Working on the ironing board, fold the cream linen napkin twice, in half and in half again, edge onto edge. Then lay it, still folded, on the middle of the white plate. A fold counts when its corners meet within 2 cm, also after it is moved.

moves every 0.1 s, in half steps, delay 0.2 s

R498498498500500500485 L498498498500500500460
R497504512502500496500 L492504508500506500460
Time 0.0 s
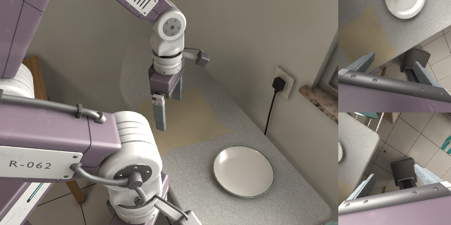C546 R486628295500600500465500406110e430534277 L496636383500600500465500406110e451525364

R498510532504500492500 L483512527500512500460
R499520556507502486500 L471522550500522498460
R498530574511506477500 L462532572502534498475
R496536580515510473500 L454542584502540498500
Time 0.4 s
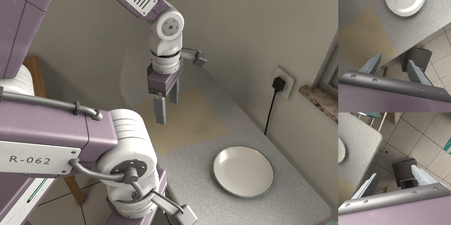C546 R487630299504600502465503406095e430534279 L494638386500600500459500409067e451526366

R494534574519512473500 L451546589502542498500
R493534566523514473500 L451548589504544498500
R493534560525516475500 L453550589504544500500
R493534556527516477500 L452554587504544500500
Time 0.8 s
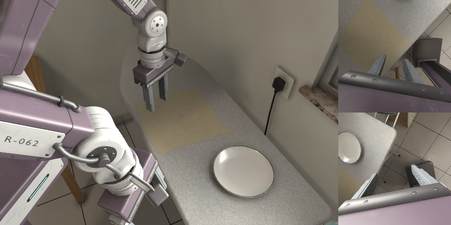C546 R486637316522597511460519410095e426533284 L485647404502600499435501424050e451529376

R493534556527514481500 L454558586504544498500
R493536554529514482500 L456562586504544498500
R493536556531514482500 L458566582504542498500
R493540558533510484500 L462570572504530500500
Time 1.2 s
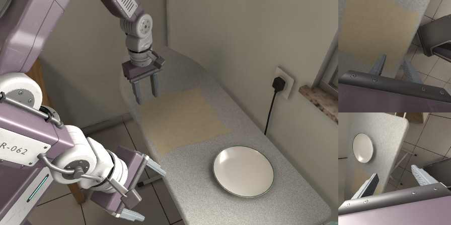C546 R485645328539589525455542421095e425534289 L475659423503600500414502449050e450538391

R491544563533504488500 L467574562504514500500
R491550567536498492500 L478568543
R492556573536492498500 L489554523
R490564577528486503500 L496532506
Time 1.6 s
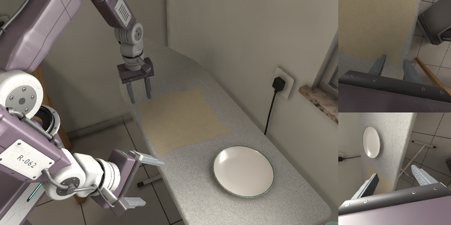C546 R484654341549577541456563436095e429542296 L468674437504600500406503465050e448551404

R492570579518478507500 L498512500
R494574578508474506500
R496576574502474504500
R500576570502478502500 L500498498
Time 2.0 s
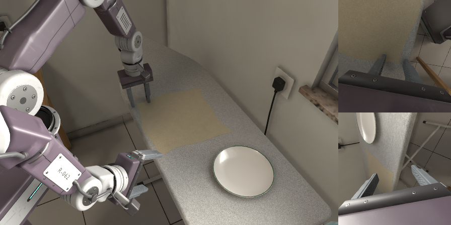C546 R483668358542569559461572443095e436558303 L467680439504600501406504465050e448558408

R505574564500484500500
R507564550
R508548532500496498500
R507528516
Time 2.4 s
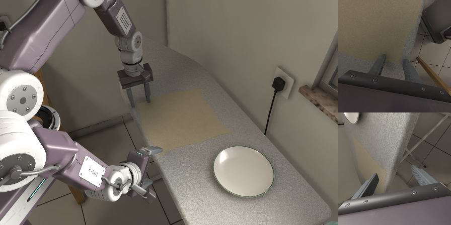C546 R483684373532570564468572438095e438578308 L467680439504600501407504465050e448558408

R504510504
hold
hold
hold
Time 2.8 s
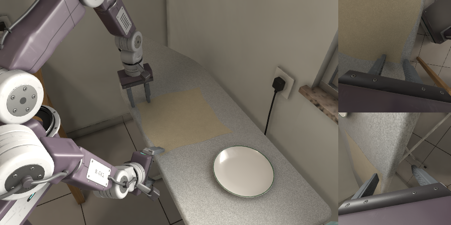C546 R484689376532569564469572438095e438587310 L467680439504600501407504465050e448558408

hold
hold
R500498496 L498496496
hold
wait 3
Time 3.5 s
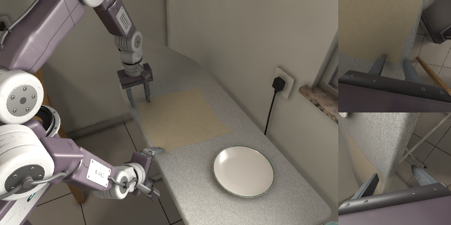C546 R484689376532569564470572438095e438587310 L467680439504600501407504465050e448558408

L500502496
L500506492
L500508492
L500510496
L500510498
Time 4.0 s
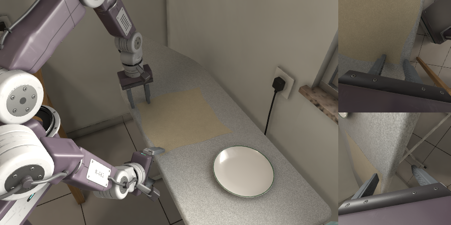C546 R484689376532569564470572438095e438587310 L467681438504600501407504465050e448558408

L500510498
L500498498
hold
hold
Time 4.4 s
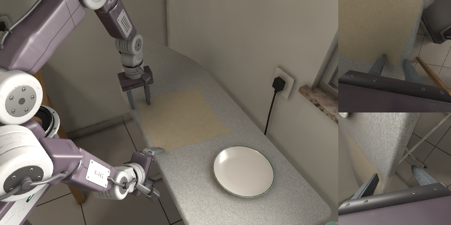C546 R484689375532569564470572438095e438587310 L467682438503600501407503465050e449559408

hold
hold
hold
L504500500
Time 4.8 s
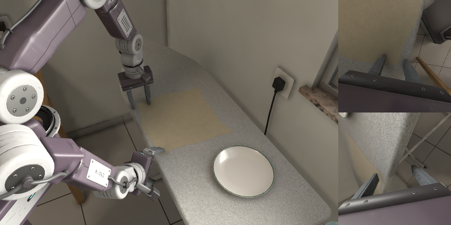C546 R484689376532569564470572438095e438587310 L467682438503600501406504465050e449559408

L510500501
L512500503
L512498503
L510494503
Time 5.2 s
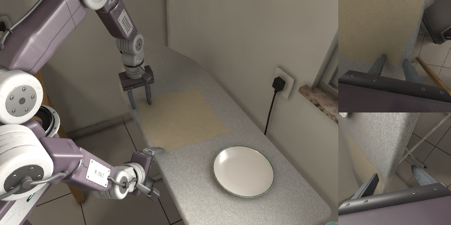C546 R484689376532569564470572438095e438587310 L468682438503600501407503465050e449559408

L506486502
L506480502
L508480500
L510482501
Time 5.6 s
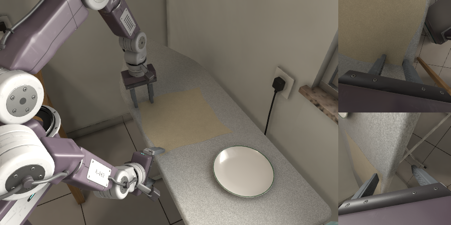C546 R484689376532570564469572438095e438587310 L470680439503600501407504465050e450559408

L512486503
L512492505
L512500503
L510506501
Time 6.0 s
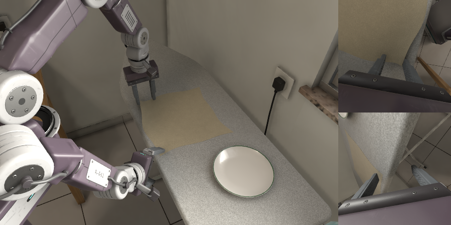C546 R484689376532569564470572438095e438587310 L473677440504600501407504465050e450558407

L506510500
L502512500
L500512500
hold
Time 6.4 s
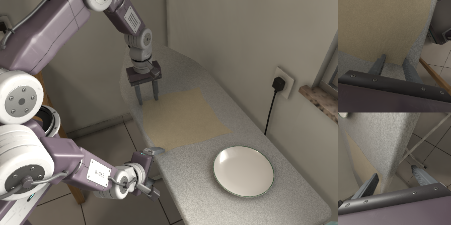C546 R484689376532569564470572438095e438587310 L475679441503600501406503465050e452560407

L498502498
hold
hold
L490498493500500500460
L481496489500500500460
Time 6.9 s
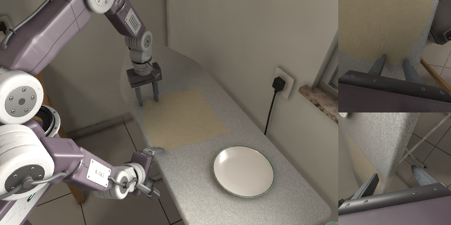C546 R484689376532569564470572438095e438587310 L475681441504600501407504465050e452561408

L484494491500500500460
L492494496500500500473
hold
hold
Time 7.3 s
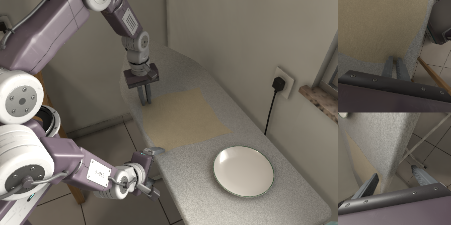C546 R484689376532569564470572438095e438587310 L472680440504600501407504465010e451560408

hold
L496486496500488500540
L490474497500474500540
L484468497500456498540
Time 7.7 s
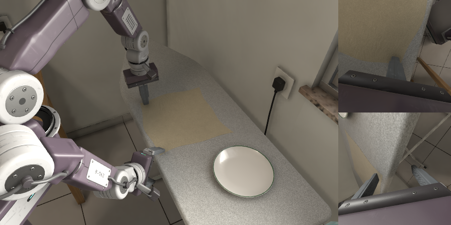C546 R484689376532569564470572438095e438587310 L472680440503600501407503464000e451560408

L480468499498442496540
L478474499493434490540
L476480499489432487534
L476484501487432485500
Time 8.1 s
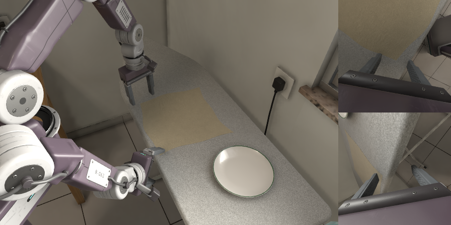C546 R484689376532569564470572438095e438587310 L469674440505600501425505434085e448554406

L476486501485434485500
L476488501483436483500
L476490501481436483500
L476494501477436483500
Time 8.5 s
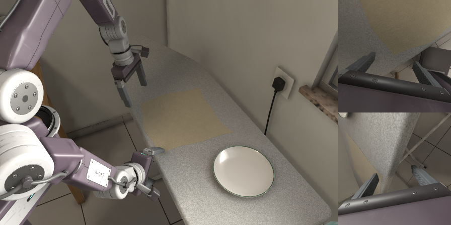C546 R484689376532569564470572438095e438587310 L464671440517598497466503406108e440551408

L476496501475436483500
L476498503473438485500
L476500503471438485500
L476502501467440484500
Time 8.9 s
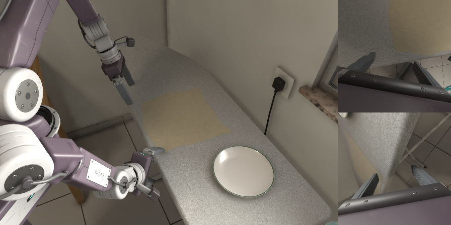C546 R484689376532569564470572438095e438587310 L459670441532595492512488402108e431552411

L476506501465442484500
L476508503463444486500
L478514503459444486500
L484520501457446486500
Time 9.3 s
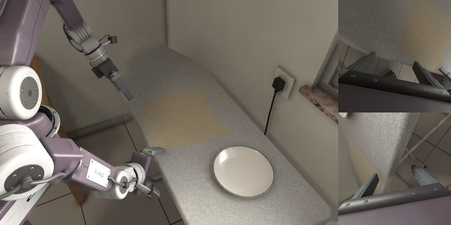C546 R484689376532569564470572438095e438587310 L454671442546588487550462422108e421557415

L494528498455450486500
R502500502 L508538498457458484500
R504500506 L522546495463466482500
R507500510 L540552492477480489500
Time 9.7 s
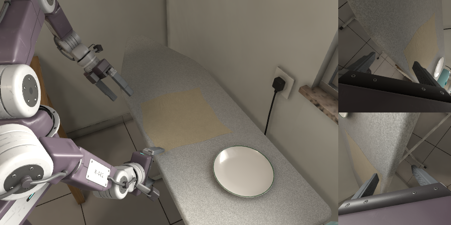C546 R484689376532569564470572438095e438587310 L451676443561577481567437462108e413568420

R507500510 L550552489494492496500
R506500508 L548542490
R506500506 L536528492
R502500504 L518512495
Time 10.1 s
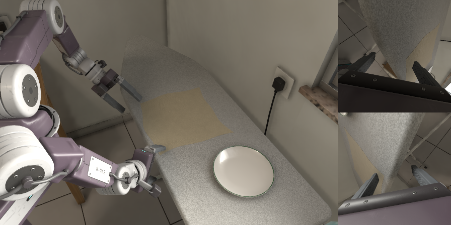C546 R485689378532570564470572437095e437588310 L459687441569569478566428480108e413584422

hold
hold
L500498498
hold
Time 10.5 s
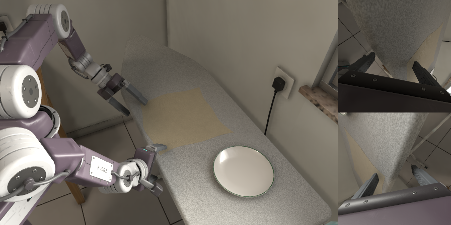C546 R486689379532570564470572437095e437590311 L463690441569570479566428479108e416587422

L504502496
R500500498 L508504496
R500502498 L508506496
R500504496 L504504496
R500504496 L502504498
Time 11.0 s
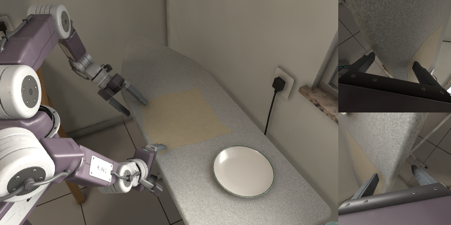C546 R486689379532569564470572438095e437590311 L463691441568570479566428479108e417588422

R500504498
R500504498 L500502498
R500504498 L500504498
R500500498 L500498498
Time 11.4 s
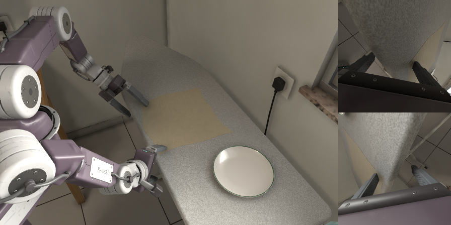C546 R486691379532569564470572438095e437591311 L464692441569570479566428479108e417589422

hold
hold
hold
hold
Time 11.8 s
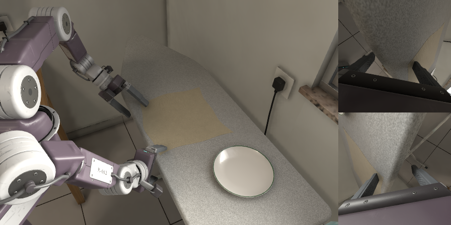C546 R486691379532569565470572438095e437591311 L464692441569569479566428479108e417589422

hold
L502500498
hold
R498502496 L500502496
R494502494500500502500 L492502492
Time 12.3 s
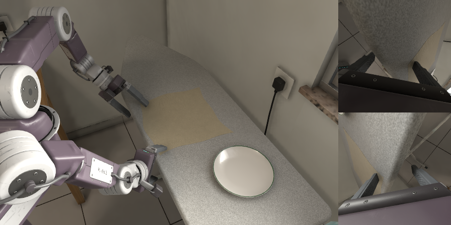C546 R486691379532569565470572438095e437591311 L464692441569570479566428479108e417589422

R487502491 L483502489
R479500487 L473500483
R473500483 L465500478
R471500481 L459500476
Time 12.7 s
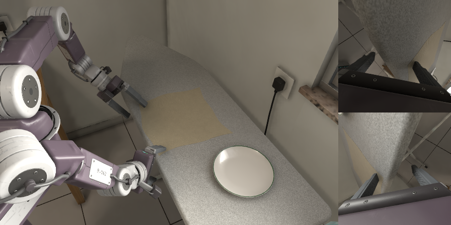C546 R485691378532569565469572438095e437590311 L462692440569569479566428479109e416589422

R471500481 L459500478
R471502483 L461502478
R475502485 L463502478
R479500487 L469500482
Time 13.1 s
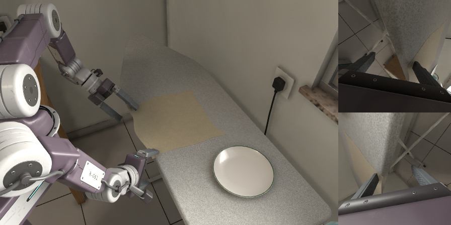C546 R479691375532569565469572438095e436587311 L454692436569569479566428479108e410587422

R485500491 L479500485
R494492500 L495492488
R503484510 L509484489
R511478515 L520478491
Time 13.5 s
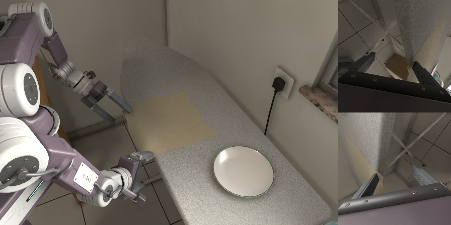C546 R475691373532569565469572438095e436585312 L448692433569569479566428479108e405586421

R511476517 L522476491
R507484510 L514484493
hold
L502498498
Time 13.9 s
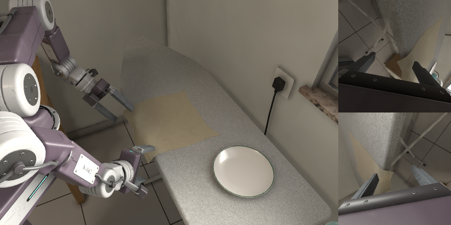C546 R477686377532570564469572438095e435582313 L452688431568570479567428479108e408581422

hold
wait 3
L502498496
hold
L502498498
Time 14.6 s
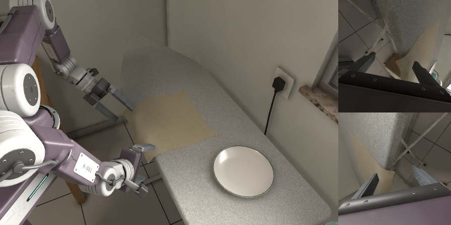C546 R477686377532570564469572438095e435582313 L452687431569570479566428479108e408581422

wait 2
R506496508500500500473 L516494493500500500460
R513494515 L529486488
R515490523 L535482486
R515484525 L535478488
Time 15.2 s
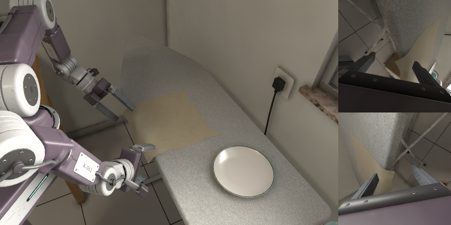C546 R477686378532570564469572438088e435582313 L453687431569570479566428479108e409580422

R511472519 L526472491
R507462510 L514462493
R502458506 L508458494
R502462506 L508462494
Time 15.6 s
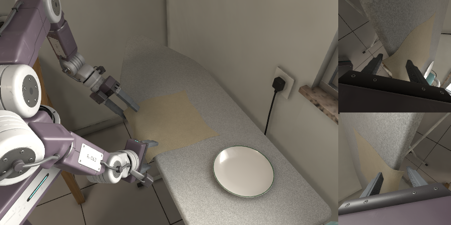C546 R480683383532570564469572437068e434582314 L460683429568570479567429479068e414575421

R502476504 L508476496
hold
hold
hold
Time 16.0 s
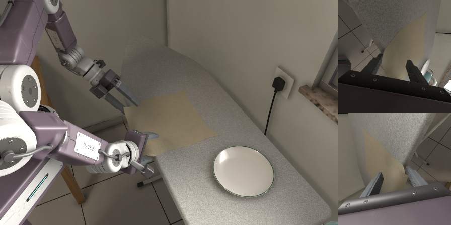C546 R481676385532570564469572438068e433576314 L462676428568570479567428479068e415568420

hold
hold
R500500496500500500460 L498500498500500500460
R498504492500500500460 L494504498500500500460
R495510488500500500460 L490508501500500500460
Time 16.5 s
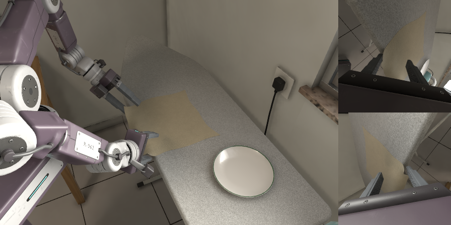C546 R481676385532570564469572438068e433576314 L462676428569570479566428479068e415568420

R493512486500500500470 L488512501500500500460
R493512486 L490512501500500500470
R497508490 L494506500
R500502494
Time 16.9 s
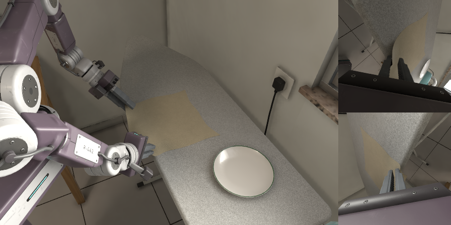C546 R480677383532570564469572438000e433577313 L460678429569569479566428479021e414570420

hold
hold
L500500498
hold
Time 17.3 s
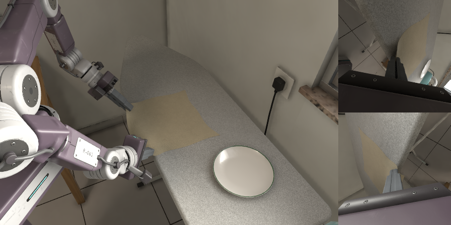C546 R480678382532570564469572438000e434577313 L459679429569569479566428479002e413571421

R500498498500500500540
R500500496500500500540
R498502492500500500540
R493512486500500500540
R491522480500500500528
R493528480
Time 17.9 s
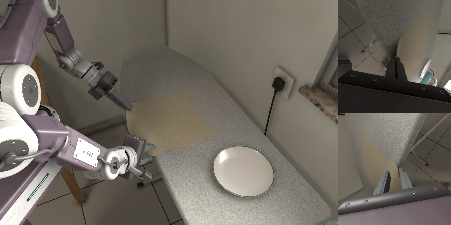C546 R479679382532570564469572437040e434577313 L459679429569569479566428479002e413572421

R493528484
R495516490
hold
hold
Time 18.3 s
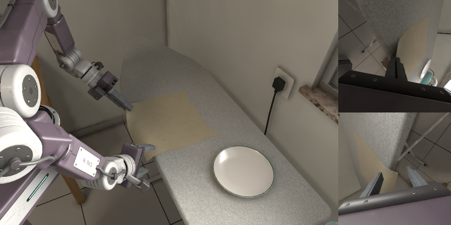C546 R478684378532570564469572437068e435580313 L459679429569569479566428479002e413572421

hold
hold
R496500504512500495472
R494500508522498491500
R499498510525498487500
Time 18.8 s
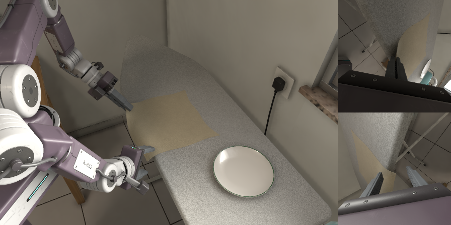C546 R477685378532570564469572437068e435581313 L459679429569569479566428479002e413572421

R503496510525498487500
R507496512525498489500
R507496514524498491500
R505494510514500493500
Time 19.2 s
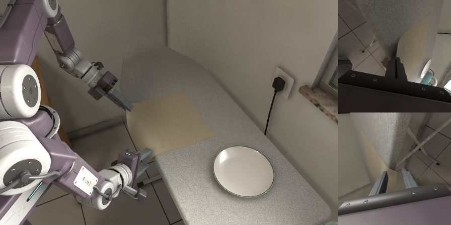C546 R477685381536554576477584451040e435588313 L459679429569569479566428479002e413571421

R502490504
R502482500
R500478498
R500476498
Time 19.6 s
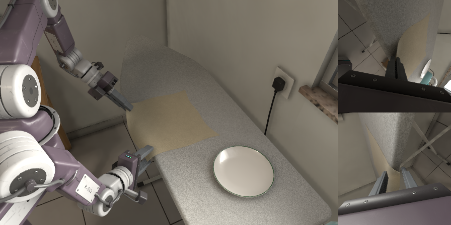C546 R478683383538546580481589458040e435593312 L459679429569569479566428479002e413571421

R500476498
R500486498
hold
hold
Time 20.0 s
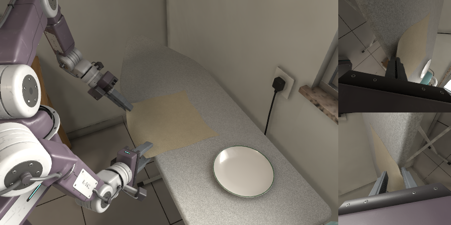C546 R478678383538546580481589458040e436588312 L459679429569569479566428479002e413572421

hold
R500506494500500500460
R498512492
R498510492
R500506494
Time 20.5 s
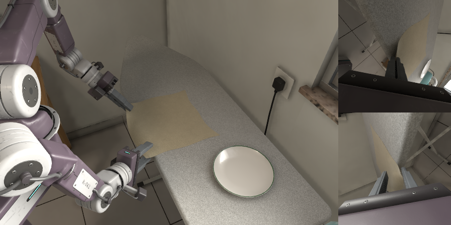C546 R478679382538546580480589458040e436588312 L459679429569569479566428479002e413572421

hold
R500502496
hold
hold
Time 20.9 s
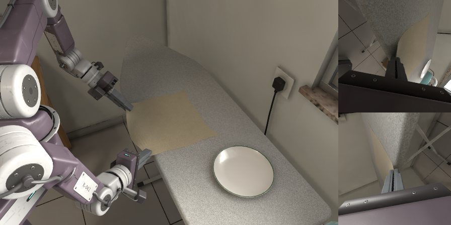C546 R478680382538546580481589459002e436590312 L459679429569569479566428479002e413572421

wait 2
R502486494498498502500 L500484496
R503470490498496502500 L500470496
R505452486496494502500 L500454494
R507440484496492502500 L501444490
R509432480494492502500 L501436486500498498500
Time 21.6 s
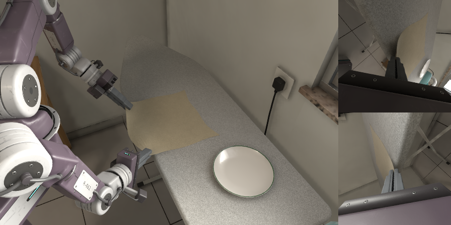C546 R478678381537547580481588458001e437586311 L459676429569570479566428479002e413569420

R509426478494492502500 L503432484
R507424474494494502500 L503428480500500498500
R507424472496496502500 L503426478
R506424468496496502500 L501426474498500496500
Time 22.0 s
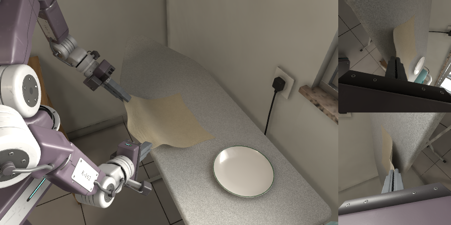C546 R479664378532550581482587453001e438572307 L459663426569569479566428480002e413557416

R506426466496496502500 L503428472
R506426464 L502428470500500496500
R506428462498498500500 L500428466
R504428460 L498428464500500496500
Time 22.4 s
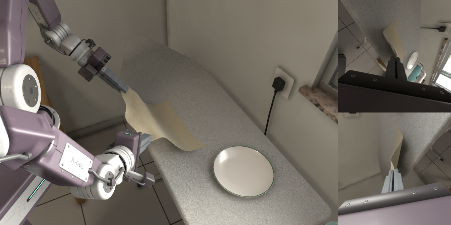C546 R480649372528553580482585450001e437556300 L460648421570568479565426481002e413544408

R504428458496500500500 L498428464
R502428458 L498428462500500496500
R500432458 L496432462
R500440458 L496440464498502496500
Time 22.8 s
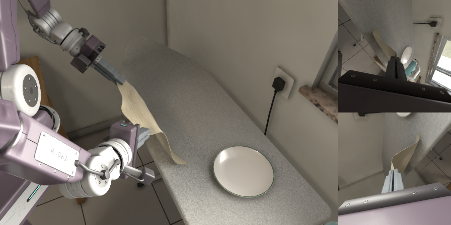C546 R480634365527554580483584449002e433543292 L460634414572566479563425481002e413532397

R500448462 L496448468
R501462472 L495460476
R499474478 L495472482
R501486486 L497486490
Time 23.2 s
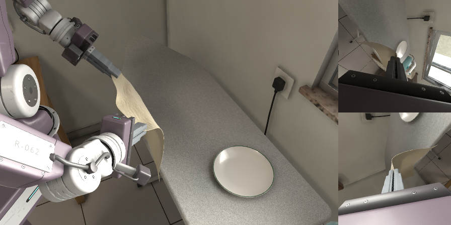C546 R480621357527554580483584449002e427534285 L459621406573565477562424481002e413524386

R502494492
hold
hold
hold
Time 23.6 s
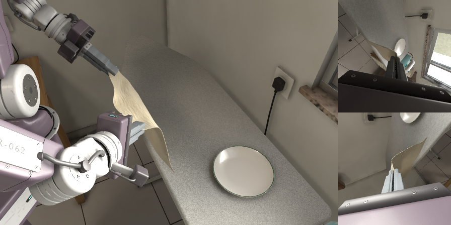C546 R479618354527554580483584448001e425531282 L459618403573564477562423481002e413522382

hold
hold
hold
hold
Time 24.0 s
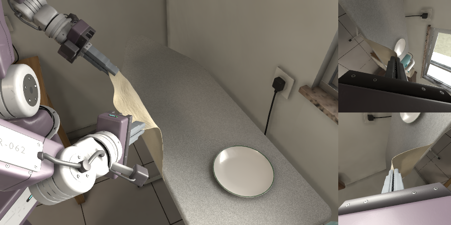C546 R479618355527554580483584448001e425531282 L459618403573564477562423481002e413522382

hold
hold
hold
hold
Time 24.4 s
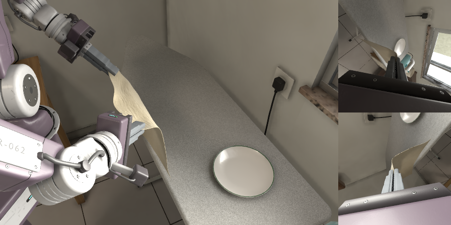C546 R479618355527554580483584448001e425531282 L459618403573564477562423481002e413522382

hold
hold
hold
hold
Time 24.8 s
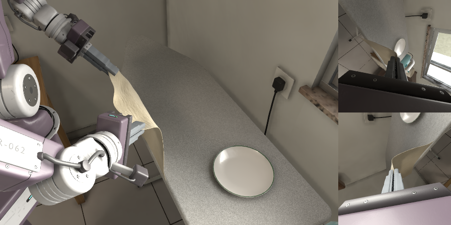C546 R479618354527554580483584448001e425531282 L459618403573564477562423481002e413522382

hold
hold
hold
hold
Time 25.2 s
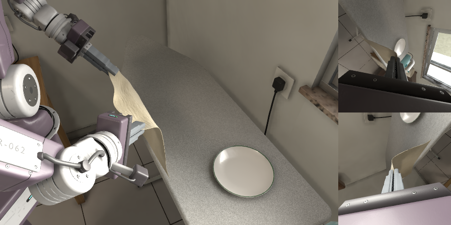C546 R479618355527554580483584448001e425531282 L459618403573564477562423481002e413522382

hold
hold
hold
hold
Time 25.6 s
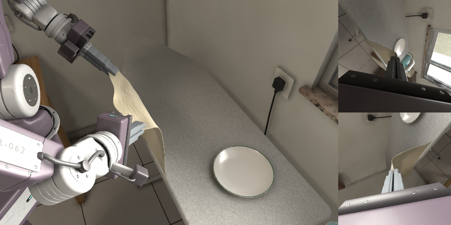C546 R479618355527554580483584448001e425531282 L459618403573564477562423481002e413522382

hold
R494504492498500500500 L490504497
R483512489 L482512493502498498500
R479522487496500500500 L477522489500498496500
R479532489496500502500 L477530489
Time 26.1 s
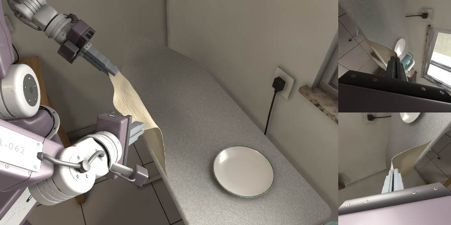C546 R479618354526555579483584448001e425531282 L458618403573564477562423481002e413522382

R484540491496500502500 L484538493500500498500
R490546495496500500500 L490542495
R498544496496502500500 L496540496
R502538498 L500536498500500500500
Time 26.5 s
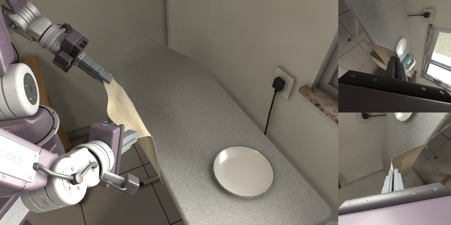C546 R474624352526557578482582446001e426532283 L454624401575562477559422482002e409525387

R504530498498502500500 L504526500
R504522498498502500500 L504518500
hold
R502502496 L500502498
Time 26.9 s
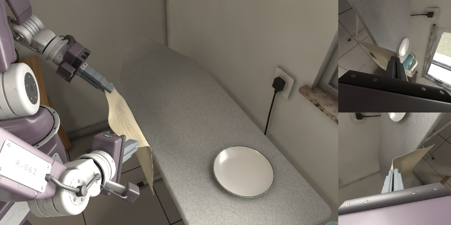C546 R474632353526558577481581445001e430537286 L454632401575561477559421482002e407530394

hold
hold
hold
hold
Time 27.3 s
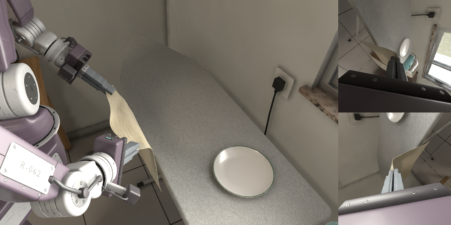C546 R475634353526559577481581444001e430538287 L455633401575562477559421482002e407531395

hold
hold
hold
hold
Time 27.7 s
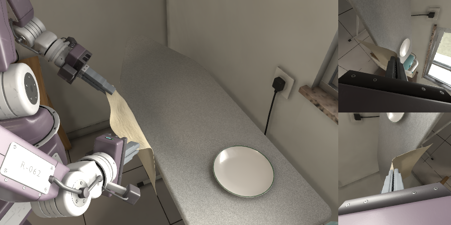C546 R475634353526559577481581444001e430538287 L455633401575562477559421482002e407531395

hold
hold
hold
hold
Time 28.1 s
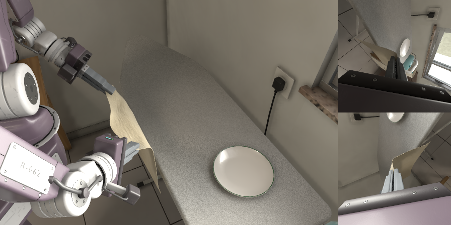C546 R475634353526559577481581445001e430538287 L454633401575562477559421482002e407531395

hold
hold
hold
hold
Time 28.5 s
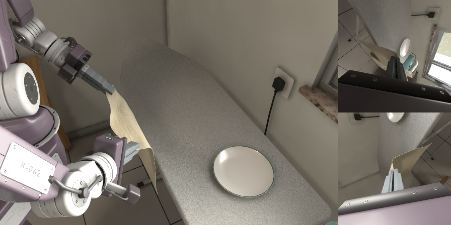C546 R475634353526559577481581444001e430538287 L455633401575562477559421482002e407531395

hold
hold
hold
hold
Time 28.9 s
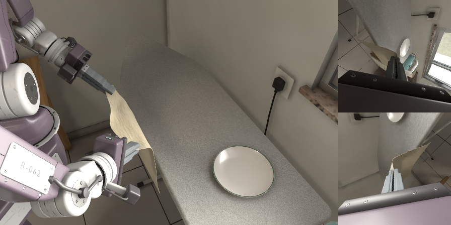C546 R475634353526559577481581444001e430538287 L455633401575562477559421482002e407531395

R508510502 L506508502
R516522505 L516516505
R531522512502502500500 L533516510
R545516518502504500500 L545512518
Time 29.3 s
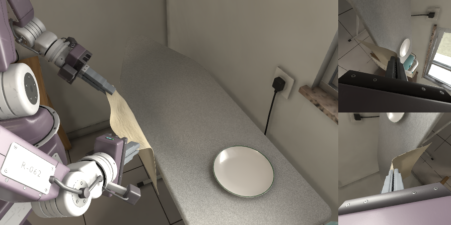C546 R475635353526559577481581445001e431538287 L455634401575562477559421482002e408532396

R555510519502506498500 L553508521
R557504521504508498500 L557504523
R557504523504508498500 L557504523
R559506523504508498500 L557508525
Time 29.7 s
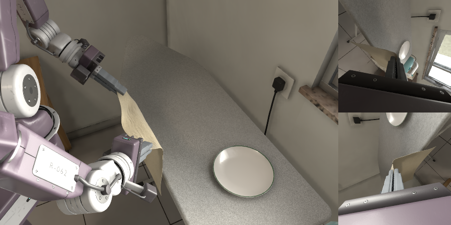C546 R484639357528558577480582446001e435545289 L464637405575562476559421482002e413535400

R557510523504508498500 L555512525
R555516523504508498500 L555518523
R553526521504506496500 L551526521
R547534518504506496500 L545534520
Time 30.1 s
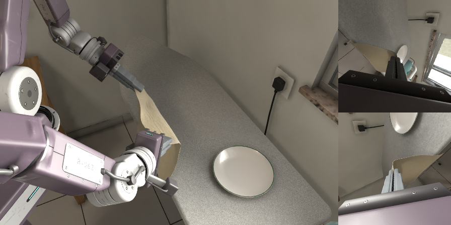C546 R496641362532556577478583449001e439552292 L476639410575562476559421482002e422538403

R535544512504506498500 L533546514
R520550507 L518554509
R506550500500504500500 L504552502
R494544496 L494544496
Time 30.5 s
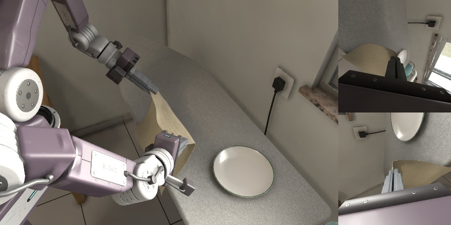C546 R506648367536553577477585452001e444564294 L486647415575562476559421482002e429545408

R490534495 L488534495
R490524493 L488524495
R494512494 L492512496
hold
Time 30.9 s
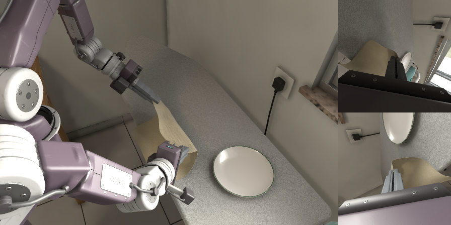C546 R506658367537553576477585452001e446571296 L486657415575561477559421482002e430554413

hold
L500498498
hold
hold
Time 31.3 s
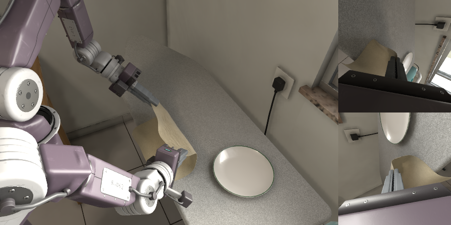C546 R505659366537553576477585452001e446573296 L485659414575562477559421482002e430555413

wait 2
R498500498
R494504496 L494504496
R487512491 L488514493
R479522487 L479522489500500498500
R473528483 L471526485500500496500
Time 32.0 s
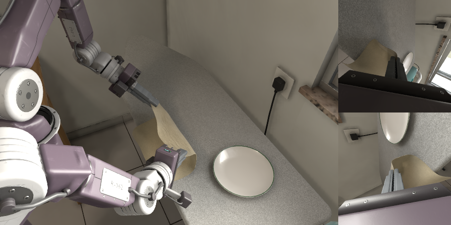C546 R504660366537553576477585452001e446573296 L484659414575562477559421482002e430555414

R467530482498500500500 L467530482
R465530480 L465530480500500498500
R463530480 L463530482500500498500
R463530480500498500500 L463530482500500498500
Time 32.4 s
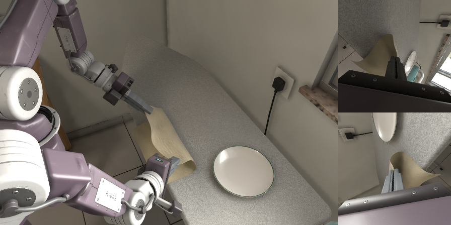C546 R499666363537554576477584452001e446574296 L478666411577560477557420483002e425561417

R465530480 L465532482
R465530480498498502500 L465532480500500500500
R467530480 L467532482500500498500
R469528484 L469530484
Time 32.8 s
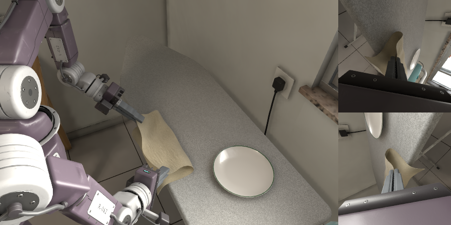C546 R491673359536554576477584451001e446576296 L471672407578558477556419483002e418568420

R475526487 L475526487
R481522489 L482522491
R490514493 L490514493
hold
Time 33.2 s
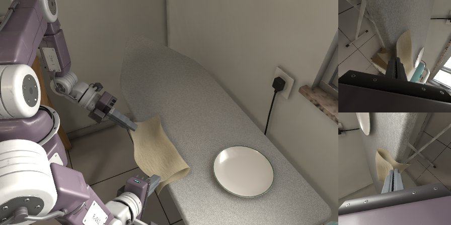C546 R485679356535555576477584451001e447580296 L465679405579557477555418483002e412575421

hold
R500498496 L500498498
hold
hold
hold
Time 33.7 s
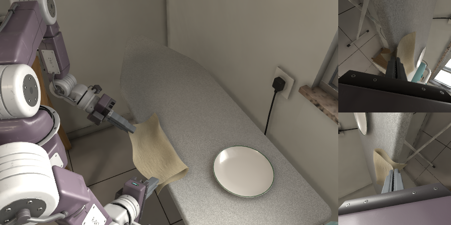C546 R484680356535555576477584451001e447581296 L464680404578558477555418483002e410577421

hold
L498498500
hold
hold
L500498500500500500500
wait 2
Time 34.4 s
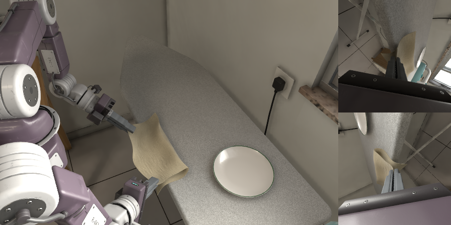C546 R484680356535555576477584451001e447581296 L464680404578558476555418483002e410577421

hold
R500498498500500500522 L500500498500500500522
hold
L500498498
hold
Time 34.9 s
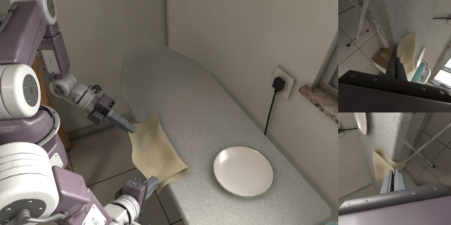C546 R484680356535555576477584451021e447581296 L464680404578558476555418483002e410577421

hold
R495500490498500500500 L488498501
R491500478494500502500 L472496505
R486498469490498505500 L458482510502502502500
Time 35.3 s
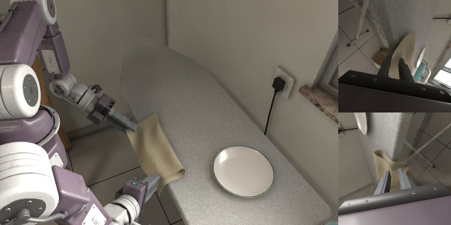C546 R484680356535555576477584450023e447581296 L464680404578558476555418483024e410577421

R482498463488498505500 L453464512504506504500
R484500463488498505500 L468452506511514513500
R488500469490498505500 L496448496519522523500
R495500480494498504500 L523456485523530527500
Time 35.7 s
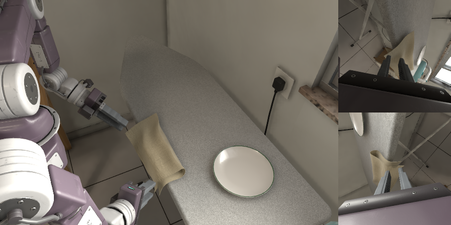C546 R481680349533561572475579444023e447577294 L455675407576560476556420480024e404573420

L539468476526532529500
L544480470526530529500
R500498498 L546490468526530529500
L546494468523530527500
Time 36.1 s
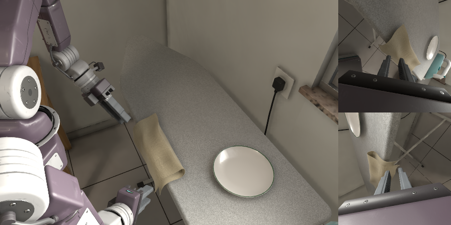C546 R480680346531564570474577441023e448574293 L460667404557578474564438455024e418553414

L546494468523530527500
L546494468525530527500
L546496468524530529500
L543496472521528527500
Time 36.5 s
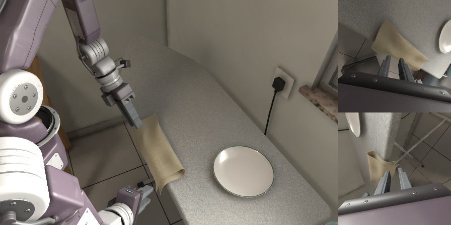C546 R480680346531564570474576441023e447574293 L470666398534592479562462432024e439542402

L539496476519526521500
L535496476519522519500
L533496476517520519500
L533496478517520519500
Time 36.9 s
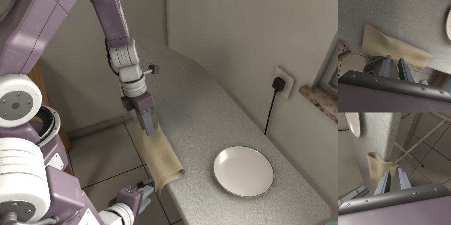C546 R480680346531564570474577441023e447574293 L479666392513599489551484416024e454538387

L529496482513516513500
L525496485508508508500
L515496489
hold
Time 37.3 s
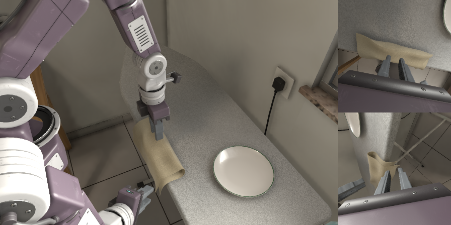C546 R480680346531564570474577441023e447574293 L486665388501600499541499409024e463538376

L498498498
hold
hold
hold
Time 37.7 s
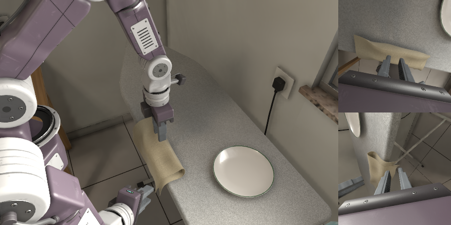C546 R480680346531564570474577441023e447574293 L488665387500600500541500409024e464539375

hold
L496498498
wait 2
L470522496498500506540
L446546493497500510540
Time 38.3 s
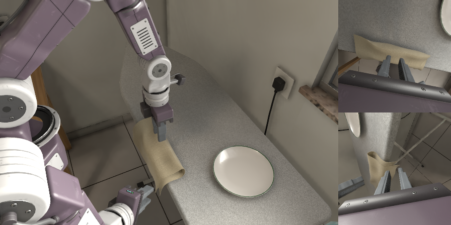C546 R480680346531564570474577441023e447574293 L487665387500600500541500409024e464539375

L452550495495500512540
L474542497495500512540
L500538502496500508536
L520532505
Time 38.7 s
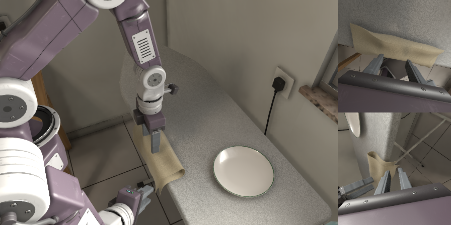C546 R480680346531564570474577441023e447574293 L479674386493600497541500409064e467544378

L532520506
L536510508
L536504508502500496500
L539502510504500492500
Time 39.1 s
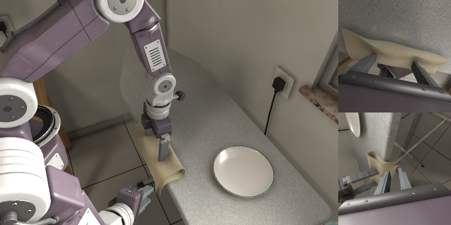C546 R480680346531564570474577441023e447574293 L484680387490599496541500409100e472551380

L539500512503500490500
L539500512505500490500
L533500510505500490500
L524500509503500490500
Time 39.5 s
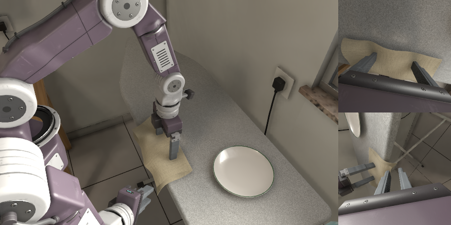C546 R480680346531564570474577441023e447574293 L493681390495600498541500409100e473554379

L512500505502500494500
L504502502
hold
L498498500
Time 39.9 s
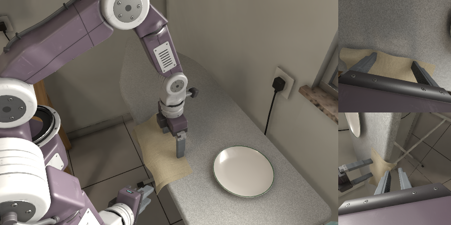C546 R480680346531564570474577441023e447574293 L497681391500600500541500409100e474555379

L496486500
L496474498
L490456495
L486446493
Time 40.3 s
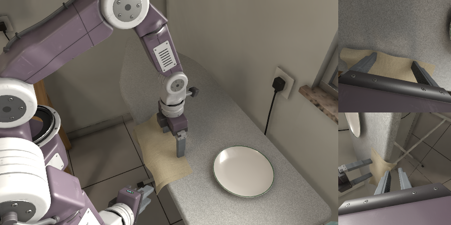C546 R480680346531564570474577441023e447574293 L497680392500600500541500409100e474554379

L488462495
hold
hold
hold
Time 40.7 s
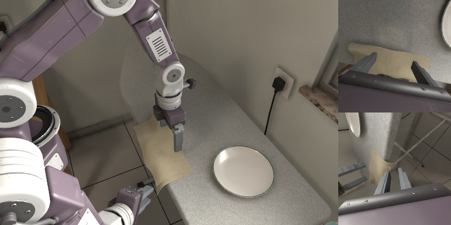C546 R480680346531564570474577441023e447574293 L496672391500600500541500409100e470547377

L498498498
R498498498500500500516 L494496500500500500460
R498488498 L485496511500500500460
R500478502 L471498526500500500460
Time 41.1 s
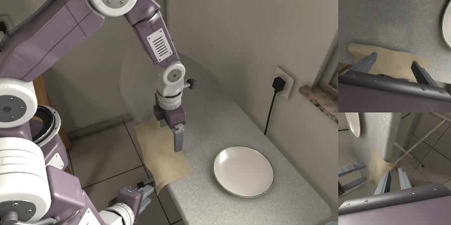C546 R480680346531564570474576441023e447574293 L496672391500600500541500409100e470547377

R505468510 L456498542500500500460
R509464518 L445498555500500500460
R522466533 L441502561502500500460
R535474548 L441506561502500500460
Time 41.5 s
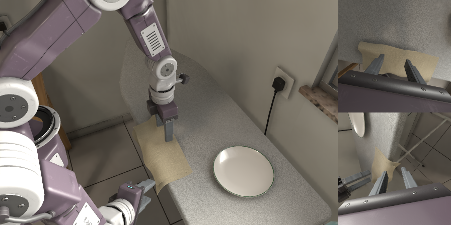C546 R481675347531564570474576441039e447570293 L489672397500600500541500409060e467546381

R545484562 L449510553500500500478
R550498568 L460516540
R547508562 L473526527
R541516550500502498500 L483534517
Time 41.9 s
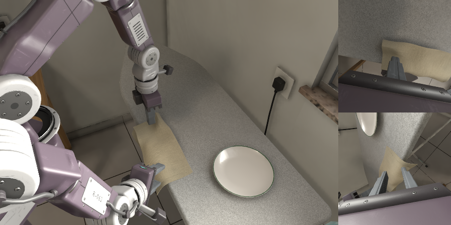C546 R489671359530565570474576441039e444569296 L478674410501600499541499409000e460547391

R526518531 L490530509
R511516515 L496520502
R502510504 L498512500502500500500
R498506498 L498506498
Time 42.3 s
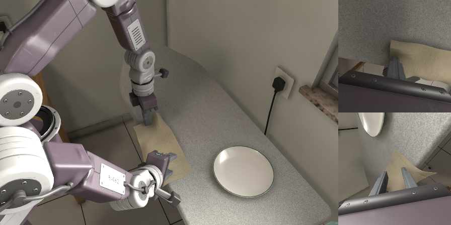C546 R496675368531565570474576441039e444578300 L475680413500600499541499409000e459552396

R498502498 L498502498
hold
hold
hold
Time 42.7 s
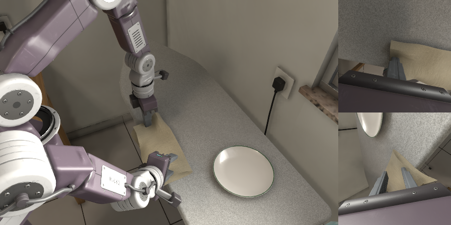C546 R497676368531564570474577441039e444580301 L475682413500600500541500409000e460554397

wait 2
R496500494 L494500494
R495500488 L488500493
R493500484 L484500491
R491500482 L481500489
R491500484 L481500487
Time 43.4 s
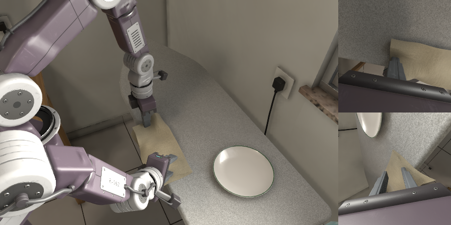C546 R496676367531564570474577441039e444579300 L474682413500600500541500409000e460553397

R493500484 L484500491
R495500488 L488500493
R495500490 L492500494
hold
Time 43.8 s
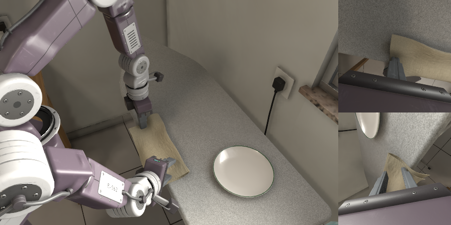C546 R495676364532564570474577441039e445578299 L471682411500600500541500409000e459552397

L496500496
hold
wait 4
R496492498 L498482496
R492482496 L502464494
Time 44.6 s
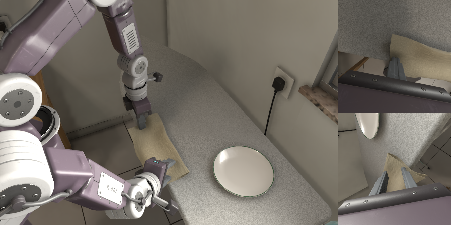C546 R495676364531564570474577441039e445578299 L470682410500600500541500409000e459552397

R480474497 L511442489
R464472498502498500500 L521430479500500502500
R444480503504496500500 L536430466495500512500
R428492508504496498500 L548438455489500523500
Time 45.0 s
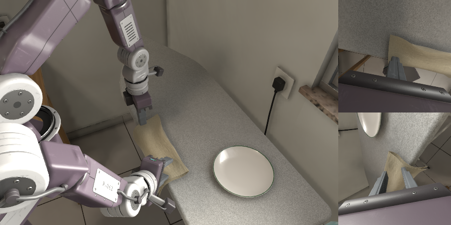C546 R492672363531564570474577441039e444574299 L472673409500600500541500409000e457546394

R421506514504496498500 L557450449485500529500
R421516522506496498500 L561460445486500531500
R431528530506496498500 L559470441485500529500
R444538531506494498500 L553480441487500527500
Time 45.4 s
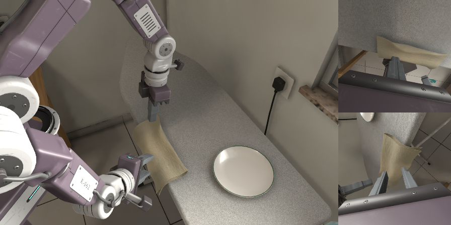C546 R477672366530562572476579443039e440569303 L483661400484598493541501409000e461542384

R463536528 L538488452489500521500
R481528521 L524494465493500512500
R491516511 L511498479
hold
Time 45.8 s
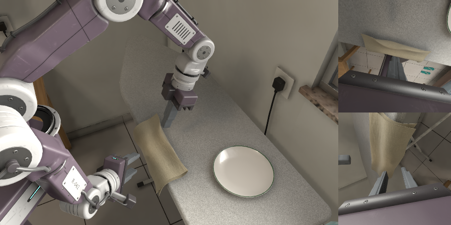C546 R468679372529559575479581445039e437576310 L493657390467593486540501409000e472550378

hold
hold
R507510510500500500540
R515520521502500500540
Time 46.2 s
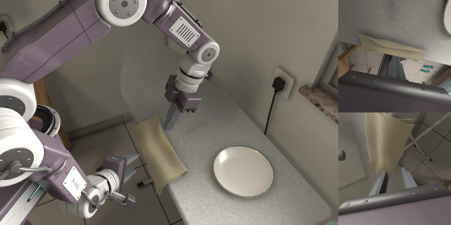C546 R467681373529559575479581445039e436578311 L493658388466593485541500409000e473552377

R524526535506500498540
R530528542510500495527
R535522548512502495500
R537514548514502495500
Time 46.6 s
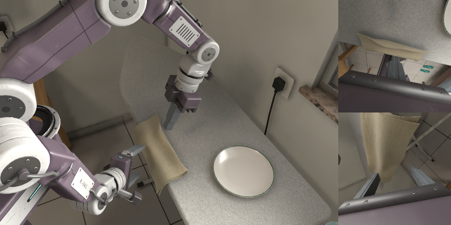C546 R471685379529557577480582447100e436584312 L494658388466593485541500409000e473552377

R530504540512502495500
R521498527508500496500
R507488512506500496500
R494482500
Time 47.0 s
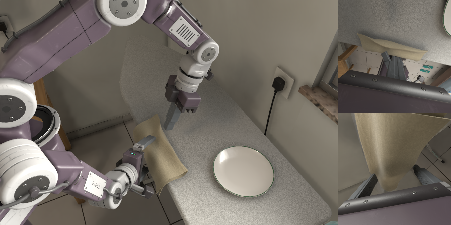C546 R478688388531550581481587454104e435598312 L494658388466593485541500409000e473552377

R488476495504500498500
R486472493506500498500
R488468493506500498500
R492466494506498498500
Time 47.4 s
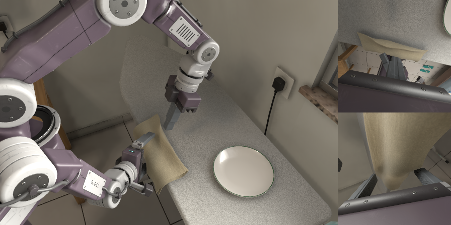C546 R478685388532547582483589457104e435597312 L494658388466593485541500409000e473552377

R496468498
R498468498504500500500
R502470500
R504472502
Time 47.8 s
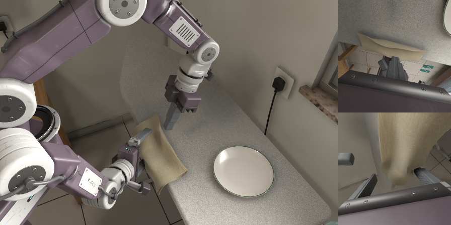C546 R476678388532544584485590459104e435591312 L494658388466593485541500409000e473552377

R504476502
R504480500
R502484500
R500488500
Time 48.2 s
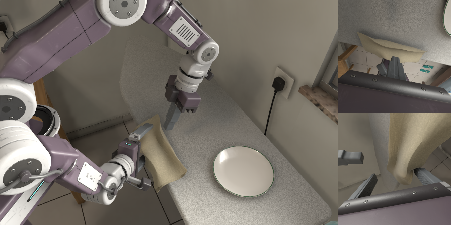C546 R477673388532543584484590460104e436586312 L494658388466593485541500409000e473552377

hold
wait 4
R496496498
hold
hold
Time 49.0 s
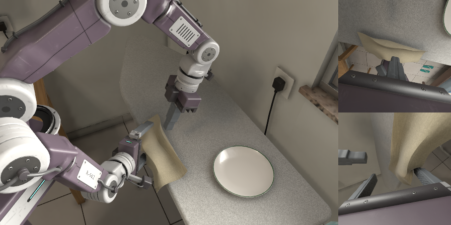C546 R478671388532543584484590460104e436585312 L494658388466593485541500409000e473552377

R498498500
hold
hold
hold
hold
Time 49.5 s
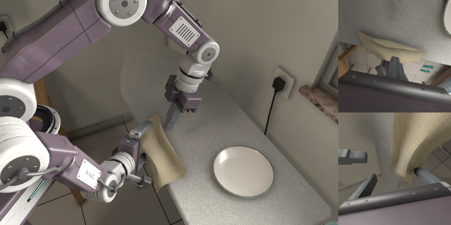C546 R478671388532543584484590460104e436584312 L494658388466593485541500409000e473552377

R492500494 L494498500500500500540
R484502491 L490500501500500500540
R477506487 L484506501500500500540
R473512485 L476514499500500500540
R479522487 L464528496500500500540
R489534489498500500500 L458540492500500500540
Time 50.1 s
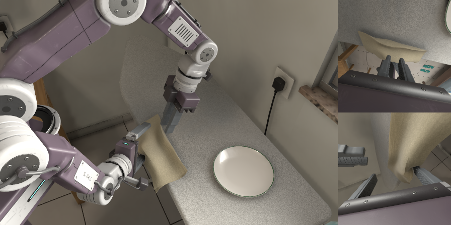C546 R475672387533543584484590460104e435584312 L492658388466593485541500409039e473551378

R502542492 L455550486500500500531
R510542497498500500500 L457554480
R516538501496500500500 L467554484
R518532503496500502500 L482548491
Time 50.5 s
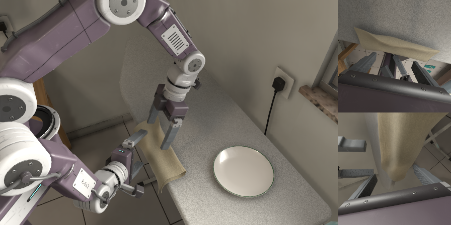C546 R473679385532544584484590459104e435589312 L484667387466593485541500409108e473553379

R514520503 L490538495
R508510502 L494528496
L498518498
L498512500
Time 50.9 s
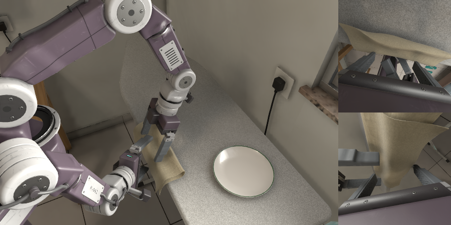C546 R477686386532545583483589458104e436597311 L479677385466593485541500409108e475558381

L498506500
L498504498
hold
hold
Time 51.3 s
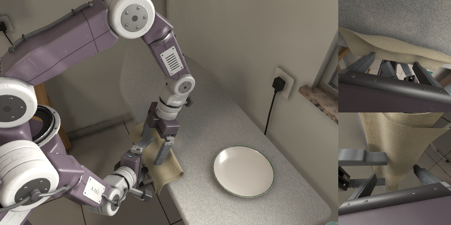C546 R477686386532546583483589458104e436597311 L479680385466593485541500409108e476561381

hold
hold
hold
hold
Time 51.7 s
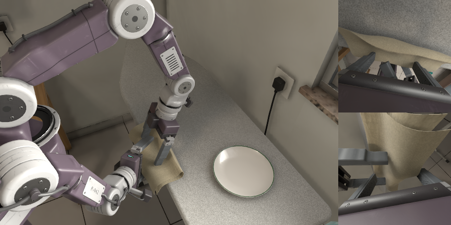C546 R477686386532546583483589458104e436597311 L479681385466593485541500409108e476561381

hold
hold
hold
hold
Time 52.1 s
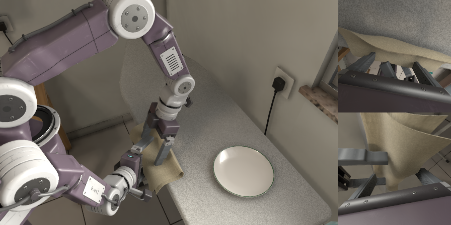C546 R477686386532546583483589458104e436597311 L479681385466593485541500409108e476561381

hold
hold
L502500500500498500500
L506500502500496500500
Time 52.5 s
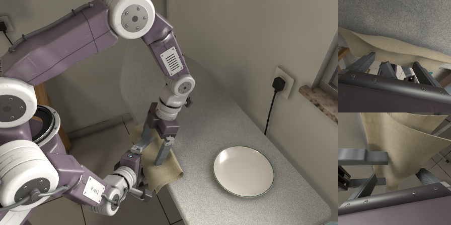C546 R477686386532546583483589458104e436597311 L479681385466593485541500409108e476561381

L508500502500496500500
L510500503500496500500
L510500503500494500500
L510500503502494498500
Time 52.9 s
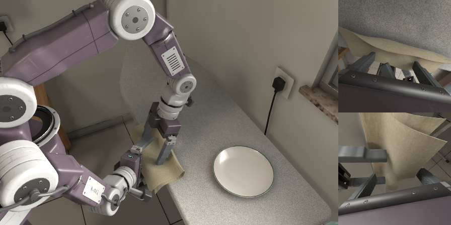C546 R477686386532546583483589458104e436597311 L480681385466593484543500409108e476562381

L508500502
L506500502500498500500
L502500500500498500500
hold
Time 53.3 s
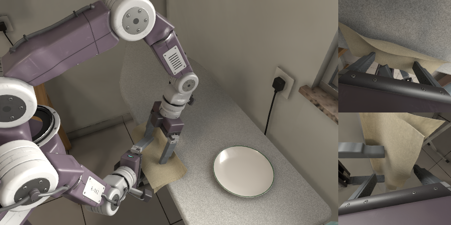C546 R477686386532546583483589458104e436597311 L482681386467593483545500411108e476562382

hold
hold
hold
hold
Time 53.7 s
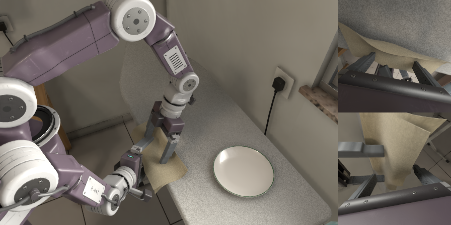C546 R477686386532546583483589458104e436597311 L483681386467593483546500411108e476563382

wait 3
R502500504502500498470
R504500508
R500492504504500498500
R496482500
R494476496504500498500
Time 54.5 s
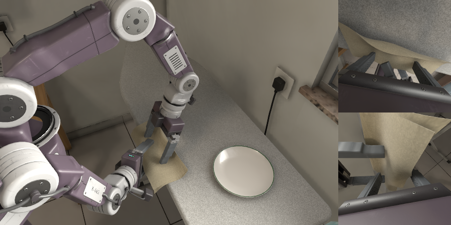C546 R478686387532544584484590459074e435599311 L483681386467593483546500411108e476563382

R492474496
R494474496504500500500
R494474496
R496474496
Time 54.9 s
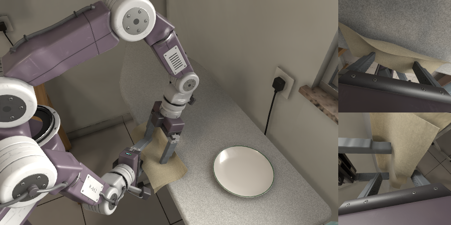C546 R477682387533542585485591461074e436595311 L483681386467593483546500411108e476563382

R498474498
R502478500
R504482502
R502488502
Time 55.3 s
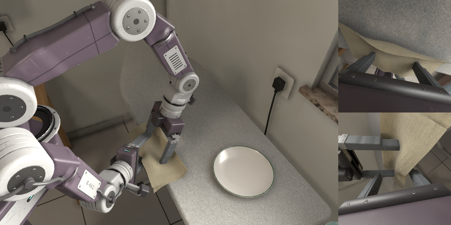C546 R476677386533541585485591462074e436590312 L483681386467593483546500411108e476563382

R500490500
R500492500
hold
hold
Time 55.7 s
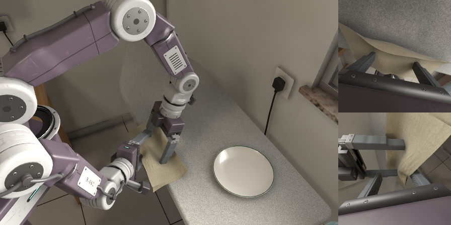C546 R477674387533541585485591462074e436588312 L483681386467593483546500411108e476563382

hold
R498500498
R498510492500500500460
R495526484500500500460
R495534482500500498460
R495528486500500498460
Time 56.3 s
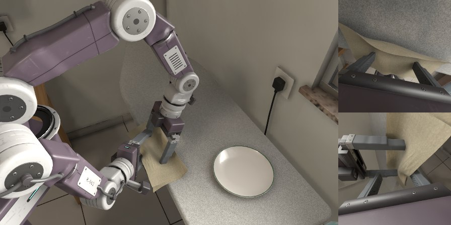C546 R477675386533541585485591462073e436588311 L483681386467593483546500411108e476563382

R495514490500500500466
hold
R498506496
hold
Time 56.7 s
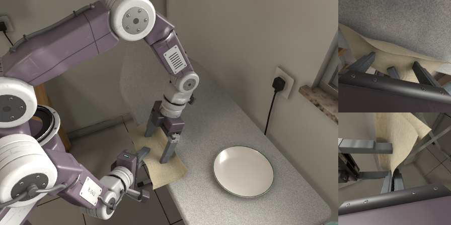C546 R476680384533541585486591462003e437593310 L483680386467593483546500411108e476562382

R498504496
hold
hold
hold
hold
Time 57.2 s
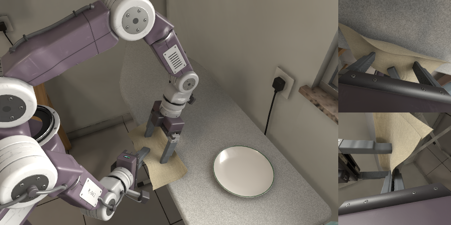C546 R476680384533540586486592463003e437594310 L483681386467593482546499411108e476563382

hold
R498500496 L498496498500500504500
R498496496 L498490496498500506500
R498486498498500500500 L500488494498500508500
R500474498500500500500 L500490494496500508500
R500466498 L498492494496500508500
R502460500502500500500 L496494494496500508500
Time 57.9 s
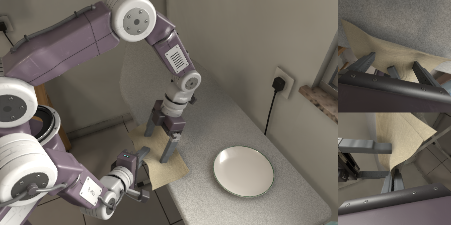C546 R476679384533540585486592462002e437592310 L483679385464591481546500411108e477563382

R502460502
R502464502 L498498498498500504500
R502470502502500498500
R502478502
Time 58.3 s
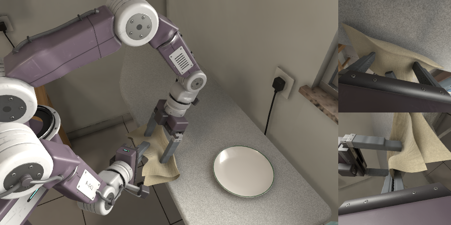C546 R477672384533540586485592463002e437585310 L483678385459589479546500411108e477565382

R500488500
hold
hold
hold
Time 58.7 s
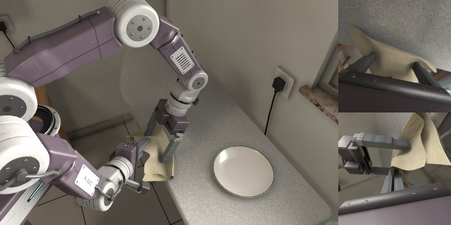C546 R478668384533540586485592463003e437582310 L483678385458588478546500411108e478566382

hold
hold
R498496500
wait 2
R498496498504502508500 L500494500
R500496500507504518500 L504486502
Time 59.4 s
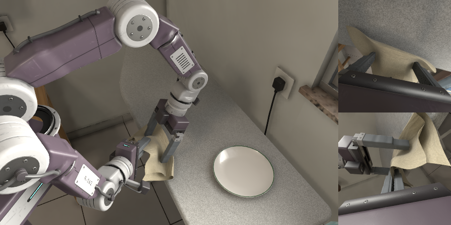C546 R478668384533539586485592463003e437582310 L483678385458588478546500411108e478566382

R500498500507506526500 L508480504
R500498498508508530500 L508476504
R500498498509508528500 L508478504
R500498500507508526500 L504482504
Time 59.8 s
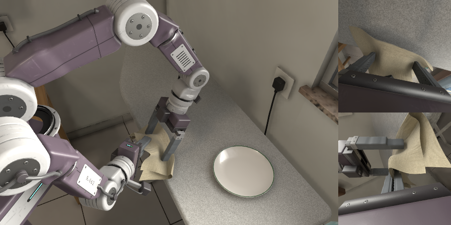C546 R478667385531539586474591468002e438582309 L484676385458588478546500411108e477565382

R498500500505506520500 L502488502
R498498498505504514500 L500492500
hold
hold
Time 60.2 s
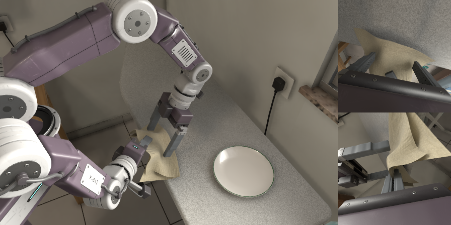C546 R478667385529540587456586474002e439582309 L486672386458588479546500411108e477563381

L498498498
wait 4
R498504500 L506496502502506498500
R498508500 L514496505502510496500
R498512498 L520498509502512494500
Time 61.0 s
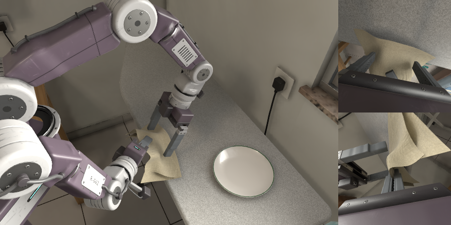C546 R478667385528540587454585476002e439582308 L486672386458588479546500411108e477563381

R498514498 L520502509502514494500
R498514498 L520506509504514494500
R496512498 L518508507504512494500
R496510498 L512508505502508496500
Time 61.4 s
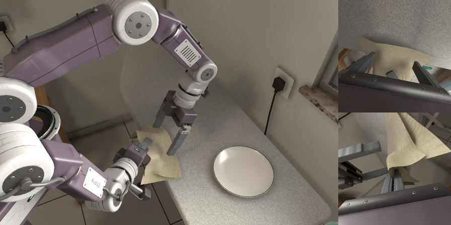C546 R478670385528540587454585476002e439585308 L490672388460590483538500408108e478564380

R498504498 L506506504500506498500
L502502502
hold
hold
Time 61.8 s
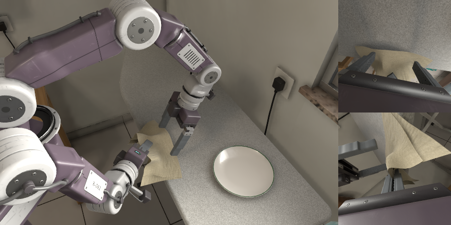C546 R478672385528540587454585476002e439587308 L493674389461591487532500405108e479566379

hold
L498504498502500498468
L498510498
R498500500 L498516498500500500500
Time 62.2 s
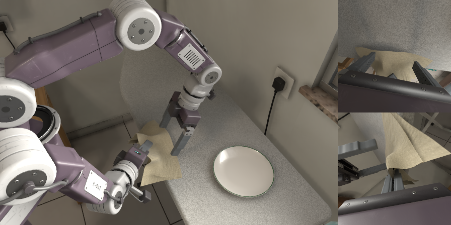C546 R478672385528540587454585476002e439587308 L493674389461591487532500405108e479566379

L498520498
L498522498
L498518500
L498512500
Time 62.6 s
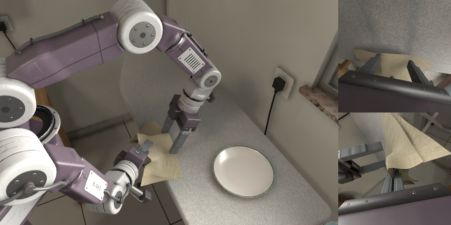C546 R478673385528540587454585476002e439587308 L493677389461591487532500405076e480569379

L498506498
L498502498
L498502498
hold
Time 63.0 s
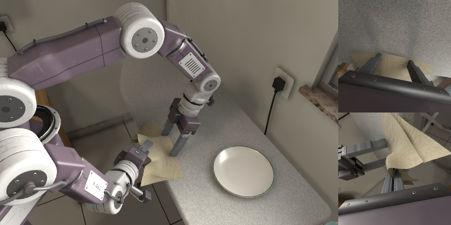C546 R478673385528540587454585476002e439587308 L494681389461591487532500405076e480571380

hold
R498498498 L498500500500500500490
L496502500500500500490
L496502498500500500490
L498502498500500500490
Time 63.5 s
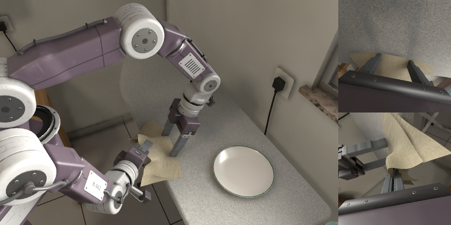C546 R478673385528540587454585476002e439587308 L494681389461591487532500405076e480572380

L498502498500500500490
L496502498502500500490
L496504498502500500490
L498502498500500500500
hold
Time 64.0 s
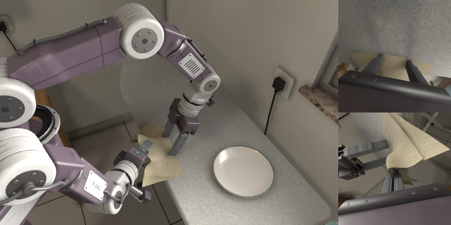C546 R478673385528540587454585476002e439587308 L493681389461591487532500405066e480572380

hold
L496504498500500500490
L496504500500500500490
L496504500502500500490
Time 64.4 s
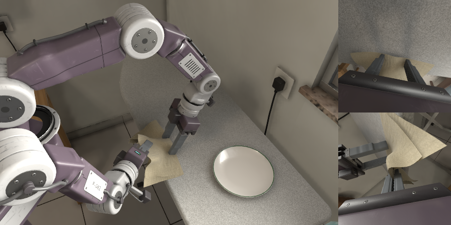C546 R478673385528540587454585476002e439587308 L494681389461591487532500405057e480572380

L496504500502500500490
L496504500502500500490
L496502502502500500490
L498502502502500500490
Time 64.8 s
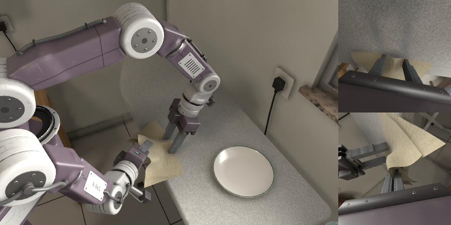C546 R478672385528540587454585476002e439587308 L494681389462591487532500405047e480571380

L496504502500500500490
L496502500500500500490
L496502500502500500490
L496502498502502500490
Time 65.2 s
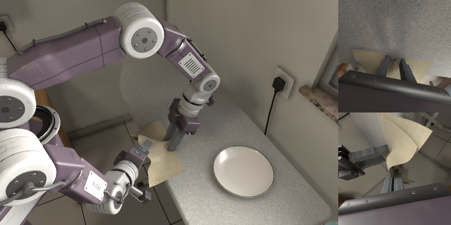C546 R478673385528540587454585476002e439587308 L494681389462591487532499405029e480571380

L498504498500502500490
L498504498500500500490
L498502500500498500493
L498504500502500500494
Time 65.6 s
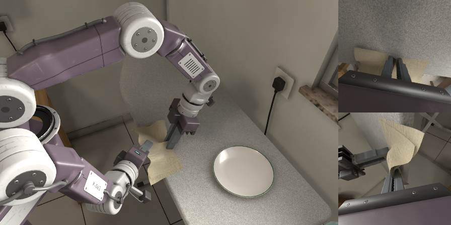C546 R479673385529540587454585476002e439587309 L493681389461591487531500405013e480571380

hold
hold
hold
L500502500500500498490
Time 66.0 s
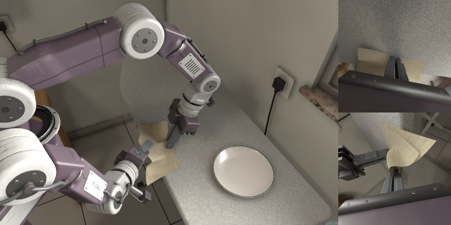C546 R479673385529540587454585476002e439587309 L493681389461591487531500405005e480572380

L500504500
hold
hold
hold
hold
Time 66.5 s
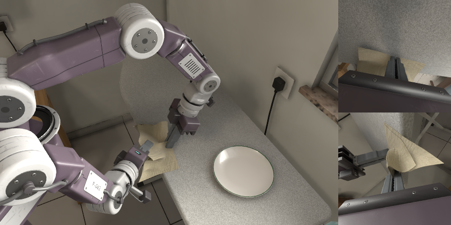C546 R479673385529540587454585476002e439587309 L493681389461591487531500405003e480572380

hold
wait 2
R496498500500498500522
R498496498
R491490482498498500500
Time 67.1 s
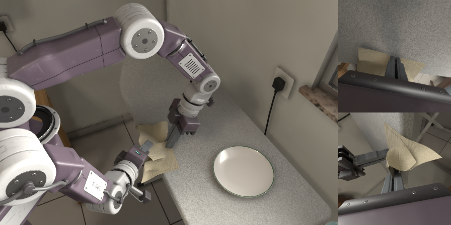C546 R479673385529540587454585476002e439587309 L493681389461591487532500405003e480572380

R486482463496496498500
R481472445486490493500
R476466431475482487500 L500500500
R476464423469478484500 L502486502
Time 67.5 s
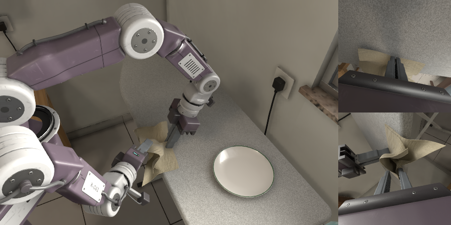C546 R477671381528541587455585474024e440583307 L493681389461591487531500405003e480572380

R478464421469476482500 L506468502502500496500
R480462419467476482500 L510444501505498486500
R480462417469478484500 L514428503509498476500
R484460419477484487500 L522416505512496467500
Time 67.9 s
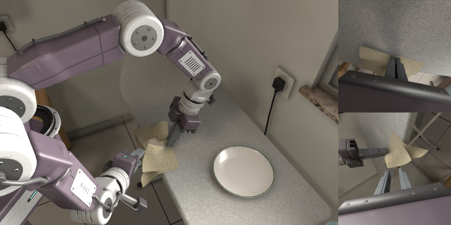C546 R473664366522555581469582452024e441566300 L494678390462592488531500405003e480569379

R488460427486490493500 L528414507514496465500
R495466442492494496500 L536414508514496463500
R500476460 L540416508514498463500
R501486480 L547418510514498463500
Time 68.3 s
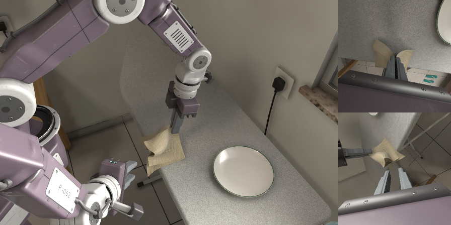C546 R470656350518566573483575436024e439550291 L499662391483598495534501406003e471548376

R500494494 L549420509514498461500
L548428507512496463500
L546438506510496467500
L538454504509498476500
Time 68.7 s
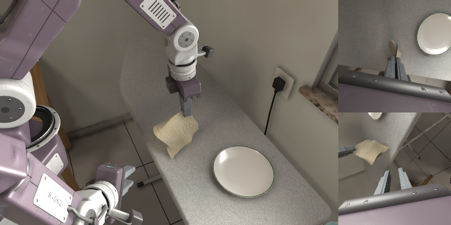C546 R470652345518567572484574435024e438547287 L509645393511599505536501407003e459533370

L528470503507500484500
L514484501504500492500
R498498498
L498498500500500498500
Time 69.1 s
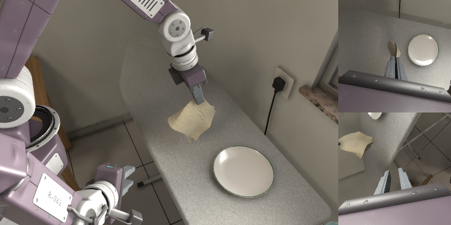C546 R470653345518567572484574435024e438547287 L517635394529595512537500407003e454528367

hold
hold
hold
hold
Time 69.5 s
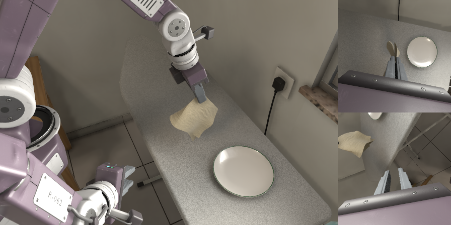C546 R470652345518567572484574435024e438547287 L518634394530594512537500407003e454527367

L498498498
hold
hold
hold
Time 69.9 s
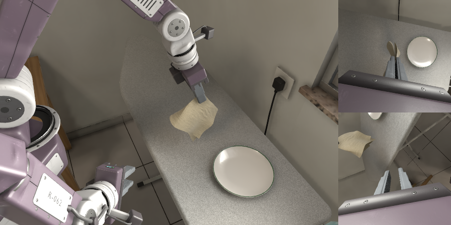C546 R470652344518567572484574435024e438547287 L518634394530594512537500407003e454527367

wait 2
L494514504496496498500
L489530511490492495500
L481542519485488491500
L475544529481486487500
L470544536479484485500
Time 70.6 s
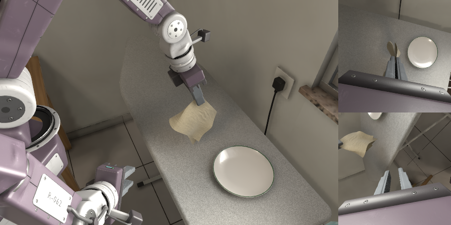C546 R470652344518567572484574435024e438547287 L517639396532594509541495409003e455529369

L470540536479484485500
L470536536479484483500
L472534536479484481500
L474532535479484479500
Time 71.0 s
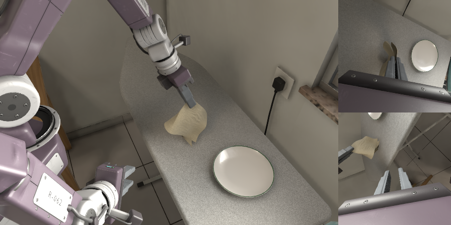C546 R470652345518567572484574435024e438547287 L511648403541591499549477416003e455533379

L474534535477486479500
L474536535477492479500
L472538536477496479500
L472540536477498479500
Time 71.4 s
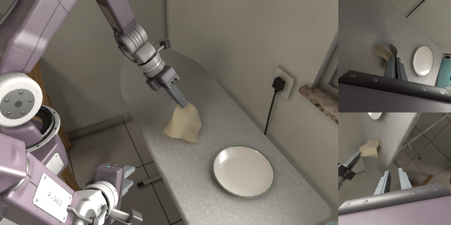C546 R470652344518567572484574435024e438547286 L506656411554583489553456427003e452541393

L472542536477498479500
L470540538479496479500
L470540538479496481500
L468538538481498483500
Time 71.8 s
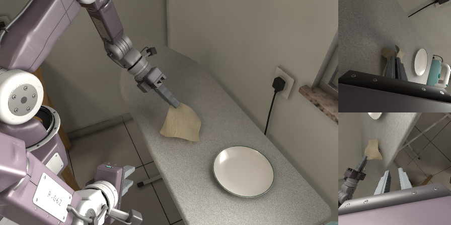C546 R470652345518567572484574435024e438547286 L500665419566571476545437437003e445556409

L468538540483498485500
L468534540487498489500
L468532540492498492500
L472524534
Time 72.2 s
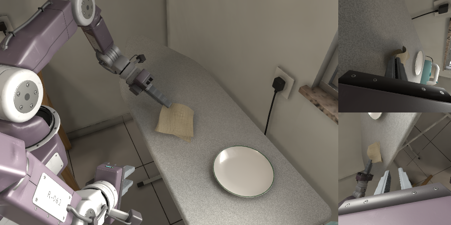C546 R470652345518567572484574435024e438547286 L494673428574558468538423448003e436575419

L479518527
L489510517
hold
hold
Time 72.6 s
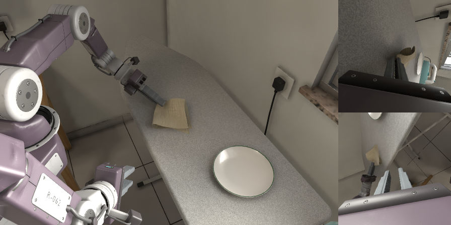C546 R470652344518567572484574435024e438547286 L489678434577555466536420451005e430588421

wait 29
L504494498504500502516
L504488496
L500490500
L496494504
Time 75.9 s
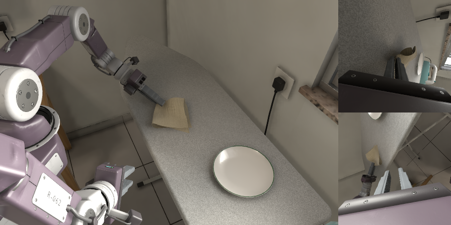C546 R470652345518567572484574435024e438547287 L489678434576555467536421451007e430588421

L494496506500500500500
L496498504
L498498502
hold
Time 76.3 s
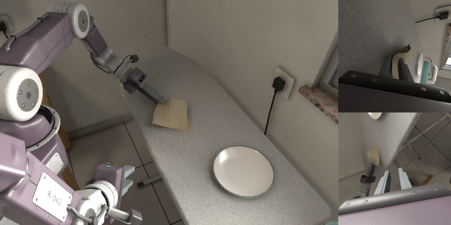C546 R470652345518567572484574435024e438547286 L488677435576556467536421450021e429586421

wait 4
L500498496
hold
hold
L500498498
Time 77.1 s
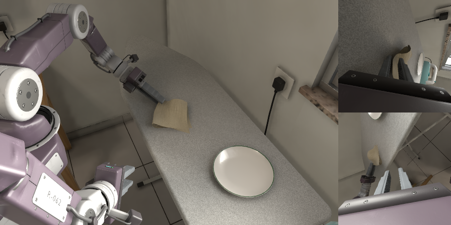C546 R470652345518567572484574435024e438547286 L488677436576556467536421450021e429587421

hold
L500498498500500500479
L502498496
hold
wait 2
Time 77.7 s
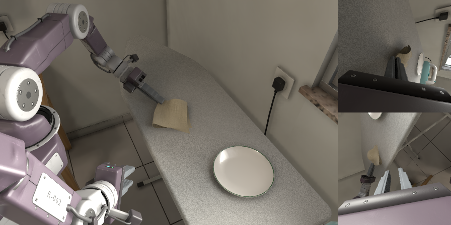C546 R470652345518567572484574435024e438547286 L488677436576556467536421450003e429587421

hold
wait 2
L502482494504500502500
L507464488506500504500
L513444481510502507500
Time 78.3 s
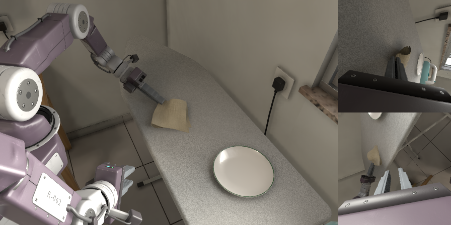C546 R470652345518567572484574435024e438547286 L488677436576556467536421450003e429587421

L521432473515502511500
L524426465517504513500
L528426458519504513500
L530430456519504513500
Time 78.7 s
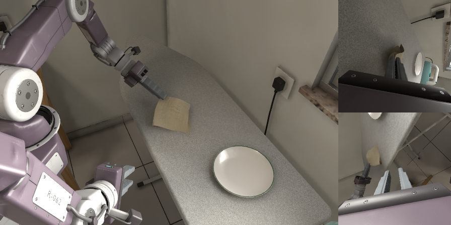C546 R470652345518567572484574435024e438547286 L491666432573562472540427445003e433570418

L532432456521504515500
L536434454523504515500
L538436452523504515500
L537440448521504515500
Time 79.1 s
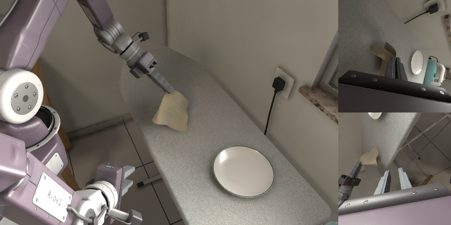C546 R470652345518567572484574435024e438547286 L497652424566573480546441434003e439548406

L539444446521504515500
L541448446521504515500
L543452446521502513500
L543456446517502511500
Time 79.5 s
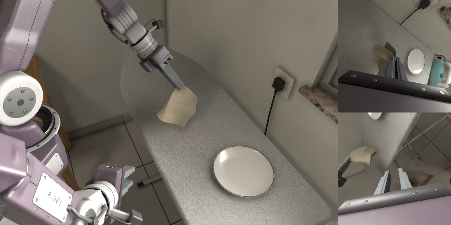C546 R470652344518567572484574435024e438547287 L505639414556582491550458424003e444532388

L541464448514502507500
L532474458510502505500
L523482471506502504500
L511488485
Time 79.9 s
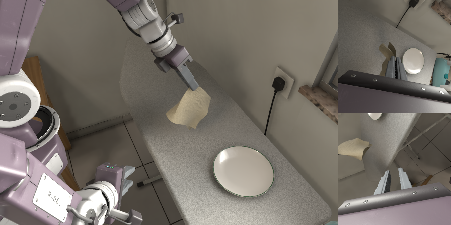C546 R470652344518567572484574435024e438547287 L515631402549587502551473419003e446525374

hold
L498498498
hold
hold
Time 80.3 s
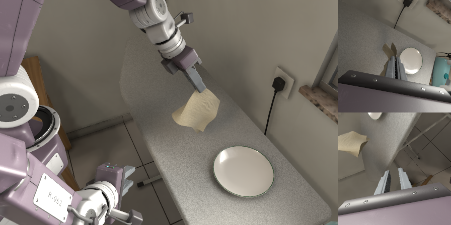C546 R470652345518567572484574435024e438547287 L518628399547588504551476417003e447525370

hold
L496498498
L494498498
hold
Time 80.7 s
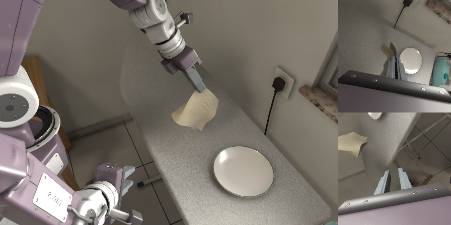C546 R470652344518567572484574435024e438547287 L518628399548588504551476418003e447525370

hold
hold
hold
hold
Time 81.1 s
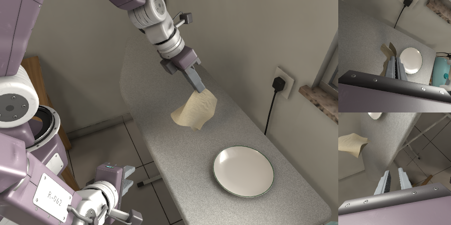C546 R470652345518567572484574435024e438547287 L517628399548588504551476418003e446524370

hold
L509498485
L520498469
L533496450498500498500
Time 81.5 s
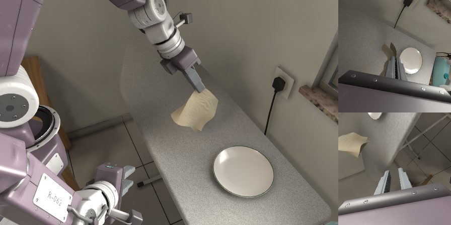C546 R470652345518567572484574435024e438547287 L518629399548588504551476418003e446524370

L545494438496502498500
L556494423494504498500
L565494410492504496500
L571492402492504494500
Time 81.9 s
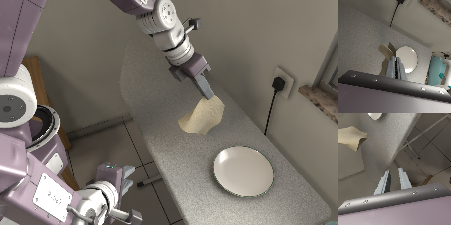C546 R470652344518567572484574435024e438547287 L524628390548588503551475418003e450525367

L575492398490504495500
L575492398490506497500
L575494398490506497500
L573496400490504495500
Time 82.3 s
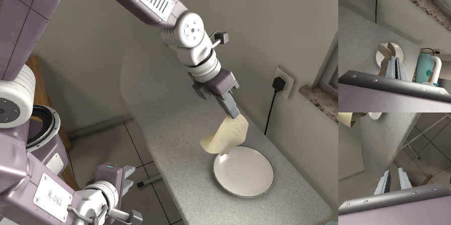C546 R470652344518567572484574435024e438547287 L539628370550587497548469418003e457528360

L569498404492504494500
L558502417494504496500
L548508429494504496500
L539514444494502496500
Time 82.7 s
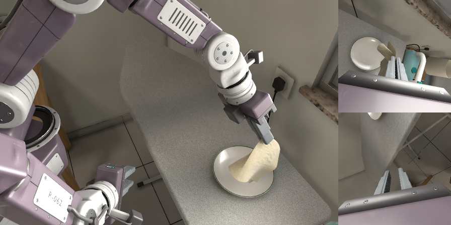C546 R470652344518567572484574435024e438547287 L555628350551586490545464419003e466535353

L530520458494502496500
L515530479494502496500
L502538498492502494500
L491538516490500495500
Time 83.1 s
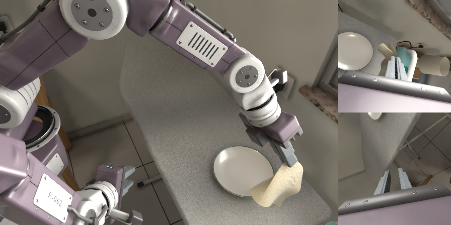C546 R470652344518567572484574435024e438547287 L564631338552584486543460419003e473542349

L482534531490500495500
L476530537490500495500
L474530541488500493500
L472530544486500493500
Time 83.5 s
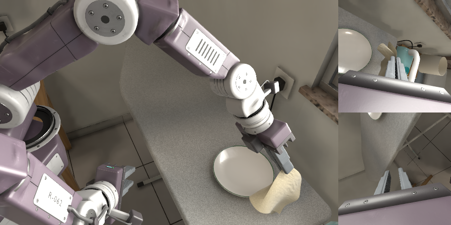C546 R470652344518567572484574435024e438547287 L563639340555581480542453422003e475545352

L472530546484500491500
L472532546483500489500
L474534547483500489500
L474536545483500489500
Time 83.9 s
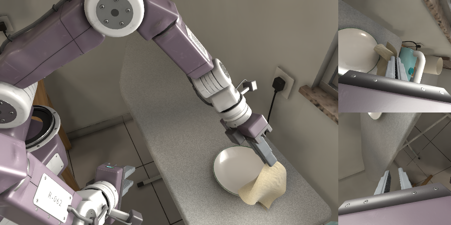C546 R470652344518567572484574435024e438547287 L558646350559576472539443428003e475547361

L474538543483500489500
L474540543484500491500
L474540543484500491500
L472540544484500491500
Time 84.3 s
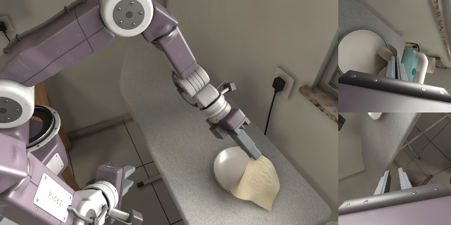C546 R470652345518567572484574435024e438547287 L553655359564567463534432436003e477555373

L472540544484500491500
L472540544485500491500
L472538546486500493500
L472534546488500493500
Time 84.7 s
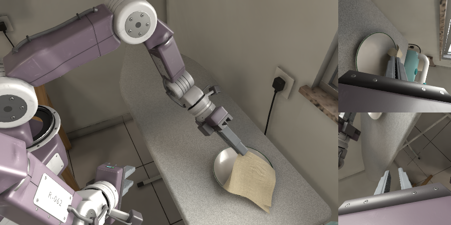C546 R470652344518567572484574435024e438547287 L548664369568558455530422445003e476567385

L472532544490500495500
L478524537
L483516527498498498500
L491506515
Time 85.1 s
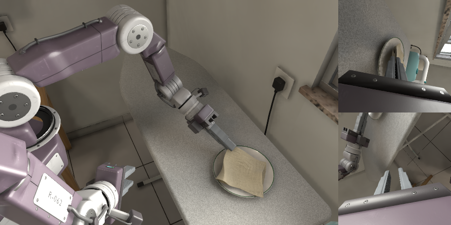C546 R470652345518567572484574435024e438547286 L542672379571550450525416452003e472580395

L494502502500500500500
hold
hold
hold
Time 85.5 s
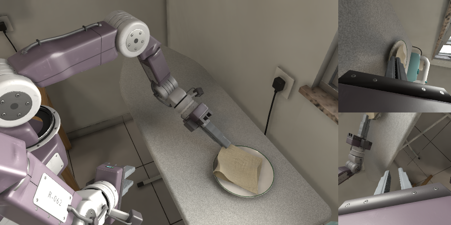C546 R470652344518567572484574435024e438547286 L540674383571549450525415453003e470584398

hold
L498496500
L500496500
hold
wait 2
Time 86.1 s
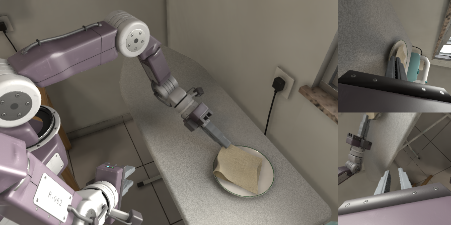C546 R470652345518567572484574435024e438547286 L540674383571549450525415453003e470584398

hold
L498492498500500500510
L496488500
L491490511
L485492523
L481490529502500502500
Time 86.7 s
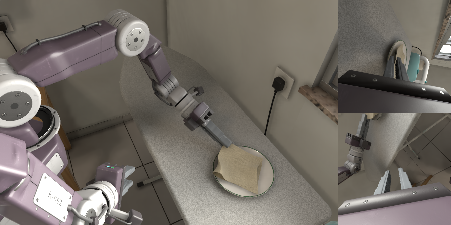C546 R470652345518567572484574435024e438547286 L540673383571549450525415453013e470583398

L481486529504500504500
L485478521511498509500
L489472511515496515500
L494472500515496517500
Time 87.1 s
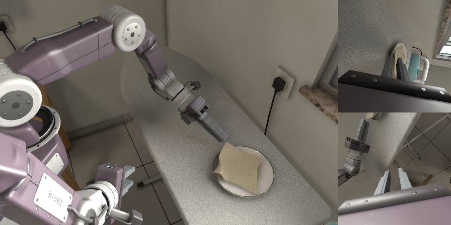C546 R470652345518567572484574435024e438547286 L537671389571551450526416452013e467581401

L496478496511498513500
L498488496506500508500
hold
hold
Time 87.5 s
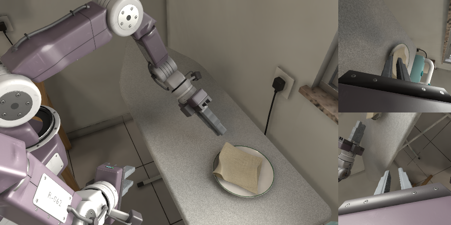C546 R470652344518567572484574435024e438547286 L536666390566562458536424445013e468569397

hold
L500488492506498506487
L501478486513498513500
L505472474519496521500
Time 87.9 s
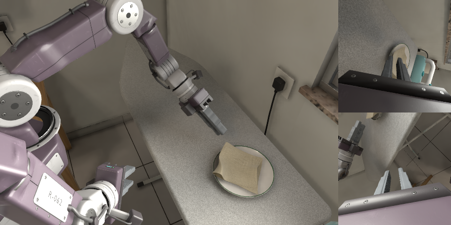C546 R470652345518567572484574435024e438547287 L536666390565563458537426444013e468568397

L508470464523496527500
L510472457528496533500
L512476455530494534500
L514482455528494531500
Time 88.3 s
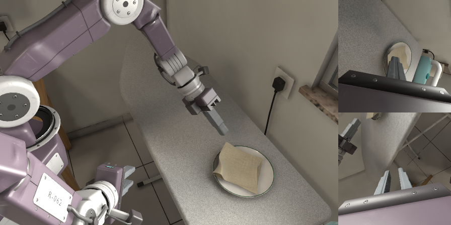C546 R470652344518567572484574435024e438547286 L537661385556577468548439437000e470556387

L514484457525494527500
L514488457525496527500
L514490457526494529500
L514494457528492529500
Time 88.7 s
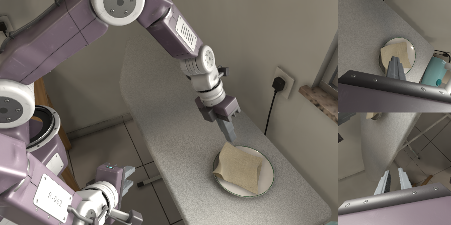C546 R470652344518567572484574435024e438547287 L541658376538592487561465429000e474548370

L516498455531492526500
L519500451535492516500
L523502447538492496500
L525508443539494480500
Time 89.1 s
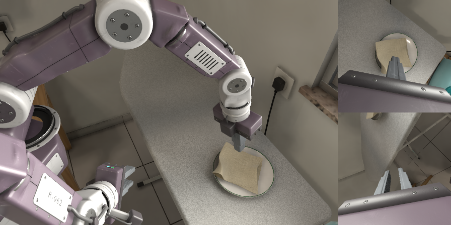C546 R470652344518567572484574435024e438547287 L545657366519598507568492427000e480553356

L525518441537496474500
L525530447537496474500
L522540459535496474500
L517546471529498478500
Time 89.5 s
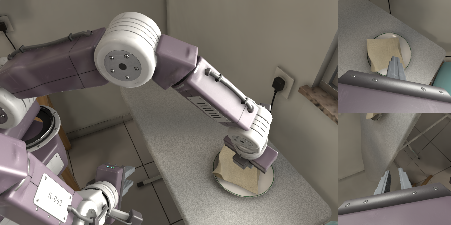C546 R470652344518567572484574435024e438547287 L550659355526590534572506430000e482559340

L509544485517500487500
L502532496508500494500
L498514500
L496504500
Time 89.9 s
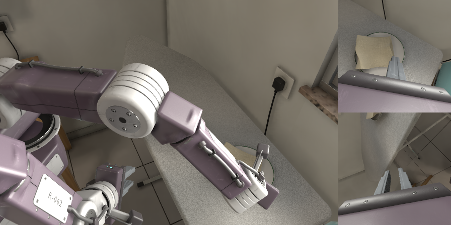C546 R470652344518567572484574435024e438547287 L554668348537577552574510433000e483573328

hold
hold
L498508500
L500518504
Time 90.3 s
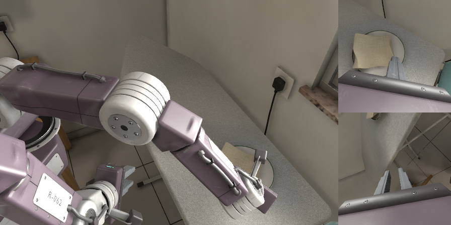C546 R470652345518567572484574435024e438547287 L554670348538576552574510433000e484576327

L500522504
L498520502
L496516500
L498510500
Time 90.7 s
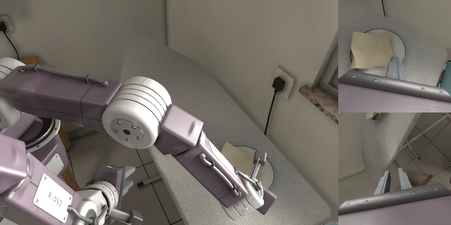C546 R470652344518567572484574435024e438547287 L555674349537576552574510433000e484579328

hold
hold
hold
L496502502
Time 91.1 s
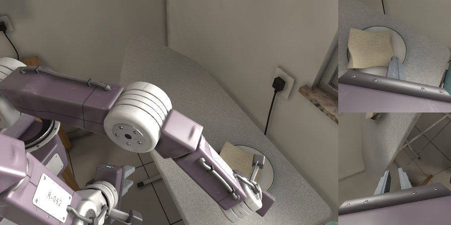C546 R470652344518567572484574435024e438547287 L555676349538576553574509433000e484581328

L496502506
L499502510
L499502510
L499504510
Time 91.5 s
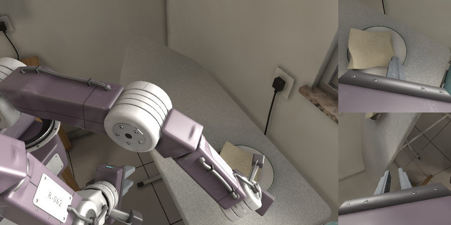C546 R470652344518567572484574435024e438547287 L555676350538576553574509433000e484581328

L499502510
L498498506
L498492502
L496480498
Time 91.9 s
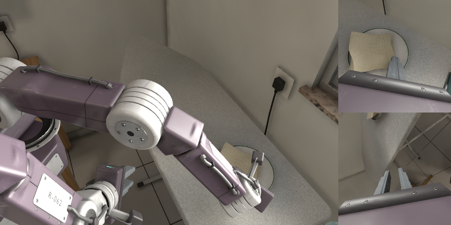C546 R470652344518567572484574435024e438547287 L555677352538576553574509433000e485581329

L492472494
L491474490
L491482490
L494490494
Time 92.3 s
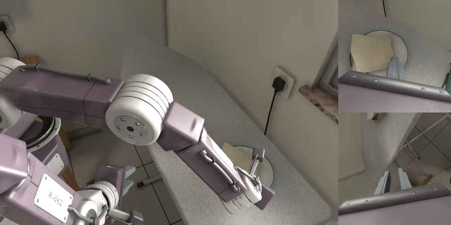C546 R470652344518567572484574435024e438547287 L555674352538576552574509433000e485578329

hold
L498496498
hold
L498496500500500498500
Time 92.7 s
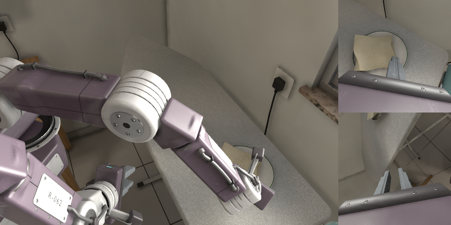C546 R470652344518567572484574435024e438547287 L554672351537576552574510433000e484576329

L500494504506500494500
L501490510511498487500
L503488518519496479500
L505484524525494473500
L508484530529494470500
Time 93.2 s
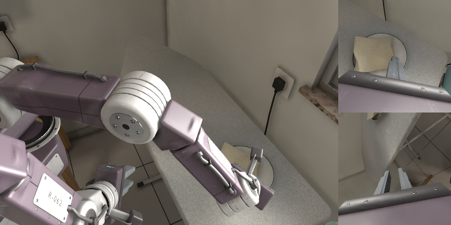C546 R470652344518567572484574435024e438547287 L554671352541573555575509434000e484576328

L510486532528494468500
L510492530528494468500
L507496528527496471500
L505498522521498477500
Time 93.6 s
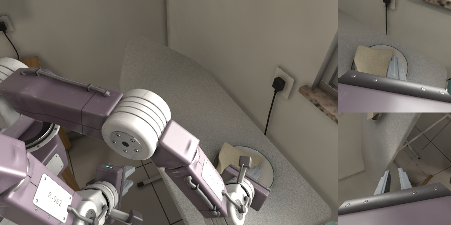C546 R470652344518567572484574435024e438547287 L557668358551552569579505439000e484584325

L503498514513498485500
L500498506508498492500
L498496502
hold
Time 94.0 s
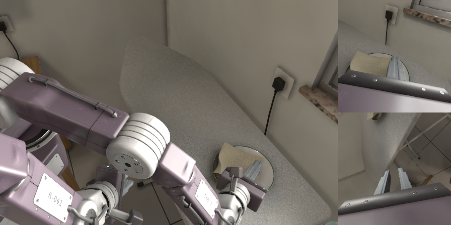C546 R470652344518567572484574435024e438547287 L558668363555532577581500441000e483597325

hold
L496490500494502504522
L494482500491504511500
L492474502485506517500
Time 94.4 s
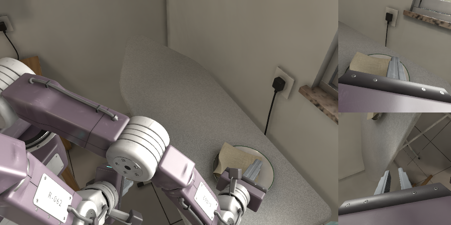C546 R470652344518567572484574435024e438547287 L558668363556530577581500441000e483598325

L488470507481508521500
L486468509477510523500
L485472511477510523500
L485476511477510523500
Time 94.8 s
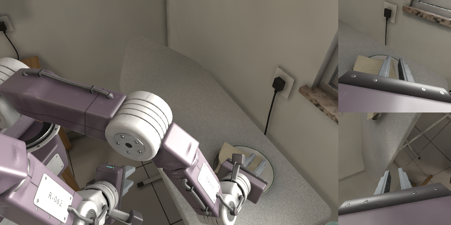C546 R470652344518567572484574435024e438547287 L558664364555544571578503437022e484582327

L485478513477510525500
L483482515475508525500
L481484515475508525500
L481488517477510523500
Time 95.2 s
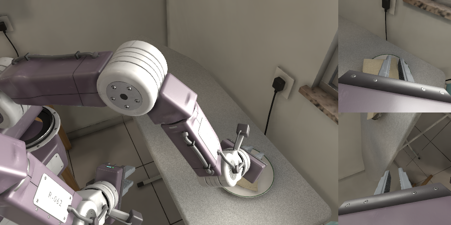C546 R470652344518567572484574435024e438547287 L555659366551564558572505431022e483564335

L481490517477510523500
L481492519477510523500
L483492517475510521500
L481494517473510517500
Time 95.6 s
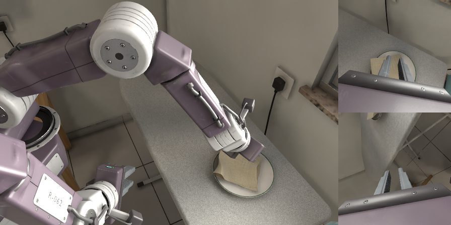C546 R470652344518567572484574435024e438547287 L551657370542581542566505425022e480554345

L481496517471510514500
L481498517468512508500
L481498517468512504500
L481498519470510500500
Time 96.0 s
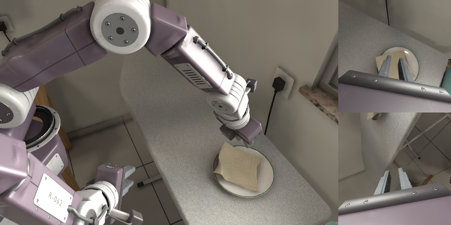C546 R470652344518567572484574435024e438547287 L548656374533592523561498421022e478550355

L481500517470510496500
L479502517469506488500
L479504519473504481500
L479504523475502479500
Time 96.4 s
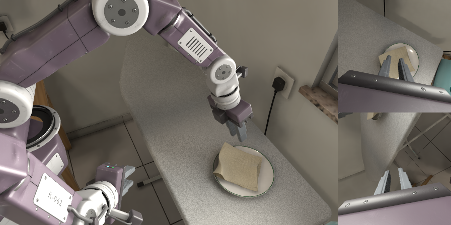C546 R470652345518567572484574435024e438547287 L545656378533594499555480419022e476549366

L481506521475500479500
L483506521475500479500
L485508521477502479500
L485510521477502479500
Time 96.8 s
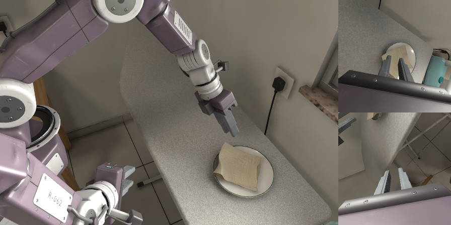C546 R470652344518567572484574435024e438547287 L541658383546587481550457424022e472550377

L485510519475500479500
L485512519475500479500
L485516519477500479500
L487520519477500479500
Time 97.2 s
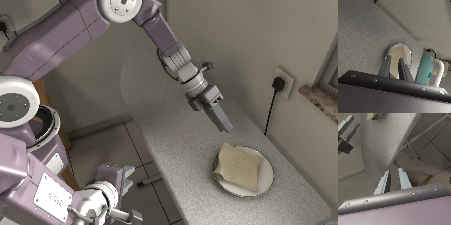C546 R470652344518567572484574435024e438547286 L538660388557575467542438434022e469557389

L487522517477500479500
L490530509479500481500
L498536498481500485500
L507532480487500491500
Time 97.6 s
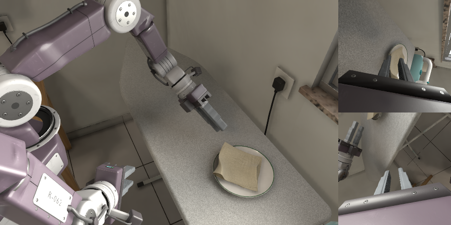C546 R470652345518567572484574435024e438547286 L536664392567558455531422446022e466570400

L516524465
L518514461
L514508467
L511504473
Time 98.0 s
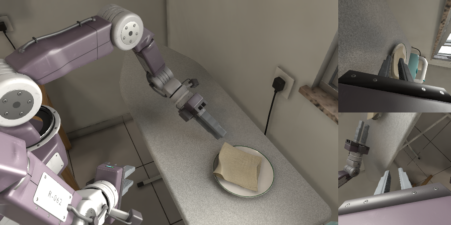C546 R470652345518567572484574435024e438547286 L537671389571549449525415454022e467582401

L509504478
hold
L500498494
hold
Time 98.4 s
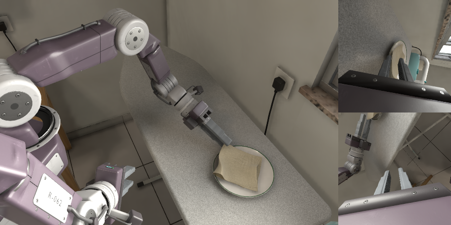C546 R470652344518567572484574435024e438547286 L540673383571549450525415453022e470583398

hold
L500498498500500500478
L500498496
hold
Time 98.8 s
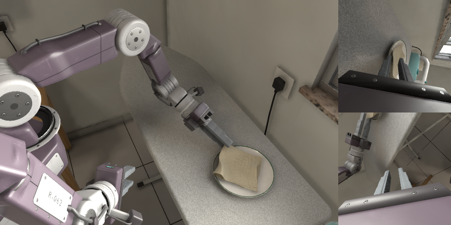C546 R470652344518567572484574435024e438547286 L541673383571549450525415453022e470583398

hold
hold
hold
L493492510
L485484521
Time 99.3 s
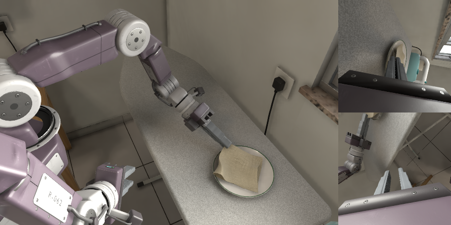C546 R470652344518567572484574435024e438547286 L541673382571549450526415453003e471583398

L478476533502500500500
L472468540506500502500
L470460544508498504500
L470452542510498505500
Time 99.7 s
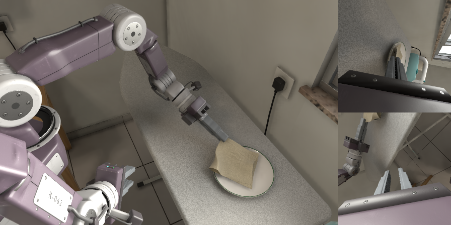C546 R470652345518567572484574435024e438547286 L538670388571550450526416453003e468580400

L470448538512498507500
L470444536515498509500
L471442530515498509500
L473440525515498509500
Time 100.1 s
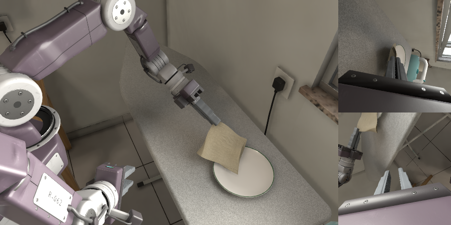C546 R470652345518567572484574435024e438547286 L532660397570557456530421446003e463569402

L475436521514496507500
L475434515514496507500
L476434509512498507500
L478434507510498507500
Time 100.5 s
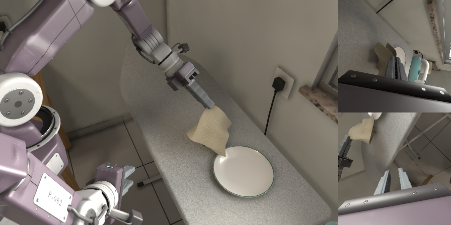C546 R470652345518567572484574435024e438547286 L526648402567565465536429439003e457553399

L482440503510498507500
L484448499508500506500
L488460499504500504500
L490472499502500502500
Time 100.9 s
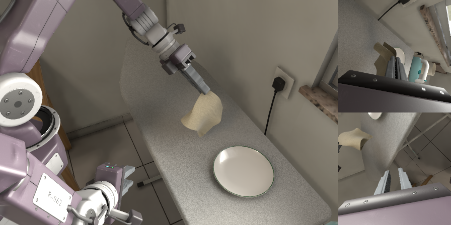C546 R470652345518567572484574435024e438547286 L522635404564571472541437434003e451539392

L494484498502500502500
hold
hold
hold
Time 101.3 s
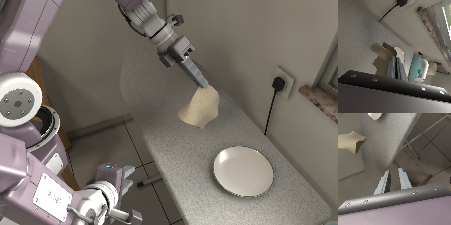C546 R470652345518567572484574435024e438547287 L521630404563573473542439433003e449535388

hold
hold
hold
hold
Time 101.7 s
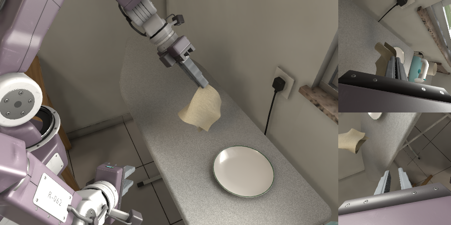C546 R470652345518567572484574435024e438547287 L521630404563573473542439433003e449535388

hold
hold
hold
hold
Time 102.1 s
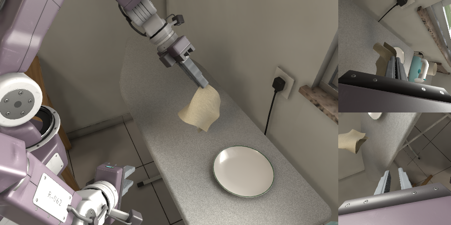C546 R470652345518567572484574435024e438547286 L521630404563573473542439433003e449535388

hold
hold
hold
hold
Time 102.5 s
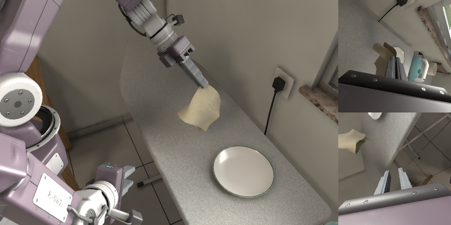C546 R470652345518567572484574435024e438547286 L521630404563573473542439433003e449535388

hold
R518500503502506496500 L500486494
R542502508502514492500 L499474488
R565506513503522488500 L499462480
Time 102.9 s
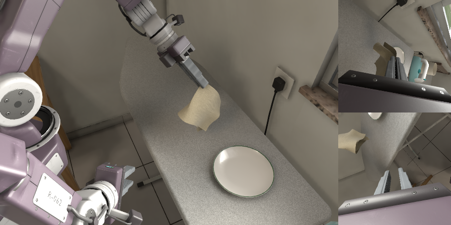C546 R470652345518567572484574435024e438547286 L521630404563573473542439433003e449535388

R579506516505526486500 L501456474
R587506517505528484500 L500454470
R591504517505530482500 L500454466
R591504517505532482500 L500456462
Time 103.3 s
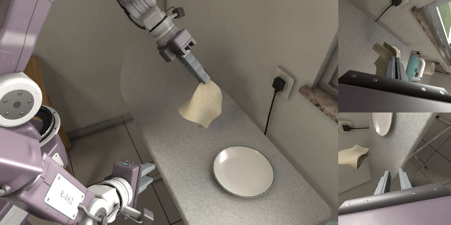C546 R485654348535563570480577440024e440551289 L521622400563573473542439433003e446530383

R589504517505532482500 L500460460
R589506517505530482500 L498464462
R591506517505530482500 L498470464
R589504517505530482500 L499476472
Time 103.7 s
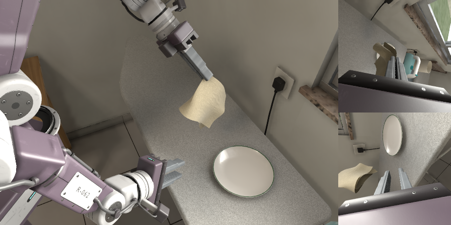C546 R504656352556555562478582447024e442559295 L522613392563573473542439433003e442525376

R583504516505530484500 L499484478
R565504513503524486500 L497490488
R546500508503516490500
R522498505502510494500
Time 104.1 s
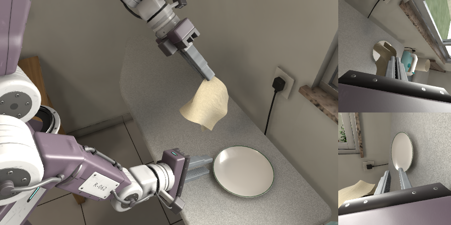C546 R523657356573546551477586455024e443572301 L522609387563573473542439433003e440522371

R506498500
hold
hold
hold
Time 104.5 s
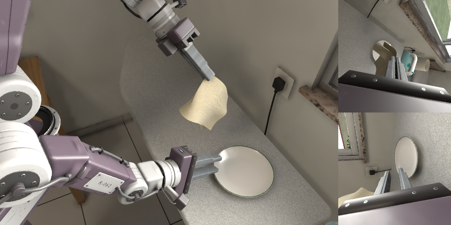C546 R527658357577543546478587457024e442578303 L522609387563573473542439433003e440522371

hold
hold
hold
hold
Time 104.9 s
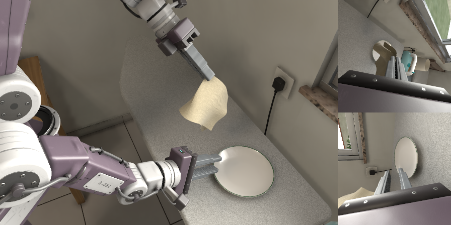C546 R527658356578543546478587457024e442578303 L522609387563573473542439433003e440522371

L507492490500498500500
L517486479502494500500
L526480469502492502500
L530478462502490502500
L536480458504488502500
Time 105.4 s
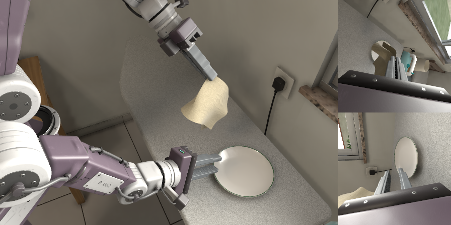C546 R527658357578543546478587457024e442578303 L524608385563573474544439434003e440521369

L538480456504488502500
L540484454504488502500
L538486456502488502500
L534490458502488500500
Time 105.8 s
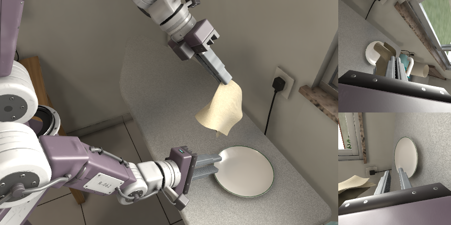C546 R527658356578543546478587457024e442578303 L531604377564575481550442436003e440520363

L530492462502490500500
L523494471502492500500
L515496479
L505498488500498500500
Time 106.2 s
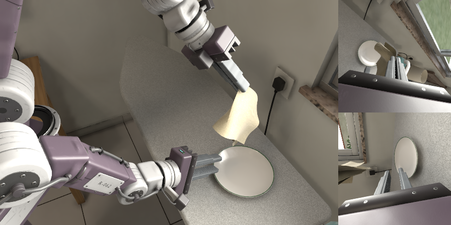C546 R527658356578543546478587457024e442578303 L539603368564576488556444439003e442520359

hold
hold
hold
hold
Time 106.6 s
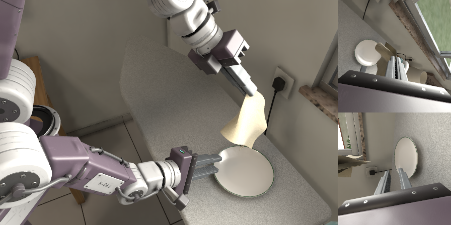C546 R527658356578543546478587457024e442578303 L542603366564576490557444440003e443521358

hold
hold
L496498498
hold
L496496498
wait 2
R476496491 L507504488
R451492485500496500500 L517510477502502502500
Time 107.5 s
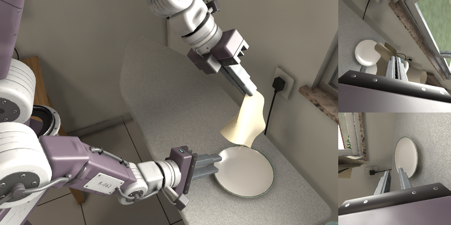C546 R527658356578543546478587457024e442578303 L541602366564576490557444440003e443520357

R431490480498486506500 L526514469504506504500
R417490478497476514500 L534520460504508504500
R411492477495470518500 L543526450504510504500
R407492477495466518500 L549532443506512504500
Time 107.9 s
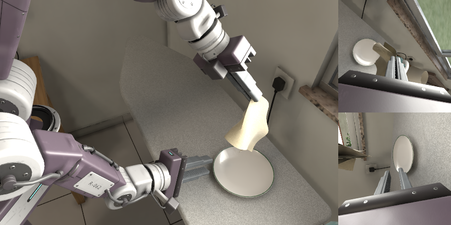C546 R519657354575544549478587455024e441571302 L545605362562577490557446438003e447522357

R405492479493466520500 L553536437508514506500
R405492481493466520500 L555540435510516505500
R405492481495466520500 L551542437510516505500
R403492481495466520500 L545544440508516506500
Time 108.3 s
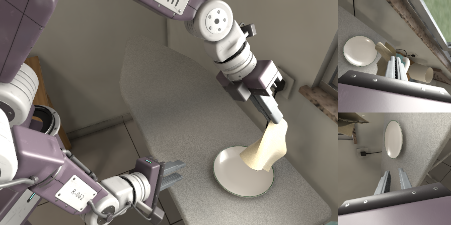C546 R500655349556555562478582447024e441558295 L555612351558581489554451431003e458529354

R405492483495466518500 L537544446508514504500
R411492487495468516500 L532542454506512502500
R427494490495474514500 L524540463504510502500
R448496493497482512500 L517540471504506502500
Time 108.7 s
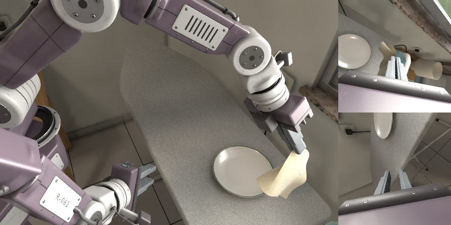C546 R481653346533563570481577439024e439550289 L566622339553584488548459422003e470540348

R472498495498490506500 L509542484502504500500
L504544494500504498500
L494542506496502496500
R496498500 L487538517494502496500
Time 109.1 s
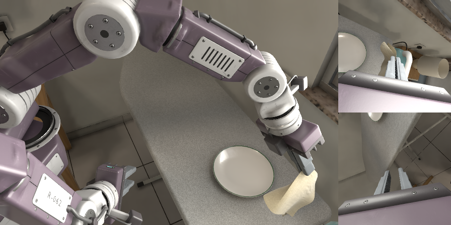C546 R470652344519567572484574435024e438547287 L570631333551585488545462419003e477548345

L481532525492500494500
L477528529490500495500
L476526533490500495500
L476526537490500495500
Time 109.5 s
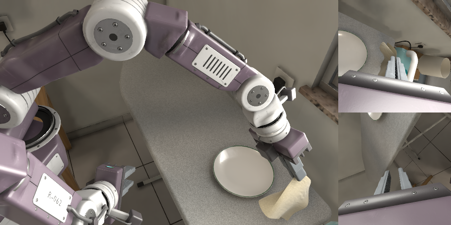C546 R470652344518567572484574435024e438547287 L569640336553583484542457420003e478550348

L474528539488500495500
L472528542486500493500
L472526544484500491500
L472526546483500489500
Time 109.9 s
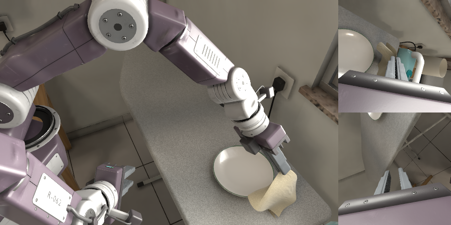C546 R470652344518567572484574435024e438547287 L564646343556580477541449424003e478550355

L472528546483500489500
L472528546483500489500
L470530546484502491500
L470532546484502491500
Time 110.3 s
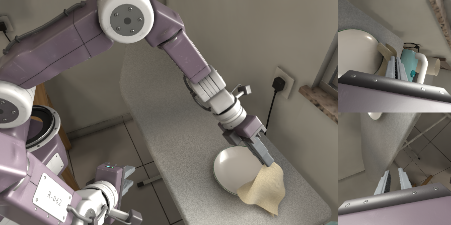C546 R470652345518567572484574435024e438547287 L559652353562572468537438431003e478553365

L472532544484500491500
L472532544484500491500
L470534544485500491500
L470534544485500491500
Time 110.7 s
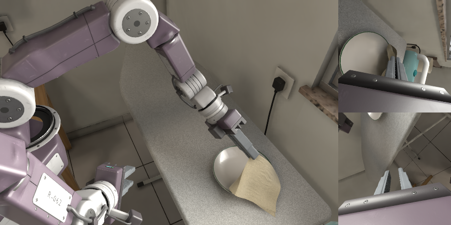C546 R470652345518567572484574435024e438547287 L553660363566563459532427440003e478562378

L472534546488500493500
L472532546488500493500
L472528542490498495500
L474522537492498496500
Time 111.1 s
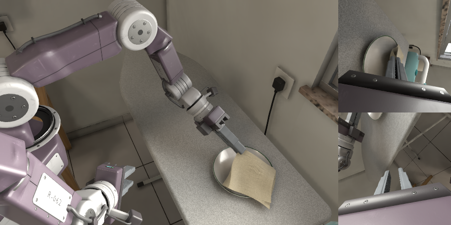C546 R470652345518567572484574435024e438547287 L548667373569554453528419448003e476573389

L480516531496500498500
L485510523
L493502510
L496500502
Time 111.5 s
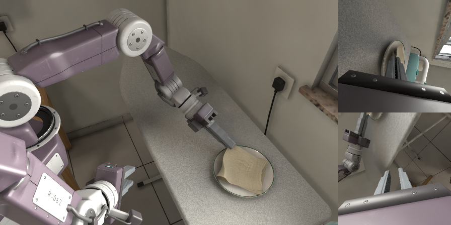C546 R470652345518567572484574435024e438547287 L543673381571549450525415453003e472582396

hold
hold
hold
hold
L498496498500500498511
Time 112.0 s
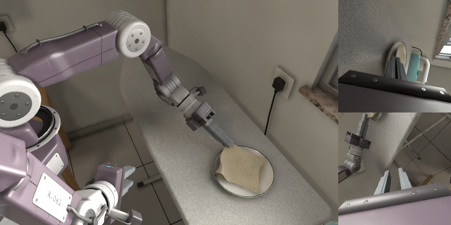C546 R470652344518567572484574435024e438547287 L542673383571549450525416453003e471583397

hold
hold
hold
L494498504
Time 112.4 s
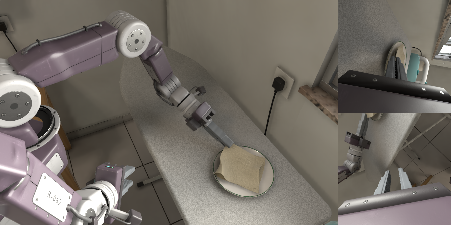C546 R470652345518567572484574435024e438547287 L542673383571549450525415453012e471583397

L491498513
L485496523
L481494529
L480484533502500502500
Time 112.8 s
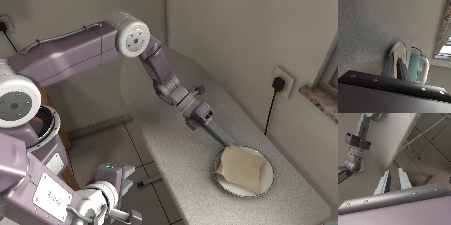C546 R470652344518567572484574435024e438547287 L542673384571549450525415453014e470584398

L480472531506500506500
L485464523513500511500
L494460506519500517500
L502462492523500521500
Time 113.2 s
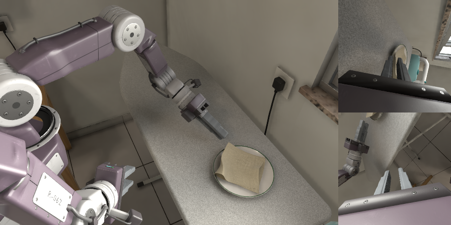C546 R470652345518567572484574435024e438547287 L538671391571551451526417451014e467580401

L505468484525500521500
L507472482525500521500
L507476482525500521500
L509478480525500521500
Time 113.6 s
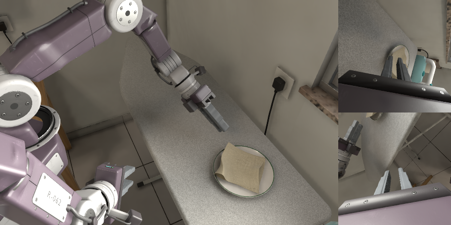C546 R470652344518567572484574435024e438547287 L538663391563567460537429439014e468564395

L509480480525500521500
L511482477525500521500
L511486477525500521500
L513488477525500521500
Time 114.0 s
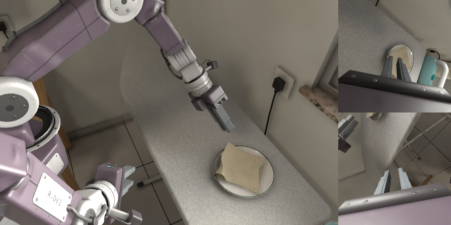C546 R470653345518567572484574435024e438547287 L540659387552582474546448428014e471553384

L513488475525500521500
L513488475527498519500
L513492477527496515500
L513494479529494511500
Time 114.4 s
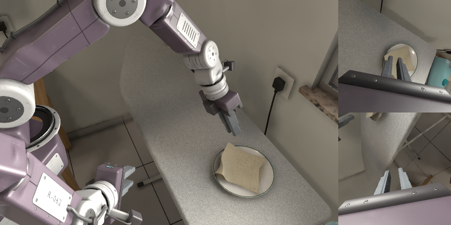C546 R470653344518567572484574435024e438547287 L543657382538592490552469420014e474550372

L511496479530492506500
L511496479532490500500
L511496481532490494500
L513496481530490490500
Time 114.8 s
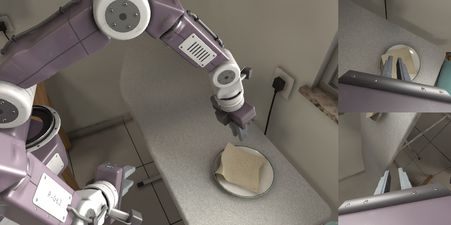C546 R470653344518567572484574435024e438547287 L547656377531595510557491418014e477550361

L513498481525488485500
L515500481523488479500
L515500481523490477500
L515502479523490477500
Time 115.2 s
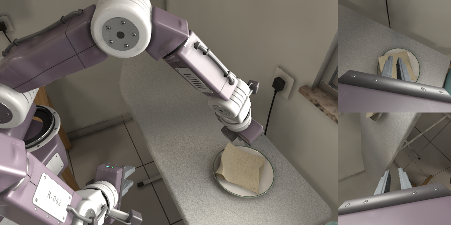C546 R470652344518567572484574435024e438547287 L550656373535588532563504422014e479552351

L515504481523490477500
L515506483523490477500
L513508483521490477500
L511510483521490475500
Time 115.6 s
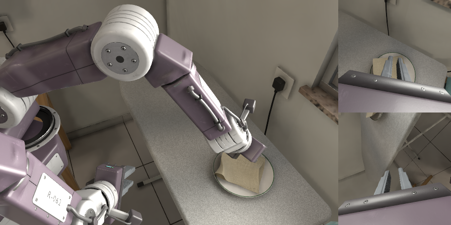C546 R470652344518567572484574435024e438547287 L553657369545575548569505428014e481557342

L511514485523492475500
L509518487523492477500
L507520490521490477500
L508522492521490477500
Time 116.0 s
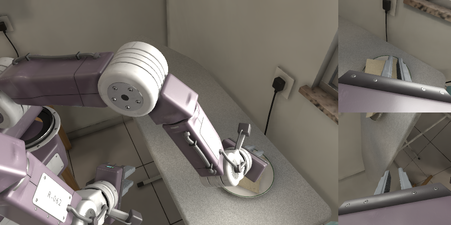C546 R470652344518567572484574435024e438547287 L556660366552558562574504433014e484568333

L506526492521492479500
L502524494517494483500
L500520496513494487500
L500512496508496492500
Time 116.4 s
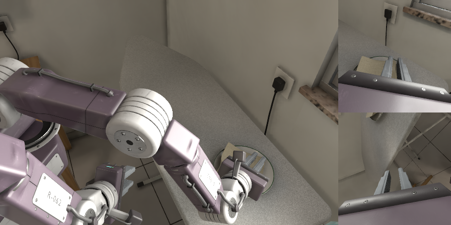C546 R470652344518567572484574435024e438547287 L559665364555539573579502439014e484587327

L498504498504500496500
hold
hold
hold
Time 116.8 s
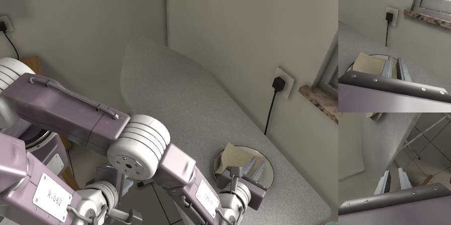C546 R470652344518567572484574435024e438547287 L559668364555531577581500442014e483598325

L496490500496502504506
L494482500490504509500
L492474502485506515500
L490470505481508519500
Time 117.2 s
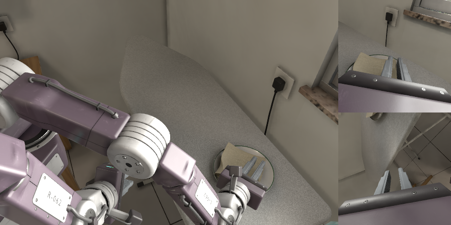C546 R470653344518567572484574435024e438547287 L559668364556532577581501441014e483596325

L488470507477510523500
L484472509477510525500
L485474513477510525500
L485478513477510525500
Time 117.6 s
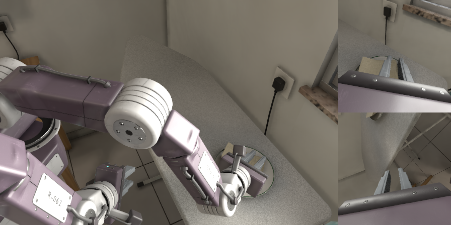C546 R470652344518567572484574435024e438547287 L557662365555549568577503436020e484577329

L483482515475508525500
L481486515475508525500
L481488517477510523500
L483490517477510523500
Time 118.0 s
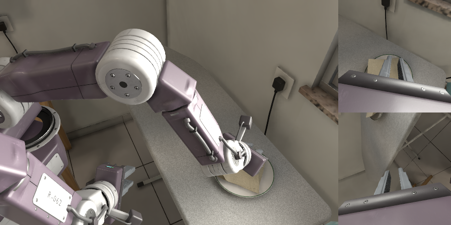C546 R470652345518567572484574435024e438547287 L554658368549569554571505430020e482561338

L481492519477510523500
L481492519475510521500
L483494517473510517500
L483496517471510514500
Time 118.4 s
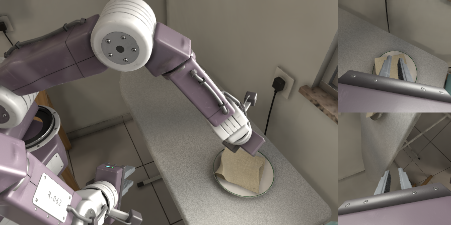C546 R470652345518567572484574435024e438547287 L551656372539584538565504424020e480553348

L481498517468512508500
L481500517468512504500
L481500517470510500500
L481500517470508496500
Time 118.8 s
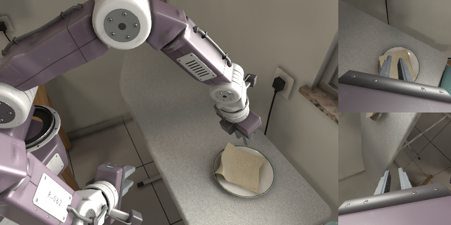C546 R470652344518567572484574435024e438547287 L549656375532592520560496420020e478550358

L481502517469506488500
L481502519473504481500
L481504523475502479500
L481506523475502479500
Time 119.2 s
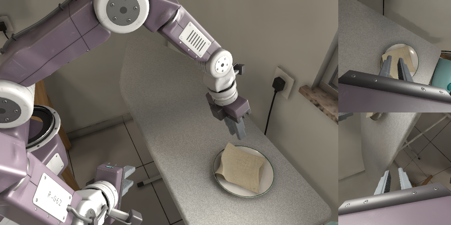C546 R470652344518567572484574435024e438547287 L545657380536593494554474420020e475550369

L483508521475502479500
L485508519475500479500
L487508519477500479500
L485510519477500479500
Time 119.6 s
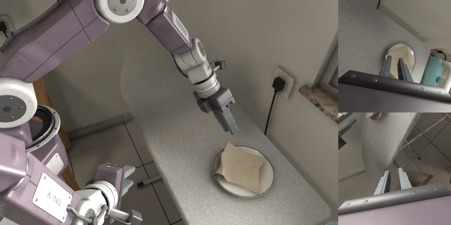C546 R470652345518567572484574435024e438547287 L541658385548584477548453426020e471552381

L485514519477500479500
L485516519477502479500
L487520517477502479500
L487524515477500481500
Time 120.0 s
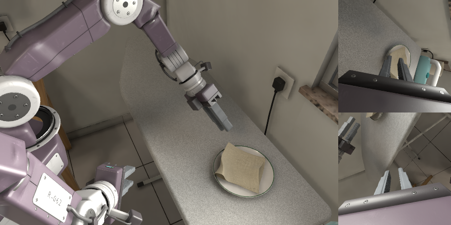C546 R470652344518567572484574435024e438547287 L538661390560571464540434436020e469560392

L490530507477500481500
L498534496479500483500
L509532478487500489500
L516524463
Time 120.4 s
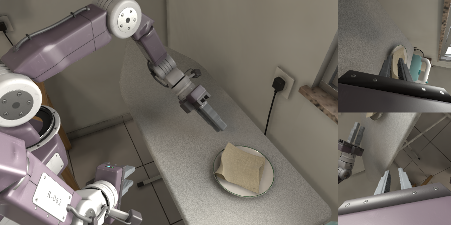C546 R470652345518567572484574435024e438547287 L536666393568557454530421447020e466575401

L518514461
L514506465
L511504471
L509502478
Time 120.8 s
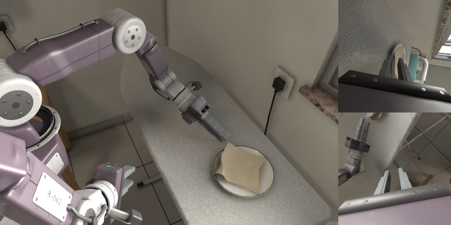C546 R470652345518567572484574435024e438547287 L539672387571549449525415453020e468583400

L505500488
hold
hold
hold
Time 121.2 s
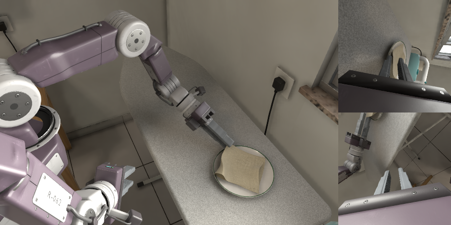C546 R470652345518567572484574435024e438547287 L542673383571549449525415453020e471583398

L498498498500500500480
L500500496
hold
hold
hold
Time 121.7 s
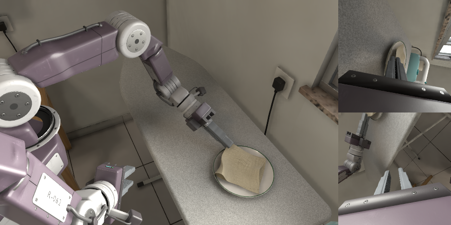C546 R470652345518567572484574435024e438547287 L542673382571549449525415453002e471583397

hold
L495488510502500502500
L491478522506500504500
L489470529514500507500
L492466530523500511500
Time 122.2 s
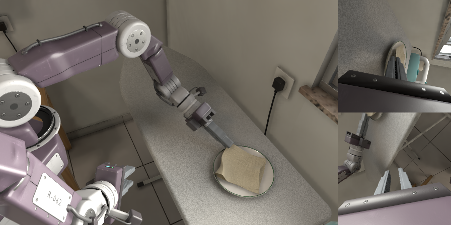C546 R470653345518567572484574435024e438547287 L542673383571549450525416453002e471583397

L496462530529502515500
L498460530533506516500
L499460526533510516500
L501462524533510516500
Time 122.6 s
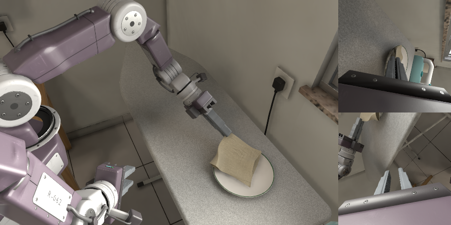C546 R470652345518567572484574435024e438547287 L541666390567561458531425441002e469570396

L501464522535512516500
L501464520535512514500
L503464518535512512500
L503464518535512512500
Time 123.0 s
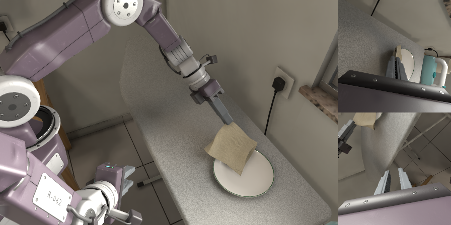C546 R470653345518567572484574435024e438547287 L541659395556577470533446423002e469558390

L503464518535512510500
L505464516537514510500
L505464516537514510500
L505464518536514508500
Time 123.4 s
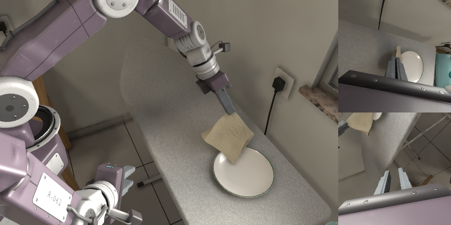C546 R470652344518567572484574435024e438547287 L542652400547587486529470409002e469550383

L505462516536514506500
L505462516536514506500
L505460516534512506500
L507456516534512504500
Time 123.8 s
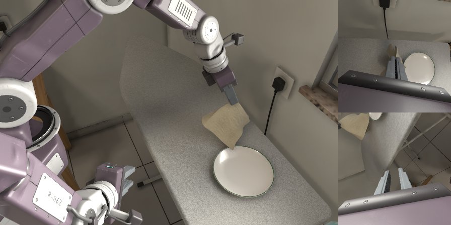C546 R470653344518567572484574435024e438547287 L544644403542591505520496402002e469545376

L507458514532512504500
L509462510526510503500
L506468508520508501500
L504474506514506499500
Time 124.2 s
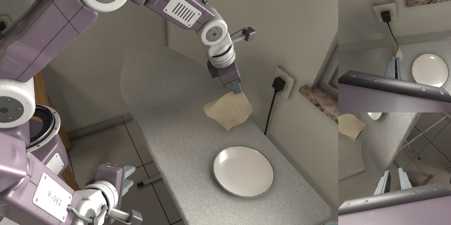C546 R470652344518567572484574435024e438547287 L546636407540589523511521403002e468541371

L500484504508502500500
hold
hold
hold
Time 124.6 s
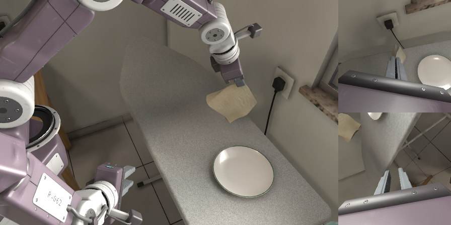C546 R470652344518567572484574435024e438547287 L548631408541586531507531405002e468540368

hold
hold
hold
hold
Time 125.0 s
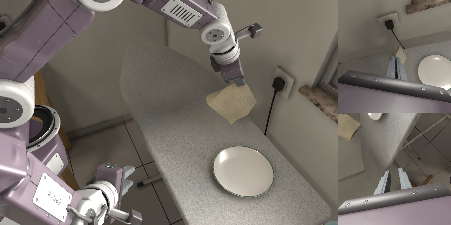C546 R470653345518567572484574435024e438547287 L548631408541586531507531405002e468540368

hold
L498500496
L497510490502500500500
L497522482504502500500
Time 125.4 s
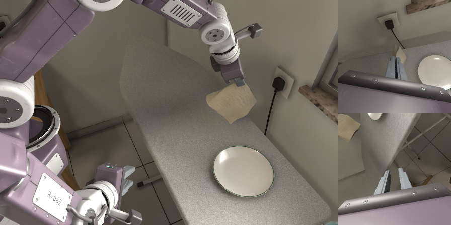C546 R470652345518567572484574435024e438547287 L548631408541586531507531405002e468540368

L499530474508502500500
L498536464510500499500
L500536454510500499500
L499534448512500499500
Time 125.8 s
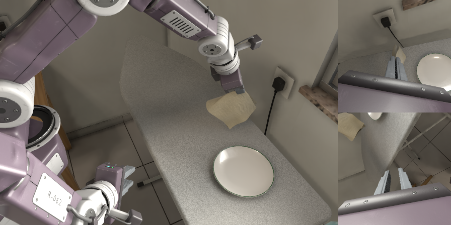C546 R470653345518567572484574435024e438547287 L548636404541585534506535406002e470541367

L501530444514502497500
L501528444514502497500
L501528444514500499500
L499528444514500499500
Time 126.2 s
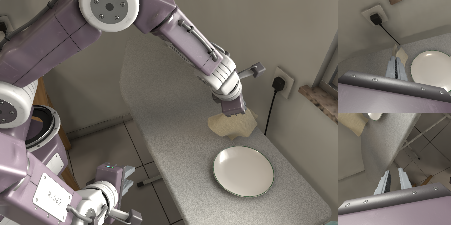C546 R470653344518567572484574435024e438547287 L548644393542581541506543410002e474544359

L501528444516502497500
L499528444516502497500
L499528444516502499500
L499528444516502499500
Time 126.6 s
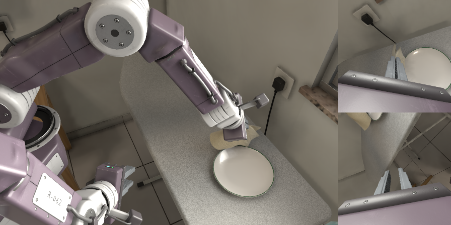C546 R470653344518567572484574435024e438547287 L549651382543576550506552415002e478549350

L499528446516500499500
L499530444516502499500
L501530444516502499500
L501530444514502499500
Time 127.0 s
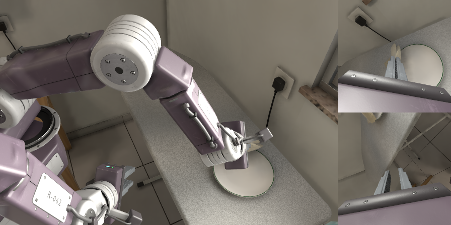C546 R470652344518567572484574435024e438547287 L549657370543569558506562422002e481558339

L499530446514502499500
L499532446514502499500
L499532444512502499500
L501530444510502499500
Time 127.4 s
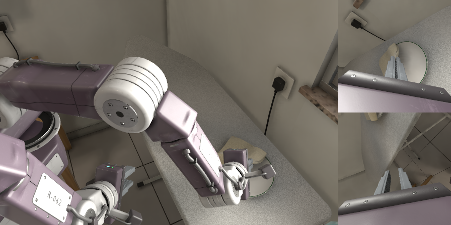C546 R470652344518567572484574435024e438547287 L550664359544562565505570429002e483569328

L501524448510502499500
L502520454508502500500
L500514464506502498500
L499510474
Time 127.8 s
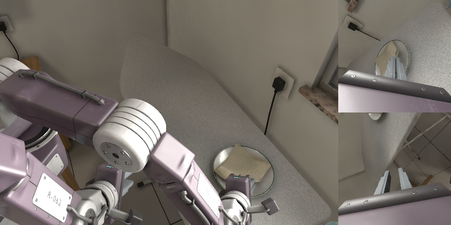C546 R470652344518567572484574435024e438547287 L551670347545557569504576435002e481583320

L499504484
hold
hold
hold
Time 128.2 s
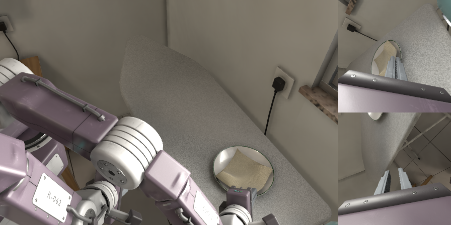C546 R470652344518567572484574435024e438547287 L551672343546555570505577436002e480590316

hold
hold
L498498500
hold
hold
L498498500500500500512
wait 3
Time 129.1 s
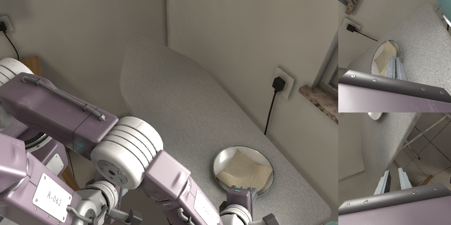C546 R470652344518567572484574435024e438547287 L551673343546555570504577436006e480590317

L498496498
L497490490
L497484482
L497476478498500500500
L497472476496500502500
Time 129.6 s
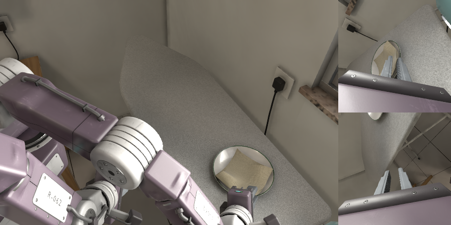C546 R470652345518567572484574435024e438547287 L551672342546556569504577436014e480589316

L497466482488502507500
L500462494480504509500
L501460512473504513500
L501464524469504516500
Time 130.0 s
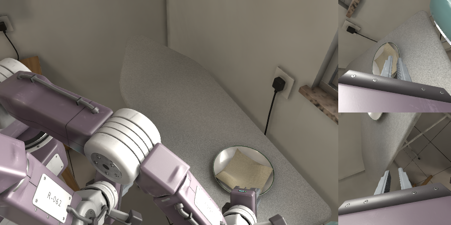C546 R470652344518567572484574435024e438547287 L551666338545561566501573431014e479583315

L504472530465504516500
L504480534465504518500
L504484536465506518500
L504486536467506516500
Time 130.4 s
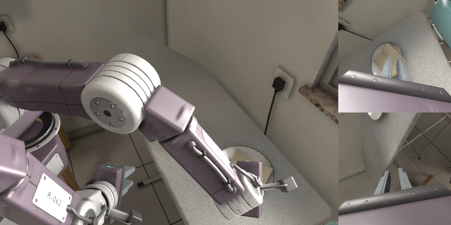C546 R470652344518567572484574435024e438547287 L552660343539579548492555417014e480565325

L504488536467506516500
L506490538467506516500
L508492540465506516500
L508494538465506514500
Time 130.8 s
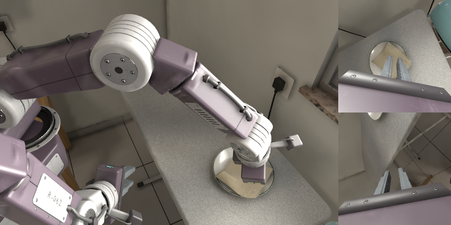C546 R470652344518567572484574435024e438547287 L553657351530592525483531407014e481558339

L508494532466510504500
L505496528467512490500
L505496526473512481500
L503498524481510479500
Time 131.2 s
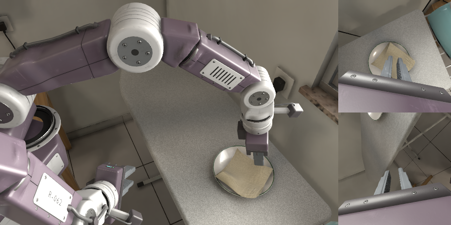C546 R470653345518567572484574435024e438547287 L556656359525597500476506403014e483560353

L505498520485510475500
L505498518489508473500
L503500520491508474500
L503500518491508474500
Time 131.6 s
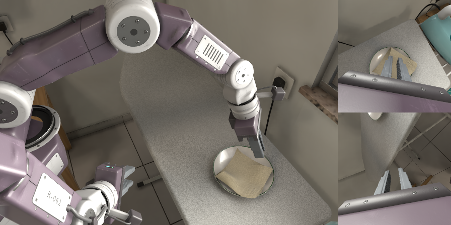C546 R470652344518567572484574435024e438547287 L557656364540590484469497405014e480557363

L503502518489506473500
L505502518489506473500
L505504518491508472500
L505506518490508470500
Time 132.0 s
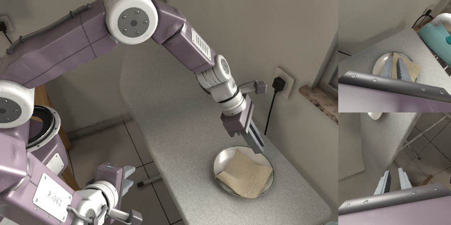C546 R470652344518567572484574435024e438547287 L558657368555580476465496407014e479556370

L507510516488508469500
L507514516486508467500
L505520512486508465500
L503524510488508463500
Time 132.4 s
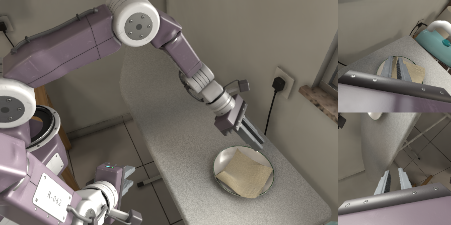C546 R470652344518567572484574435024e438547287 L560660372568565466458496409014e478563378

L502526504488508467500
L500526500488508471500
L498522498491506478500
L498516498495504484500
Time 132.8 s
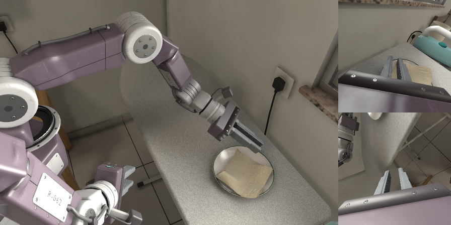C546 R470652345518567572484574435024e438547287 L561666374579543456452499412014e479579386

hold
hold
hold
hold
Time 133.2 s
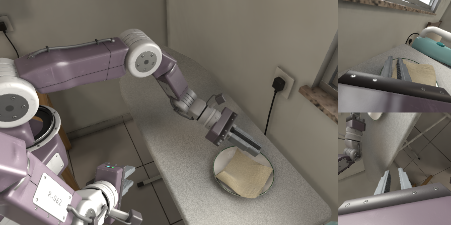C546 R470652345518567572484574435024e438547287 L561669374581534453450500413014e478591388

L488498495500498506486
L478496491503498512500
L469496490507496522500
L465498490509496528500
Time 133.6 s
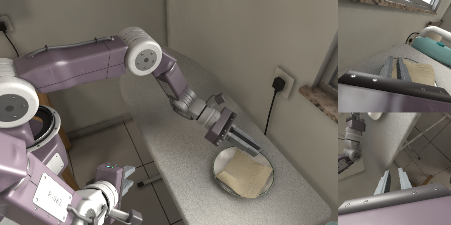C546 R470653345518567572484574435024e438547287 L560669373581537454451499413010e478589388

L463498490510496532500
L465500490510496534500
L466504492510496534500
L466508492510496532500
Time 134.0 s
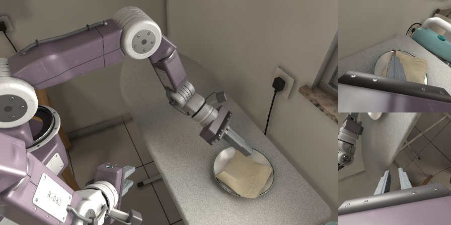C546 R470652344518567572484574435024e438547287 L553669371573555459454495411000e478576386

L468512494510496530500
L470516494509496526500
L476524495507498518500
L482528495
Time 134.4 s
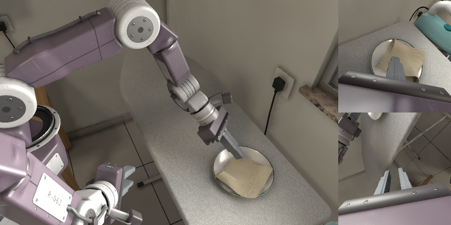C546 R470653344518567572484574435024e438547287 L547671370560572466459492409000e478566381

L490526497500500504500
L494518498
hold
hold
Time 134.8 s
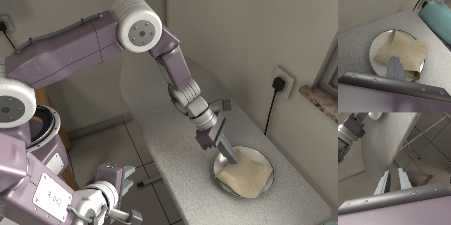C546 R470653345518567572484574435024e438547287 L544677370556577468460491409000e479567379

hold
L498498498
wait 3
L498498498
hold
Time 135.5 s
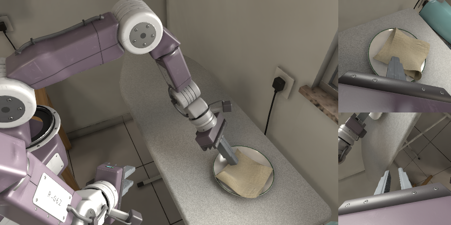C546 R470652345518567572484574435024e438547287 L544678370556577468460491409000e480568379

L500498498
hold
L500500500
L500500502
L502500504
L502498506
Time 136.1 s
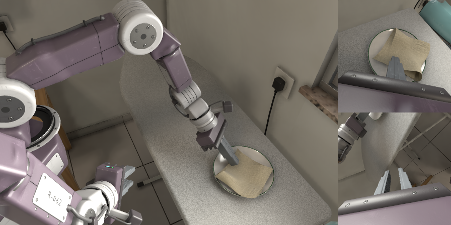C546 R470652344518567572484574435024e438547287 L545678370556577468460491409000e480569379

L502498506
L504498506
L504498508
L504498508
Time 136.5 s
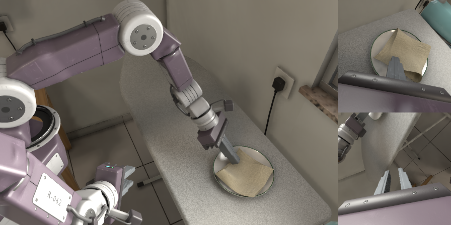C546 R470652344518567572484574435024e438547287 L546678371556577468460491409000e480570380

L504498508
L504498508
L504498508
L504496508
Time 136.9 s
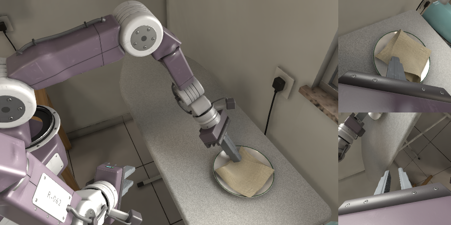C546 R470652344518567572484574435024e438547287 L547678373556577468460491409000e480571381

L502498506
L502498504
hold
hold
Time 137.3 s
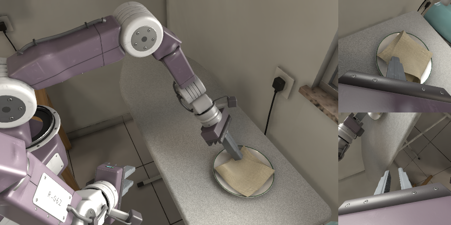C546 R470653345518567572484574435024e438547287 L548678374556577468460491409000e480571381

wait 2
L496484496
L492466492
L483448483
L472442469
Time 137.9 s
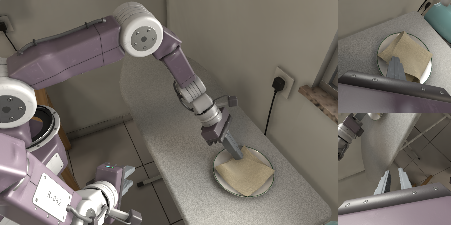C546 R470653345518567572484574435024e438547287 L548677374556577468460491409000e479571381

L462450456
L455466446
L457488448
L466508458
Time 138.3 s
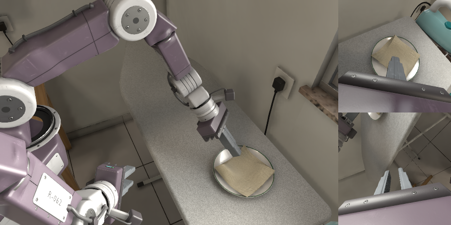C546 R470652345518567572484574435024e438547287 L543667369556577468460491409000e477559378

L479520475
L489524489
L496522498
L500516504
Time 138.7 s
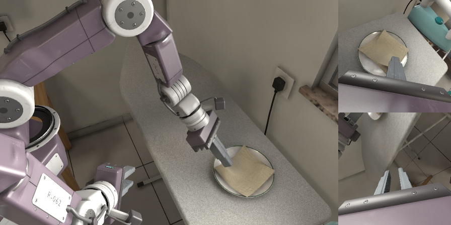C546 R470652344518567572484574435024e438547287 L537667361556577468460491409000e477555374

L500512508
L500510508
L503512510
L503510510
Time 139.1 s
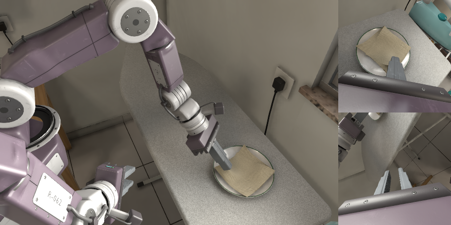C546 R470652345518567572484574435024e438547287 L537671361556577468460491409000e478559375

L501512510
L500512508
L500512506
L498512504
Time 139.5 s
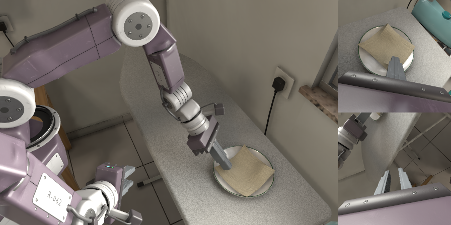C546 R470652344518567572484574435024e438547287 L538674363555577468460491409000e479562377

L498506502
hold
L498498498
hold
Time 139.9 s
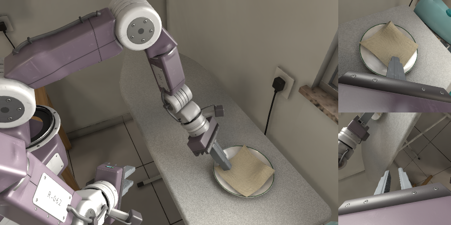C546 R470652345518567572484574435024e438547287 L538677365556577468460491409000e479565378

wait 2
L498488500
L502478504
L513468511498498500500
L523464521496498502500
L536468534492496504500
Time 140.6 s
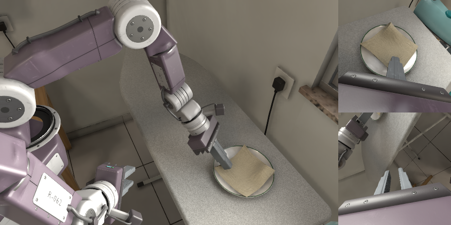C546 R470653345518567572484574435024e438547287 L539675365556577468460491409000e479563377

L548474544490492505500
L551486547488492507500
L547496548490494507500
L532510536
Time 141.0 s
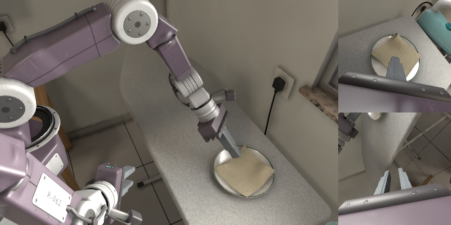C546 R470652344518567572484574435024e438547287 L546669372555576466463485408000e478563380

L517518519
L506520508
L502516502
hold
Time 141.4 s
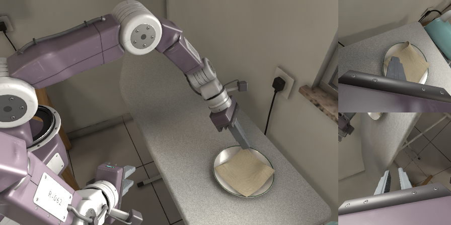C546 R470653345518567572484574435024e438547287 L554671379553577464466480408000e479572383

L498500498
hold
hold
hold
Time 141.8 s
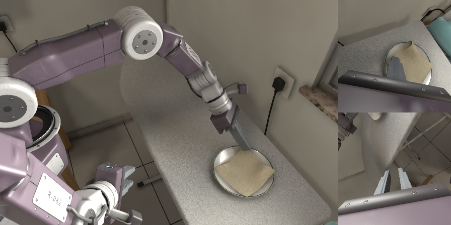C546 R470652344518567572484574435024e438547287 L555673380553577464466480408000e479575384

L496502500
L496508500
L498508500
L498504500
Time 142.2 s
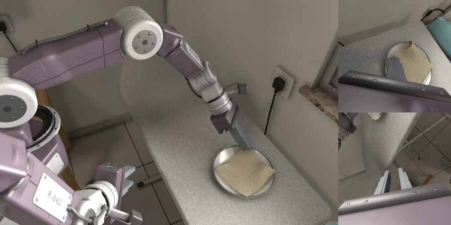C546 R470652344518567572484574435024e438547287 L555674380553577464466480408000e479575384

L496502500
L496502498
hold
hold
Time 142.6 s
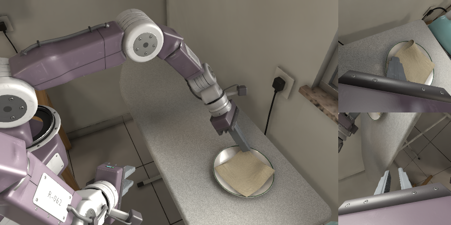C546 R470653345518567572484574435024e438547287 L555675380553577464466480408000e479577384

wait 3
L498500498
hold
L494500496
L492502494
L492502492
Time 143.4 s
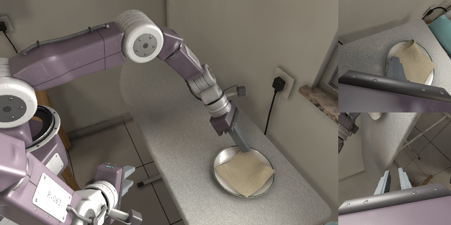C546 R470652344518567572484574435024e438547287 L554676380553576464466480408000e479577384

L492502492
L492502492
L489502491
L489502491
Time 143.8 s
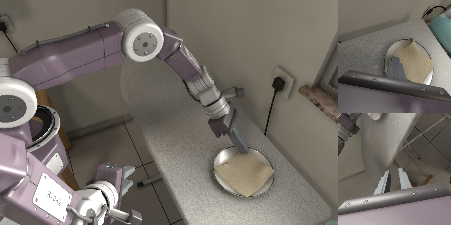C546 R470653344518567572484574435024e438547287 L553676379553576464466480408000e479576383

L491502490
L494500492
L494500496
hold
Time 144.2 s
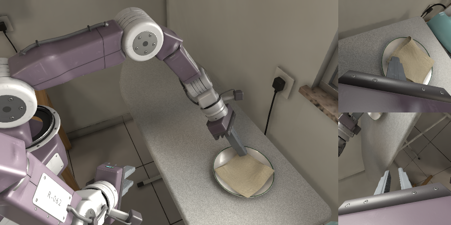C546 R470652344518567572484574435024e438547287 L552677377553576464466480408000e479575383

hold
hold
L498492498
L498486498
L502480498500500498500
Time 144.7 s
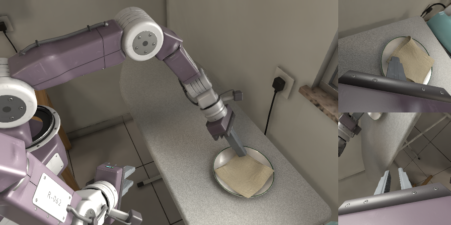C546 R470652344518567572484574435024e438547287 L551677377553577464466480408000e479575383

L506478496500500494500
L512478495497502484500
L516478495497506472500
L520480497496506466500
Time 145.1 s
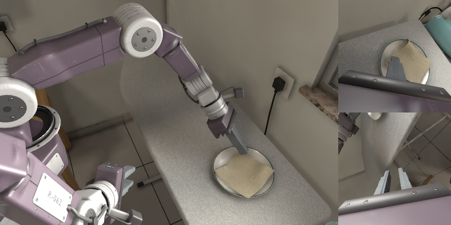C546 R470652345518567572484574435024e438547287 L553674376556575464465481408000e479573383

L522482497498506464500
L524486495498506464500
L526488495496508464500
L526490497496506466500
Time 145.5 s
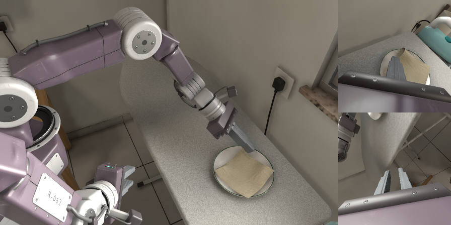C546 R470652345518567572484574435024e438547287 L558670376570559459457488410000e478576385

L524490497496506466500
L518492497499504472500
L512494497499504480500
L506494498499502488500
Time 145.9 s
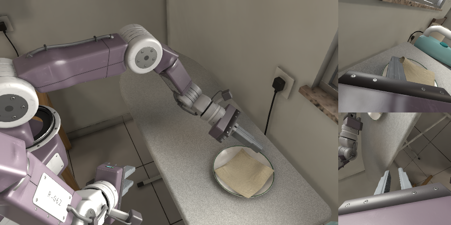C546 R470652344518567572484574435024e438547287 L563669375579540454451497413000e478587387

hold
hold
L492498500500498508500
L486500503501496518500
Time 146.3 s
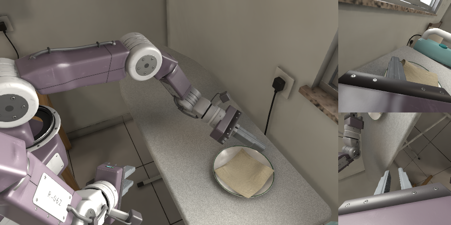C546 R470652344518567572484574435024e438547287 L565668375581534453450500413000e478593388

L480502503501494528500
L476504505504494532500
L476506505504494536500
L476506505504494536500
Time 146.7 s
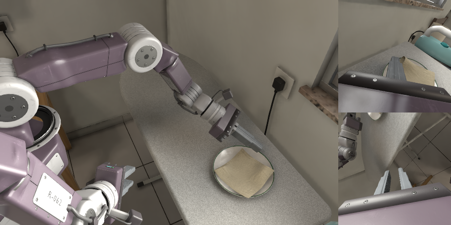C546 R470653345518567572484574435024e438547287 L562669376577546456453494412000e478586387

L476506505504494536500
L476506505504494536500
L478508507504494534500
L478510507504494530500
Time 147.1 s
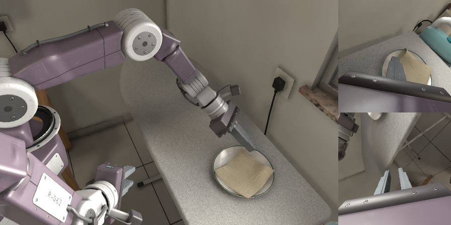C546 R470653344518567572484574435024e438547287 L558671377565565461460485409000e479577385

L478516505503496518500
L482520503500498508500
L488516501
L494508500
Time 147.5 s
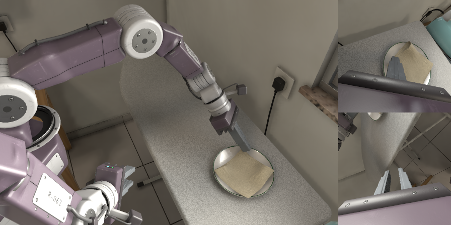C546 R470652344518567572484574435024e438547287 L554674379554576464466481408000e479574383

hold
hold
hold
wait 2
L498500498
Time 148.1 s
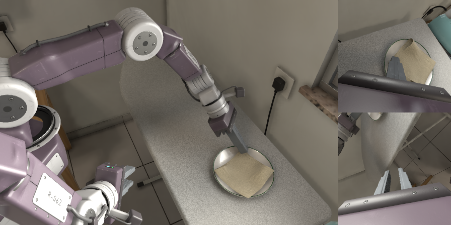C546 R470652344518567572484574435024e438547287 L553676379553577464467480408000e479576384

L498502498
L498502496
L496502494
L494502492
L492502492
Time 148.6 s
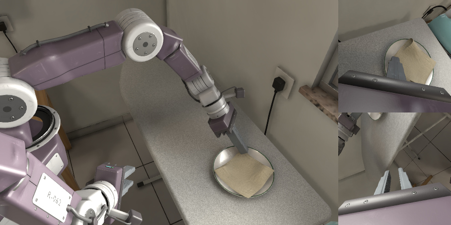C546 R470652344518567572484574435024e438547287 L553677379553577464467480408000e479576384

L491502490
L491502490
L491500490
L494500492
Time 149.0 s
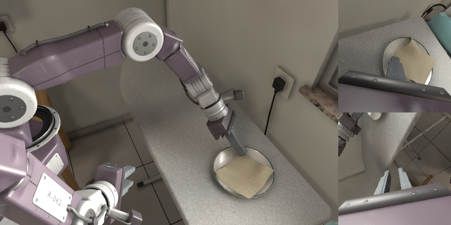C546 R470653344518567572484574435024e438547287 L552677377553577464467480408000e479576383

L496500494
hold
hold
hold
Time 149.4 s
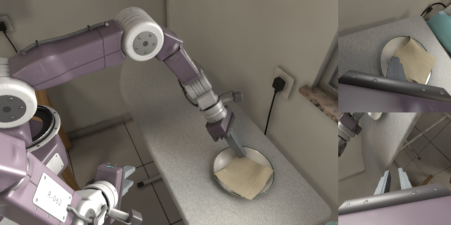C546 R470652344518567572484574435024e438547287 L551678376553577464467480408000e480575383

L498492498
L498486498
L498478498
L496472498
L494468498
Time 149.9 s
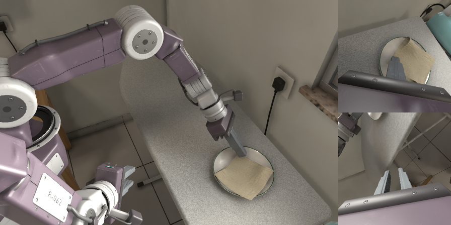C546 R470653345518567572484574435024e438547287 L551676376553577464467480408000e479574382

L492470498
L496480500
hold
L498496498
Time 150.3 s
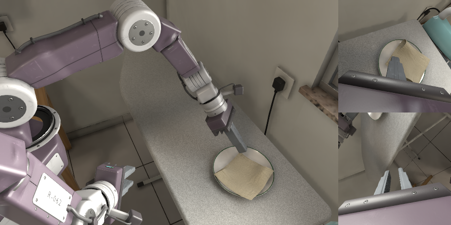C546 R470652344518567572484574435024e438547287 L551670376553577464467480408000e478569382

hold
hold
L497502486
L497508474
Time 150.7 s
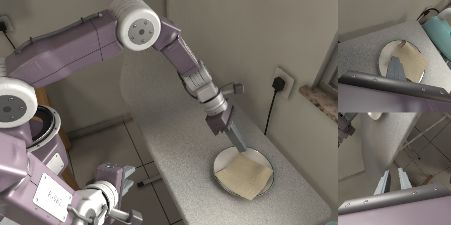C546 R470653345518567572484574435024e438547287 L551670376553577464467480408000e478568382

L496514466
L494518466
L497520474
L497520484
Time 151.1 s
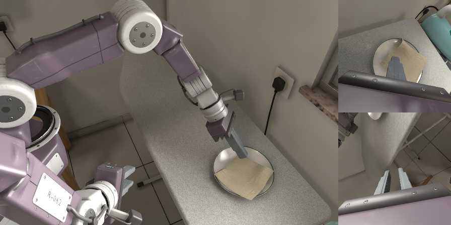C546 R470652344518567572484574435024e438547287 L550673371553577464467480408000e479569380

L496516492
L496512498
L498506502
L498504504
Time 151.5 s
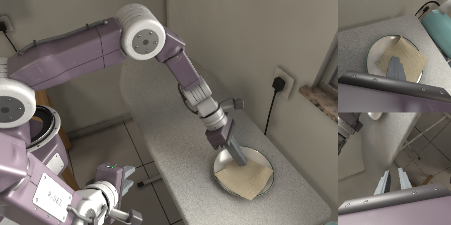C546 R470652345518567572484574435024e438547287 L550677368553577464467480408000e481571378

hold
hold
hold
hold
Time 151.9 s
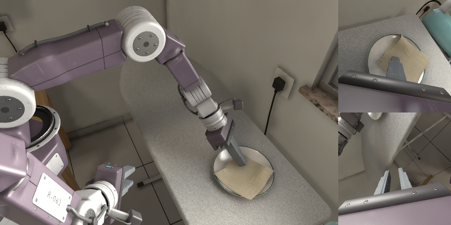C546 R470652344518567572484574435024e438547287 L550678369553577464466480408000e481573379

L496498502
L496498504
L498498508
L498498508
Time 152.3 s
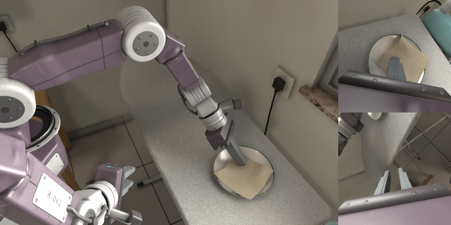C546 R470652344518567572484574435024e438547287 L550678369553577464467480408000e481573379

L497498510
L496498508
L498498506
L498498504
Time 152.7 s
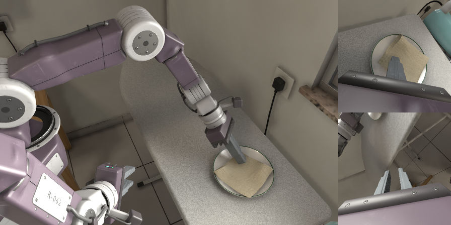C546 R470652344518567572484574435024e438547287 L550678371553577464467480408000e480573380

L498496502
L498492500
L498484498
L498476498
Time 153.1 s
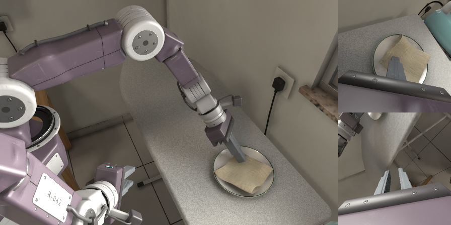C546 R470652345518567572484574435024e438547287 L550678372553577464467480408000e480573381

L496470500
L496470502
L496480502
hold
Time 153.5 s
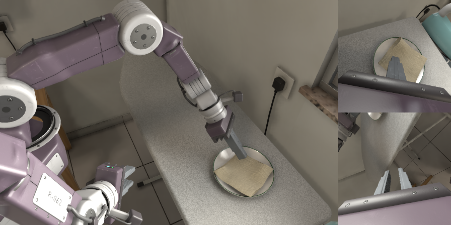C546 R470652344518567572484574435024e438547287 L550673372553577464467480408000e480570380

L498498500
hold
L496494500500500500540
L490480501500500500540
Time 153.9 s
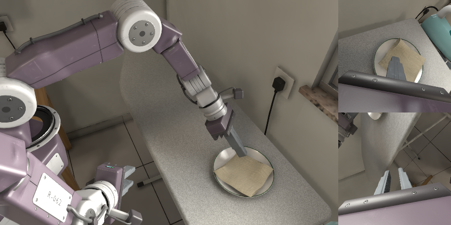C546 R470652345518567572484574435024e438547287 L550672373553577464467480408000e479568380

L482464503500500498540
L466446506500500498540
L450432509500500500537
L436426509
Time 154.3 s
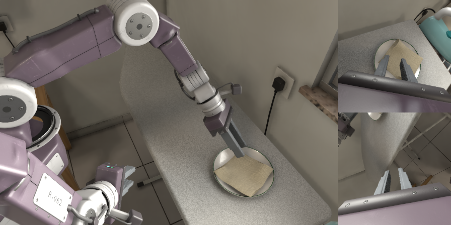C546 R470653345518567572484574435024e438547287 L548667374554576464467480408042e478564381

L429428512
L425432512
L423436512
L422442510
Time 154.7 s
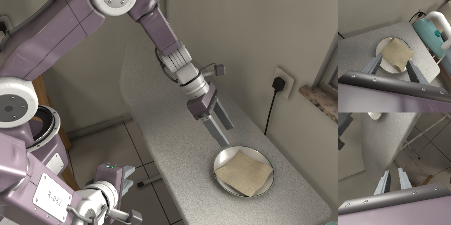C546 R470652345518567572484574435024e438547287 L535652376554576465467481408070e469549382

L426450508
L442464505
L460478504
L478490501
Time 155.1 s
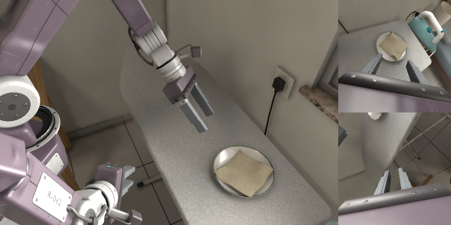C546 R470652345518567572484574435024e438547287 L520641379554576465467481408070e457536381

L492496498
hold
hold
hold
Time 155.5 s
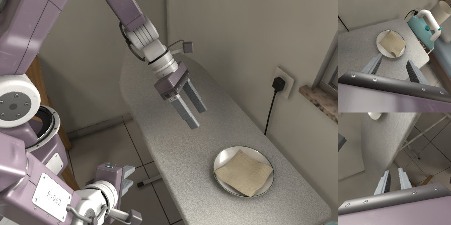C546 R470652345518567572484574435024e438547287 L516639379554576464467480408070e453533381

hold
hold
hold
hold
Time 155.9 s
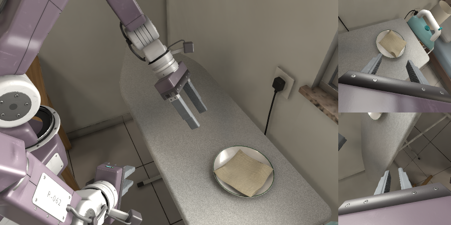C546 R470652345518567572484574435024e438547287 L516639379554576464467480408070e453533381

hold
hold
hold
hold
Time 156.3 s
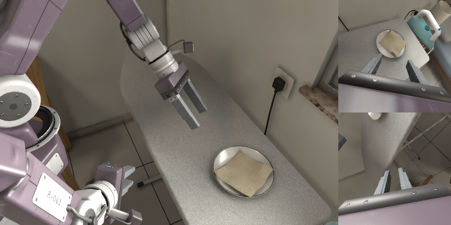C546 R470652345518567572484574435024e438547287 L516639379554576464467480408070e453533381

done
